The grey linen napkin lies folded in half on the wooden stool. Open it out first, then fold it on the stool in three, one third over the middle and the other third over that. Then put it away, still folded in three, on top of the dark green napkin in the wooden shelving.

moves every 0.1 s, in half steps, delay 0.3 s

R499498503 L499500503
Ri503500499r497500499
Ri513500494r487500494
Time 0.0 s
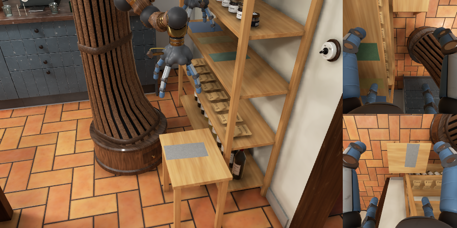C536 R510662525500600500554500584195t500390679i609500679m500609679r391500679e476620620 L536644654500600500446500416195t500610679i610500679m500390679r390500679e439610654

Ri523500489r477500489
Ri530500482r470500482
Ri521500487r479500487
Ri514500489r486500489
Ri506500495r494500495
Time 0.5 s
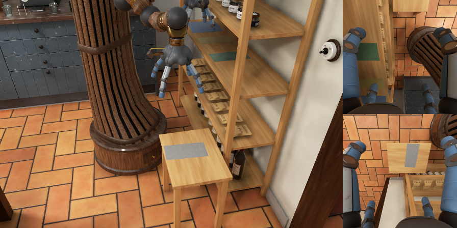C536 R510662525500600500554500584195t500390679i627500671m500609679r373500671e476620620 L536644654500600500446500416195t500610679i610500679m500390679r390500679e439610654

hold
hold
R500496493t500506500m500494500
R502492473t500512500m500489500
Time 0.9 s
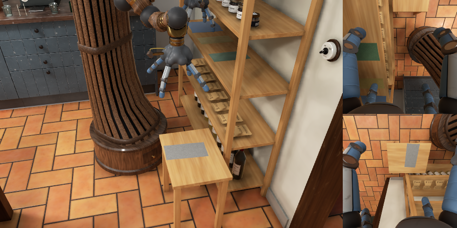C536 R510662525500600500554500584195t500390679i645500658m500609679r355500658e476620620 L536644654500600500446500416195t500610679i610500679m500390679r390500679e439610654

R502492473t500511500m500489500 L499498503
R500496488t500509500m500489500
Rt500506500m500489500
Rt500505500m500489500
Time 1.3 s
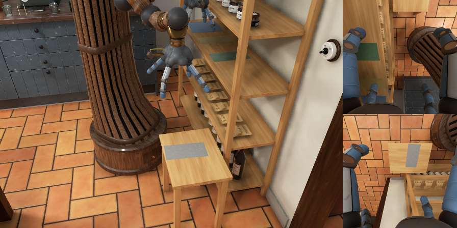C536 R510661521500600500554500584181t500400679i646500658m500600679r354500658e477619618 L536644654500600500446500416195t500610679i610500679m500390679r390500679e439610654

Rt500505500m500489500
Rt500507500m500489500
Rt500508500m500489500
R500496504t500508500m500489500
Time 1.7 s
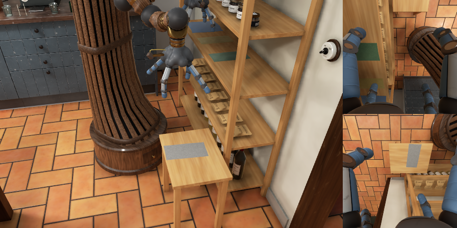C536 R510661521500600500554500584159t500408679i646500658m500587679r354500658e478618616 L536644654500600500446500416195t500610679i610500679m500390679r390500679e439610654

R499496506t500508500m500489500
Rt500508500m500488500
Rt500508500m500488500
Rt500508500m500488500
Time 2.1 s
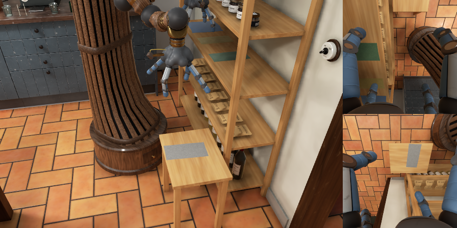C536 R510661521500600500554500584135t500418679i646500658m500573679r354500658e478618616 L536644654500600500446500416195t500610679i610500679m500390679r390500679e439610654

Rt500509500m500488500
Rt500511500m500487500
Rt500512500m500487500
R499498503498500501500t500512500m500487500
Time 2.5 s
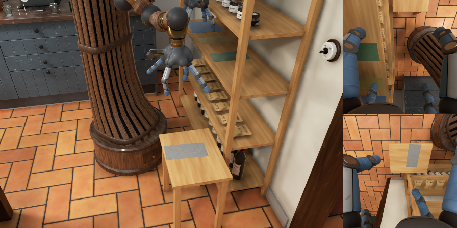C536 R510661521500600500554500584111t500429679i646500658m500559679r354500658e478619616 L536644654500600500446500416195t500610679i610500679m500390679r390500679e439610654

R497500499497502502500t500513500m500494500
R495502496496502505500t500513499m500495499
R491504494494502506500t500513499
R489506490493504507500t500502499m500493498
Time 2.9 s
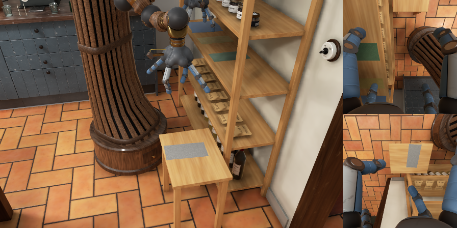C536 R510661521499600499554501584080t500444679i646500658m500543679r354500658e478619617 L536644654500600500446500416195t500610679i610500679m500390679r390500679e439610654

R487508487492504510500t500508497i496500503m500483494r504500503e488510491
R485510483490504511500t500503500i500500499m500500501r500500499e484512489
R482514483487504513500t500502501i501500499r499500499e481514493
R481514481485506514500t500498502m500507503e480514494
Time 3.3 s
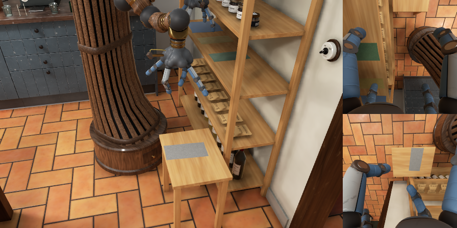C536 R508662518494600495556507582063t500456678i646500658m500538678r354500658e477619616 L536644654500600500446500416195t500610679i610500679m500390679r390500679e439610654

R480516479483506515500t500501501m500504501e478516490
R478516476481506514500e476518491
R476518477481504514500m500501500e471520492
R476518477479504515500e470520490
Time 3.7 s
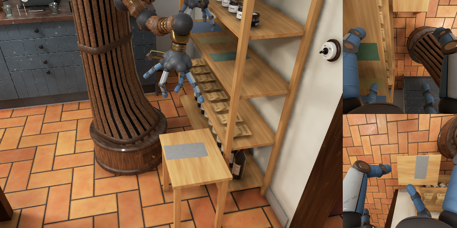C536 R504666513484598486558521579060t500458679i646500657m500538679r354500657e472623615 L536644654500600500446500416195t500610679i610500679m500390679r390500679e439610654

R479520478479504515500e469520491
R482520478478502514500e469520491
R484522482479500511500e466520490
R488524484484498508500e465518489
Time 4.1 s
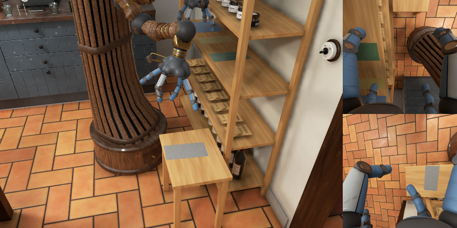C536 R499670507472592473557539572060t500460679i646500658m500540679r354500657e466627613 L536644654500600500446500416195t500610679i610500679m500390679r390500679e439610654

R494526490488498503500e467516485
R500526496496498498500e470512481
R507524503502496492500e473510479
R514520508509496488500e476506477
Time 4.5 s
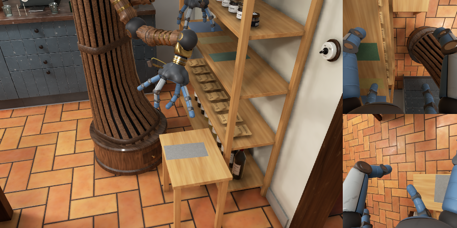C536 R495675502465585461554553566060t500460679i646500658m500539679r354500658e458632611 L536644654500600500446500416195t500610679i610500679m500390679r390500679e439610654

R518516515516494483500e480504475
R522508517520492478500e483500473
R527502521521492477500e486498473
R529496524524490478500e489496471
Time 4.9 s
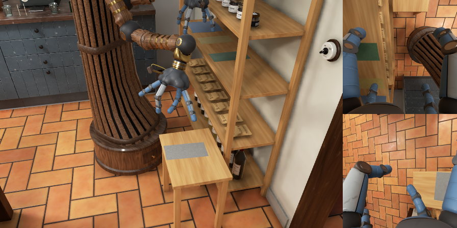C536 R498681502471588463555547569060t500460679i646500658m500539679r354500658e452635607 L536644654500600500446500416195t500610679i610500679m500390679r390500679e439610654

R530490526526488477500e488496470
R531484528525488475500e486496469
R531480530525486475500e486496469
R529474532523484476500e486496469
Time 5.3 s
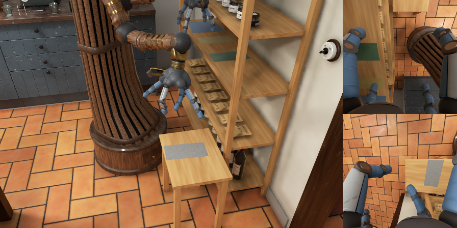C536 R505683507487597477556526579060t500460679i646500658m500539679r354500658e448635602 L536644654500600500446500416195t500610679i610500679m500390679r390500679e439610654

R530466533523484476500e484496467
R531458535523484476500e485494465
R534450533520486476500e485490465
R537440529515492479500e486488462
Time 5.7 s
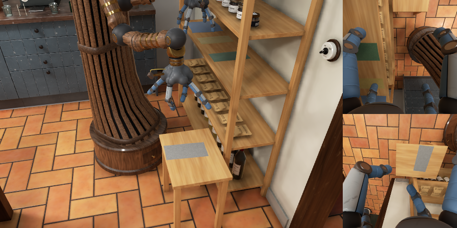C536 R512679514506600494549503587060t500460679i646500658m500539679r354500658e443635597 L536644654500600500446500416195t500610679i610500679m500390679r390500679e439610654

R540434522510498482500e488486458
R540430515507504484500e492484456
R541430510503510489500e493480455
R539434506497514492500e493478455
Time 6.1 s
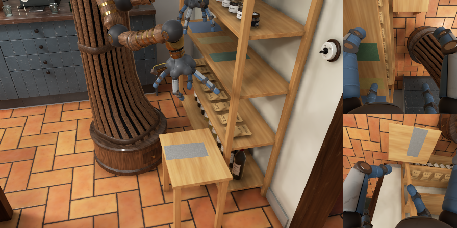C536 R520668521521598507541485590060t500460679i646500658m500539679r354500658e439634590 L536644654500600500446500416195t500610679i610500679m500390679r390500679e439610654

R537440507496516493500e493478458
R534446510497518495500e491478459
R529452513497520495500e488480458
R525460513498520497500e486480459
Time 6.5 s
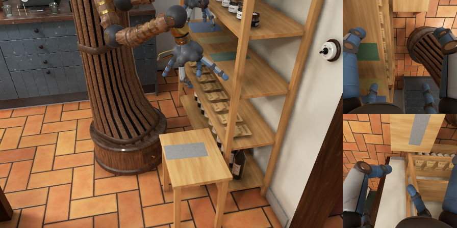C536 R530654522528596504548482586060t500460679i646500658m500539679r354500658e437631582 L536644654500600500446500416195t500610679i610500679m500390679r390500679e439610654

R520468518501518497500e485480460
R515474521501516497500e481480462
R509482523501516497500e478480464
R503490524502518499500e476480465
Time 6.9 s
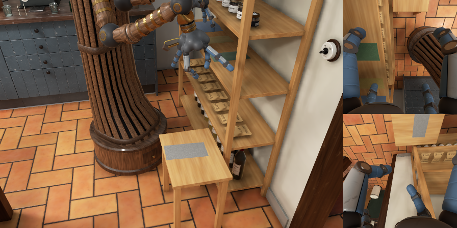C536 R536645524531595498560483578060t500460679i646500658m500539679r354500658e434627573 L536644654500600500446500416195t500610679i610500679m500390679r390500679e439610654

R498498527503518501500e476480465
R495504529504516502500e475482466
R489510528502516503500e474482469
R485514528505516504500e472482470
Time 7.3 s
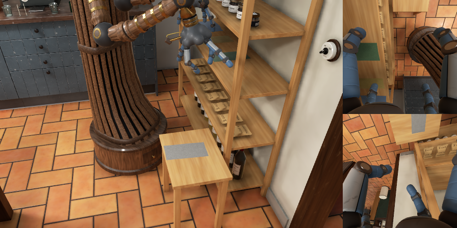C536 R538642529531595494570482569060t500460679i646500658m500539679r354500658e429623566 L536644654500600500446500416195t500610679i610500679m500390679r390500679e439610654

R480518529505516504500e473480472
R476524529506516506500e473482475
R473528528506516506500e471482476
R470530528506514506500e472484477
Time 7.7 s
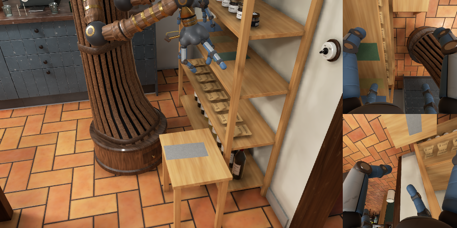C536 R535645535527596492579482559060t500460679i646500658m500539679r354500658e423619559 L536644654500600500446500416195t500610679i610500679m500390679r390500679e439610654

R466532528505514509500e473484479
R463532528505516509500e474484481
R462534526505516509500e472484482
R460534527507514507500e473486484
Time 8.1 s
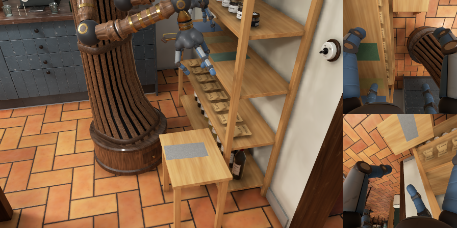C536 R529652540522597492586484548060t500460679i646500658m500539679r354500658e415616555 L536644654500600500446500416195t500610679i610500679m500390679r390500679e439610654

R459534525507514507500e474488485
R458532524506512510500e477486486
R460530522505512509500e479486489
R460530522505512509500e479488489
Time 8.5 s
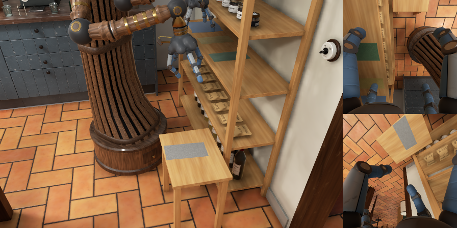C536 R520660546516599494592488537060t500460679i646500658m500539679r354500658e408614551 L536644654500600500446500416195t500610679i610500679m500390679r390500679e439610654

R462528521505512509500e482490490
R462524519505512509500e483492492
R465522519503510508500e484492493
R468520517501508506500e485492495
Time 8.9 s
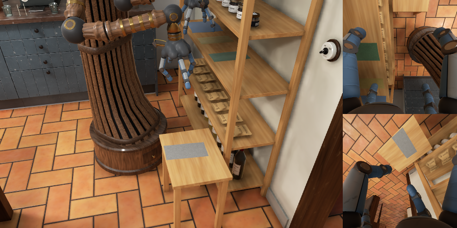C536 R511668550509600496596492527060t500460679i646500658m500539679r354500658e402611549 L536644654500600500446500416195t500610679i610500679m500390679r390500679e439610654

R472518515503508505500e488492496
R475514513503506505500e491494496
R479512511503506505500e493496497
R483510511e495496496
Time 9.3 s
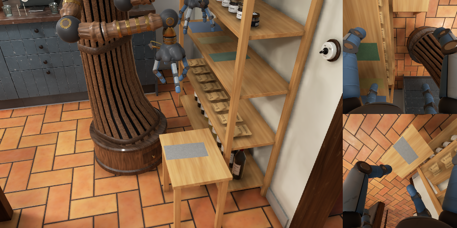C536 R504673554504600498598497519060t500460679i646500658m500539679r354500658e398610548 L536644654500600500446500416195t500610679i610500679m500390679r390500679e439610654

R486506508502504503500e498496497
R491502508
R496500505
hold
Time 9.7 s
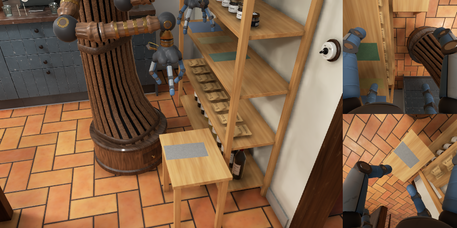C536 R499676556501600500599499515060t500460679i646500658m500539679r354500658e395609547 L536644654500600500446500416195t500610679i610500679m500390679r390500679e439610654

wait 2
L498500504
L498502504500502500500
L495504503
L495508503503502501500
L493510504503504501500
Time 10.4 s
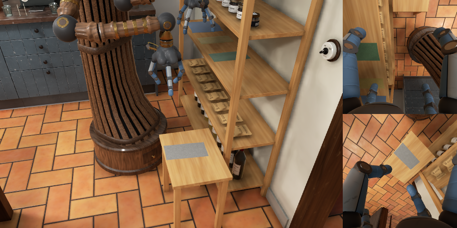C536 R498676556500600500599500514060t500460679i646500658m500539679r354500658e395609547 L536644654500600500446500416195t500610679i610500679m500390679r390500679e439610654

L492512503503506501500
L490512504503506501500
L490516504504506500500
L489518505504508500500e491516520
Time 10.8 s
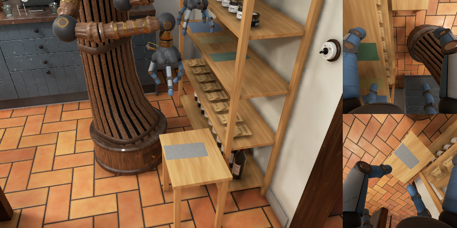C536 R498676556500600500599500514060t500460679i646500658m500539679r354500658e395609547 L535645654500600502444501417195t500610679i610500679m500390679r390500679e438611656

L487520506504508500500e491520524
L487522506506510501500
L486524508507510500500
L485526507507510500500
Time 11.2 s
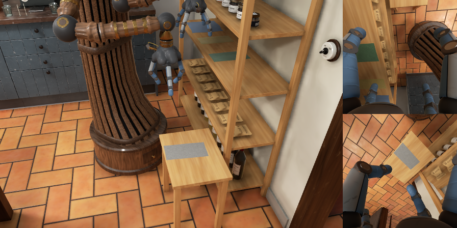C536 R498676556500600500599500514060t500460679i646500658m500539679r354500658e395609547 L533649654500600505440504420195t500610679i610500679m500390679r390500679e435614659

L484528508507512500500e489520528
L485528509507512500500e490524534
L486530511509512499500e490522534
R499498503 L486532511509512499500e490520534
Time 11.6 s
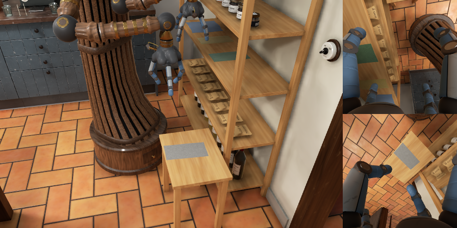C536 R498676556500600500599500514060t500460679i646500658m500539679r354500658e395609547 L530655655500599510434508425195t500610679i610500679m500390679r390500679e432618665

L484532512509512499500e492522536
L486532511509512499500e494522536
L486532511509510499500e495522538
L484532512509510499500e497524542
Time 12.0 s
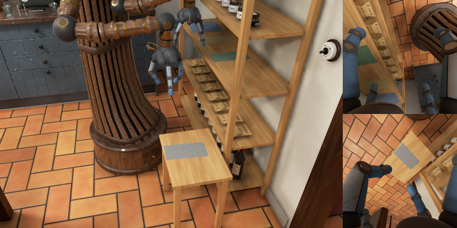C536 R498676556500600500599500515060t500460679i646500658m500539679r354500658e395609547 L527662657502599517427513433195t500610679i610500679m500390679r390500679e430623673

L485532514509508499500e499524543
L485532514510506496500e500522542
L487532513510506496500e501522544
L487532513510506496500e506522543
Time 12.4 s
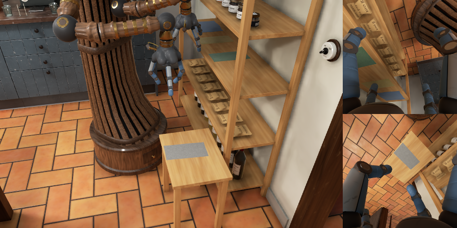C536 R498676556500600500599500514060t500460679i646500658m500539679r354500658e395609547 L524669659505597524422519440195t500610679i610500679m500390679r390500679e428628682

L490532514510506496500e508522544
L492530514509506495500e511522545
L495530515509504495500e514522545
L497530514509504495500e517522543
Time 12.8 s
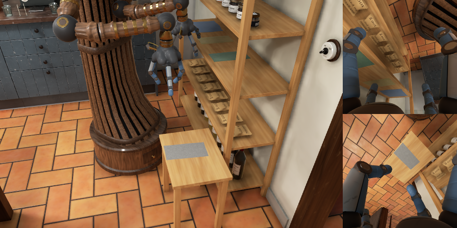C536 R498676556500600500599500514060t500460679i646500658m500539679r354500658e395609547 L521676662509595531420526446195t500610679i610500679m500390679r390500679e428633693

L498528513509506492500e520522544
L501526513508506490500e525522544
L506524513506504491500e529520543
L509524511506504491500e533518538
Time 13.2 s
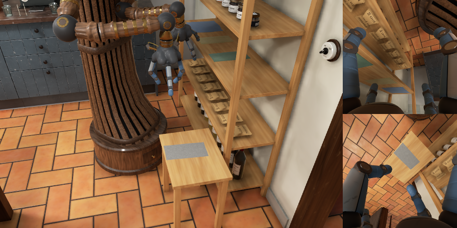C536 R498676556500600500599500515060t500460679i646500658m500539679r354500658e395609547 L520683665515592537419533451195t500610679i610500679m500390679r390500679e430638703

L510522508506504491500e535516537
L509520504505506490500e535516535
L506518499505506490500e536514532
L501518494504506491500e536514527
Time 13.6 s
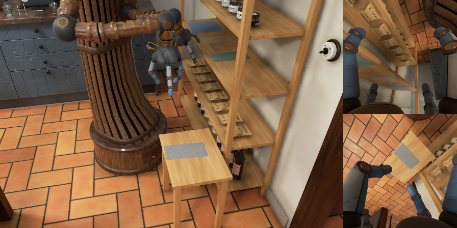C536 R498676556500600500599500514060t500460679i646500658m500539679r354500658e395609547 L522689667523588542420542457195t500610679i610500679m500390679r390500679e435642713

L496516490502510492500e532510525
L492516486503512493500e530510522
L487516482503512493500e529508517
L486518481503512493500e531506516
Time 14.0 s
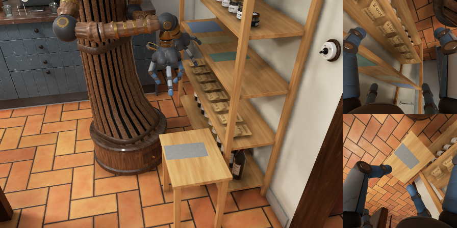C536 R498676556500600500599500515060t500460679i646500658m500539679r354500658e395609547 L524693667532584545422550462195t500610679i610500679m500390679r390500679e442645721

L485516479501514494500e530506514
L485514479501514494500e531506512
L484512477501512494500e530506507
L484512477501512494500e531504504
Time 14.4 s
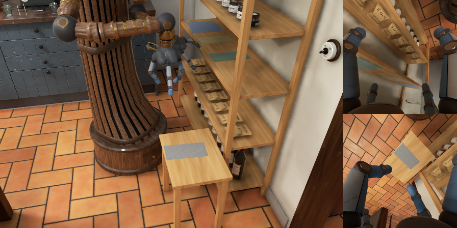C536 R498676556500600500599500514060t500460679i646500658m500539679r354500658e395609547 L522697662541580544422555471195t500610679i610500679m500390679r390500679e448647725

L483512476501514494500e531504504
L484512474500514496500e530504503
L481510474499512494500e528502499
L481508474499512494500e528502497
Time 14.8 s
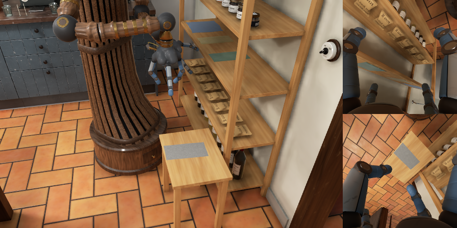C536 R498676556500600500599500514060t500460679i646500658m500539679r354500658e395609547 L518700657549577541422560480195t500610679i610500679m500390679r390500679e453648728

L480508472499512494500e529502494
L481508469499512494500e527502490
L478506469499512494500e524500490
L477506470497512495500e524500490
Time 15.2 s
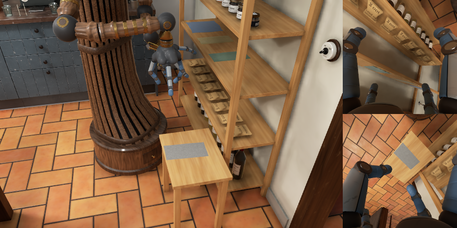C536 R498676556500600500599500514060t500460679i646500658m500539679r354500658e395609547 L515702650556575536424563488195t500610679i610500679m500390679r390500679e459648728

L474506469497512495500
L476504468497512495500
L476502468497512495500
L473502467495512496500
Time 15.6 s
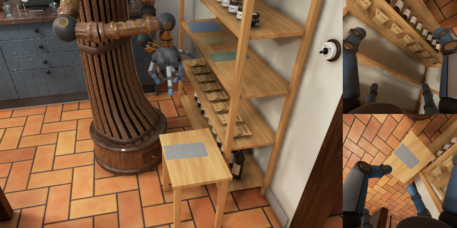C536 R498676556500600500599500514060t500460679i646500658m500539679r354500658e395609547 L510704642563572530426567494195t500610679i610500679m500390679r390500679e464649726

L469502470495512496500
L469500470495512496500e509498480
L468498468495510496500e505498478
L463498467495512496500e508496474
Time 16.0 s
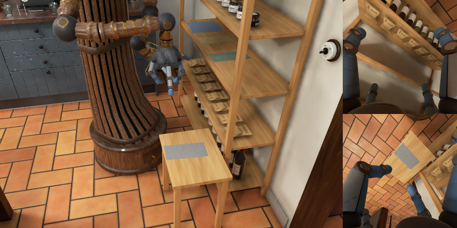C536 R498676556500600500599500514060t500460679i646500658m500539679r354500658e395609547 L505705634568570522429570499195t500610679i610500679m500390679r390500679e468648722

L463498467495512496500e508496474
L465498470496510498500e506496475
L464500473494510499500
L464498473494510499500
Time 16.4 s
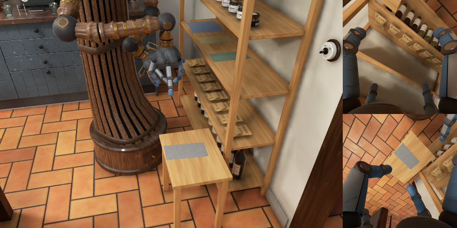C536 R498676556500600500599500514060t500460679i646500658m500539679r354500658e395609547 L498705627572568514432573503195t500610679i610500679m500390679r390500679e470648718

L463498474496510498500
L461496475496508498500e497494476
L462496476494508499500
L461496479494508499500
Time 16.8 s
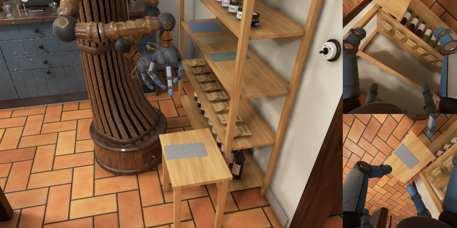C536 R498676556500600500599500514060t500460679i646500658m500539679r354500658e395609547 L490705620575566507433574505195t500610679i610500679m500390679r390500679e471647713

L464494480494508499500
L462496481496508500500
L463496483496508500500e491496482
L464494484494508499500e488496484
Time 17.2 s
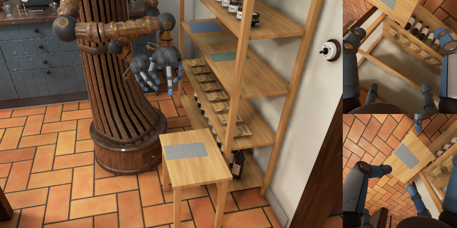C536 R498676556500600500599500514060t500460679i646500658m500539679r354500658e395609547 L482704613576565500435576507195t500610679i610500679m500390679r390500679e470646708

L463496485496506500500e489496483
L466496486497506499500
L468496489497506499500
L470494490496506500500
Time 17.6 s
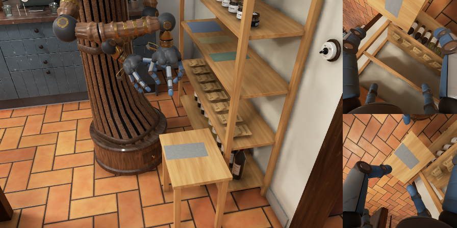C536 R498676556500600500599500514060t500460679i646500658m500539679r354500658e395609547 L474703609577564493437577508195t500610679i610500679m500390679r390500679e469645705

L470494490496506500500
L471496492497504499500
L475496494497504499500e488496488
L475496494498504501500e489496493
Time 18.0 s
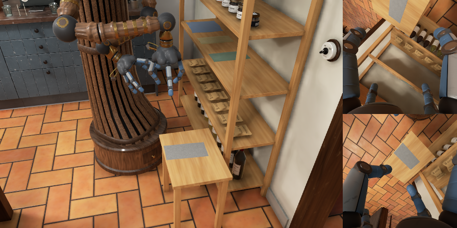C536 R498676556500600500599500514060t500460679i646500658m500539679r354500658e395609547 L466703605576563488437577509195t500610679i610500679m500390679r390500679e467644701

L476496496498504501500
L481496495
L485498498497502499500
L487498498
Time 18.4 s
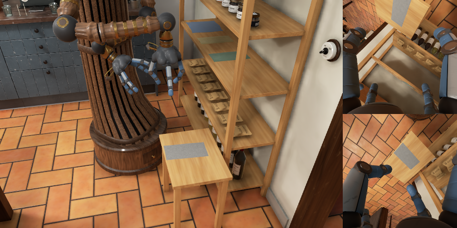C536 R498676556500600500599500514060t500460679i646500658m500539679r354500658e395609547 L461702603576563485438578510195t500610679i610500679m500390679r390500679e465643699

L488498500498502501500
L490496499
L493498500500502500500
L497498502
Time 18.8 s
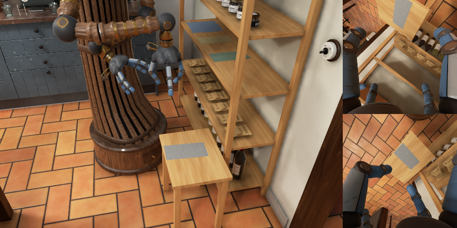C536 R498676556500600500599500514060t500460679i646500658m500539679r354500658e395609547 L457702602576563483438578509195t500610679i610500679m500390679r390500679e464643697

hold
L499498503
hold
hold
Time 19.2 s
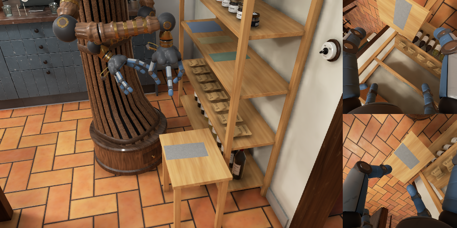C536 R498676556500600500599500514060t500460679i646500658m500539679r354500658e395609547 L455701601576563482438578510195t500610679i610500679m500390679r390500679e464643697

hold
hold
L499498503
L500496504
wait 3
Li501500500r499500500
Li509500496r491500496
Li517500492r483500492
Li523500487r476500487
Li524500485r476500485
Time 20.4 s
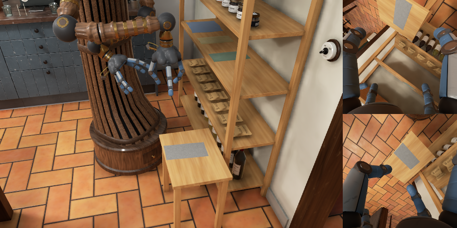C536 R498676556500600500599500514060t500460679i646500658m500539679r354500658e395609547 L455701601576563482438578510195t500610679i610500679m500390679r390500679e464643697

Li520500486r481500487
hold
Lr495500496
hold
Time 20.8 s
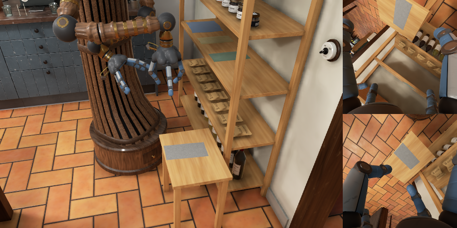C536 R498676556500600500599500514060t500460679i646500658m500539679r354500658e395609547 L455701601576563482438578510195t500610679i634500666m500390679r365500666e464643697

R499500503 L499500503
R499506503e502508499 L499508503e496510500
R499518503e502520499 L499520503e496522500
R499528503e502530499 L499530503e499532498
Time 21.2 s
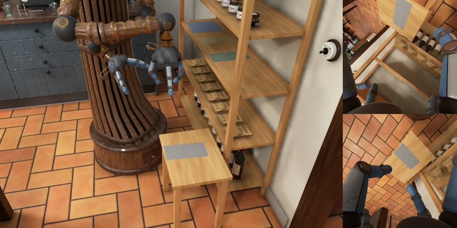C536 R498676556500600500599500514060t500460679i646500658m500539679r354500658e395609547 L455701601576563482438578510195t500610679i646500658m500390679r354500658e464643697

R499538503e500538500 L499538503e501536497
R499548503e499544503 L499548503e501540497
R499550503e499544503 L499550503e500540496
R499542503e500542500 L498542501e501540497
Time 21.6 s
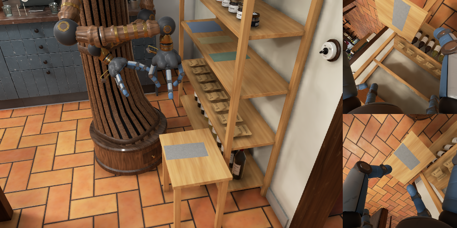C536 R498682556500600500599500514060t500460679i646500658m500539679r354500658e395613547 L455707601576563482438578510195t500610679i646500658m500390679r354500658e463647698

R499538503e500540500 L498538501e501540497
R499538503e500540500 L499538503e501540497
R499538503e500540500 L499540503e501540497
R499540503e500542500 L499540503e501540497
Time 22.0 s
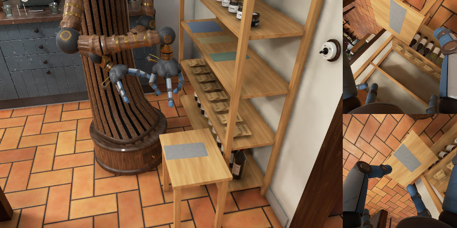C536 R498692556500600500599500515060t500460679i646500658m500539679r354500658e395623547 L455717601576563482438578510195t500610679i646500658m500390679r354500658e463656697

R499540503e500542500 L499540503e501540497
R498538501e500540500 L499540503e501540497
R498538501e500540500 L499540503e501540497
R499536503e502540499 L498538501e501540497
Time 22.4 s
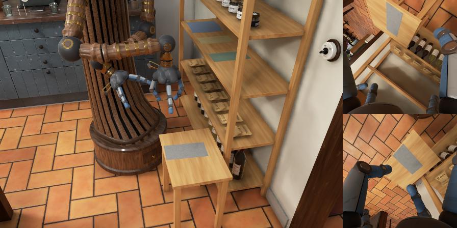C536 R498702556500600500599500515060t500460679i646500658m500539679r354500658e395632547 L455726602576563482438578510195t500610679i646500658m500390679r354500658e463665697

R499538503e502540499 L498538501e499540498
R499538503e502540499 L499536503e500540500
R499538503e500542500 L501538502e502540499
R499538503e502542499 L501540502e501540497
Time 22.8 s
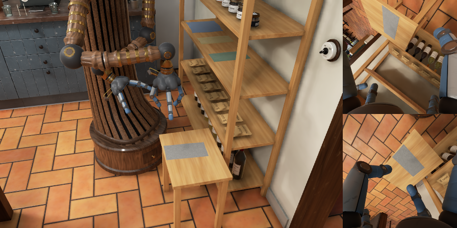C536 R498711556500600500599500515060t500460679i646500658m500539679r354500658e395641547 L455736601576563482438578510195t500610679i646500658m500390679r354500658e463674697

R499532503e502540499 L499534503e502542499
R499522503e502532496 L499522503e503536501
R499510503e501516497 L499510503e502520499
hold
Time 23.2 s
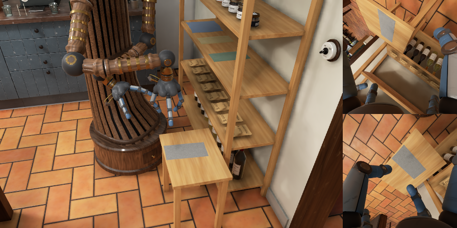C536 R498720556500600500599500514060t500460679i646500658m500539679r354500658e395650547 L455744602576563482438578510195t500610679i646500658m500390679r354500658e463683697

hold
hold
hold
hold
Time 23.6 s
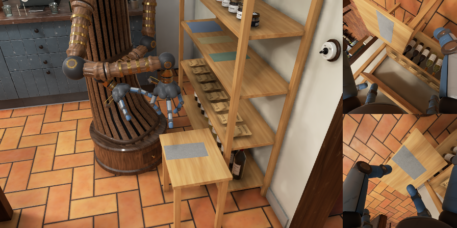C536 R498722556500600500599500514060t500460679i646500658m500539679r354500658e395654547 L455746602576563482438578510195t500610679i646500658m500390679r354500658e463689698

R501502502 L500502500
R501510502e503512501 L501512502e501510497
R499522503e500526500 L499524503e500526500
R499532503e500536500 L499534503e500538500
R499542503e500542500 L498540501e501540497
R499550503e499546503 L501550502e501540497
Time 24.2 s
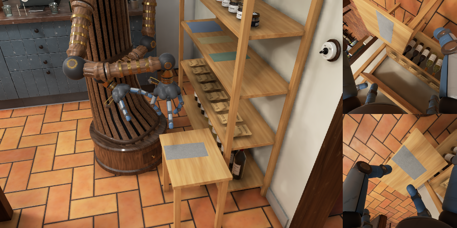C536 R498723556500600500599500514060t500460679i646500658m500539679r354500658e395655547 L455748601576563482438578510195t500610679i646500658m500390679r354500658e463689697

R498548501e499544503 L501550502e501540497
R498542501e500542500 L498542501e501540497
R499542503e500542500 L498540501e501542497
R499542503e501544502 L499542503e502542499
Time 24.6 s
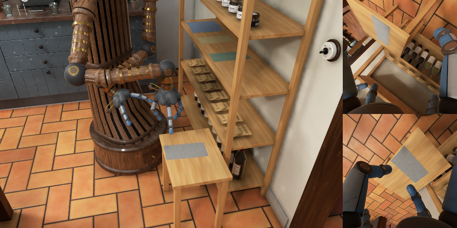C536 R498733556500600500599500515060t500460679i646500658m500539679r354500658e395664547 L455757602576563482438578510195t500610679i646500658m500390679r354500658e463698697

R499540503e501542502 L499542503e500542500
R501540502e500542500 L498540501e500540500
R501540502e502542499 L498540501e501540497
R498538501e500542500 L501540502e502542499
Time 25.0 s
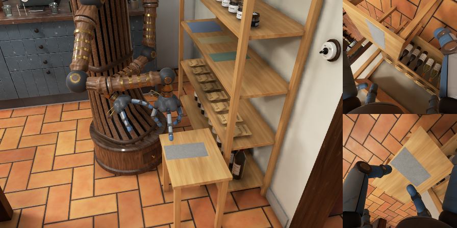C536 R498743556500600500599500515060t500460679i646500658m500539679r354500658e395674547 L455767602576563482438578510195t500610679i646500658m500390679r354500658e463707697

R498536501e500542500 L501538502e502542499
R499538503e500542500 L501540502e502542499
R499542503e502542499 L498542501e501542497
R499544503e500544500 L498544501e499542498
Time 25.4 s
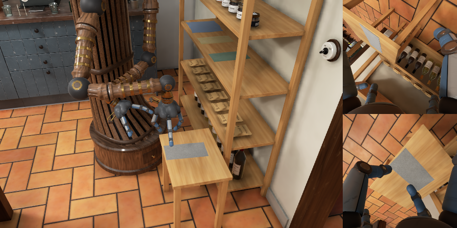C536 R498752556500600500599500515060t500460679i646500658m500539679r354500658e395683547 L455777602576563482438578510195t500610679i646500658m500390679r354500658e463716697

R501542502e501542502 L498542501e500542500
R500534500e502540499 L501534502e503542501
R498524501e501536497 L501524502e503540501
R499512503e501522497 L501514502e502524499
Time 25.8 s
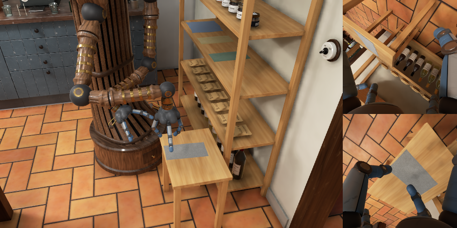C536 R498761556500600500599500515060t500460679i646500658m500539679r354500658e395693547 L455786602576563482438578510195t500610679i646500658m500390679r354500658e463726697

L499504503
hold
hold
hold
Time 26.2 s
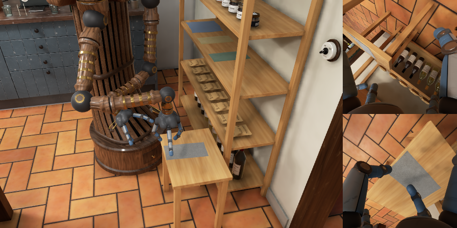C536 R498767556500600500599500514060t500460679i646500658m500539679r354500658e395700547 L455792602576563482438578510195t500610679i646500658m500390679r354500658e463734698

hold
R528522518 Lt500495500m500505500
R557542535 Lt500489500m500511500
R568552542498500501500 Lt500488500m500512500
R567550541 Lt500491500m500511500
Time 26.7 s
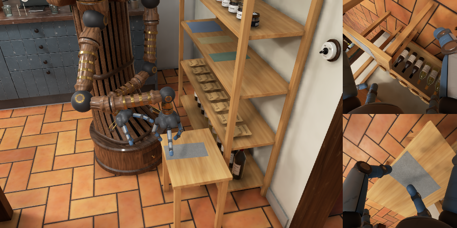C536 R498767556500600500599500514060t500460679i646500658m500539679r354500658e395700547 L455792602576563482438578510195t500610679i646500658m500390679r354500658e463734697

R567550541 Lt500494500m500511500
R561548538 Lt500495500m500511500
R539540525 Lt500495500m500511500
R514530510e514504508 Lt500493500m500511500
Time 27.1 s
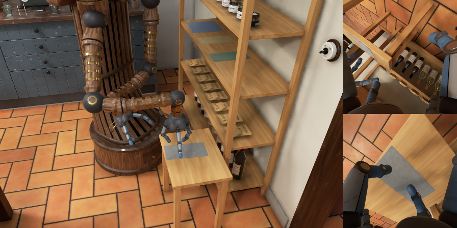C536 R512778564499600500599501514060t500460679i646500658m500539679r354500658e409704551 L455792602576563482438578510173t500596679i646500658m500404679r354500658e463734697

R500526500 Lt500492500m500511500
R497524499 Lt500492500m500511500
R499516503 Lt500492500m500512500
R499506503 Lt500492500m500512500
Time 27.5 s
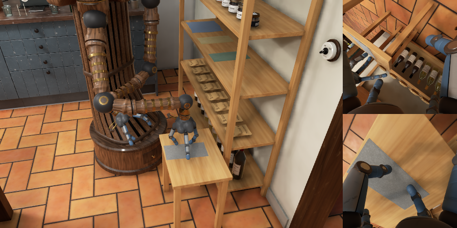C536 R521787569499600500599501514060t500460679i646500658m500539679r354500658e419706554 L455792602576563482438578510151t500589679i646500658m500418679r354500658e463734697

Rm500501501 Lt500492500m500512500
Rm500502501 Lt500492500m500512500
Lt500492500m500512500
Lt500489500m500512500
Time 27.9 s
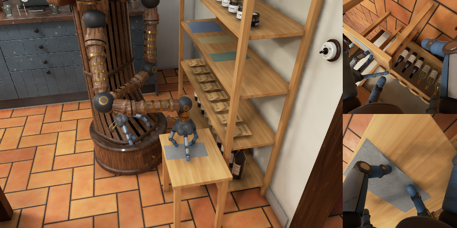C536 R521790569500600500599500514059t500460679i646500658m500539678r354500658e418707555 L455792602576563482438578510126t500578679i646500658m500432679r354500658e463734697

Lt500488500m500513500
Rm500503501 Lt500488500m500513500
Lt500487500m500507500
Rm500503502 Lt500487500m500506500
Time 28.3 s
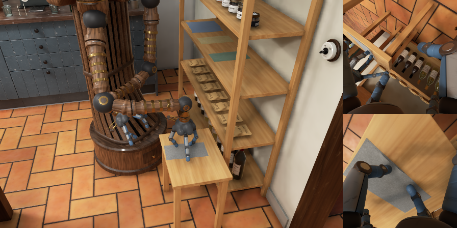C536 R521790569500600500599500514059t500460679i646500658m500539678r354500658e418707555 L455792602576563482438578510101t500567679i646500658m500447679r354500658e463734697

Rm500503502 Lt500487500m500504500
Lt500497499m500505499
Rm500504502 Lt500491496i496500504m500516494r502500502
R496506500500494500500 Lt500495500i501500500m500501500r500500499
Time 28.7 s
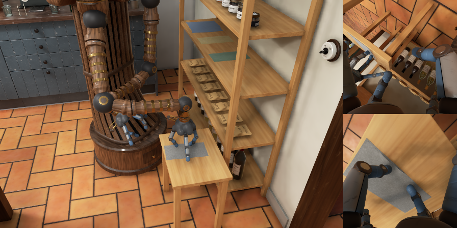C536 R521790569500600500599500514059t500460679i646500658m500539678r354500658e418707555 L455792602576563482438578510072t500550679i646500658m500458679r354500658e463734697

R490508499500482500500 Lt500493499i498500502m500507498r501500501
R483508496498470501500m500504502 Lt500503502i501500499m500493503r499500498
R481510495499464503500 Lt500500501r496500496
R481510495499464503500m502502502
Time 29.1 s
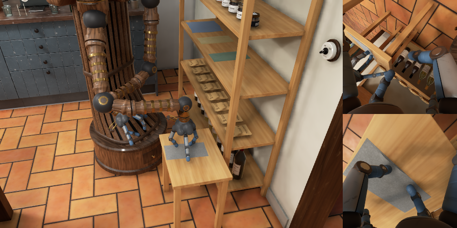C536 R521790569500600500599500516059t500461679i646500658m500539678r354500658e418707555 L455792602576563482438578510051t500539677i645500659m500469676r355500659e463734697

R480508494499466503500t500498501m504502502 Li502500498
R478508495500464504500t500497501
R479510497500464504500 Lm500499500
R481510495500464504500t500497501m505501501e499476479 Li503500497r495500496
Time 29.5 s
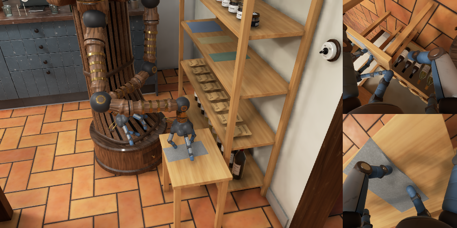C536 R518790568501600499592499539059t500462678i646500658m497541679r354500658e415704551 L455792602576563482438578510057t500539679i644500659m500463679r357500661e463734697

R480510494500464504500t500497501
R478510495498464504500t500496501m505501501 Lr498500498
R478508495499466503500
R480508494499464503500m505501502
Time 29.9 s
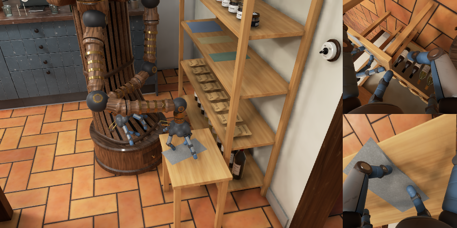C536 R514790566502600500578499562060t500462678i646500658m498541679r354500658e413699547 L455792602576563482438578510057t500538679i644500660m500462679r356500660e463734697

R480508494499464503500
R480508494499464503500t500496502
R480508494498464504500m503502502
R481508495498464504500
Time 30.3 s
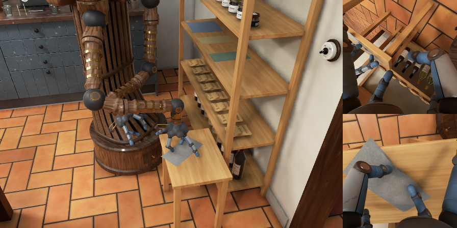C536 R510790565501600500559499581059t500461678i646500658m500540679r354500658e411695543 L455792602576563482438578510057t500538679i644500660m500461679r354500658e463734697

R480508494499466503500m502503502
R480510494499466503500m502504502
R480510494499464503500
R480510494499464503500m502505502
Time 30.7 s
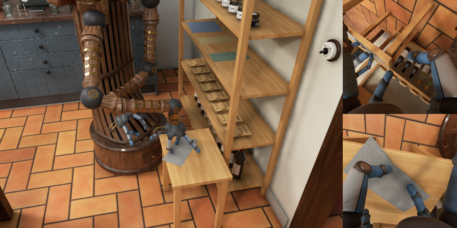C536 R507790563501600500536500593059t500460679i646500658m501538679r354500658e410690540 L455792602576563482438578510057t500538679i644500660m500461679r354500658e463734697

R479508492498464501500e499474484
R480508494498464501500m503506502
R480508494499464503500
R480508494499466503500
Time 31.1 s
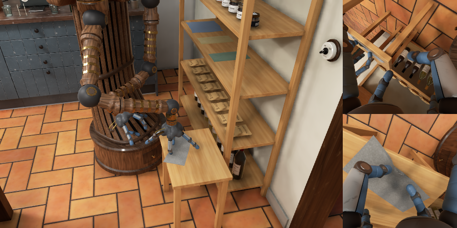C536 R503790562500600500510500600058t500460679i646500658m500538679r354500658e408685536 L455792602576563482438578510057t500538679i644500660m500461679r354500658e463734697

R480508494498466501500m504506502
R482508494498470501500
R487508498499482503500
hold
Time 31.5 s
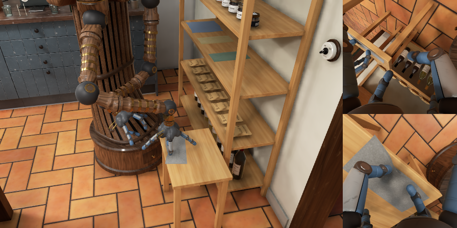C536 R500790560500600500484500599059t500460679i646500658m499539679r354500658e407679533 L455792602576563482438578510057t500538679i644500660m500461679r354500658e463734697

R497508502t500497501m503507502
hold
R497504502
R497494502
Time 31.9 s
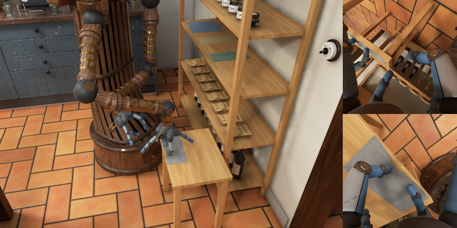C536 R498790559500600500470500595059t500460679i646500658m501539678r354500658e407677532 L455792602576563482438578510057t500538679i644500660m500461679r354500658e463734697

R497486502
R499488503t500499500
Rt500502499m498497499
Rm497495499
hold
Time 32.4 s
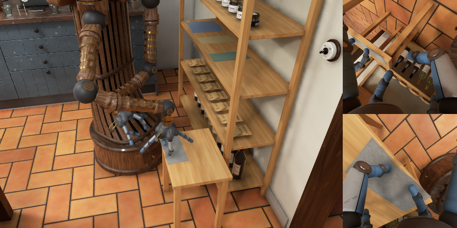C536 R497789559500600500470500595067t500458680i646500658m503544680r354500658e407676531 L455792602576563482438578510057t500538679i644500660m500461679r354500658e463734697

Rt500501500m499497499
hold
R500498500
hold
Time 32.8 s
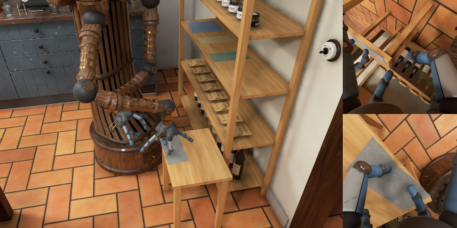C536 R497788559499600500470500595062t500459679i646500658m500541679r354500658e407676531 L455792602576563482438578510057t500538679i644500660m500461679r354500658e463734697

hold
R501498502
hold
Rt500502500m500499500
Rt500508500m500493500
R497498502499502498500t500512500m500488500
R495498503t500513500m500488500
R495498503t500503499m500496499
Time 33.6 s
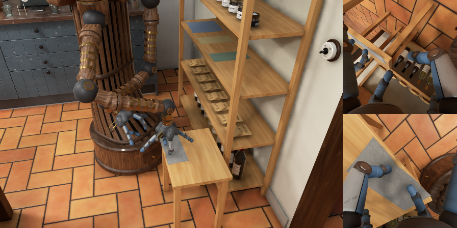C536 R498788559499600500470500595060t500460679i646500658m500540679r354500658e407676531 L455792602576563482438578510057t500538679i644500660m500461679r354500658e463734697

R495500503t500510495i496500504m500486493r504500504
R495500503t500502500i501500500m500496500r499500500
R495498503500502500500t500507498i498500502m500491497r502500502
R495498503t500513493i496500503m500482490r504500503
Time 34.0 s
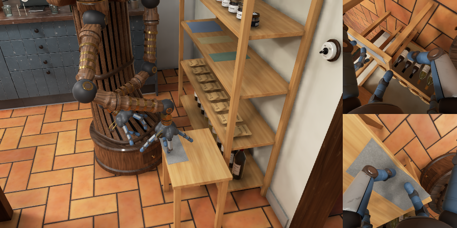C536 R497788559500600499470501596035t500473679i646500658m500528679r354500658e406676531 L455792602576563482438578510057t500538679i644500660m500461679r354500658e463734697

R496498505t500498501i501500499m500503502r499500499
R496498505t500501500i501500499m500498500r499500499
R495498503500502500500t500491505i504500497m500512507r496500497
hold
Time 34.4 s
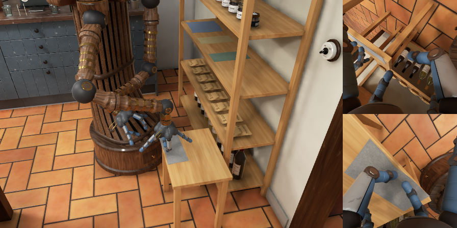C536 R496788560500600499471501596013t500483675i643500660m500515673r357500660e405676531 L455792602576563482438578510057t500538679i644500660m500461679r354500658e463734697

R495500503
hold
R498502504
R499506503i502500498r498500498
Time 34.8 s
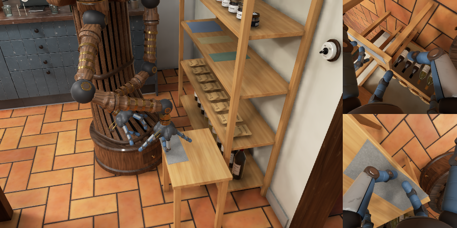C536 R495788560500600500472500596025t500477678i646500658m500522678r354500658e404676531 L455792602576563482438578510057t500538679i644500660m500461679r354500658e463734697

R498508501
R498506501
R499504503
hold
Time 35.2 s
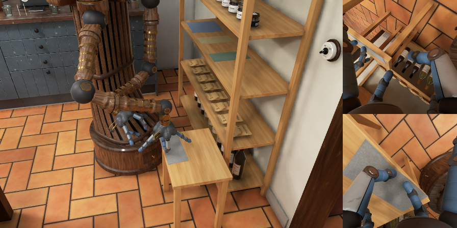C536 R495789560500600500472500596029t500476679i644500659m500524679r356500659e404677532 L455792602576563482438578510057t500538679i644500660m500461679r354500658e463734697

Rt500499501i503500497
Rr497500497
Rt500500501i502500498m500499501r498500498
Rt500504501m500496501
hold
Rt500505500m500495500
Rt500505500m500494500
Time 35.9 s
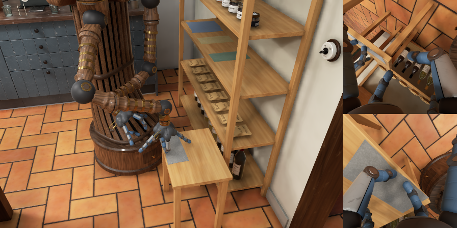C536 R494790560500600499472501596028t500477679i644500660m500524679r356500660e404677532 L455792602576563482438578510057t500538679i644500660m500461679r354500658e463734697

Rt500505500m500494500
Rt500505500m500497500
Rt500502499m500496498
Rt500512493i500500499m500482489r500500499
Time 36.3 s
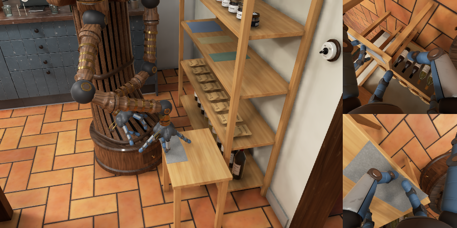C536 R495790560500600499472501596016t500483679i643500660m500518679r357500660e404677532 L455792602576563482438578510057t500538679i644500660m500461679r354500658e463734697

Rt500520487i497500503m500470480r503500503
Rt500522485i494500505m500468476r506500505
Ri493500505m500470477r507500505
Ri492500506r508500506
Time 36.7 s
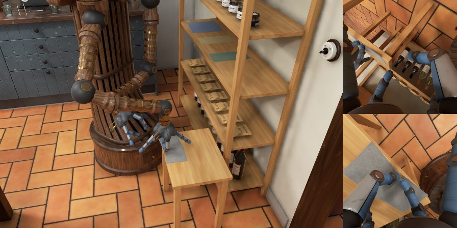C536 R494790560500600499472501596002t500489677i642500661m500510676r358500661e404677532 L455792602576563482438578510057t500538679i644500660m500461679r354500658e463734697

Ri494500504r506500504
Ri494500504r506500504
hold
Ri495500503r505500503
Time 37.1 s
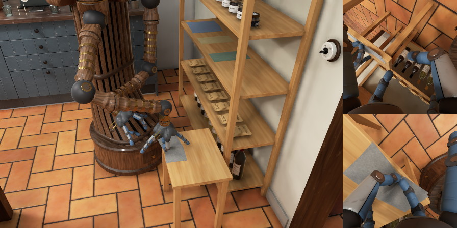C536 R494790560500600500472501596000t500490676i634500668m500509676r366500668e404677532 L455792602576563482438578510057t500538679i644500660m500461679r354500658e463734697

hold
Ri497500502r503500502
Ri497500501r503500502
R504490502r502500501
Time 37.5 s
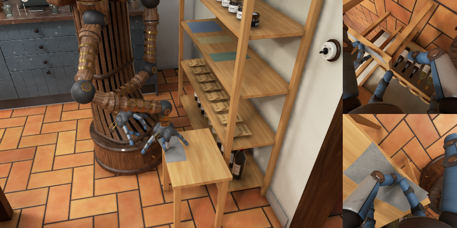C536 R494790560500600500472500596000t500490676i627500672m500509676r373500672e404677532 L455792602576563482438578510057t500538679i644500660m500461679r354500658e463734697

R509478504i498500501r501500500
R512472504i496500502
R513472506i495500502r502500501
R512472504i497500501r504500502
R512472504i497500501
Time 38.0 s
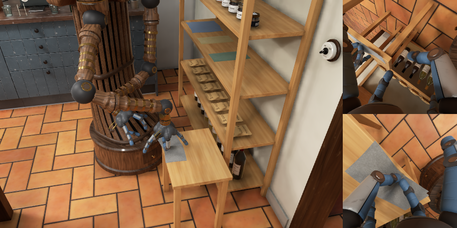C536 R495788561500600500472500596000t500490676i623500674m500509676r377500674e404676532 L455792602576563482438578510057t500538679i644500660m500461679r354500658e463734697

R512472504i497500501
R512472504r502500501
R509480504
hold
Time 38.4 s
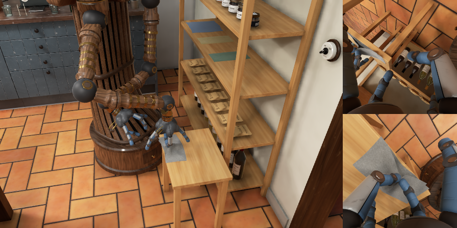C536 R498782561500600500472500596000t500490676i618500676m500509676r380500675e406674530 L455792602576563482438578510057t500538679i644500660m500461679r354500658e463734697

Rr501500500
hold
Rr501500500
R508490505r502500501
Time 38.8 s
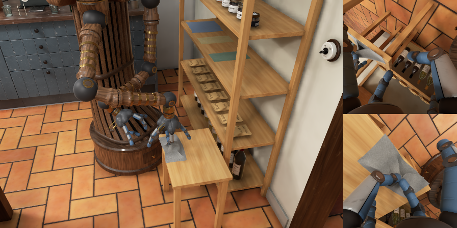C536 R500779562500600500472500596000t500490676i616500677m500509676r382500676e408673530 L455792602576563482438578510057t500538679i644500660m500461679r354500658e463734697

R517478508
R523472507
R523472507
R524476509502500499500
R527478509501500494500
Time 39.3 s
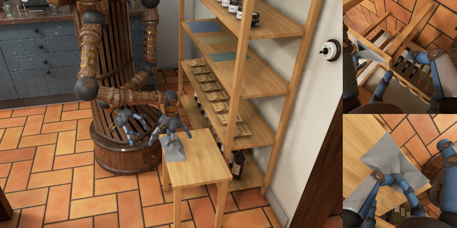C536 R503776563500600500472500596000t500490676i616500677m500509676r384500677e409672530 L455792602576563482438578510057t500538679i644500660m500461679r354500658e463734697

R527480509500500493500
R527482509501500494500
R528484511503500493500
R531488512502500492500
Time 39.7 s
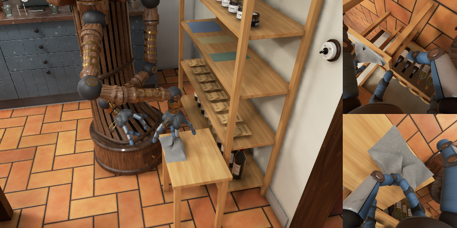C536 R508771564502600500472500596000t500490676i616500677m500509676r384500677e413671529 L455792602576563482438578510057t500538679i644500660m500461679r354500658e463734697

R531490512500500493500
R532492511500500493500
R531496509502502492500e514502503
R530500510503500493500e515506505
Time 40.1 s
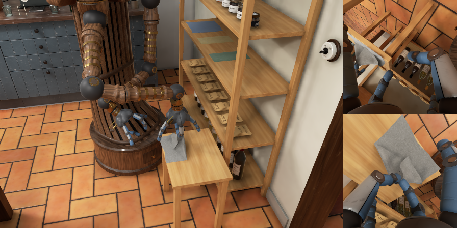C536 R515768566507600502472500596000t500490676i616500677m500509676r384500677e415671530 L455792602576563482438578510057t500538679i644500660m500461679r354500658e463734697

R531500512503500493500e516510507
R531502512502500492500
R530504510500500493500
R531508512500500493500
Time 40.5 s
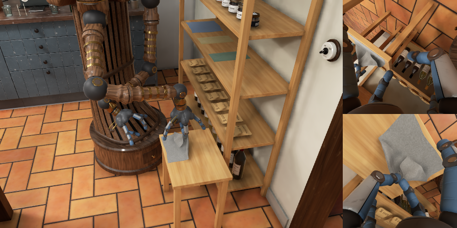C536 R522768568512599504472500596000t500490676i616500677m500509676r384500677e419672531 L455792602576563482438578510057t500538679i644500660m500461679r354500658e463734697

R531510512502500492500
R527512509502500492500
R525516510500500493500
R524520509500500493500
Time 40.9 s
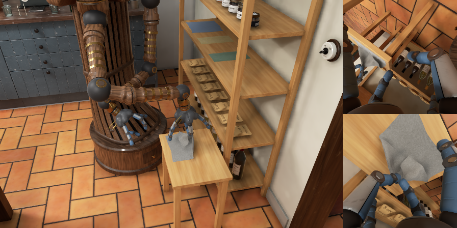C536 R529769570517598505472500596000t500490676i616500677m500509676r384500677e422674532 L455792602576563482438578510057t500538679i644500660m500461679r354500658e463734697

R524520509502500492500
R522520510502500492500
R515512505
hold
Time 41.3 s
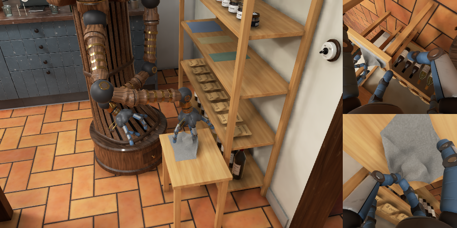C536 R535774572522597506472500596000t500490676i616500677m500509676r384500677e424678535 L455792602576563482438578510057t500538679i644500660m500461679r354500658e463734697

R501498502
hold
hold
hold
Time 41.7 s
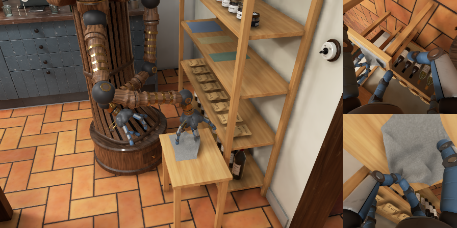C536 R538776573525597507472500596000t500490676i616500677m500509676r384500677e425681536 L455792602576563482438578510057t500538679i644500660m500461679r354500658e463734697

hold
Rt500515489i504500498m500476482r497500498
Rt500497497i515500492m500498494r485500491
Rt500482500i522500487m500522502r476500486
Rt500477502i520500487m500530504r479500487
Rt500475504i514500490m500529506r485500488
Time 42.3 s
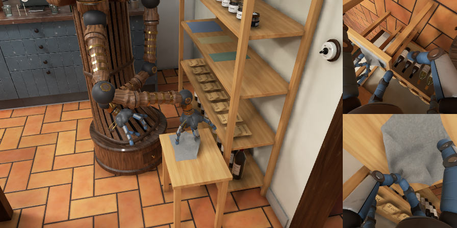C536 R538776573525597507472500596000t500490676i618500676m500509675r382500676e425681536 L455792602576563482438578510057t500538679i644500660m500461679r354500658e463734697

Rt500487503i509500493m500515503r494500495
Ri506500495m500505501r495500496
Rr495500496
Rr496500497
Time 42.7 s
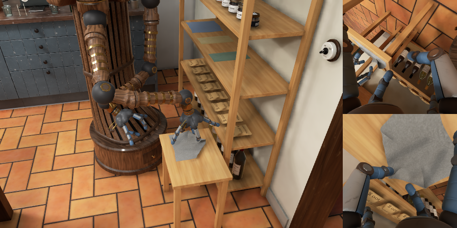C536 R538776573525597507472500596053t500464678i641500661m500537678r360500663e425681536 L455792602576563482438578510057t500538679i644500660m500461679r354500658e463734697

hold
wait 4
R498494501
R498488501
R497480502
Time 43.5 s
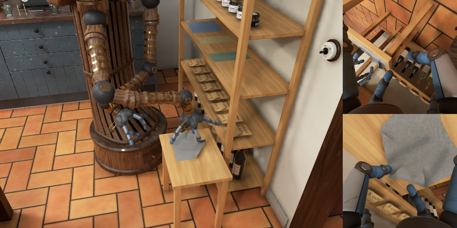C536 R538776573525597507472500596058t500461679i645500658m500539679r355500658e425681536 L455792602576563482438578510057t500538679i644500660m500461679r354500658e463734697

R493472500
R481464495
R467458492
R450472488
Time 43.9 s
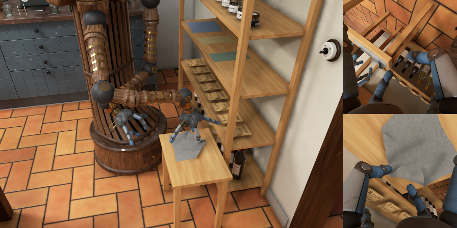C536 R538773573525597507473500596058t500461679i645500658m500539679r355500658e425680536 L455792602576563482438578510057t500538679i644500660m500461679r354500658e463734697

R436498483
R427516481
R427518481e433496494
R427518481
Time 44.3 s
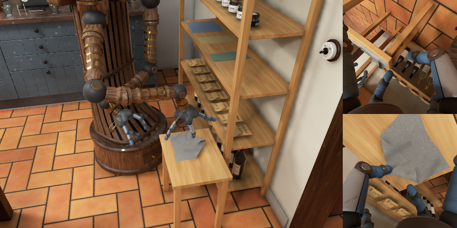C536 R529767570525597506473501596058t500461679i645500658m500539679r355500658e417677533 L455792602576563482438578510057t500538679i644500660m500461679r354500658e463734697

R426518480
R427520481
R427518481
R445514487
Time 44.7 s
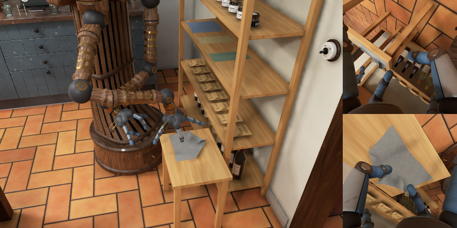C536 R513771566525597507473501596058t500461679i645500658m500539679r355500658e401676531 L455792602576563482438578510057t500538679i644500660m500461679r354500658e463734697

hold
hold
R501498502
hold
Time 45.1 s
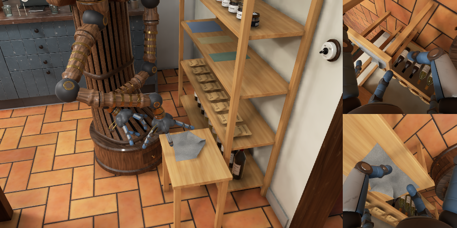C536 R500775562526596507473501596058t500461679i645500658m500539679r355500658e386675532 L455792602576563482438578510057t500538679i644500660m500461679r354500658e463734697

hold
R526518512497504514500
R553536521492508529500
R566544527490508534500
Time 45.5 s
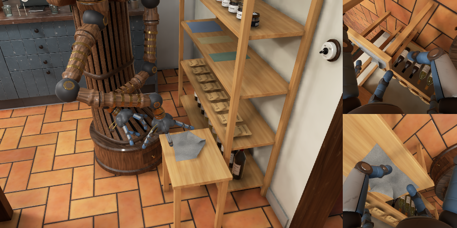C536 R500775562525597507472500596058t500461679i645500658m500539679r355500658e386675532 L455792602576563482438578510057t500538679i644500660m500461679r354500658e463734697

R559542527491508531500
R535534518494504520500
R510526508
R498524501
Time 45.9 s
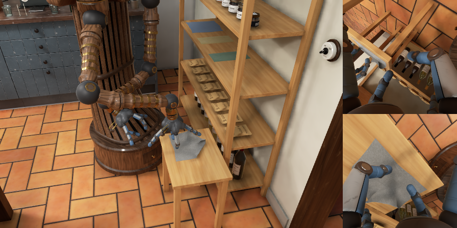C536 R510783566505600501478500597058t500461679i646500658m500539679r355500658e409678533 L455792602576563482438578510057t500538679i644500660m500461679r354500658e463734697

R496522500
R483514496
R469506491
R459506487
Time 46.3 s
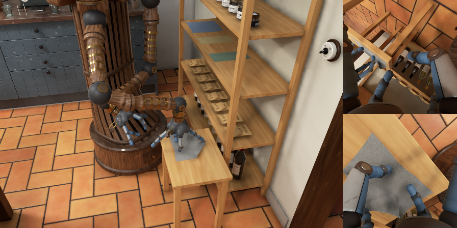C536 R512790567499600500479500598058t500461679i646500658m500539679r355500658e421681536 L455792602576563482438578510057t500538679i644500660m500461679r354500658e463734697

R458506489t500498500
R456504490
R456504490t500497501
R458504489m502503502
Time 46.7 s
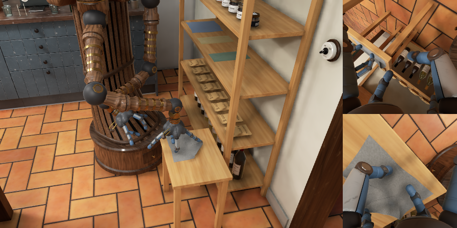C536 R507790565500600499478501598055t500463678i646500658m499537678r355500658e416681535 L455792602576563482438578510057t500538679i644500660m500461679r354500658e463734697

R458504489m503503502
R458504489t500498501m503503502
R459504487m503504502
R472502494t500498501
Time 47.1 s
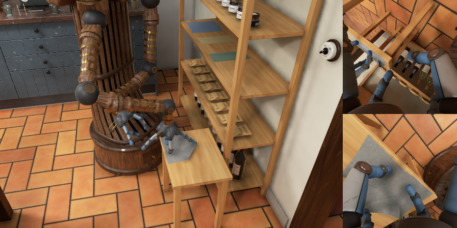C536 R498790562500600499479501598056t500462679i646500658m499537678r355500658e407680534 L455792602576563482438578510057t500538679i644500660m500461679r354500658e463734697

R487496498m504504502
R497474502
R499454503t500501500
R499462503m499499499
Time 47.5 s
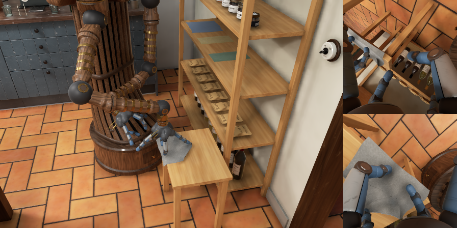C536 R492790560500600500479500598058t500461679i646500658m500538679r355500658e400679533 L455792602576563482438578510057t500538679i644500660m500461679r354500658e463734697

Rm498498499
R500498500m498498499
hold
hold
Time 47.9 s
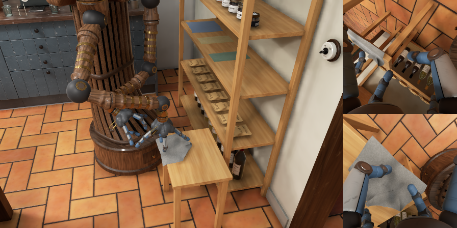C536 R491783560500600499479500598060t500461679i646500658m502540680r355500658e399675531 L455792602576563482438578510057t500538679i644500660m500461679r354500658e463734697

hold
R498494489504514495500
R496492479509528492500e461506505
R494492475511532491500
R495494477511530491500
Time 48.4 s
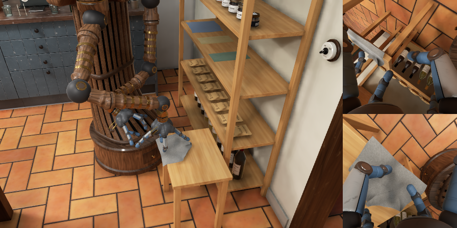C536 R491783560500600500478500598059t500461679i646500658m501539679r355500658e399675531 L455792602576563482438578510057t500538679i644500660m500461679r354500658e463734697

R495492477511530491500
R495492477509532492500
R497492476509532492500
R497494476511530491500
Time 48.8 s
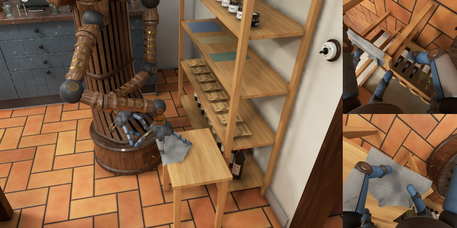C536 R491782555507600507500493600059t500461679i646500658m500539679r355500658e390677533 L455792602576563482438578510057t500538679i644500660m500461679r354500658e463734697

R494494475511530491500
R494492475509532492500
R495492477509532492500
R495492477509530492500
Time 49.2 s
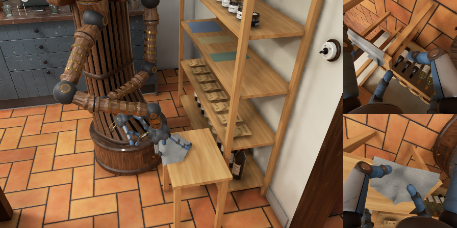C536 R490781550515598512523485596059t500461679i646500658m500539679r355500658e380681537 L455792602576563482438578510057t500538679i644500660m500461679r354500658e463734697

R495492477509530492500
R495494477510532489500
R495494477510532489500
R495492477509530492500
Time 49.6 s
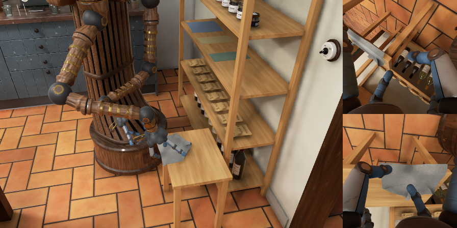C536 R490779544524596515544476586059t500461679i646500658m500539679r355500658e372685541 L455792602576563482438578510057t500538679i644500660m500461679r354500658e463734698

R495492477509530492500
R495492477509532492500
R496494479511532491500
R496492479511530491500
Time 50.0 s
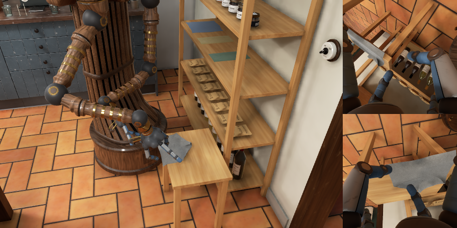C536 R489778539534593515562466571059t500461679i646500658m500539679r355500658e365690547 L455792602576563482438578510057t500538679i644500660m500461679r354500658e463734698

R496492479509530492500
R495496477509530492500 L502498499
R495510484513526487500 L513500490
R495524489517520485500 L527500479499500498500
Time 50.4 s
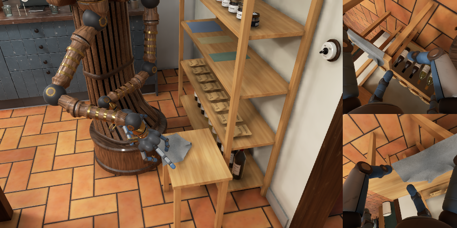C536 R488777533544589514574456551059t500461679i646500658m500539679r355500658e360695554 L455792602576563482438578510057t500538679i644500660m500461679r354500658e463734698

R496530490518518484500 L534500475500500496500
R495530491518518484500e496530535 L533498473
R496530493518518484500 L531498474501500497500
R496530493518518484500 L530500477500500496500
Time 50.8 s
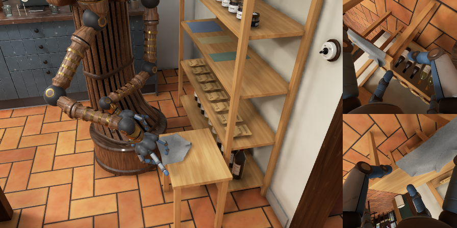C536 R488779529554583513578445531058t500461679i646500658m500539679r355500658e356701562 L458792599576562482438578510057t500538679i644500660m500461679r354500658e464733696

R496530493518518484500 L532500476
R496530490518518484500 L531498474501502497500
R496530490518518484500 L531500474501502497500
R498528497517516485500 L532502476500500496500
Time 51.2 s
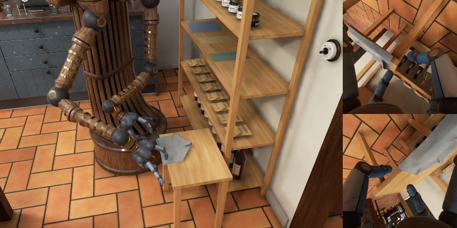C536 R488786527565574517573433511058t500461679i646500658m500539679r355500658e356709570 L465793593578560482441580510057t500538679i644500660m500461679r354500658e465732692

R505522511511510491500e512520523 L530504479
R513516525e503502501 L526510481
R516514530e495488484 L526514481
R518512529e495484477 L527512483
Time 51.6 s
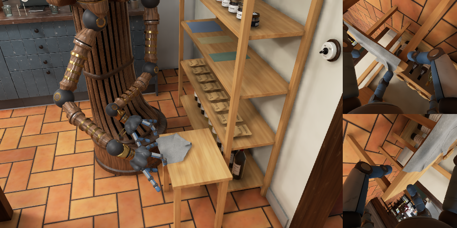C536 R487792525576563517565424492058t500461679i646500658m500539679r355500658e359716579 L473793587580558482443582511057t500538679i644500660m500461679r354500658e467730688

R520506521e500486477 L527506490
R523500514e507488477 L526502500
R525498513e511494484 L526498505
R523496511 L525496506
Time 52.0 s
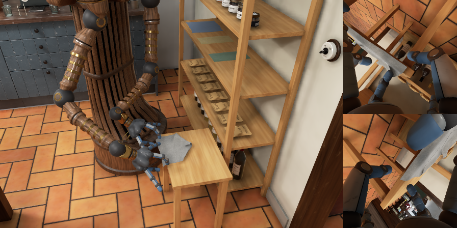C536 R491796531577562517564424489058t500461679i646500658m500539679r355500658e359715577 L479796583580557482443582511057t500538679i644500660m500461679r354500658e468729685

R513488506 L517490504
R504482502 L504482502
R498478501 L499478503
R498478501 L499480503
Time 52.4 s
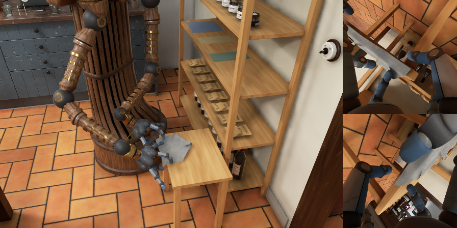C536 R496796533577562517564424489058t500461679i646500658m500539679r355500658e361714574 L485796583580558482443582511057t500538679i643500660m500461679r354500658e470730688

R500486500 L501488502
R501494502 L500494500
hold
hold
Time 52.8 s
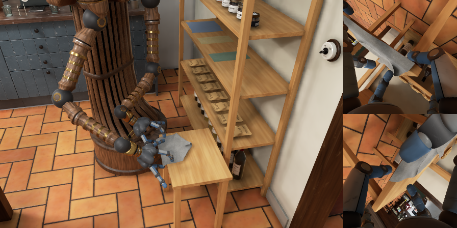C536 R496793533577562517564424489058t500461679i646500658m500539679r355500658e359712573 L485792583580558482443582511057t500538679i643500660m500461679r354500658e471731689

R499492503t500504500m500496500 L497492502t500497500i502500498m500504500
R497486502t500506500m500494500 L497488502t500495500m500506500
R495486503t500506500m500494500e491488489 L497488502t500495500i503500497m500506500
R495488503t500506500m500494500e491482482 L497490502t500495500m500506500
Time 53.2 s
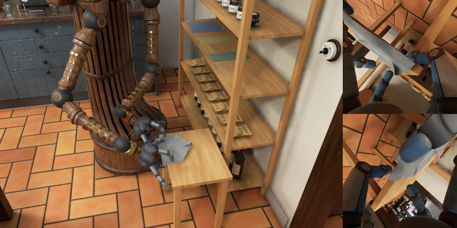C536 R496792533577562517564424489058t500461679i646500658m500539679r355500658e359712573 L485792583580558482443582511057t500538679i643500660m500461679r354500658e471731689

R497490502t500506500m500494500e493480481 L497490502t500495500m500506500
R497490502t500506499m500494499e495484484 L497492502t500495500m500506500
R494492501t500506499m500494499e495490491 L497494502t500495500m500506500
R494494501t500506500m500494500 L495494503t500495500m500506499
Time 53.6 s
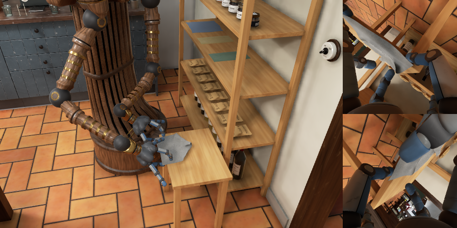C536 R496790533577562517564424489045t500468679i646500658m500533679r355500658e357710571 L484789583580558482443582511045t500533679i643500661m500468679r354500658e471731689

R497494502 Lt500495500m500506499
R497496502t500505500m500495500 L497496502t500495500m500506500
R495498503t500506500m500494500 L497498502t500495500m500505500
R495500503t500505500m500494500 L497500502t500495500m500505500
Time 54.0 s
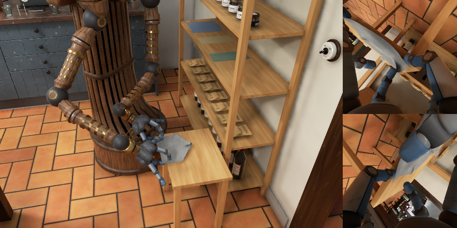C536 R495789534577562517564424489030t500476679i646500658m500525679r355500658e356707568 L484788583580558482443582511031t500526679i643500661m500475679r354500658e471731689

R497500502t500505500m500494500 L497502502t500495500m500506500
R497502502t500506500m500494500 L497504502t500495500m500505500
R495504503t500506500m500494500 L497504502t500495500m500506500
Rt500506499m500494499 L495504503t500495500m500506500
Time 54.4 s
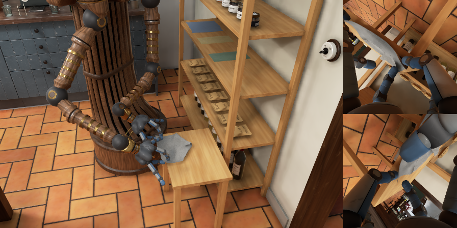C536 R494788534577562517564424489017t500483679i646500658m500519679r355500658e355707569 L483788583580558482443582511019t500520679i643500661m500481679r354500658e470731689

R497502502t500506499m500493499e500496496 L495504503t500494500m500506500
R495502503t500505500m500494500e497490488 L497504502t500494500m500507500
R494504501t500505500m500493501e498488485 L496502500t500494500m500508501
Rt500507500m500491500e499488487 L497502502t500493500m500508500
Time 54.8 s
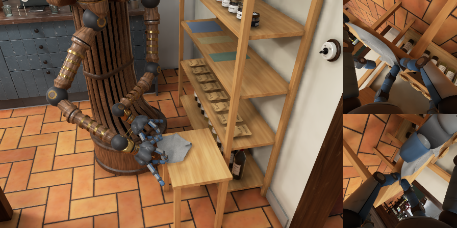C536 R493789534577562517564424489003t500490679i646500658m500512679r355500658e355707570 L482789584580558482443582511006t500513679i643500661m500488680r354500658e470730689

R498500501t500510497m500487494 Lt500492500
Rt500519488i496500504m500471483r502500502 L499500503t500486491i501500499m500523488r503500503
Rt500529480i493500506m500456471r506500505 Lt500477483i498500502m500539476r507500506
Rt500530478i492500506m500452466r510500508 Lt500471477i494500505m500549465r507500506
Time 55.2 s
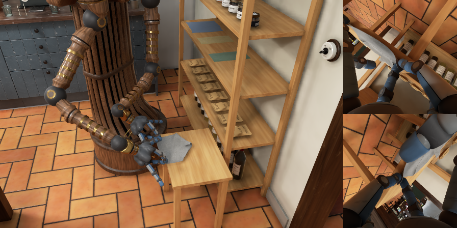C536 R492791534577562517564424489000t500492682i646500658m500510683r355500658e354705567 L481790584580558482443582511000t500509681i643500661m500491683r354500658e470731689

R499498503i492500506m500455467r509500507 Li493500506r508500506
Ri492500506r508500506 Li492500506r508500506
Ri492500505r508500505 Li494500505r508500506
Ri492500505r508500505 Li495500504r508500505
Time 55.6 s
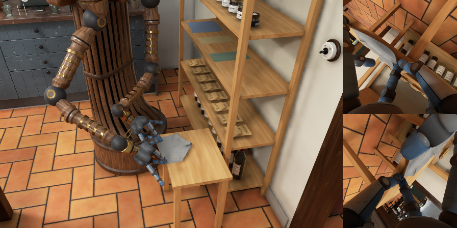C536 R492791534577562517564424489000t500492681i639500663m500506682r361500663e354704567 L481791584580558482443582511000t500508681i640500663m500495682r360500663e470731689

R501494502i492500505r507500504 L501494502r508500505
R507474503498500504500i492500505r507500504 L507474503499500506500r507500504
R512452504497500507500i491500505r506500503 L515454505498500508500r507500504
R518440506498500508500i492500504r505500503 L518444506498500508500i499500500
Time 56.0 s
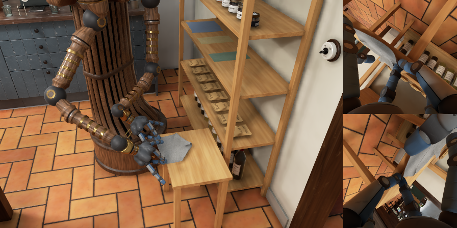C536 R492791534577562517564424489000t500492682i629500670m500506682r371500671e354704567 L481791584580558482443582511000t500508681i631500670m500495682r369500670e470731689

R520440506498500508500r505500502e505446447 L519442507498500508500r505500502
R529436505498500508500i496500502e512448448 L530436507497500507500i497500501
R538432505500500507500e521458454 L539434506499500506500i494500503r503500501
R544428506499500506500r503500501e528464457 L543432509499498506500i493500504r504500502
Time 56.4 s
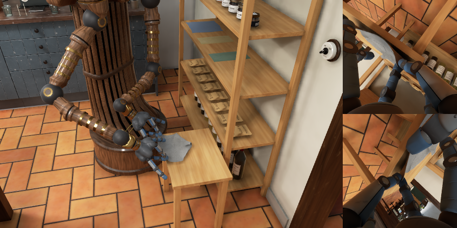C536 R494783535574565516567426490000t500492681i619500675m500506682r379500675e353697560 L484783584576562481439579510000t500508681i628500671m500494682r378500674e471732693

R544428506499500506500r502500501 L543430509498498504500i493500504
R544428506499500506500 L543430509498500504500
R544430506499500506500 L542430507499500506500r501500500
R544430506499500506500 L543430509499498506500
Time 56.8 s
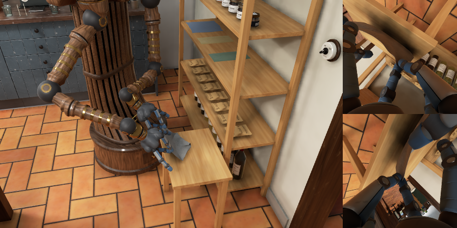C536 R502768535570570515571430491000t500492681i616500677m500506682r383500676e357687549 L491768585572566480434575509000t500508681i623500674m500494682r382500676e474734697

R546432507499500506500 L546432509499498506500
R558434511497500507500e563460457 L560436513500500507500
R574438518496500509500e584460453 L574440518498500508500
R584440521497500511500e596464457 L581442521496498509500
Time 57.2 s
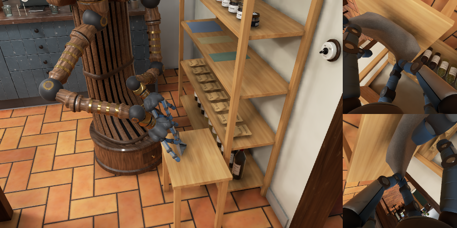C536 R512753536567573515575434491000t500493681i615500677m500506682r384500677e364680541 L501753587569569480431572508000t500508681i619500676m500494682r385500677e476734698

R584440521497500511500e597464463 L584442521496498509500
R581440521496500509500e599460470 L583440519498500508500
R579444522497500507500e596460476 L580444519498500508500
R574464518498500504500 L574464518499498506500
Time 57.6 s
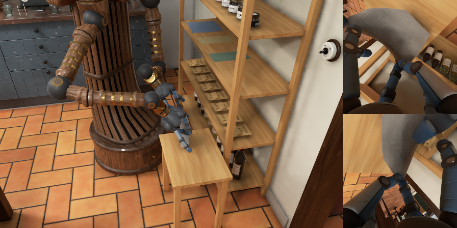C536 R527740539561578513579439493000t500493681i615500677m500507682r384500677e381671531 L516740590564574479426567507000t500508681i618500676m500494682r385500677e481734699

R567488517 L567488517
R564498517 L566498516
R559498515 L561500514
R537498510 L537498510
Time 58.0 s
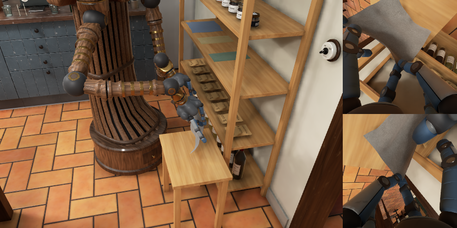C536 R544730543556582512583444494000t500493681i615500677m500507682r384500677e401663526 L533730594560577478422562506000t500508681i618500676m500494682r385500677e487732697

R510498505 L511498507
hold
hold
hold
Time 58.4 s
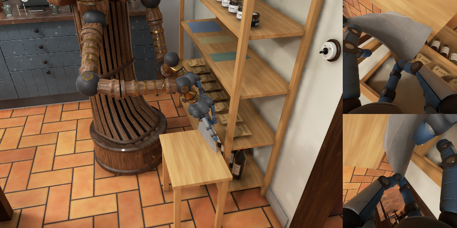C536 R557730546556582512583445494000t500493681i615500677m500507682r384500677e414663527 L546730596560577478422562506000t500508681i618500676m500494682r385500677e490732698

hold
hold
hold
hold
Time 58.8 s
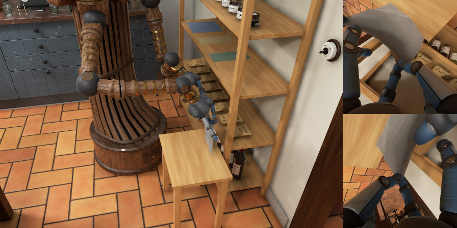C536 R556730546556582512583444494000t500493681i615500677m500507682r384500677e413664527 L545730597560577478422562506000t500508681i618500676m500494682r385500677e490732699

hold
hold
hold
hold
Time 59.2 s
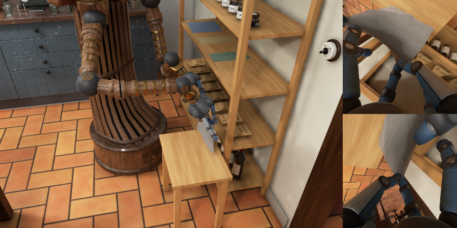C536 R556730546556582512583444494000t500493681i615500677m500507682r384500677e413664527 L546730597560577478422562506000t500508681i618500676m500494682r385500677e490732699

hold
hold
hold
hold
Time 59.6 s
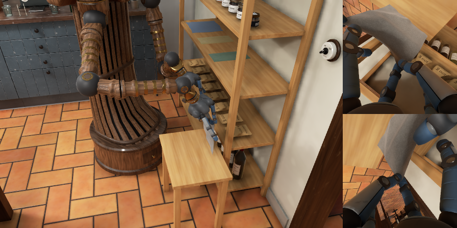C536 R556730546556582512583444494000t500493681i615500677m500507682r384500677e413664527 L546730597560577478422562506000t500508681i618500676m500494682r385500677e490732699

hold
R499498503501500502500
hold
R501498502 L498500501
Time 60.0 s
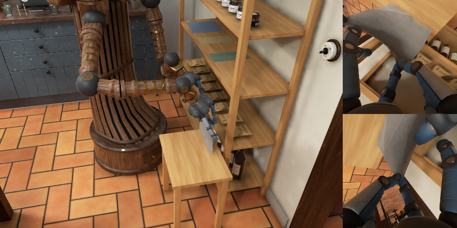C536 R556730546556582512583444494000t500493681i615500677m500507682r384500677e413664527 L546730597560577478422562506000t500508681i618500676m500494682r385500677e490732699

R499512503 L498512501
R499528503e503512505 L499528503
R499536503e504518507 L499538503
R498536501e503520508 L498538501
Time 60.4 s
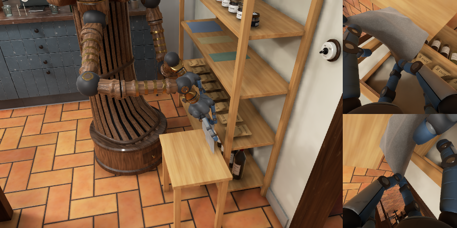C536 R557730546556582512583445494000t500493681i615500677m500507682r384500677e414664527 L545730596560577478422562506000t500508681i618500676m500494682r385500677e490732699

R483538499499500498500e485524507 L485538498
R466538495500500496500e465528508 L466538495501500497500
R455538492501500494500 L454540493501502494500
R453538492501500494500 L454540493500500496500
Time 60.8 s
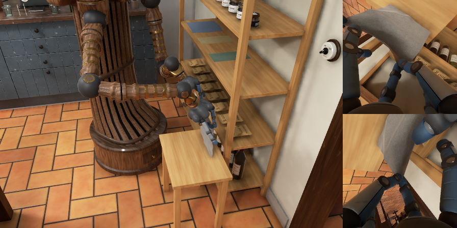C536 R556737546556582512583445494000t500493681i615500677m500507682r384500677e414667528 L545737596560577478422562506000t500508681i618500676m500494682r385500677e487733702

R454540493 L454540493500500496500
R455540492501500497500 L455540492501500494500
R455536492501500497500e456522513 L457536491
R455532492501500497500e457516510 L455532492
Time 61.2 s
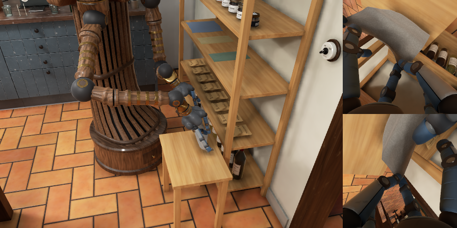C536 R548746544558580513581442493000t500493681i615500677m500507682r384500677e404673530 L537746595562576478424564506000t500508681i618500676m500494682r385500677e483735705

R455530492501500497500e460514511 L455530492499502498500
R455530492501500497500e461514513 L454530493
R455528492e461512513 L455528492501500497500
R455528492e462514514 L455530492
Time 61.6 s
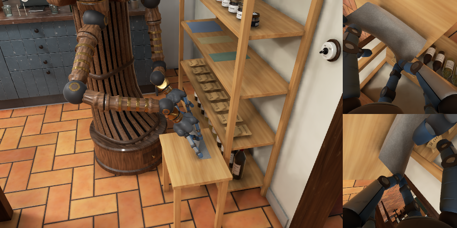C536 R538755542560579513580440493000t500493681i615500677m500507682r384500677e393678533 L527755592564574479426566507000t500508681i618500676m500494682r385500677e480736706

R457528491501500497500e462512514 L455530492
R455530492e462510514 L455530492499500498500
R457530491501500497500e463512516 L457530491500500496500
R459532495501500494500e464514518 L461532494501500494500
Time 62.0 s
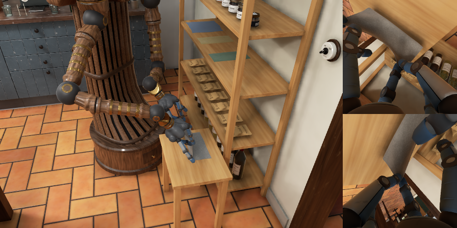C536 R528761539562578513579439493000t500493681i615500677m500507682r384500677e384681536 L517762590565573479427568507000t500508681i618500676m500494682r385500677e477736706

R461532494501500494500 L461534494502502496500
R460534492501500494500 L461534494501502497500
R460534492501500494500 L460532492500500496500
R461534494501500494500 L461532494501500494500
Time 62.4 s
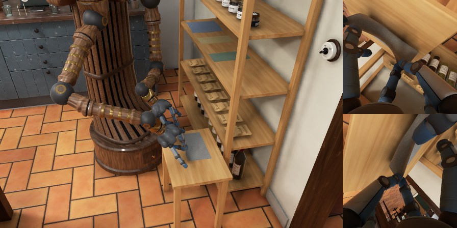C536 R519769537564575514577436492000t500493681i615500677m500507682r384500677e375684539 L508769588568571480429570507000t500508681i618500676m500494682r385500677e476736704

R461534494500500496500 L461534494501500494500
R460534492500500496500 L461534494500500496500
R464528494501500494500 L461530494501502494500
R466524495503500493500 L466524495501502494500
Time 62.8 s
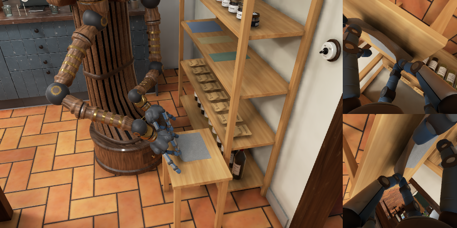C536 R510776535567573515574433492000t500493681i615500677m500506682r384500677e368688544 L499776586570568480432573508000t500508681i618500676m500494682r385500677e474735701

R468522494502502492500 L469522496501500494500
R469522496502502492500e478526533 L469522496501500494500
R469522496500500493500 L468522494500500493500
R472520496500500493500 L469522496500500493500
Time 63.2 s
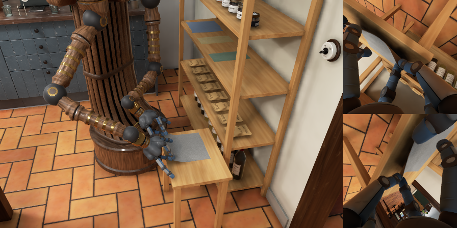C536 R502783533570570516571430491000t500493681i615500677m500506682r384500677e362692550 L491783585573565481435576509000t500508681i618500676m500494682r385500677e473734697

R480514498501500494500 L480514498502500496500
hold
R500498500
hold
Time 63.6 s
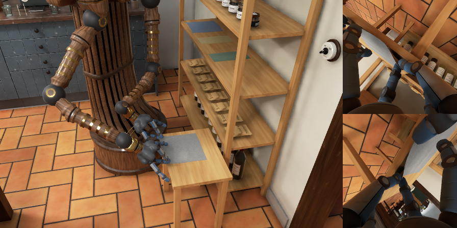C536 R496788532574565516567426490000t500492681i615500677m500506682r384500677e357698558 L484789583577561481440579510000t500508681i618500676m500495682r385500677e471732691

L500498500
hold
hold
R498498501
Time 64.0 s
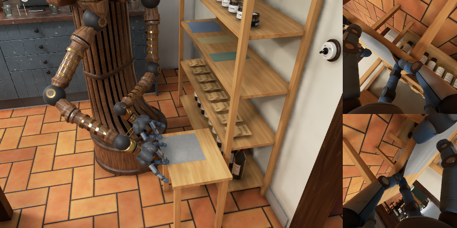C536 R495789532575564516566426490000t500492681i615500677m500506682r384500677e356699560 L484789583577561482440579510000t500508681i618500676m500495682r385500677e471731691

L499498503499500498500
hold
hold
hold
R496498500501500497500 L496498500501500497500
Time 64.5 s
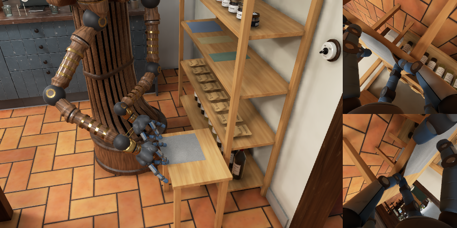C536 R495789532575564516566426490000t500492681i615500677m500506682r384500677e356699560 L484789583577561482440579510000t500508681i618500676m500495682r385500677e471731690

R491496501500500493500 L490498499500500493500
R491496501 L490498499
R494498501501500497500 L493498500
L496498500
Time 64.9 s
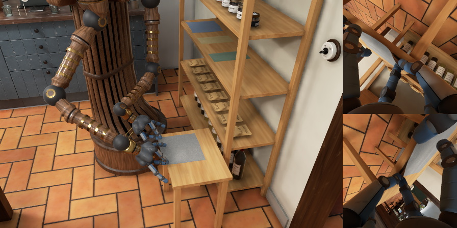C536 R494789532576563516565425490000t500492681i615500677m500506682r384500677e356700560 L483789583578559482442580510000t500508681i618500676m500495682r385500677e470731690

R498498501
hold
hold
hold
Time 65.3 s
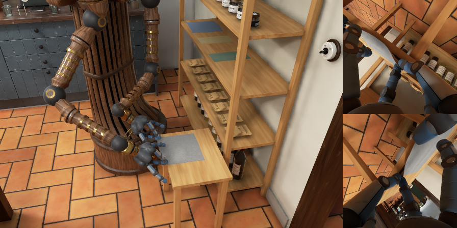C536 R493789531577562517564424490000t500492681i615500677m500506682r384500677e355702563 L482789582579558482443581510000t500508681i618500676m500495682r385500677e470730688

Rt500531479 Lt500470479m500544468r499500500
Rt500521486i508500496m500470480r492500496 Lt500479486i507500496m500533478r492500496
Rt500504493i517500491m500491491r481500489 Lt500497495i515500491m500509491r483500491
R503496501t500491499i528500482m500509497r478500486 L501496502t500507498i523500484m500489499r478500487e506494491
R503494501t500491498m500514499r484500489 L503492501t500512500i520500486m500487497r481500487e506496491
R503492501t500490500m500512497r488500491 L504492500t500510500i514500489m500486497r485500489
Rt500496499i505500496m500506499 Lt500504500i506500495m500493499
R501496502t500501500m500500499r494500496 L501496502t500499500m500498501
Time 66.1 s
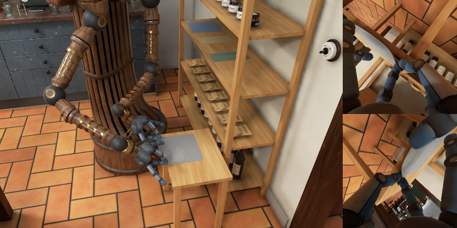C536 R493789531577562517564424489000t500490679i633500668m500509680r368500668e355702563 L482789583579558482443581510000t500510678i632500668m500492680r369500669e470730688

Li502500498m500501501
Ri502500498
hold
Li503500497m500501500
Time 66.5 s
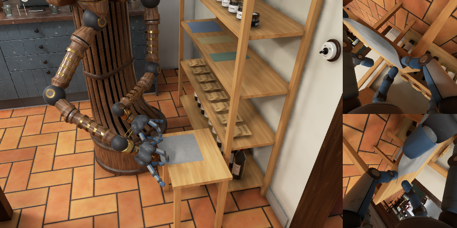C536 R494788531577562517564424489017t500482678i645500659m500519678r356500659e355701563 L482788582579558482443581510018t500519679i644500659m500481678r355500658e471730688

Rt500496500m500503500 Lt500503500m500498500
R497496499t500490500m500509500 L497498499t500509500m500492500
Rt500486500m500514500 L496498498t500513500m500486500
R501498497t500484500m500517501 L499498498t500516500m500483501
R504500500t500487500m500514501 L504498500t500513500m500486501
R507502500t500493500 L507502500m500491500
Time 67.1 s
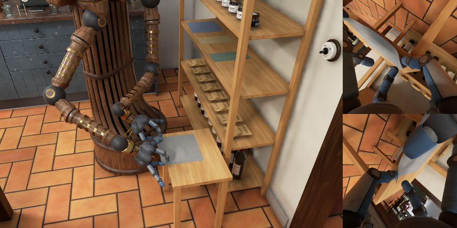C536 R494788531577562517564424489022t500479679i644500659m500521678r354500658e355701563 L482788582579558482443581510022t500521679i644500660m500480678r354500658e471730688

R508502502 L507504500
R508506502m500501500 L507506500
R507510500 L507508500
R506514501 L506516501
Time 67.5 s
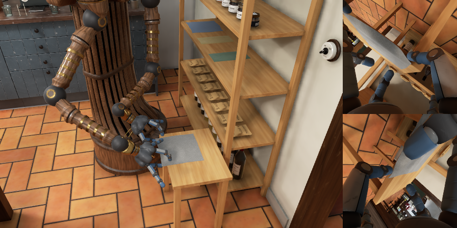C536 R494789530577562517564424489056t500462679i644500659m500538679r354500658e356702563 L483788582579558482443581510056t500538679i644500660m500463679r354500658e471730687

R504518502 L504520502
R504516502e513508499 L505516504
R506510501 L507510503
hold
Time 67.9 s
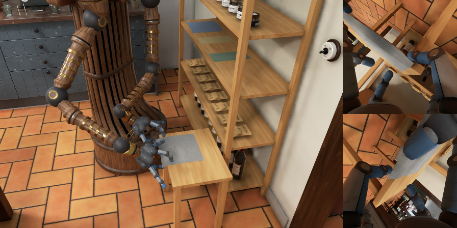C536 R496791531577562517564424489058t500462679i644500659m500539679r354500658e358704563 L484791581579558482443581510058t500539679i644500660m500461679r354500658e471730687

hold
hold
hold
R498492501t500505500i502500498m500495500 L499492503t500494500i502500498m500505500
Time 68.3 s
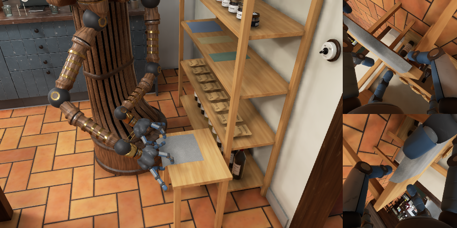C536 R497794531577562517564424489058t500462679i644500659m500539679r354500658e360705563 L485794582579558482443581510058t500539679i644500660m500461679r354500658e471730687

R497486502 L497488502
R495484503t500505500m500495500 L495486503t500494500m500505500
R497484502t500505500m500494500 L495486503t500494500i503500497m500505500
R497486502t500505500m500495500 L497486502t500494500m500505500
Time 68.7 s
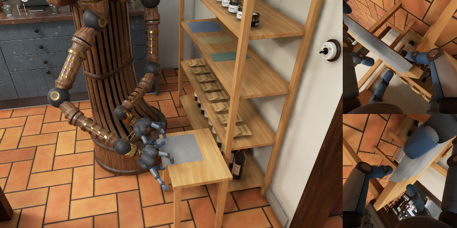C536 R497793530577562517564424489053t500464679i644500660m500537679r354500658e360704563 L485793582579558482443581510053t500536679i643500660m500463679r354500658e471730688

R497488502t500505500m500494500 L497488502t500494500m500505500
R495490503t500505500m500494500 L497492502t500494500m500505500
R495492503t500505500m500494500 L497494502t500494500m500505500
R497492502t500505500m500494499 L497492502t500494500m500505500
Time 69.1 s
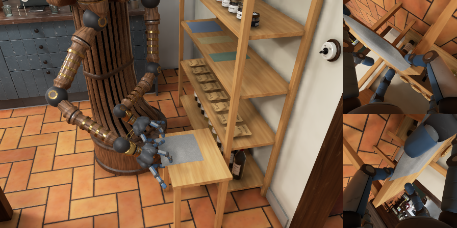C536 R496790531577562517564424489040t500471679i643500660m500530679r354500658e358703562 L484790582579558482443581510039t500528679i642500661m500469679r354500658e471730688

R496494500t500505500m500494499 L497494502t500494500m500505500
R494494501t500505500m500494500 L495496503t500494500m500505500
R495496503t500505500 Lt500494500m500505500
Rt500505500m500495500 L497498502t500494500m500506500
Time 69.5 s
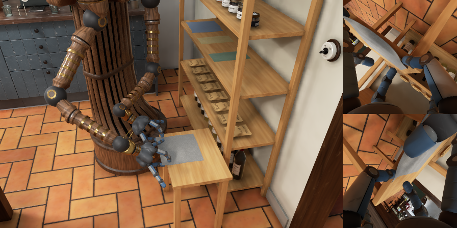C536 R495789531577562517564424489026t500477679i643500660m500523679r354500658e356702562 L484789582579558482443581510026t500520679i642500661m500475679r354500658e471730688

R497500502t500505500m500494500 L497500502t500494499m500506499
R495502503t500505500m500494500 L497502502t500494499m500506499
R495502503t500505500m500494500 L497502502t500494500m500505500
R497502502t500505500m500494500 L497504502t500495500m500505500
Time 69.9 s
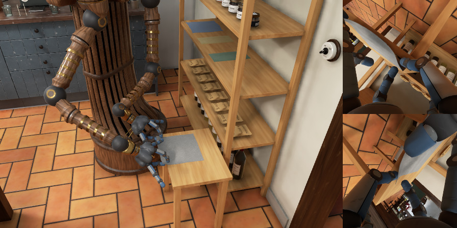C536 R494789531577562517564424489014t500484679i643500660m500517679r354500658e356702563 L483789582579558482443581510012t500513680i642500661m500481679r354500658e471730688

R497502502t500505500m500494499 L497504502t500494501m500505500
R495502503t500505500m500492501 L495504503t500495501m500506500
R495502503t500506500m500493501 L495502503m500507499
Rt500507500m500492499 Lm500509500
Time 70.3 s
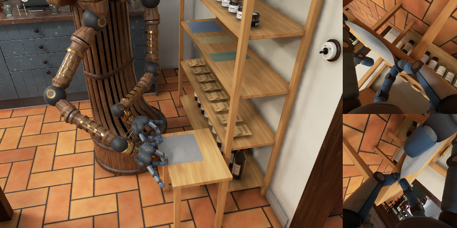C536 R493790531577562517564424489001t500490679i643500660m500511680r354500658e355702563 L482790582579558482443581510000t500506680i642500661m500487679r354500658e470730688

Rt500510496i502500498m500485493r501500501 Lm500510499
Rt500519487i499500501m500469482r504500503 L500500500t500491496m500514495
Rt500528479i495500504m500455469r507500506 Lt500480489i501500499m500525482r505500505
Rt500530478i492500506m500452466r508500506 Lt500469481i497500502m500537469r507500506
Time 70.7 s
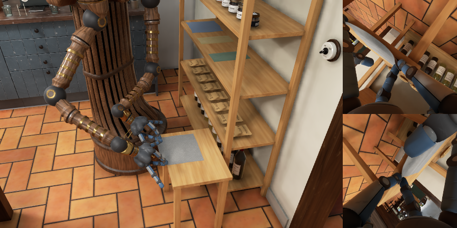C536 R492791531577562517564424489000t500492682i643500660m500509684r354500658e355703564 L481790582579558482443581510000t500506682i642500661m500489683r354500658e470730688

Ri492500506m500455467r508500506 Lt500466478i494500505m500542464r508500506
Ri492500506r508500506 Li493500505m500542466r508500506
Ri492500505r508500505 L499498503t500470480i495500503r508500506
Ri493500504r508500505 L499496503i496500503r508500505
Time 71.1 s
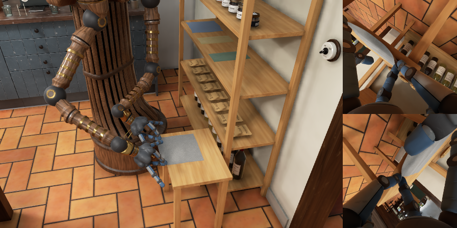C536 R493791531577562517564424489000t500493681i636500666m500505681r362500664e355703564 L481791582579558482443581510000t500503681i637500665m500490682r359500662e470730687

R501488502500500504500i495500503r508500505 L502488503499500503500i493500504r508500505
R505478504498500508500i494500504r508500505 L505478504500500507500r508500505
R508474505496500509500i494500503r508500504e503458458 L508474505499500510500i497500502r508500505
R508474505497500511500i497500502e506456456 L510474505496500509500i495500502r509500505
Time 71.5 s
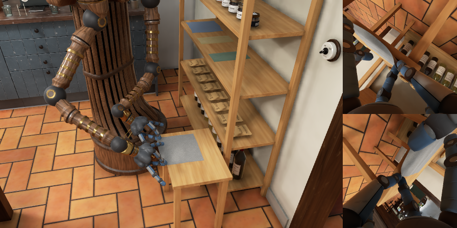C536 R493790531577562517564424489000t500492681i627500672m500505681r372500671e355703564 L481790582579558482443581510000t500503681i631500670m500489682r370500669e470730687

R510474505497500514500i499500500r504500502e514448447 L515476505497500514500i496500502r506500503
R516474507497498518500i498500501r504500502e528440438 L518476506497500518500
R520472506497498521500i499500500 L520472506495500519500i496500502r503500501
R520474506495500522500i498500501 L520474506495500519500
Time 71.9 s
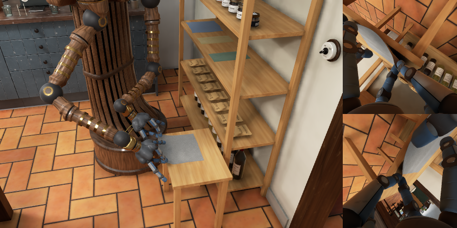C536 R494786532572568515570429491000t500492681i622500675m500505681r381500676e355694556 L483785583574564481437577509000t500503680i623500674m500489682r380500675e471732691

R520474506494500520500i498500501 L520476506495500519500r503500501
R520474506495500522500i497500501 L520476506494500520500i497500501
R526480508495500526500 L529480508494498525500
R531484509493500530500i498500500 L533486508493498530500i498500501
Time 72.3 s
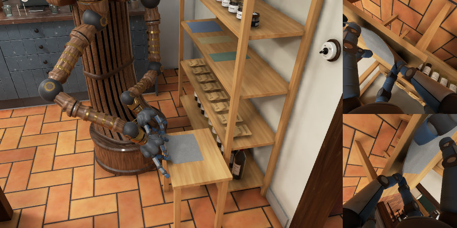C536 R498781533560579513580440493000t500492681i620500676m500505681r384500677e362681543 L487780584564574479425566508000t500503680i619500676m500489682r383500677e473734698

R537486510492500533500i498500501 L536488508492500533500
R537486510492500533500 L537486510494500532500i499500500
R537486510492500533500 L537488510494500532500
R536488508492500533500 L536490508492500533500
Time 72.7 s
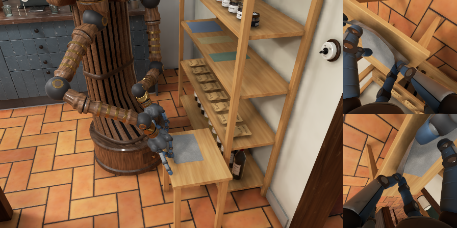C536 R503777534543590509590457495000t500492681i616500677m500505681r384500677e375674534 L493777585547585475413550504000t500502680i616500677m500489682r385500677e475735704

R531498509493500530500e613472484 L534498510493500530500
R530506507494500528500 L531508509494500528500
R529510508494500528500 L530512507495500526500
R529512508494500528500 L530514507495500526500
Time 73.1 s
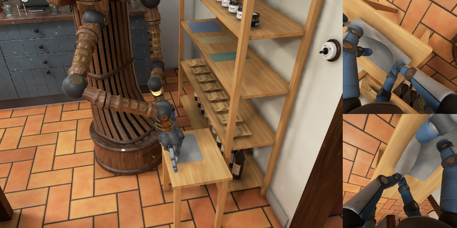C536 R511776536520598504598481497000t500492681i616500677m500505681r384500677e398667528 L500775587525592470404527502000t500502680i615500677m500489682r385500677e477736708

R529514508494500528500 L529514508492500526500
R529514508492500526500 L529514508492500526500
R521516508493500523500 L522518505496500524500
R515520505495500519500 L517520504495500519500
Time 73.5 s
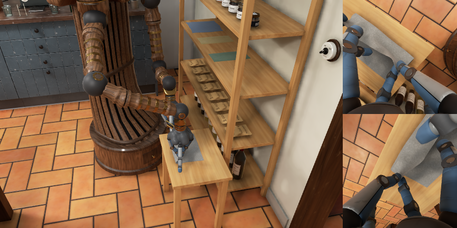C536 R516779537499600500600501497000t500492681i615500677m500505681r384500677e420664528 L506778588506594467400507502000t500502680i615500677m500489682r385500677e479737710

R511522503494498518500 L512524504494500518500
R510520505494498518500 L510522505496500517500
R508516505497500511500 L508518505497500511500
R502514503 L504514502
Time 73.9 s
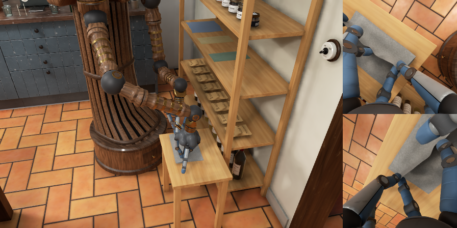C536 R520783537482598496598517497000t500492681i615500677m500505681r384500677e438665533 L510783589491592463400491502000t500502680i615500677m500489682r385500677e481737711

R498512501e507506507 L498514501
R498510501e509504506 L498510501
R500506500 L499506503
hold
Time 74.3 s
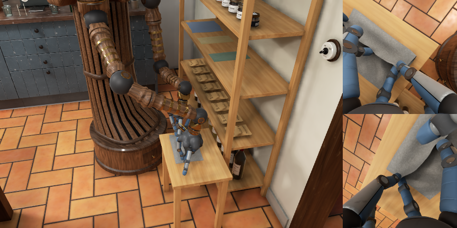C536 R521787538476597495597524497000t500492681i615500677m500505681r384500677e447668537 L511787589484591461401484502000t500502680i615500677m500489682r385500677e482737712

hold
hold
R498502501
Lt500476485i499500501m500537473r501500500
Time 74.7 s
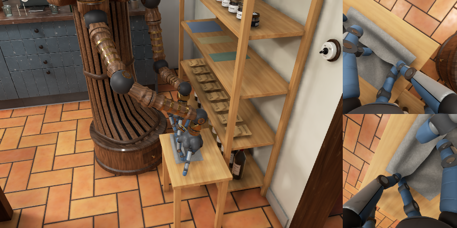C536 R522788538476597494597524497000t500492681i615500677m500505681r384500677e448668538 L511789589485591461401484502000t500502680i615500677m500489682r385500677e482737712

Lt500483490i496500502m500529481r504500502
Rt500526481i503500498m500461472r497500498 Lt500486492i499500500m500525483r501500500
Rt500510491i515500492m500482487r486500492 Lt500499497i514500493m500510491r486500493
Rt500491498i517500491m500510496r478500487 Lt500515499i523500487m500490498r477500488
Rt500485499i521500487m500520498r479500487 Lt500522499i526500484m500487497r478500487
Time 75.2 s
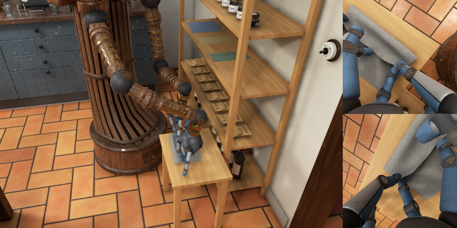C536 R521789538476597495597524497000t500492681i616500677m500505681r384500677e447668538 L511789589485591461401484502000t500502680i613500678m500488682r387500678e482737712

Rt500483500i516500489m500527501r485500489 Lt500522499i518500487m500486498r484500489
Rt500490500i511500491m500517501r490500492 Lt500511500i511500491m500492500r488500490
Rt500497500i506500495m500505500 Lt500503500m500497501r492500493
Rt500501500i505500496 Lt500499500m500500501
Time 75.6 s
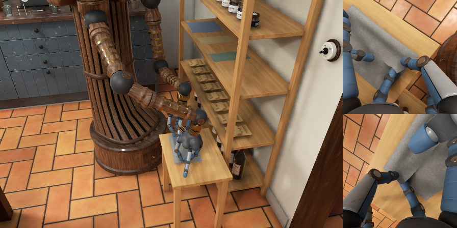C536 R521789538476597495597524497016t500480679i637500665m500515678r362500664e447668538 L511789589485591461401484502020t500519679i638500664m500480678r364500666e482737712

Ri505500496m500499500
Ri502500498
hold
Ri501500499
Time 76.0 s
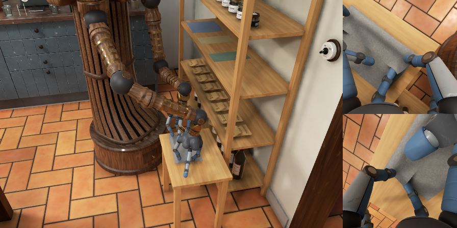C536 R521789538476597495597524497031t500475679i645500659m500525679r354500657e447668538 L511789589485591461401484502031t500525679i645500658m500475679r355500658e482737712

Ri503500497
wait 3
R504496502 L507496503
R513494506 L515494505
R520492506 L520494506
R523492507 L520494506
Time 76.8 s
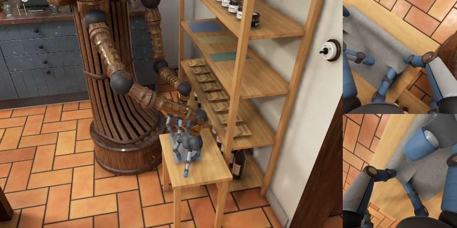C536 R521789538476597495597524497030t500475679i644500660m500525679r354500657e447668538 L511789589485591461401484502030t500525679i646500658m500475679r354500657e482737712

R521488508 L520488506
R516482507 L518482506
R515476505 L518478506
R518474506 L517476504
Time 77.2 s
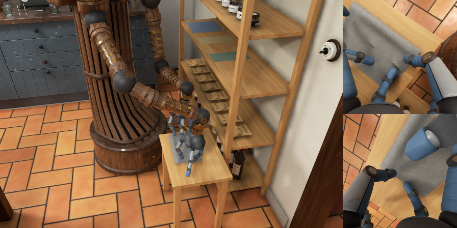C536 R525787539476597495597524497030t500475679i644500660m500525679r354500657e451668540 L515788590485591461401484502030t500525679i646500658m500475679r354500657e483737712

R512460504 L512460504
R505434504e498462485 L505432504
R500432500e497460483 L501434502
R498464501 L498466501
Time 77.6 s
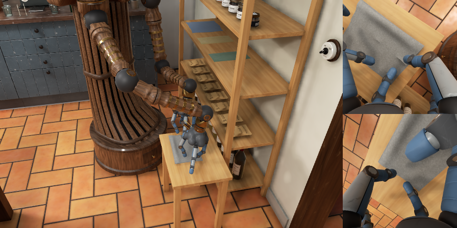C536 R529783540476597495597524497030t500475679i644500660m500525679r354500657e453666540 L519783591485591461401484502030t500525679i646500658m500475679r354500657e485736711

R499492503 L498492501
hold
hold
L499500503
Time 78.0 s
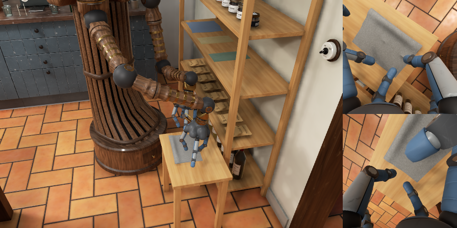C536 R530772540476597494597523497030t500475679i644500660m500525679r354500657e452660537 L520772591485591461401484502030t500525679i646500658m500475679r354500657e486736709

R497498502500498500500t500497500m500503500 L496498505501500497500t500503500m500497500
R494500506502488496500t500491500m500509500 L484496512502500492500t500509500m500491500
R490502511505476492500t500486500m500514500 L468492520504500483500t500513500m500487500
R487502513505472490500t500484500m500517500 L459490525503500479500m500489500
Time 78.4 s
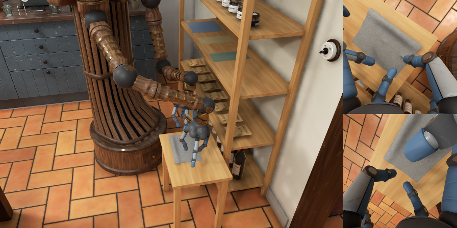C536 R530772540476597495597524497030t500475679i644500660m500525679r354500657e452660537 L520772591485591461401484502030t500525679i646500658m500475679r354500657e486736709

R486500516505472490500t500483500m500518500 L457490526503500479500
R487502513505472490500t500484500m500517500e475496487 L462492526505500478500
R488502512506470491500 L461492524505500478500
R488502512506470491500 L461492524505500481500
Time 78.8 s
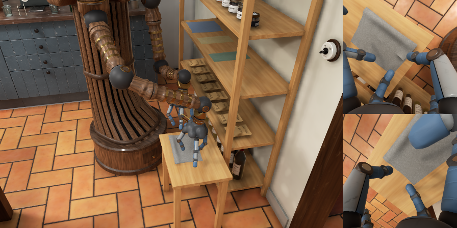C536 R528773541482598494597519512058t500461679i644500660m500538679r354500657e447660535 L514771594494593463400495502054t500537679i646500658m500464679r354500657e481737713

R487502513506472491500 L459492525505500481500
R487502513506472491500 L460492527505500478500
R487502513505472490500 L459492525505500478500
R488502512505472490500 L459494525503500479500
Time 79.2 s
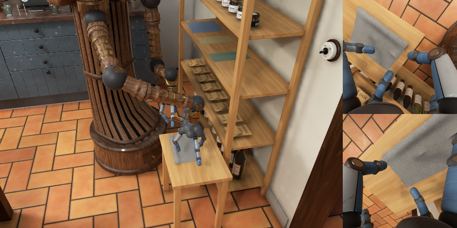C536 R526774544490599495593511535089t500445679i644500660m500554679r354500657e440659531 L506769600509594466401510502058t500539679i646500658m500461679r354500657e475739718

R488502512505470492500 L461494524503498479500
R492502517504468495500e491496496 L456508513505500481500
R494504520502468499500e504492500 L455522500505500481500
R495504519500466500500 L452528494505500481500
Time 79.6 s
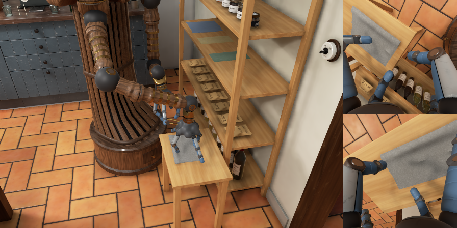C536 R524775546498600498584503555090t500445679i644500660m500555679r354500657e433659529 L498768605524592469404526502058t500539679i646500658m500461679r354500657e469740724

R497504521500466500500 L454528493505500481500
R497502521500466500500 L455526495505500481500
R494502520500466500500 L453526496503500482500
R494504520500466500500 L450528496503500482500
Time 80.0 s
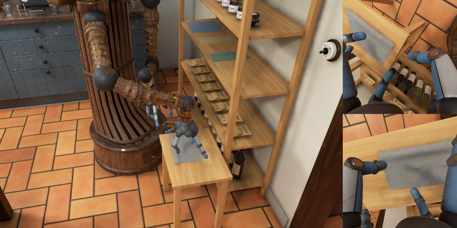C536 R522776550500600500567500574090t500445679i644500660m500555679r354500657e432658529 L489772606538588473409540503058t500539679i646500658m500461679r354500657e466739725

R495504522500466500500e513494502 L452528494505500481500
R497504521500466500500e514488500 L454528493506500482500
R497504521500466500500e513494502 L453528496504500483500
R497504521500466500500 L452528494503502482500
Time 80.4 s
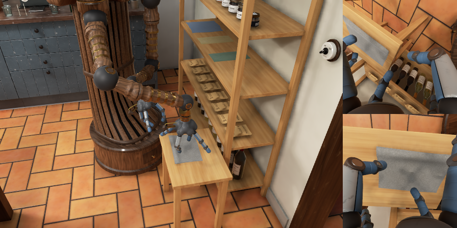C536 R521777554500600500545500589090t500445679i644500660m500555679r354500657e433658529 L479778605551583476416553504058t500539679i646500658m500461679r354500657e466739722

R495502519500464500500 L453528496503502482500
R494502520500464500500 L455528495504500483500
R494504520500466500500 L455528495504500483500
R497504521498466501500 L454528493504500483500
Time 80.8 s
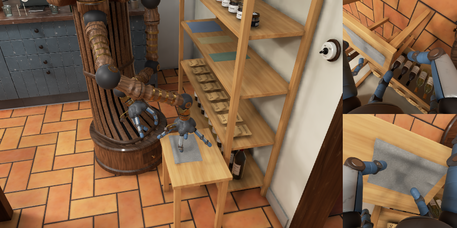C536 R520779559500600500520500598090t500445679i644500660m500555679r354500657e435656529 L469784603563575478424565506058t500539679i646500658m500461679r354500657e467738714

R497506521498468501500 L455526495504500483500
R497520514500482500500e513506506 L473514498
R498534504 L491504501502502499500
R499534503500500500500
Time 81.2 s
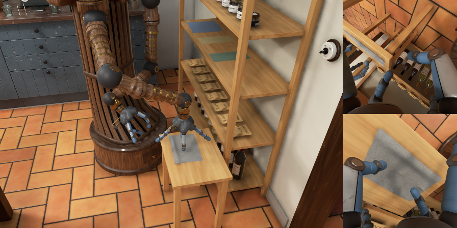C536 R519780563500600499492501600090t500445679i644500660m500555679r354500657e437655529 L459790602573566480434575508058t500539679i646500658m500461679r354500657e465735702

R499526503 L501498502
R498522501
R500522500
R500512500
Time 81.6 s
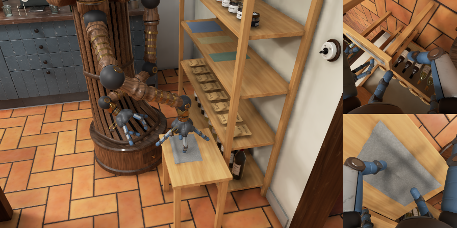C536 R519786564500600500484500599090t500445679i644500660m500555679r354500657e439658531 L456792602576563481438578510058t500539679i646500658m500461679r354500657e464734698

R499502503
Rm499500501
Rt500502499i502500498m499498500
R501502502500502500500t500506499i499500501m499493499r503500503
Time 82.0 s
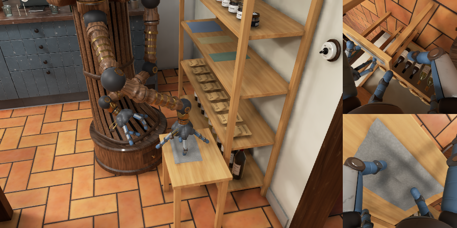C536 R519790564500600500484500599090t500445679i644500660m501555678r354500658e440661532 L456792602575563481438578510058t500539679i646500658m500461679r354500657e464734698

R509504499500516500500t500507499i494500505m499491499r508500507
R517504497497528499500i492500507r509500508
R521502499497534499500i492500506r509500507
R522502498500536500500i496500503m499500501e514514510
R524502497500536500500t500501501i501500499r502500501
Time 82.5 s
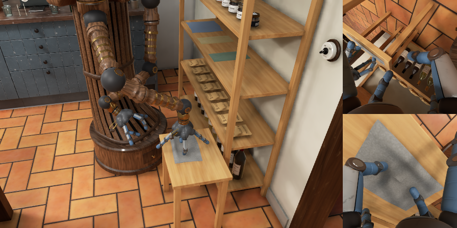C536 R520790564500600500489500599080t500450678i641500662m500549677r357500660e440662532 L456792602575563481438578510058t500539679i646500658m500461679r354500657e464734698

R522502498499538498500t500500501i505500496m499503501
R514502500499550498500t500499501i507500495m499503502
R506502501499562498500i508500494r498500499
R500502500500566500500i508500493r497500498e489522505
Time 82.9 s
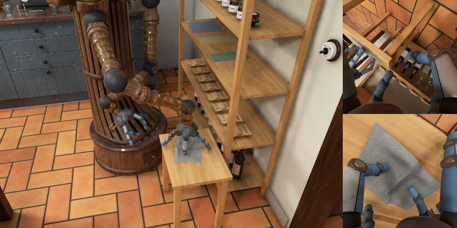C536 R525790563499600500515500599072t500453677i632500669m501545677r366500667e442664534 L456792602575563481438578510058t500539679i646500658m500461679r354500657e464734698

R498502501500568500500i506500495r496500497
R498502501499568498500i505500496r495500496
R499504503498568501500r496500497e488524507
R499504503498568501500i504500496r497500497
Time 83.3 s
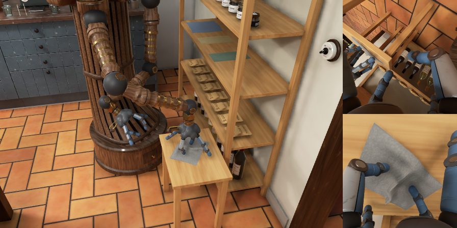C536 R527790563500600500555500584073t500453678i638500664m502545677r363500665e440669535 L456792602575563481438578510058t500539679i646500658m500461679r354500657e464734698

R500504500498568501500i503500498r497500497
R497504502500568500500e486526508
R498504501498568501500
R499504503498568501500i501500499m498503501
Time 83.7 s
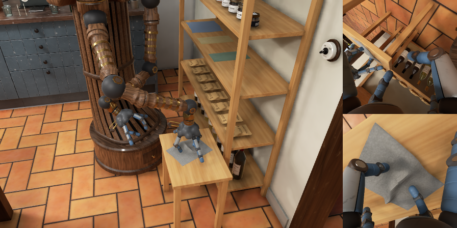C536 R527790563500600500589500546073t500453678i642500661m502545677r358500662e437674536 L456792602575563481438578510058t500539679i646500658m500461679r354500657e464734698

R498504501498568501500
R497504502500568500500e487528510
R498502501500568500500
R498502501498568501500t500499501
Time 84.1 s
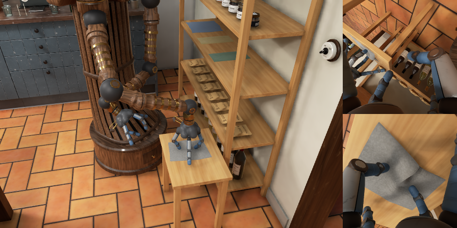C536 R527790563500600500600500496073t500453678i643500660m502545677r360500663e434679538 L456792602575563481438578510058t500539679i646500658m500461679r354500657e464734698

R498504501498568501500
R498504501498568501500e489528516
R498504501500568500500
R499504503499568498500
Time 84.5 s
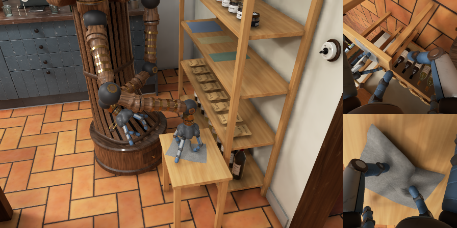C536 R527790563500600500585500448073t500453678i643500660m502546677r360500663e431685540 L456792602575563481438578510058t500539679i646500658m500461679r354500657e464734698

R499504503497568499500e491530520
R499504503498568501500
R499504503500564500500
R499504503499540498500
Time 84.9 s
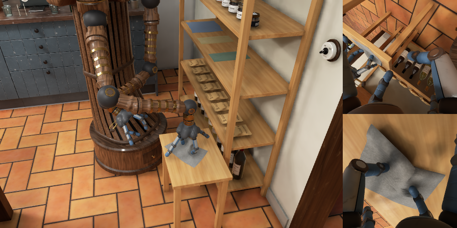C536 R526790563500600500549500413073t500453678i643500660m502546677r360500663e428692544 L456792602575563481438578510058t500539679i646500658m500461679r354500657e464734698

R498504501
hold
R500504500498502501500
hold
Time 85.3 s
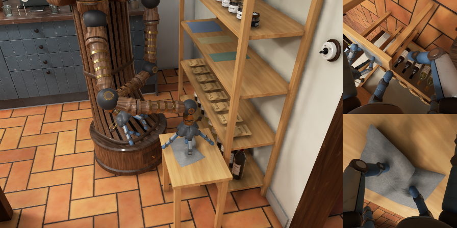C536 R527790563500600500509500400074t500453678i643500660m502546678r360500663e426697548 L456792602575563481438578510058t500539679i646500658m500461679r354500657e464734698

hold
R499504503
hold
R498498501e502494496
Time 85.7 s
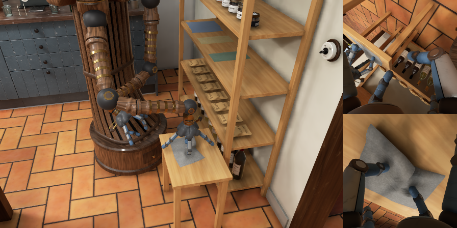C536 R527790563500600500508500400074t500453678i643500660m501546678r360500663e426697548 L456792602575563481438578510058t500539679i646500658m500461679r354500657e464734698

R498472501e500486488
R499450503e498484485
R501460502t500496500i503500498m500504501e498488489
Rt500493500m500507501
hold
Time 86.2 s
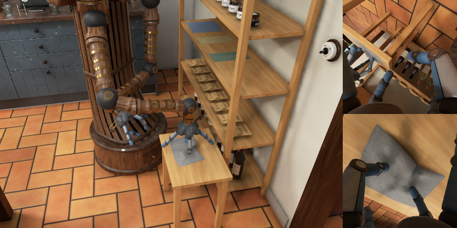C536 R526786563500600500508500400076t500452679i643500660m500548678r360500663e426696547 L456792601575563481438577510058t500539679i646500658m500461679r354500657e464734698

hold
Ri502500498
hold
R513494494508500502500
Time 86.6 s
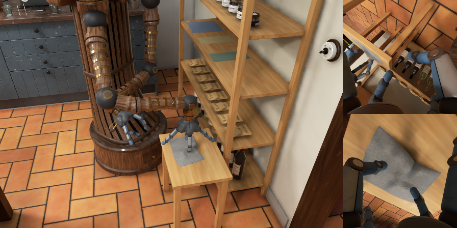C536 R527783563500600499508499400088t500446679i644500659m500554679r360500663e426695545 L456792602575563481438578510058t500539679i646500658m500461679r354500657e464734698

R536486482522500501500
R551482476529500501500
R552480475532500502500
R539490483524500501500
R517508494e525494506
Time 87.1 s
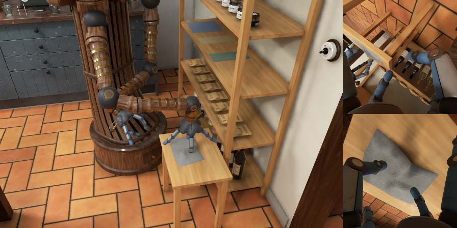C536 R530782561499600507508507401090t500445679i644500659m500554679r360500663e429694546 L456792602575563481438578510058t500539679i646500658m500461679r354500657e464734698

R503520501
R498522501
R498522501
R498522501
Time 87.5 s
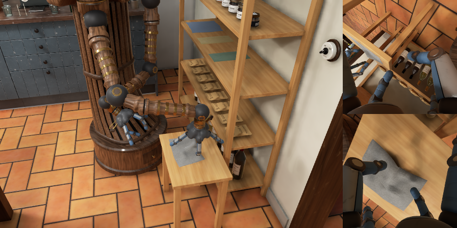C536 R538781558497597524508524403090t500445679i644500659m500555679r360500663e438692547 L456792602575563481438578510058t500539679i646500658m500461679r354500657e464734698

R499516494
R497506483
R495502477
R494500475m499505501
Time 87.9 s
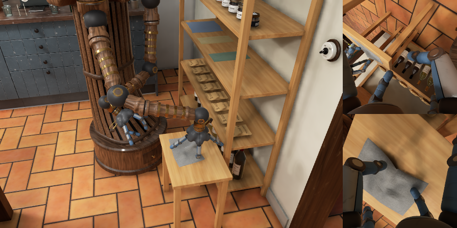C536 R538786558498597524508524403090t500445679i644500659m500555679r360500663e439693549 L456792602575563481438578510058t500539679i646500658m500461679r354500657e464734698

R494500475
R494500475m499506501
R496490482m499507501e500488493
R496474490m500508501
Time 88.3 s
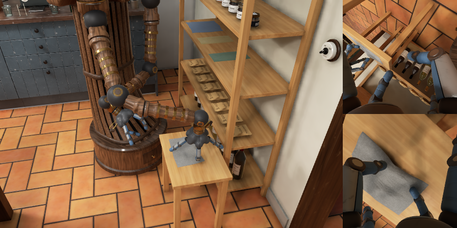C536 R538787553498597523508524403086t500445679i644500659m500551678r360500663e439693549 L456792602575563481438578510058t500539679i646500658m500461679r354500657e464734698

R499460498m500504501
R499456503m500499500
R484466508496500500500m500497500
R458482516486500500500e450502484
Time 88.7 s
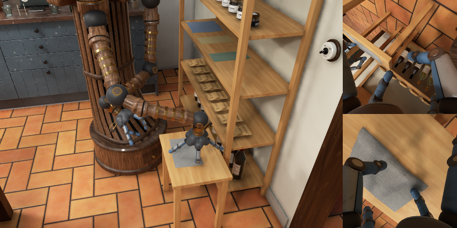C536 R537785549498597523508523403092t500445679i644500659m500557679r360500663e438691547 L456792602575563481438578510058t500539679i646500658m500461679r354500657e464734698

R441494522480500498500e432510485
R438496524480500498500e433512490
R438496524481500500500e439510493
R439496523479500501500e446508496
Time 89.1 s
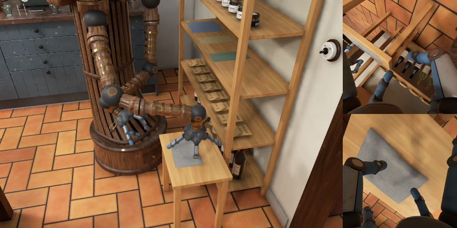C536 R533778550498598518508518402091t500445679i644500659m500556679r360500663e431690544 L456792602575563481438577510058t500539679i646500658m500461679r354500657e464734698

R455496518484500501500e463504497
R480496510
hold
hold
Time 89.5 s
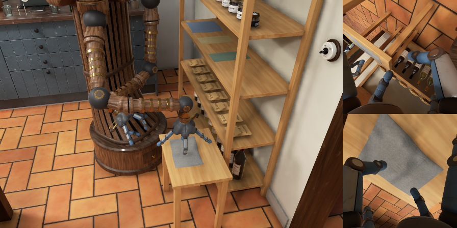C536 R519778555500600502508502400090t500445679i644500659m500555679r360500663e416692542 L456792602575563481438578510058t500539679i646500658m500461679r354500657e464734698

hold
R499504503500498500500
R490528504500490500500
R483550503500484500500
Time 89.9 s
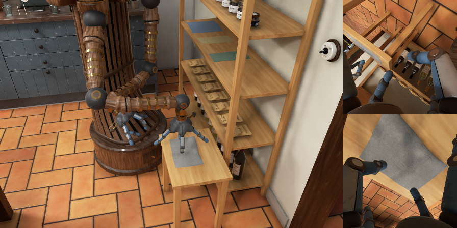C536 R517777556500600499508499400090t500445679i644500659m500555679r360500663e415693542 L456792602575563481438577510058t500539679i646500658m500461679r354500657e464734698

R487548501500488500500
R496532500
R498524501e503504505
R499522503e505504504
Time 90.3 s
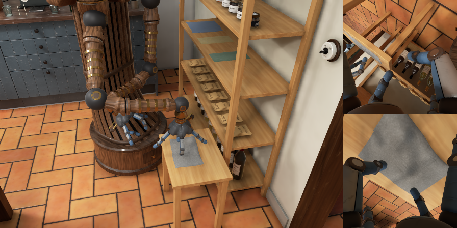C536 R515784556500600500514500401090t500445679i644500659m500555679r360500663e413694543 L456792602575563481438578510058t500539679i646500658m500461679r354500657e464734698

R499512503
hold
Rm501500500
hold
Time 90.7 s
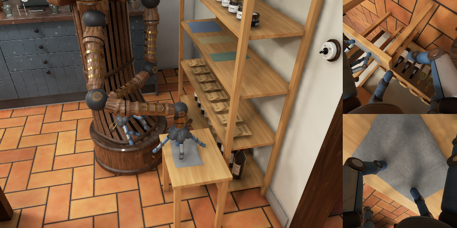C536 R514790556500600500516500401090t500445679i644500659m499555679r360500663e414696544 L456792602575563481438578510058t500539679i646500658m500461679r354500657e464734698

R497506502
R481504507500496500500
R464504510500494500500t500499501m501499501
R456504513500494500500m500499501
R455504511500494500500t500498501
R459504506e469496496
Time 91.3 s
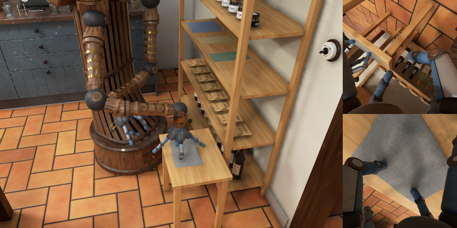C536 R513790556500600500517500401089t500446678i644500659m501555678r360500663e412696544 L456792602575563481438578510058t500539679i646500658m500461679r354500657e464734698

R464504499499498503500t500497501m498500501
R465504496
R464504494
R464504494m498502501
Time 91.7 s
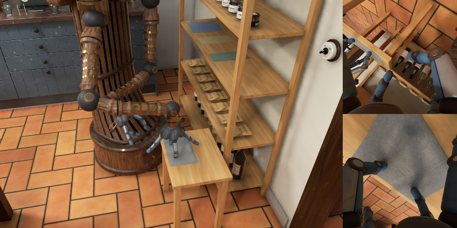C536 R504790558501600500521499402088t500446679i644500659m502554679r360500663e403696544 L456792602575563481438578510058t500539679i646500658m500461679r354500657e464734698

R466504495m497502500
R479502497
R492494498
R497472499t500499500m499502501
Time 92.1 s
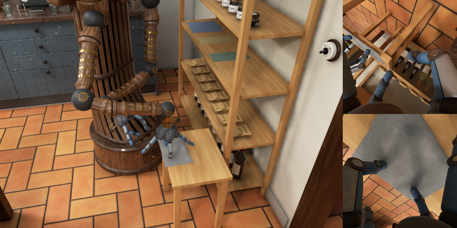C536 R497790557500600500521500402089t500445679i644500659m501553679r360500663e397695543 L456792602575563481438578510058t500539679i646500658m500461679r354500657e464734698

R498452501t500500499m500501500
R499462503t500501499m501500500
R499486503500500500500
Rt500501500
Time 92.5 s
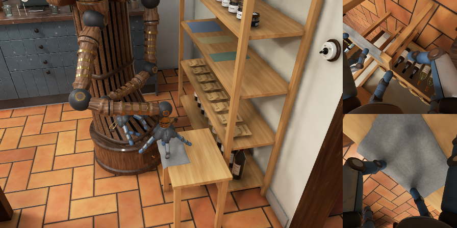C536 R494788556500600500521500402092t500444680i644500659m499555679r360500663e394694543 L456792602575563481438577510058t500539679i646500658m500461679r354500657e464734698

hold
hold
hold
hold
R496494486497486492500t500505500i502500498m501494500r494500494e482484490
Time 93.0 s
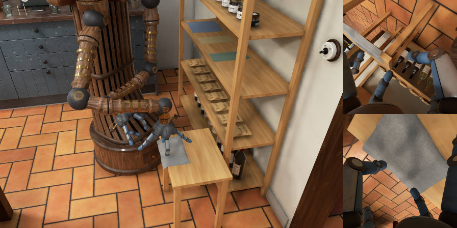C536 R494783556500600500521500402091t500445679i644500659m499555679r360500663e393693542 L456792602575563481438578510058t500539679i646500658m500461679r354500657e464734698

R492492472496472486500t500511500m501488500e463472485
R490490464494468483500t500512500m500487500
R492490468496470482500m500492500
R492490468497470483500t500507498i501500499m500489497r495500496
R492490468495468484500t500501500i503500497m500497500r494500495
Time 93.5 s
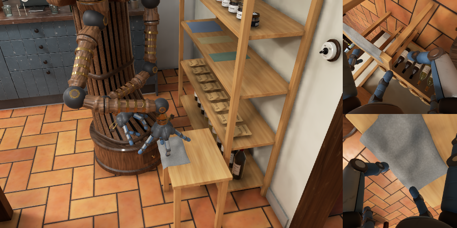C536 R494782552507600498534496406075t500453679i643500660m500548679r360500663e390690540 L456792602575563481438578510058t500539679i646500658m500461679r354500657e464734698

R491490466494468483500t500503499i503500498m500494498
R491490466496470482500t500512496i499500500m500483493r501500500e455470495
R490490464496470482500t500500501i503500497m500499500r499500499
R492490465496468482500t500504499i499500501m500493498r501500501
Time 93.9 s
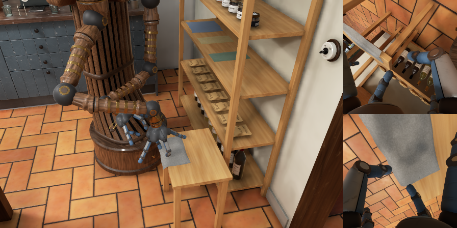C536 R493780544520598498555487418059t500460678i643500661m500538678r356500660e379685539 L456792602575563481438578510058t500539679i646500658m500461679r354500657e464734698

R491492466497468483500t500495502i503500498m500510504r497500497
R491492466495470484500t500497502
R491492466494470483500t500496502
R493490466496468482500r497500497
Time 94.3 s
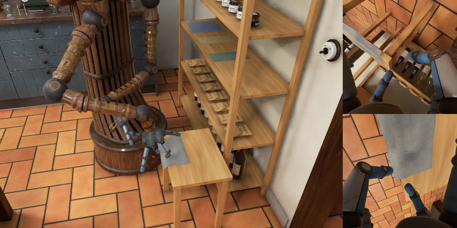C536 R491779536533594501571476434045t500465677i644500659m500530676r355500659e370678538 L456792602575563481438578510058t500539679i646500658m500461679r354500657e464734698

R492490465497468483500r497500497
R492494468494470483500r497500497e488480496 L502498499
R492510476494476478500r497500497 L517500482499500498500
R493528485493482474500r497500497 L533500466500500496500
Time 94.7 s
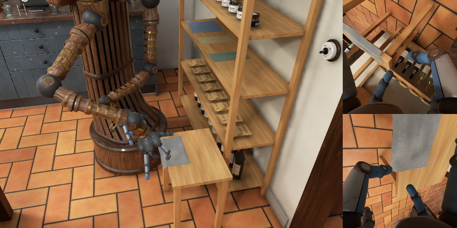C536 R490777528544589507581464453057t500461679i646500658m500538678r359500662e365672537 L456792602575563481438578510058t500539679i646500658m500461679r354500657e464734698

R495538489492484472500r494500495 L540500459
R495540489490484473500 L542498458501500497500
R495538491490484473500r495500496 L542500458501500494500
R495538491489484471500r497500497 L541498456
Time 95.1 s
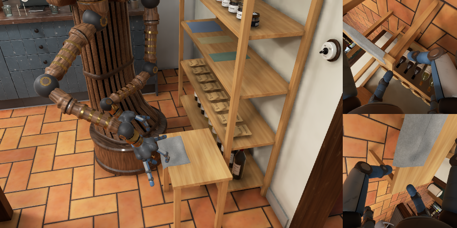C536 R489781523557581512580448469058t500461679i646500658m500539678r361500663e360674539 L460792596577561481439579510058t500539679i646500658m500461679r354500657e465733695

R495538489489484471500 L539498457500500496500
R497536492491484475500e517584565 L539500460500500496500
R505528509493490485500e517550539 L535506469e511484468
R515518524e512524519 L530512479
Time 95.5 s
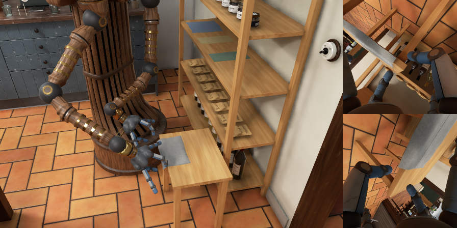C536 R488789521571568515570431483058t500461679i646500658m500539678r355500659e356691553 L470792586579559482442581510058t500539679i646500658m500461679r354500657e467730688

R517514532e508512509 L527512483
R516512530e508508505 L526514484
R518506522e512506500 L527506490
R524500516e516504495 L526500500
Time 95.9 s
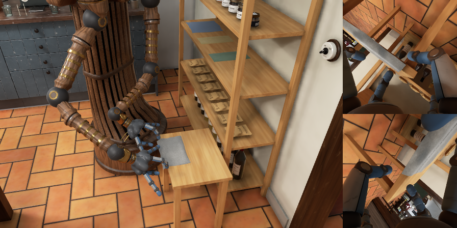C536 R490795523577562517564424489058t500461679i646500658m500539678r354500657e359704563 L477795580580558482443582511058t500539679i646500658m500461679r354500657e469727682

R526498512e518502491 L526498505
R525496510499500498500e516502492 L525498503
R513488506 L514490503
R505480504 L505482504
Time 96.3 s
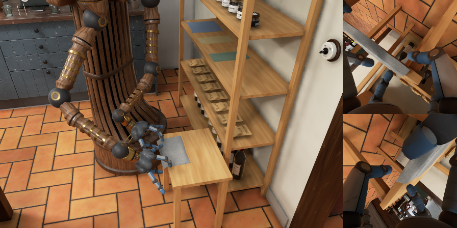C536 R495797527577562517564424489058t500461679i646500658m500539678r354500657e361705563 L483796578580558482443582511058t500539679i646500658m500461679r354500657e470727681

R498478501 L499478503
R498480501 L500478500
R499486503 L501486502
hold
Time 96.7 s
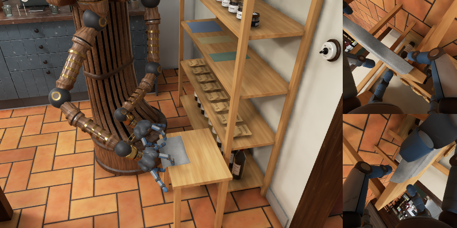C536 R498794528577562517563423490058t500461679i646500658m500539678r354500657e362704561 L486794578579558482443581511058t500539679i646500658m500461679r354500657e472728683

hold
hold
R498492501t500503500m500498500 L498492501t500498500m500503500
R497486502t500505500m500496500 L497488502t500495500m500505500
R496486500t500505500 L497488502
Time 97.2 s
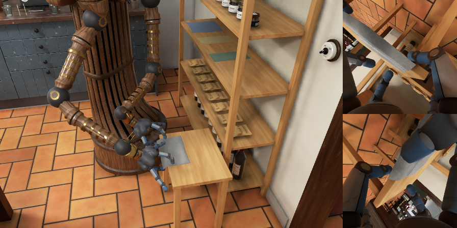C536 R498792528577562517564423490058t500461679i646500658m500539678r354500657e361702560 L486792579579558482443581511058t500539679i646500658m500461679r354500657e473728684

R497488502t500505500m500496500 L497488502t500495500m500505500
R495488503t500505500m500496500 L496490500t500496500m500505500
R494490501t500505500m500496500 L495492503t500496500m500505500
R496492500t500505500m500496500 L495494503t500496500m500505500
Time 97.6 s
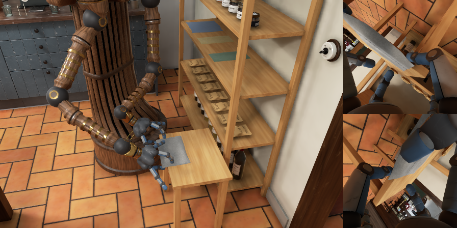C536 R497790528577562517564423490050t500466679i646500658m500536679r354500657e359701560 L486790579579558482443581511050t500534679i646500658m500465679r354500657e473728684

R497494502t500505500m500496500 L497494502t500496500m500505500
R495494503t500505500m500496500 L497496502t500495500m500505500
Rt500505500m500496500 L497496502t500495500m500505500
R497498502t500505500m500495500 L497498502t500495500m500505500
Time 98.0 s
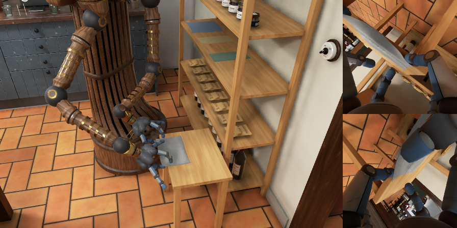C536 R496789528577562517564423490039t500472679i646500658m500531679r354500657e358701560 L485789579579558482443581511039t500529679i646500658m500471679r354500657e472728684

R497500502t500505500m500495500 L497500502t500495500m500506500
R495500503t500506500m500495500 L497502502t500495500m500506500
R495502503t500506500m500495500 L497504502t500495500m500506499
R497502502t500506500m500495500 L495504503t500495500m500506499
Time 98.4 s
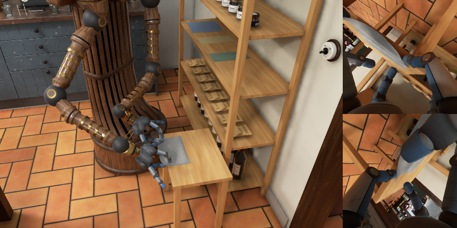C536 R495788528577562517564423490028t500478679i646500658m500526679r354500657e357700560 L484788579580558482443582511027t500523679i646500658m500476679r354500657e472728684

R497502502t500506500m500495500 L495504503t500495500m500506500
R497502502t500506500m500495500 L497502502t500495500
R495502503t500506500m500495500 L497502502t500495500m500505500
R494502501t500506500m500494500 L497504502t500495500m500506500
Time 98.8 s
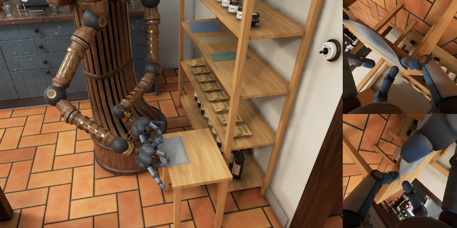C536 R494789529577562517563423490015t500486679i646500658m500520679r354500657e357701561 L483789579580558482443582510014t500517679i646500658m500484679r354500657e472728684

R496502500t500507500m500494499 L497504502t500495500m500506500
Rm500494499 Lt500495500m500507501
Rm500493499 Lt500493500m500508500
R499498503m500492498 Lt500492499
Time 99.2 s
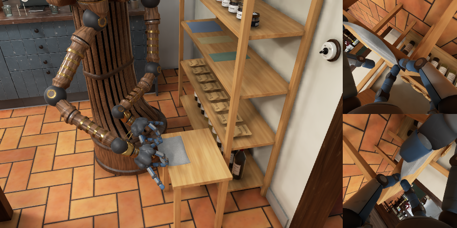C536 R493790529577562517563423490002t500493680i646500658m500515679r354500657e356702562 L482790579580558482443582511002t500510679i646500658m500489680r354500657e471728684

Rm500491500 Lt500486491i497500503m500522489r503500503
Rt500514493i498500501m500482489r503500503 Lt500476483i494500505m500538476r506500505
Rt500525486i495500504m500468477r507500506 Lt500469476i492500506m500548465r508500506
Rt500533479i492500506m500459465r507500506 Lt500469478i492500506r508500506
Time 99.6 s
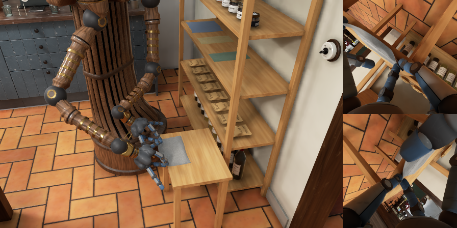C536 R493791529577562517563423490000t500495681i646500658m500513681r354500657e356702562 L482791579580558482443582511000t500509682i646500658m500490684r354500657e471728683

Ri492500506r508500506 Li492500506m499544467r508500506
Ri492500506m500457466r508500506 Li492500505r508500505
Ri492500505r508500506 Li492500505r508500505
R501494502499500503500i492500505r508500505e503490489 L499494503i492500505r508500505
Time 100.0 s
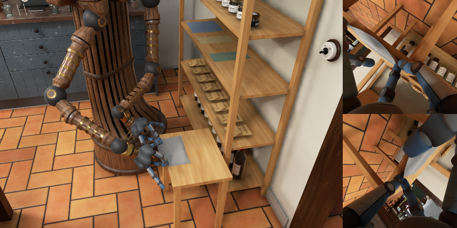C536 R493791529577562517563423490000t500498680i641500662m500513682r360500662e356702562 L482791579579558482443581511000t500507680i638500664m500495682r362500664e471728683

R502486503499500506500i492500505r508500505e500474474 L502486503500500504500i492500505r508500505
R505476504498500508500i492500505r508500505 L505478504498500508500i492500504r508500504
R506472506498500508500i492500505r508500505 L508474505496500509500i492500504r508500504
R509470506499500510500i491500504r506500503 L509474506497500511500i493500504r507500504
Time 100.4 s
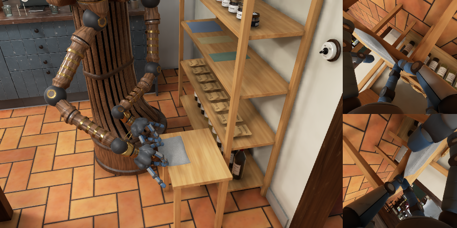C536 R493790529577562517564424490000t500498680i631500669m500513682r369500669e356701561 L482790579579558482443581511000t500507680i628500670m500494682r372500670e471728684

R513472506498500515500i492500504 L515474505497500514500r505500503
R518474506495500519500r502500501 L519474505496500517500
R520474506494498520500r503500501e543428433 L520474506495500519500
R521472508495498522500 L521472508495500519500i499500500
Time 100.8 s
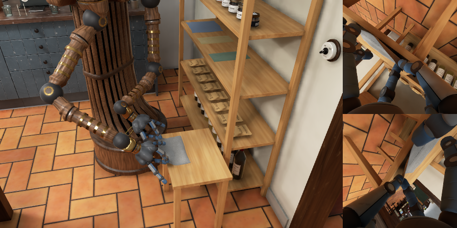C536 R494785530572567516569428490000t500498680i621500675m500513682r379500675e356692553 L483786580575564481437577510000t500507680i618500676m500494682r382500675e473730688

R520472506497500521500 L520474506495500519500
R523474507495500522500r502500501 L522476505495500522500
R529480508494500528500 L529482508494500528500
R537484510493500530500 L537486510493498530500
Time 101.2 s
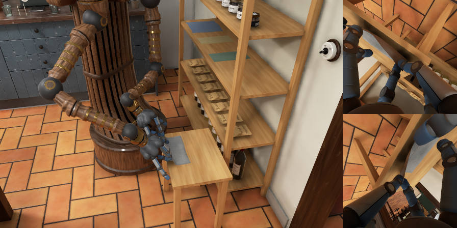C536 R498781530561578514579439493000t500498680i616500677m500513682r383500676e365676539 L488780581565573479426567508000t500507680i616500677m500494682r384500677e476733695

R539486509492500533500 L537488510494500532500
R536486508492500533500 L537486510494500532500
R535486511492500533500 L537488510492500533500t500472480
R537488510492500533500e617466484 L536490508491500531500
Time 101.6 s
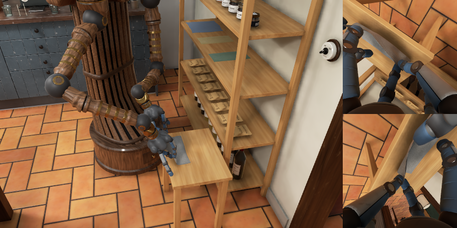C536 R504777532545589510589456495000t500499680i616500677m500513682r384500677e379668530 L493777582549584475414551505000t500506680i615500677m500493682r384500677e477735701

R534500510493500530500e618474493 L533500508495500529500m500546466
R531510509494500528500 L531510509495500526500
R529512508494500528500 L530514507494500528500
R529512508493500528500 L529514508493500528500
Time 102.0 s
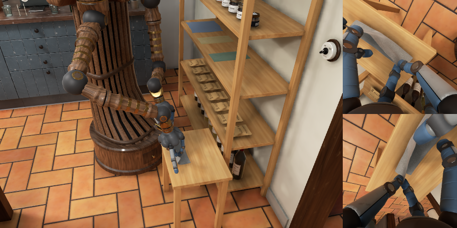C536 R511775533521598505598479497000t500499680i616500677m500513682r384500677e403660525 L501775584527592470404529503000t500506680i615500677m500493683r384500677e479736706

R531512509494500528500 L530514510494500528500
R529514508492500526500 L529516508494500525500
R520518506495500522500 L523518507495500522500
R515522505495500519500 L515522505495500519500
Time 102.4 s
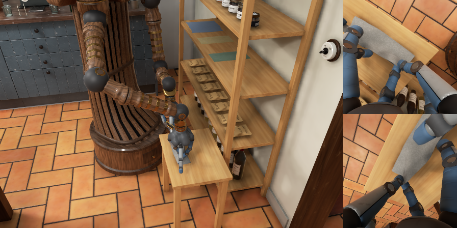C536 R517778534501600500600499498000t500499680i616500677m500513682r384500677e425658527 L507778585508594466400509502000t500506679i615500677m500493683r384500677e482736708

R513524506494500518500 L512524504497500518500
R510522505495500515500 L511522503496500517500
R507516503 L508516502
R501512502 L502514503
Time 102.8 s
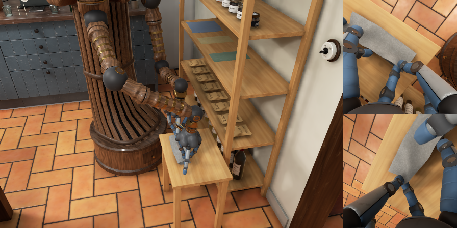C536 R522782535483598497599517497000t500499679i616500677m500513682r384500677e443660533 L511782586491593463400491502000t500506679i615500677m500493683r384500677e484736709

R499512503498500501500 L498512504
R499510503 L498510501
L500506500
hold
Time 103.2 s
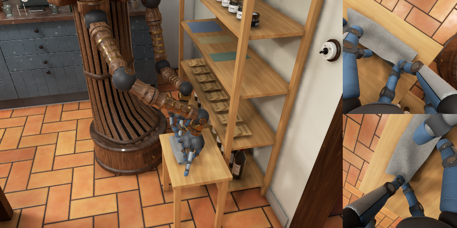C536 R523787536476597495597523497000t500499679i616500677m500513682r384500677e450664538 L513787586485591462401484502000t500506679i615500677m500493683r384500677e485736709

R498498501 L499498503
hold
hold
Rt500526483i501500500m500459469r499500499 Lt500474481i501500500m500544468r499500499
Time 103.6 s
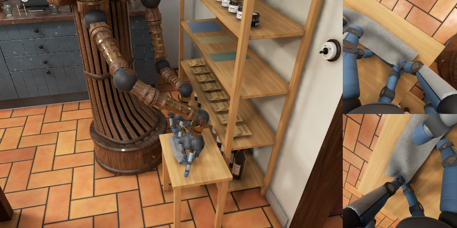C536 R523788536476597494597524497000t500499679i616500677m500513682r384500677e451665538 L513788586485591462401484502000t500506679i615500677m500493683r384500677e485736709

Rt500512491i510500495m500475482r490500495 Lt500487489i511500495m500528481r490500495
Rt500491498i520500488m500501495r483500491 Lt500507497i517500491m500501493r480500489
Rt500480499i522500486m500515500r478500487 Lt500517500i521500487m500483498r481500488
Rt500476501i516500489m500512498r482500488 Lt500518502i516500489m500475500r484500489
Rt500482501i512500491r488500491 Lt500514502i514500489m500480499r487500490
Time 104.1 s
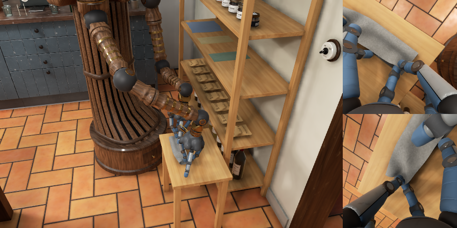C536 R523788536476597494597524497000t500499679i621500674m500513681r379500674e451665538 L513788586485591462401484502000t500507678i622500674m500493682r378500674e485736710

Rt500493500i508500494m500503499r494500494 Lt500505500m500493499r491500493
Rt500499500r496500496 Lt500501500m500501499
Rt500501500 Lt500499500
Rm500499500
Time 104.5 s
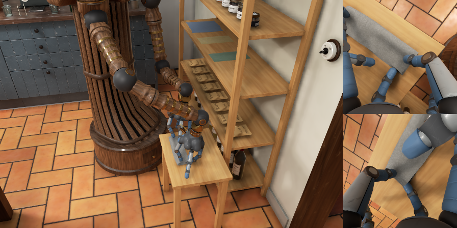C536 R523788536476597494597524496031t500474679i643500660m500525679r358500661e451665538 L513788586485591462401484502033t500526679i643500660m500473679r357500660e485736710

Rr499500499 Lt500499500
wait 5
R501498502 L501498502
R509496504e514498508 L509496504
R519492507e523498511 L520494506
R523490507e523502514 L523492507
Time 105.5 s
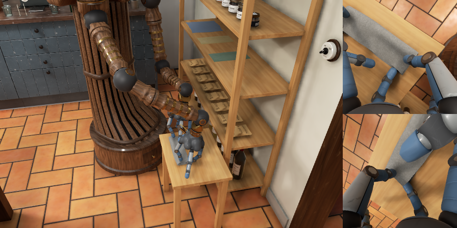C536 R523788536476597494597524497030t500475679i645500659m500524679r354500657e451665538 L513788586485591462401484502030t500525679i645500658m500475679r355500658e485736710

R523490507e523500514 L520490506
R518484506 L520484506
R516478507 L518478506
R516476507 L516476507
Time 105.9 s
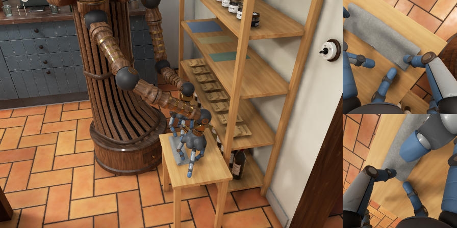C536 R527787537476597495597524497030t500475679i645500659m500524679r354500657e454664540 L516788587485591462401484502030t500525679i645500658m500475679r355500658e486736709

R515466505 L512468504
R508440502 L508440502
R501428502e489460483 L503428501
R498454501e496474490 L498454501
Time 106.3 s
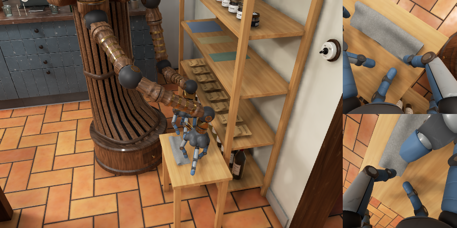C536 R531784538476597494597524497030t500475679i645500659m500524679r354500657e457662541 L520784588485591461401484502030t500525679i645500658m500475679r355500658e487735709

R499484503
hold
hold
L499498503
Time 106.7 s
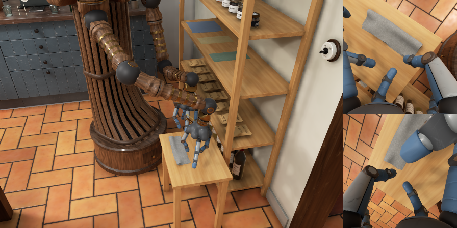C536 R532772538476597494597523497030t500475679i645500659m500524679r354500657e456655538 L521772588485591461401485502030t500525679i645500658m500475679r354500658e489735707

Rt500499500m500502500
R493500504502490496500t500493500m500507500 L487496510501500494500
R484502508505478492500t500488500m500513500 L469494522502500485500
R475500509504472491500t500484500m500516500 L459492528503500479500
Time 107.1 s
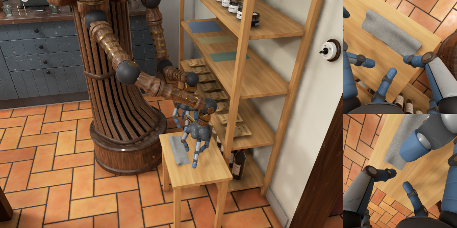C536 R532772538476597494597524496030t500475679i645500659m500524679r354500657e456655538 L521772588485591462401484502030t500525679i645500658m500475679r354500658e489735707

R476500510505472490500t500483500m500518500 L458490531505500478500
R476502510506472491500t500483500m500518500e466494483 L460490530505500478500
R476504510506472491500t500488500m500514500 L460492530505500481500
R477502509506470491500 L458494531505500481500
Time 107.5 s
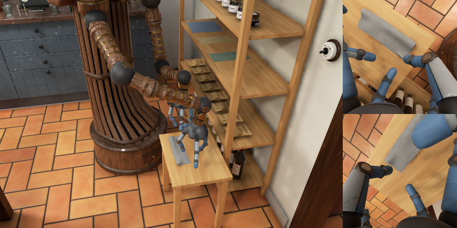C536 R528773539482598494597519513059t500460679i645500659m500538679r354500657e450655534 L515771593495593464400496502030t500525679i645500658m500475679r354500658e484737711

R477502509506470491500 L458494531505500478500
R476502510506472491500 L457492529505500478500
R476504510506472491500 L460490530503498479500
R477504509505472490500 L460492530503500479500
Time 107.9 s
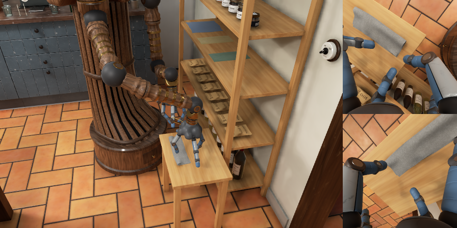C536 R524774541490599495593511536090t500445679i645500659m500554679r354500657e441653530 L506770599510594467401511502030t500525679i645500658m500475679r354500658e476738717

R477502509505472490500e465496489 L460494530506500480500
R483502511504470495500 L458502519505500481500
R491502515502468499500 L458516505503500482500
R494502518500468500500 L458524497504500483500
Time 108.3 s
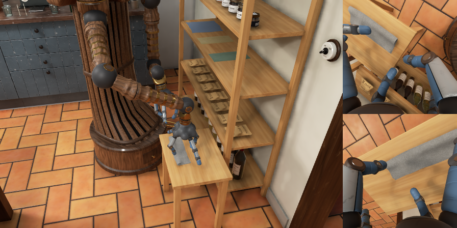C536 R519775543498600498583502556090t500445679i645500659m500555679r354500657e432654527 L498768605525592470404527503030t500525679i645500658m500475679r354500658e469739723

R497502518500468500500 L456526494504500483500
R495504519500468500500 L457524496504500483500
R495504519500468500500 L457524496504500483500
R495502519500468500500e513492502 L457524496504500483500
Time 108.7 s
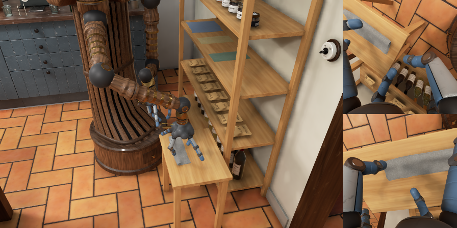C536 R517776546500600499567501574090t500445679i645500659m500555679r354500657e429653526 L489771606537589473408540503030t500525679i645500658m500475679r354500658e467740725

R497502518500468500500 L459524495504500483500
R497502518500468500500 L457524496502500485500
R495504519500468500500 L457524496502500485500
R495504519500470500500 L458524497504500483500
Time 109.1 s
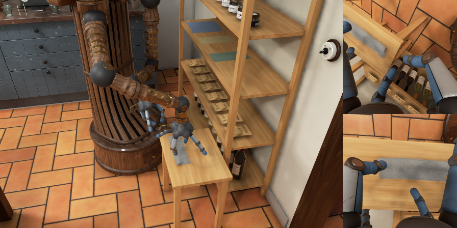C536 R516777550500600499546501589090t500445679i645500659m500555679r354500657e430652526 L480777605549584476414551505030t500525679i645500658m500475679r354500658e467739723

R495502519500468500500 L457524496504502483500
R495502519500468500500 L457526496504502483500
R495502519500468500500e514496503 L459524495502500485500
R495504519501468502500e517494504 L459524495502500485500
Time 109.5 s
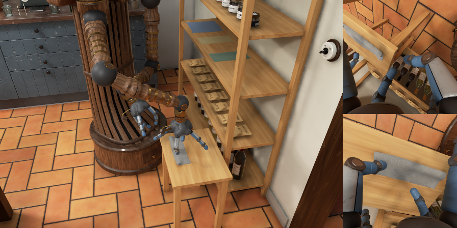C536 R515778554500600500523500597090t500445679i645500659m500555679r354500657e432651527 L471782604559577478422562506030t500525679i645500658m500475679r354500658e467739717

R497504518500468500500e514496503 L460526496505500485500
R496502517500468500500e511498503 L457526496505500485500
R494502518500468500500e511496503 L459524495502500485500
R497516514500478500500 L470516497501500490500
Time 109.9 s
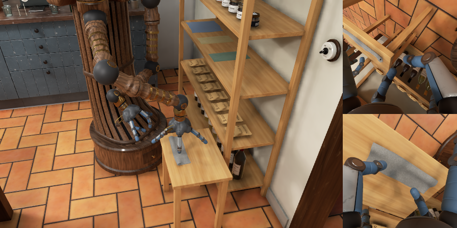C536 R514779557500600500498500600090t500445679i645500659m500555679r354500657e434649527 L463788603569569480431572508030t500525679i645500658m500475679r354500658e467737708

R498532508
R499534503
R500528500
R499522503
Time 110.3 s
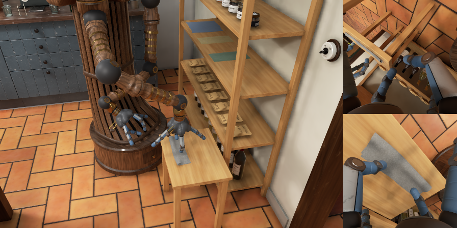C536 R514782560500600500478500598090t500445679i645500659m500555679r354500657e436649528 L456792602576562481438578509030t500525679i645500658m500475679r354500658e465733697

R498520501
R498514501
hold
hold
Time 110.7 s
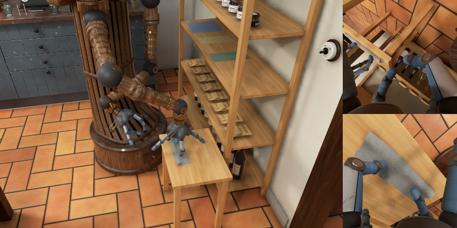C536 R514789560500600500478500598090t500445679i645500659m500555679r354500657e437654529 L456792602575563481437578509030t500525679i645500658m500475679r354500658e465734697

hold
R504504495500514500500m501500501 L516508518500500504500
R508504490500530500500 L529516536499500510500
R509504488498536501500e499512503 L535520542498500513500
R508504486498536501500m498499501e502510503 L535518542498500513500
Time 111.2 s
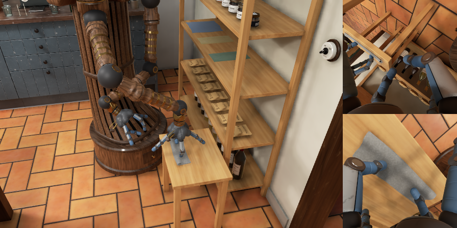C536 R514790560500600500478500598090t500445679i645500659m500555678r354500657e437656530 L456792602575563481437577509030t500525679i645500658m500475679r354500658e465734697

R508504486497534499500m497499501 L535518542500498512500
R508504486497536499500m496500501 L534518540499498510500
R508504486499536498500 L532518541497500511500
R509504485497536499500t500498501m495500501 L533520543497500511500
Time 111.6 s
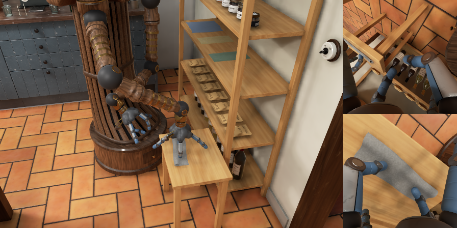C536 R516790558499600500502500600089t500446678i645500659m503555678r354500657e437657530 L463797610569570481430571509030t500525679i646500658m500475679r354500658e466738713

R508504486498536501500 L535520542497498511500
R508504486498536501500m496501501e500512504 L534518540500498512500
R508504486497536499500e502508503 L534518540500498512500
R508504486497536499500 L535518542497498511500
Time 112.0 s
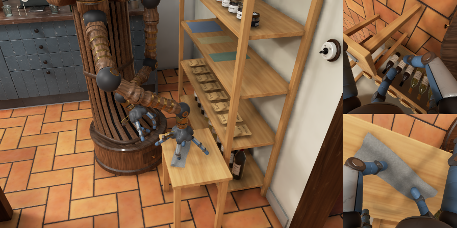C536 R518790555500600500528500596088t500446679i645500659m501554679r354500657e435660530 L470801619562576481424564508030t500525679i646500658m500475679r354500658e462740729

R508504486498536501500t500497501m497502501 L535518542497500511500
R508504486498534501500 L534520540499500510500
R507504484497534499500 L534520540499498510500
R507506484497536499500t500498500 L534518540498498513500
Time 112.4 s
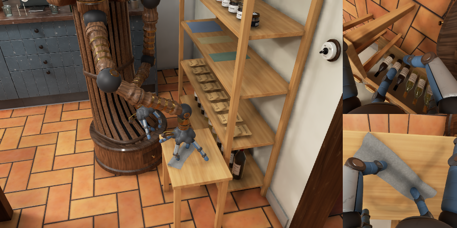C536 R520790552500600500552500585088t500446679i645500659m500554679r354500657e435662531 L478806627555581481418557506030t500525679i646500658m500475679r354500658e457739743

R508506486498536501500m497502501e506510506 L534518540498500513500
R508504486498536501500e506510506 L534520540498500513500
R508504486498536501500m497503501e504512507 L535520542498498513500
R508504486498536501500e504512507 L535520542499498510500
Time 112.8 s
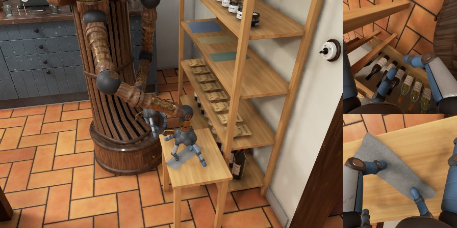C536 R522790549500600500573500569089t500445679i645500659m500554679r354500657e434665531 L485810636547586481413549505030t500525679i646500658m500475679r354500658e452737753

R508504486498536501500t500499500m498503501e504514507 L534520540499498510500
R508504486498536501500e506512506 L534518540498498513500e482492520
R508504486498536501500m498503501e509510506 L535518542498500513500
R506504487498534501500t500501500e509510506 L531518539500500512500
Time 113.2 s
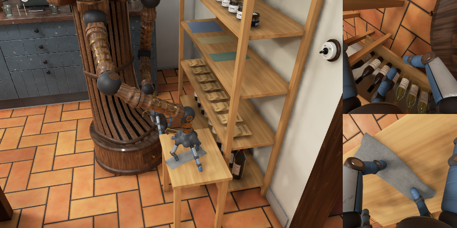C536 R524790546500600500588500547090t500444679i645500659m500554679r354500657e435666532 L492815645539590480409541504030t500525679i646500658m500475679r354500658e449735760

R503504493498520501500m498504501 L521510522
R501504497498508501500
hold
Rt500501500 L498500501
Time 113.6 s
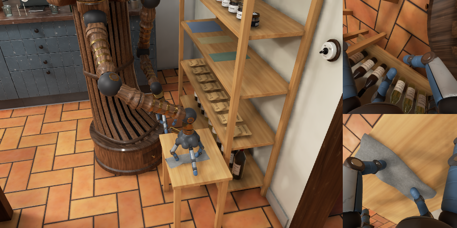C536 R525790543500600500597500523091t500444679i645500659m500554679r354500657e435668533 L500820653530593480405532504030t500525679i646500658m500475679r354500658e446733765

Rm498504502
hold
Rt500502500
L500500500
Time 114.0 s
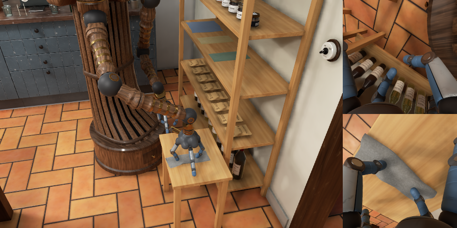C536 R526790542500600500598500520090t500444679i645500659m500554679r354500657e435668533 L500820654530593480405531504030t500525679i646500658m500475679r354500658e446733765

hold
L500500500
hold
Rm498505501
hold
R499504503499504503500
R494504501499506503500t500500501
R482504497t500499500
R471504495
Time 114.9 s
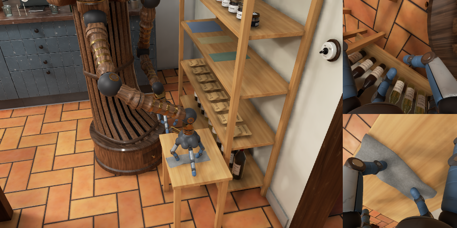C536 R526790542500600500598500520089t500446679i645500659m500555679r354500657e435668533 L500820654530593480405531504030t500525679i646500658m500475679r354500658e446733765

R468506494 L498500501
R467506492t500501500m500499500
R466504495t500506499i499500500m501490498r503500503
R472504496t500510497i496500504m501482496r506500505
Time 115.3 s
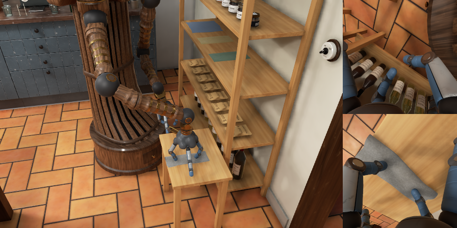C536 R522790542501600500598499518094t500446679i645500659m499560679r354500657e432668532 L501820654530593480405531503030t500525679i646500658m500475679r354500658e446733765

R486500500t500513496i493500506m501477494r508500506
R496482500t500507499i492500506m501487498r508500506
R500456500t500503501i491500506m500497501r508500506e498470489
R500454500t500485504i507500494m500515505r493500495e495468489 L501498502498500501500
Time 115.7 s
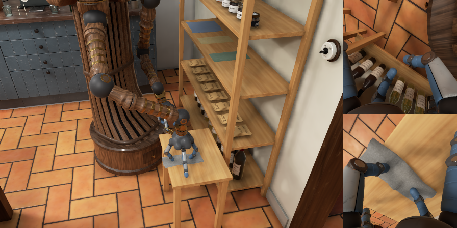C536 R516790541500600500598500518074t500455676i641500662m499549677r358500661e426668531 L500820654530593480405531504030t500525679i646500658m500475679r354500658e446733765

R499474503500500500500i511500491
R499494503i511500491m500511502r491500493
Rm500504500
L498500501
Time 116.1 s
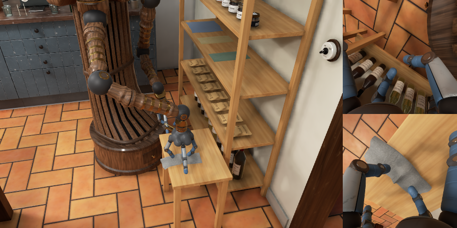C536 R516783540500600499598500518077t500452678i638500664m500548678r360500663e425663529 L500820654530593480405531503030t500525679i646500658m500475679r354500658e446733765

hold
R494496501501500497500t500503500m500497500
R468492494503500486500t500509500m500491500
R442486486505498474500t500513500m500488500
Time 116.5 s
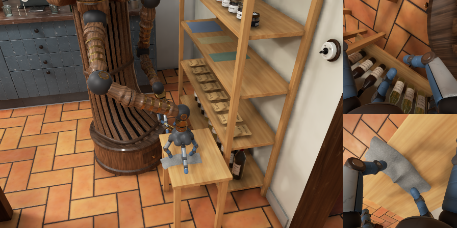C536 R516783540500600500598500518090t500445679i645500658m500555679r354500658e425663529 L500820654530593479405531503030t500525679i646500658m500475679r354500658e446733765

R429484485507498465500t500512500m500488500e348502490
R428484486507498465500t500504499m500494499
R429484488508498467500t500512496i495500504m500482494r503500503
R431484487508498467500t500501500i501500500m500499500r500500499
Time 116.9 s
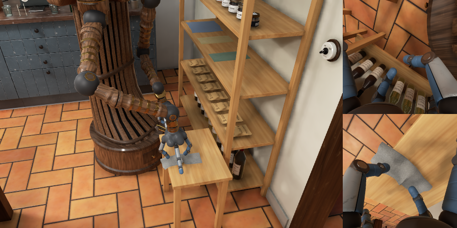C536 R508781538513599502597487518069t500456679i645500658m500545679r354500658e411663527 L500820654530593479405531503030t500525679i646500658m500475679r354500658e446733765

R429484485507498465500t500507498i498500502m500491497r502500501
R433490487507498465500t500496502i503500498m500505503r498500498
R455514492508498467500m500504502
R480538498508498467500
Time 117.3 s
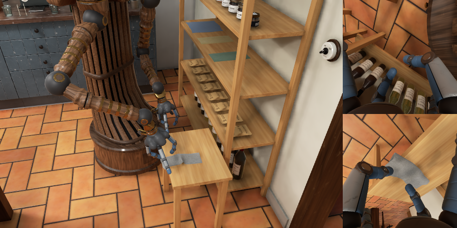C536 R494778535538592508590462519051t500464678i644500659m500535677r356500659e378665529 L500820654530593479405531503030t500525679i646500658m500475679r354500658e446733765

R493550500507500470500
R492548498505500471500
R490546499505500471500
R493544500505500471500
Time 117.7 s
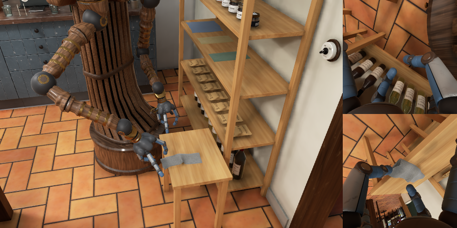C536 R486782534560579513577439517057t500462679i646500658m500538679r354500657e358671539 L500820654530593479405531503030t500525679i646500658m500475679r354500658e446733765

R505540504504500476500e498596581
R524534509
R536526508499500498500
R534512510
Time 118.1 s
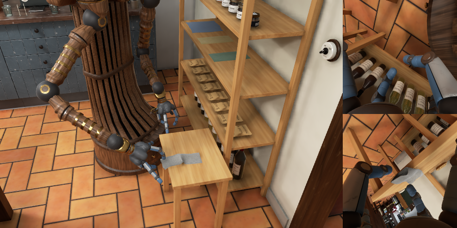C536 R485792533575564517563423513057t500461679i646500658m500538679r354500657e350693557 L500820654530593479405531503030t500525679i646500658m500475679r354500658e446733765

R529500508
R526496508
R520492506
R509486504
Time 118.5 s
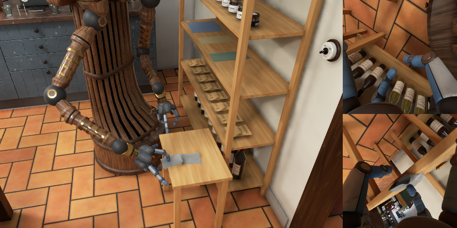C536 R493797535577562517560421513057t500461679i646500658m500538679r354500657e356701561 L500820654530593479405531503030t500525679i646500658m500475679r354500658e446733765

R501480502e495486489
R498476501e494484490
R501480502e495488491
R501490502e498496497
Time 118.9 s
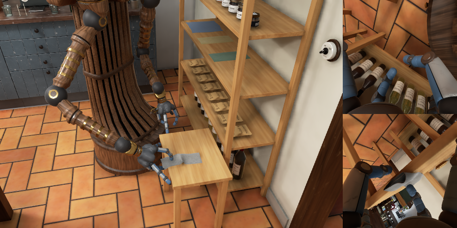C536 R496795536577562517561422513057t500461679i646500658m500538679r354500657e359700559 L500820654530593479405531503030t500525679i646500658m500475679r354500658e446733765

Re500502500
hold
R499498503
R498496501t500505500m500496500
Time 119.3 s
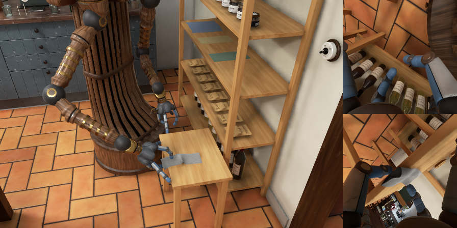C536 R496792536577562516561422513057t500461679i646500658m500538679r354500657e357697557 L500820654530593479405531503030t500525679i646500658m500475679r354500658e446733765

R497490502
R496486500t500505500m500495500
R496488500t500505500m500495500
R496490500t500505500m500495500
R497490502t500505500m500495500
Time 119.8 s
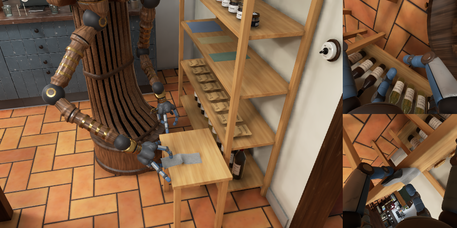C536 R496791536577562517561422513050t500466679i646500658m500535679r354500657e357697557 L500820654530593479405531503030t500525679i646500658m500475679r354500658e446734765

R497492502t500505500m500495500
R496494500t500505500m500495500
R496494500t500505500m500495500
R497494499t500505500m500495500
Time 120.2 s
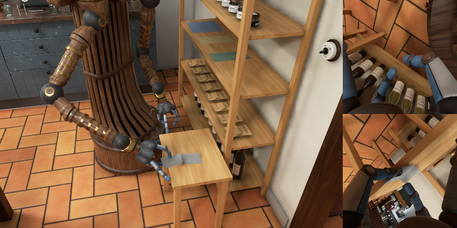C536 R495789535577562517561422513038t500472679i646500658m500530679r354500657e356695556 L500820654530593479405531503030t500525679i646500658m500475679r354500658e446734765

R496496500t500505500m500495500
R496498500t500505500m500495500
R496500500t500505500m500494500e501500502
R496502500t500505500m500494500e501502502
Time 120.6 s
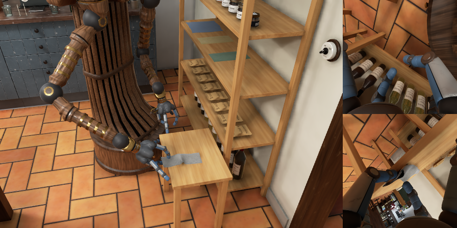C536 R494788535577562517561422513026t500478679i646500658m500524679r354500657e355695556 L500820654530593479405531503030t500525679i646500658m500475679r354500658e446734765

R496504500t500505500m500494500e500504504
R497504502t500506500m500494500e500506504
R497502502t500506500m500494500e500506504
R497502502t500506499m500493499e500506504
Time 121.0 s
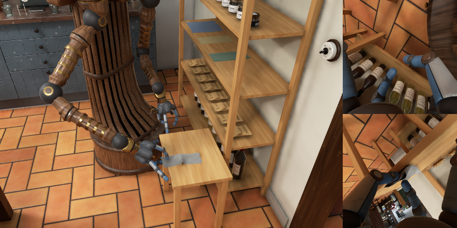C536 R493789535577562517561422513013t500485679i646500658m500517679r354500657e354694556 L500820654530593479405531503030t500525679i646500658m500475679r354500658e446733765

R497502499t500506499m500493499e500504504
R496504500t500506500m500492501e500504504
Rt500507500m500491500e499504503
Rt500513493i498500501m500481489r503500502
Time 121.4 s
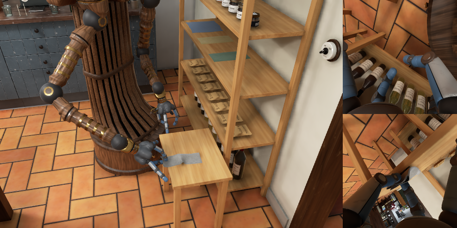C536 R492790535577562517561422513001t500491680i646500658m500512680r354500657e354695558 L500820654530593479405531503030t500525679i646500658m500475679r354500658e446733765

Rt500524485i495500504m500463477r507500506
Rt500533477i492500506m500451465r508500506
Rt500532478i492500506r508500506
Rt500533478i492500506m500452465r508500506
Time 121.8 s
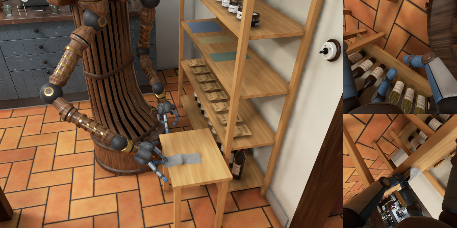C536 R492791535577562517561422513000t500492682i644500659m500511684r356500659e354696558 L500820654530593479405531503030t500525679i646500658m500475679r354500658e446733765

Ri492500505r508500505
Ri492500505r508500505
Ri492500505r508500505
R504490502i492500505r508500505
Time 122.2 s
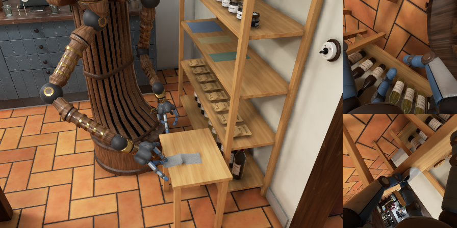C536 R492790535577562517560422513000t500491682i635500666m500510684r366500667e354696558 L500820654530593479405531503030t500525679i646500658m500475679r354500658e446733765

R512472504i492500504r508500504
R519458505i492500504r508500504e504470472
R523454507i493500504r507500504e506464468
R521454508e505466471
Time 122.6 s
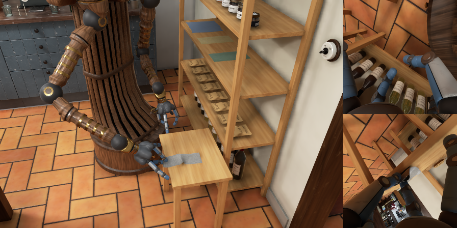C536 R492789535577562517561422513000t500491682i625500672m500510684r376500673e354696558 L500820654530593479405531503030t500525679i646500658m500475679r354500658e446733765

R520454506i496500502e506468472
R523446507e509462469
R531434509e514448458
R536426508e520438452
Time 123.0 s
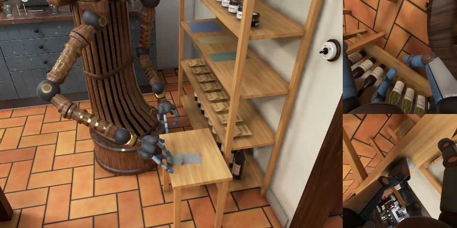C536 R497780536577562517561422513000t500491682i617500676m500510684r384500677e355688551 L500820654530593479405531503030t500525679i646500658m500475679r354500658e446733765

R537422510e524436455
R537422510e525430456
R537422510e530434461
R539424518e533434463
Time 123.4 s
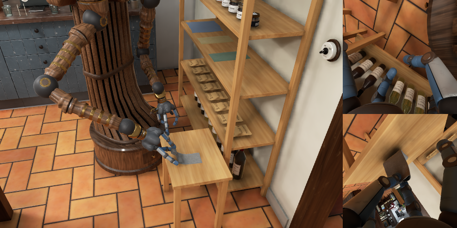C536 R504765537577562516561422513000t500491682i615500677m500510684r384500677e358676541 L500820654530593479405531503030t500525679i646500658m500475679r354500658e446733765

R543428532
R547430546
R548430550
R547430549
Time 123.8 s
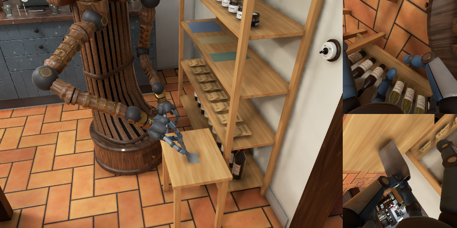C536 R513749540577562517561422513000t500491682i615500677m500510684r384500677e365659532 L500820654530593479405531503030t500525679i646500658m500475679r354500658e446733765

R547430549
R548432548
R548432548
R543434554
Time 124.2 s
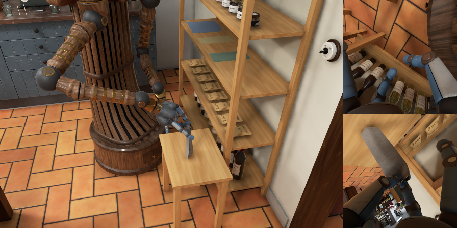C536 R523734551577562517561422513000t500491682i615500677m500510684r384500677e370659530 L500820654530593479405531503030t500525679i646500658m500475679r354500658e446733765

R533442564501500497500
R524450572500500496500
R521452576500500496500
R521450576
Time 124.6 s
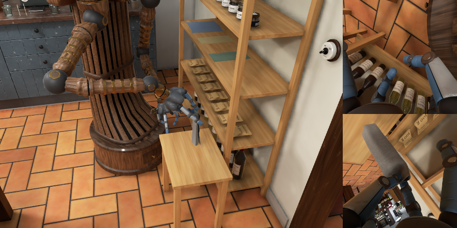C536 R533720562577562517561422513000t500491682i615500677m500510684r384500677e377662529 L500820654530593479405531503030t500525679i646500658m500475679r354500658e446733765

R521452576501500497500e545520500
R520452575500498496500
R520452575501498494500
R521452576
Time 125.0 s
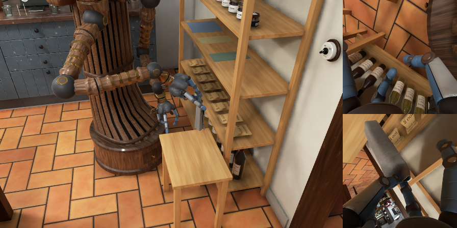C536 R538709578578561517559420513000t500491682i615500677m500510684r384500677e384670530 L500820654530593479405531503030t500525679i646500658m500475679r354500658e446733765

R521452576501500497500
R521450576
R522450573501500497500e578504504
R520452575e581500506
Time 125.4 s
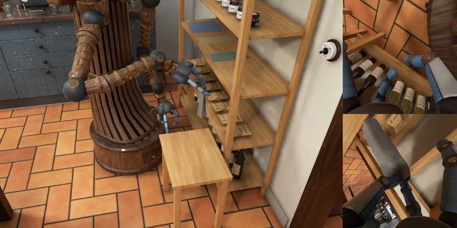C536 R543698594579558518557419513000t500491682i615500677m500510684r384500677e396674531 L500820654530593480405531503030t500525679i646500658m500475679r354500658e446733765

R521452576500500496500e585500508
R517448577500500496500e587496512
R509444579501500497500e588488514
R503440581501500497500e592480516
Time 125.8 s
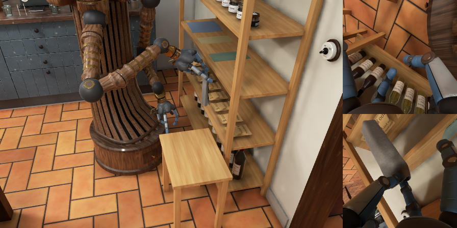C536 R547688610580557518556418512000t500491682i615500677m500510684r384500677e413675532 L500820654530593480405531503030t500525679i646500658m500475679r354500658e446733765

R501438582e597474520
R499438583501500497500e600468525
R501440582e601464530
R501440582500500496500e602458536
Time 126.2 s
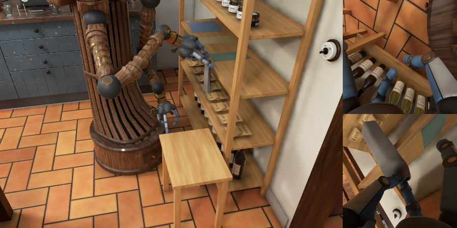C536 R549676627581556518554417512000t500491682i615500677m500510684r384500677e433672534 L500820654530593479405531503030t500525679i646500658m500475679r354500658e446733765

R501438582 L500498500
R501438582
R500438580501498497500
R500448575502498492500e573462549
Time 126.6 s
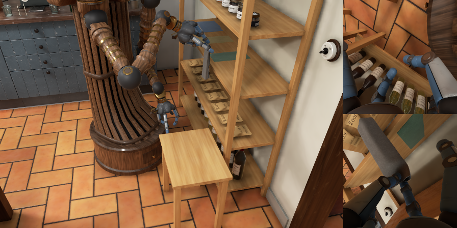C536 R550662644582554517553416512000t500491682i615500677m500510684r384500677e456664541 L500820654530593479405531503030t500525679i646500658m500475679r354500658e446733765

R500470561503500482500
R503484550506500475500
R501490547506500472500
R500492538504500476500
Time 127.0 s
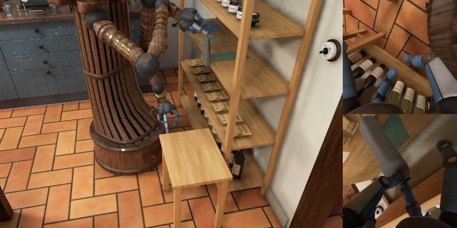C536 R550650661584551518549414511000t500491682i615500677m500510684r384500677e476654552 L500820654530593479405531503030t500525679i646500658m500475679r354500658e446733765

R498496520
hold
hold
hold
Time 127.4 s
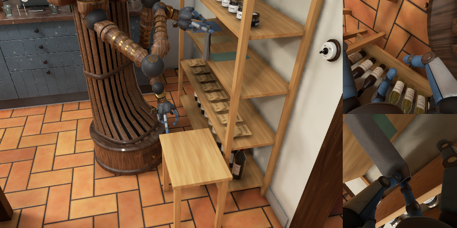C536 R551648670592535520534406508000t500491682i615500677m500510684r384500677e481659559 L500820654530593479405531503030t500525679i646500658m500475679r354500658e446733765

hold
hold
hold
R499494522504500488500e505508509
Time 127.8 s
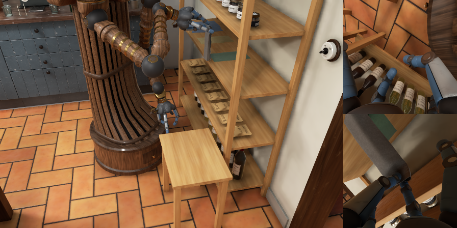C536 R551648670592535520534406508000t500491682i615500677m500510684r384500677e482659559 L500820654530593479405531503030t500525679i646500658m500475679r354500658e446733765

R503492538506500475500
R507498531506500468500
R510506513507500465500
R511510503508500464500
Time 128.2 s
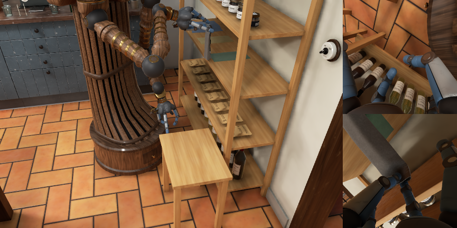C536 R552647673594529520528404506000t500492682i615500677m500510684r384500677e482660560 L500820654530593479405531503030t500525679i646500658m500475679r354500658e446733765

R511510503508498464500e457560491
R511510503507498463500e456558494
R509510504507498465500e458556500
R505506504505500478500e475536501
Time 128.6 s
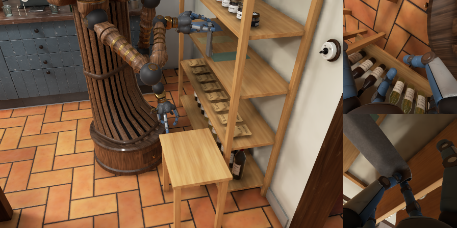C536 R555647676598503521503400501000t500492682i615500677m500511684r384500677e478671562 L500820654530593479405531503030t500525679i646500658m500475679r354500658e446733765

hold
R498500501
hold
hold
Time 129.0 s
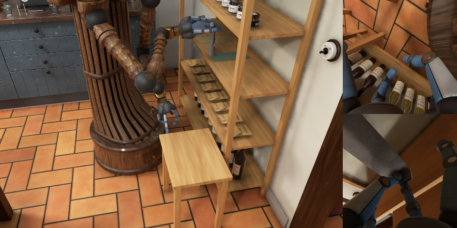C536 R556648676596483521484401496000t500492682i615500677m500511684r384500677e471681562 L500820654530593479405531503030t500525679i646500658m500475679r354500658e446733765

hold
hold
hold
hold
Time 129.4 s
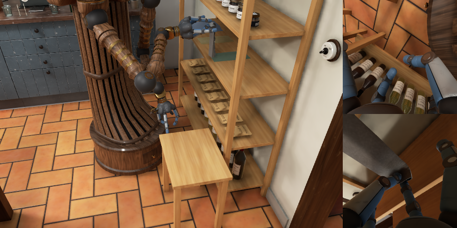C536 R556648676596483521484401496000t500492682i615500677m500511684r384500677e471682562 L500820654530593479405531503030t500525679i646500658m500475679r354500658e446733765

hold
hold
hold
hold
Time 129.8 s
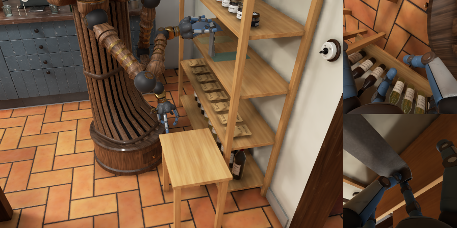C536 R556648676596483521484401496000t500492682i615500677m500511684r384500677e471681562 L500820654530593479405531503030t500525679i646500658m500475679r354500658e446733765

hold
hold
hold
hold
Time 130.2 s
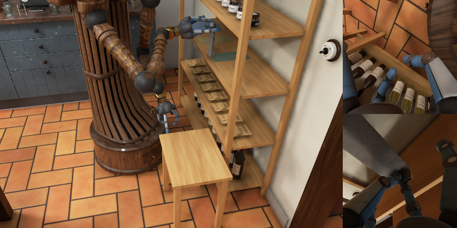C536 R556648676596483521484401496000t500492682i615500677m500511684r384500677e471681562 L500820654530593479405531503030t500525679i646500658m500475679r354500658e446733765

hold
hold
hold
hold
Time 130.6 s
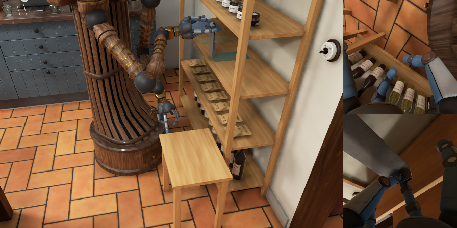C536 R556648676596483521484401496000t500492682i615500677m500511684r384500677e471681562 L500820654530593479405531503030t500525679i646500658m500475679r354500658e446733765

R533498508501500497500
R571498515500500496500
R585500520500500496500e533488522
R584498518501500494500e534484524
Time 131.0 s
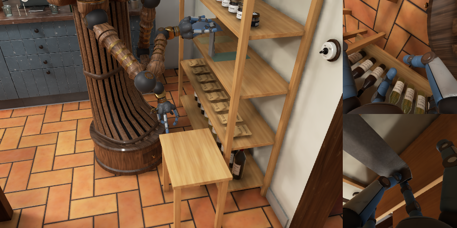C536 R557648676596483521483401496000t500492682i615500677m500511684r384500677e471681562 L500820654530593479405531503030t500525679i646500658m500475679r354500658e446733765

R582496518501498494500
R580498519500498496500
R580498516500500496500e532490532
R582498518502500496500e534486533
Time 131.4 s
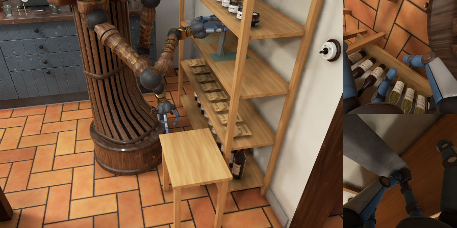C536 R576648680596479520479402496000t500492682i615500677m500511684r384500677e478680567 L500820654530593479405531503030t500525679i646500658m500475679r354500658e446733765

R582498518502500496500e534488536
R579498517500500496500e531488535
R565498514e526488531
R550500512e520490525
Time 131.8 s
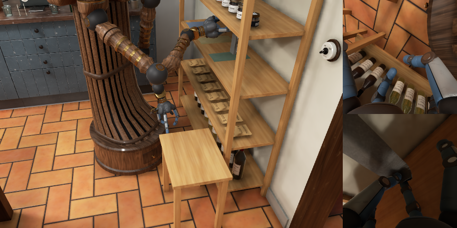C536 R595648684595476521476403495000t500492682i615500677m500511684r384500677e485677574 L500820654530593479405531503030t500525679i646500658m500475679r354500658e446733765

R543500509e518490522
R541498510e518490522
R541498510e517490524
R539500509e516490523
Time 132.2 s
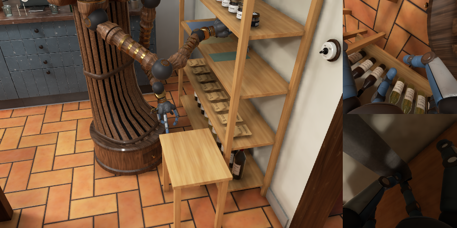C536 R609648687594474520475403495000t500492682i615500677m500511684r384500677e491675582 L500820654530593479405531503030t500525679i646500658m500475679r354500658e446733765

R519508505501500502500e508492509
R497516499500500504500e499502498
R488518496499500506500
R486518497499500506500
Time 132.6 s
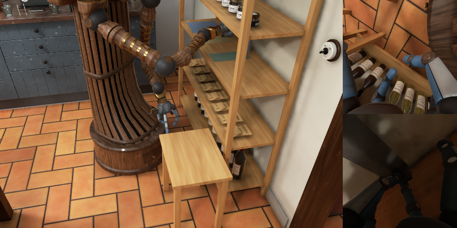C536 R618648689595475520475403495000t500492682i615500677m500511684r384500677e495673587 L500820654530593479405531503030t500525679i646500658m500475679r354500658e446733765

R485516498498500508500
R479518497497500511500
R475518494496500512500
R475516494497500514500
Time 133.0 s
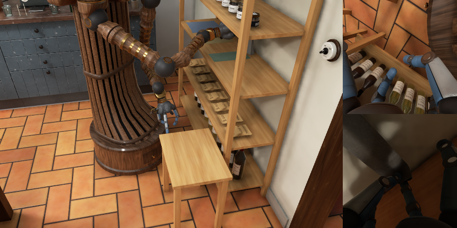C536 R616653689596479521479402496000t500492682i615500677m500511684r384500677e494674586 L500820654529593479405531503030t500525679i646500658m500475679r354500658e446733765

R472512494497500514500e496482479
R471510495497500514500e498476478
R468506494498500515500
R468504494498500515500
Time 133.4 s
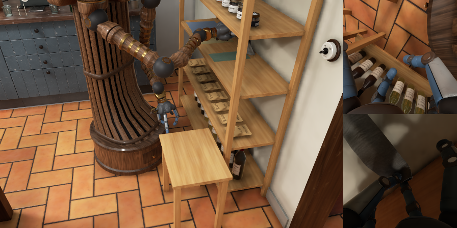C536 R611657687597489521489401498000t500492682i615500677m500511684r384500677e493672582 L500820654529593479405531503030t500525679i646500658m500475679r354500658e446733765

R468506494498500515500
R468508494496500517500
R467510492496500517500
R465512493496500517500e500472481
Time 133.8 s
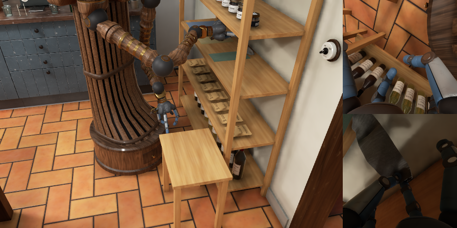C536 R605660686598500521500400500000t500492682i615500677m500511684r384500677e492668578 L500820654529593479405531503030t500525679i646500658m500475679r354500658e446733765

R464514494496500517500
R464514492495500519500
R464514492495500519500
R464514492495500519500
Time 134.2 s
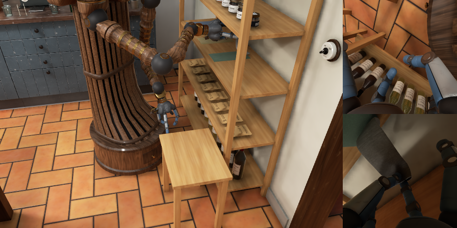C536 R598663685597512521512401503000t500492682i615500677m500510684r384500677e491663574 L500820654530593479405531503030t500525679i646500658m500475679r354500658e446733765

R468518494497500518500
R474520495496500517500e500480493
R476520496496500517500e502480496
R475520494496502517500e502484496
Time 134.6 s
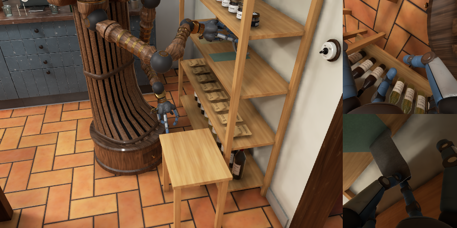C536 R590667683594527521526404506000t500492682i615500677m500510684r384500677e491659570 L500820654530593479405531503030t500525679i646500658m500475679r354500658e446734765

R475522494496502517500e502486496
R475522494495500519500e502484496
R475522497495500519500e502486496
R475522497496500517500e502484496
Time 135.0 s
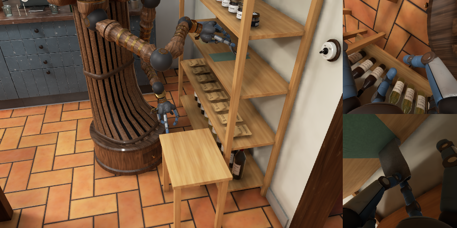C536 R585673682590538519537408508000t500492682i615500677m500510684r384500677e491656569 L500820654530593479405531503030t500525679i646500658m500475679r354500658e446733765

R476524496496500517500e502490499
R478528495497500518500e501490497
R478530495495500519500e503492501
R481528495494500518500e503496501
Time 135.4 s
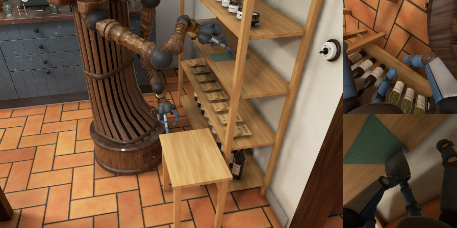C536 R579679681585550518549414511000t500492682i615500677m500510684r384500677e491653568 L500820654530593479405531503030t500525679i646500658m500475679r354500658e446733765

R487516498497500511500e501500502
Re500498500
hold
hold
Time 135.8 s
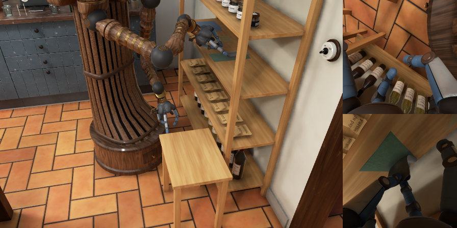C536 R575686680577561517559421514000t500492682i615500677m500510684r384500677e492651568 L500820654530593479405531503030t500525679i646500658m500475679r354500658e446734765

hold
R489510497498500508500
R481524495498500515500
R482526497497500514500
R486522500497500511500
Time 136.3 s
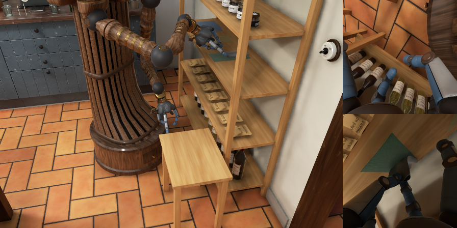C536 R575686679577562517560421514000t500492682i615500677m500510684r384500677e492651569 L500820654530593479405531503030t500525679i646500658m500475679r354500658e446733765

R488518500498500508500e502494499
R489518497498500508500e501498502
R489518497499500510500e500500500
R489518497499500510500e501500502
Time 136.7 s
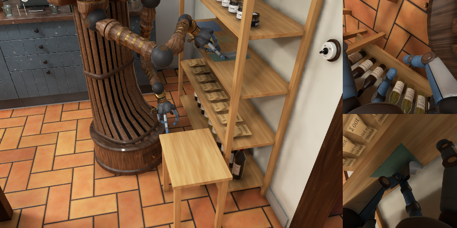C536 R572691679571569515568428515000t500492682i615500677m500510684r384500677e492652569 L500820654530593479405531503030t500525679i646500658m500475679r354500658e446733765

Re502502503
R496502500
hold
hold
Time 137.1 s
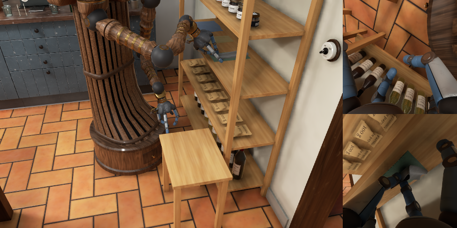C536 R569696678566574515572433516000t500492682i615500677m500510684r384500677e492651569 L500820654530593479405531503030t500525679i646500658m500475679r354500658e446733765

R500496500t500532478i501500500m500453465
R503496501t500521485i508500496m500466476r492500496
R504494502t500501494i517500491m500494492r483500491
R506492501t500487497i527500483m500511495r472500482
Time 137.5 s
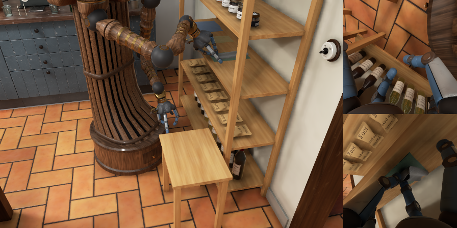C536 R569696678565574514573433516000t500492682i615500677m500510684r384500677e492651569 L500820654530593479405531503030t500525679i646500658m500475679r354500658e446733765

R506490501t500482500i520500487m500519497r480500485
R506490501t500482500i513500490m500520498r490500492
R504492502t500493500m500510501r495500496
R504494502t500500499m500502501
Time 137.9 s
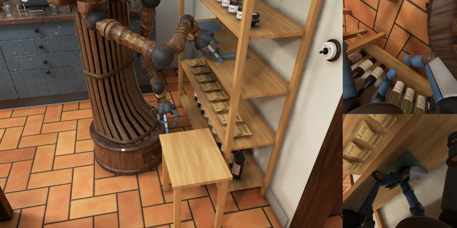C536 R571695678565574514573433516009t500484678i638500664m500513678r361500664e493651570 L500820654530593479405531503030t500525679i646500658m500475679r354500658e446733765

Rt500502500m500498501
R497496499r498500498
R483496496
R468496494
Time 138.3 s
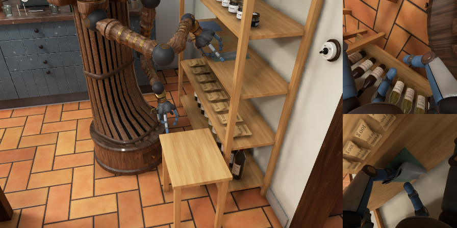C536 R572694679565574514573433516034t500473679i645500658m500527679r355500659e493650570 L500820654530593479405531503030t500525679i646500658m500475679r354500658e446733765

R461498494
R460498492e490498487
R461498491
R460496492
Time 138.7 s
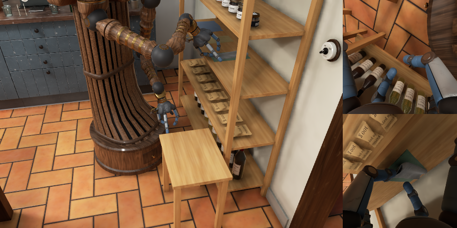C536 R568694678565574515573433516032t500474679i646500658m500526679r354500658e492650569 L500820654529593479405531503030t500525679i646500658m500475679r354500658e446733765

R447488490501500494500
R436478488502500487500
R429472488502500485500e476502473
R429472488503500486500e477500479
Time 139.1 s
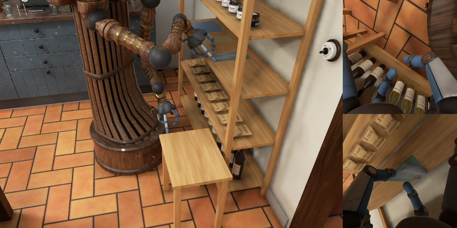C536 R559693676566574515572432516032t500474679i646500658m500526679r354500658e490651566 L500820654529593479405531503030t500525679i646500658m500475679r354500658e446733765

R430474489503500486500e477506479
R434476489502500487500e481506481
R458484493500500493500e489502490
Re497500499
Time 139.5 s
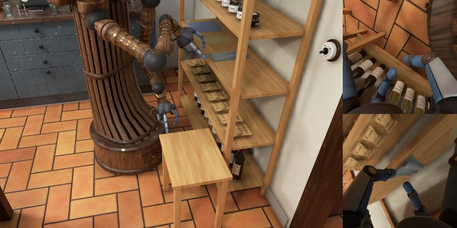C536 R544687673574566516564425514032t500474679i646500658m500526679r354500658e485652560 L500820654530593479405531503030t500525679i646500658m500475679r354500658e446733765

R499500503500502500500
hold
hold
hold
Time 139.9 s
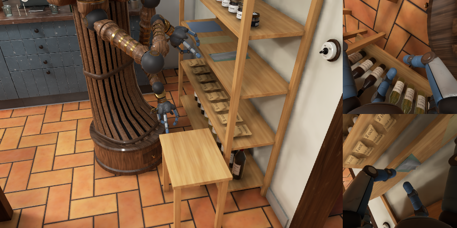C536 R537684672577562517560421514032t500474679i646500658m500526679r354500658e482653557 L500820654530593479405531503030t500525679i646500658m500475679r354500658e446733765

hold
hold
hold
hold
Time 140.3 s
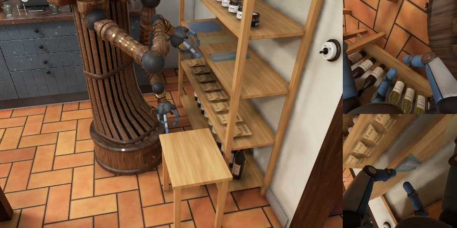C536 R537684672577562516561421513032t500474679i646500658m500526679r354500658e482653558 L500820654530593479405531503030t500525679i646500658m500475679r354500658e446733765

hold
hold
hold
hold
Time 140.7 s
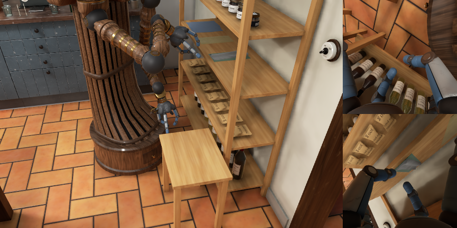C536 R537684672577562516561421513032t500474679i646500658m500526679r354500658e482653558 L500820654530593479405531503030t500525679i646500658m500475679r354500658e446733765

done
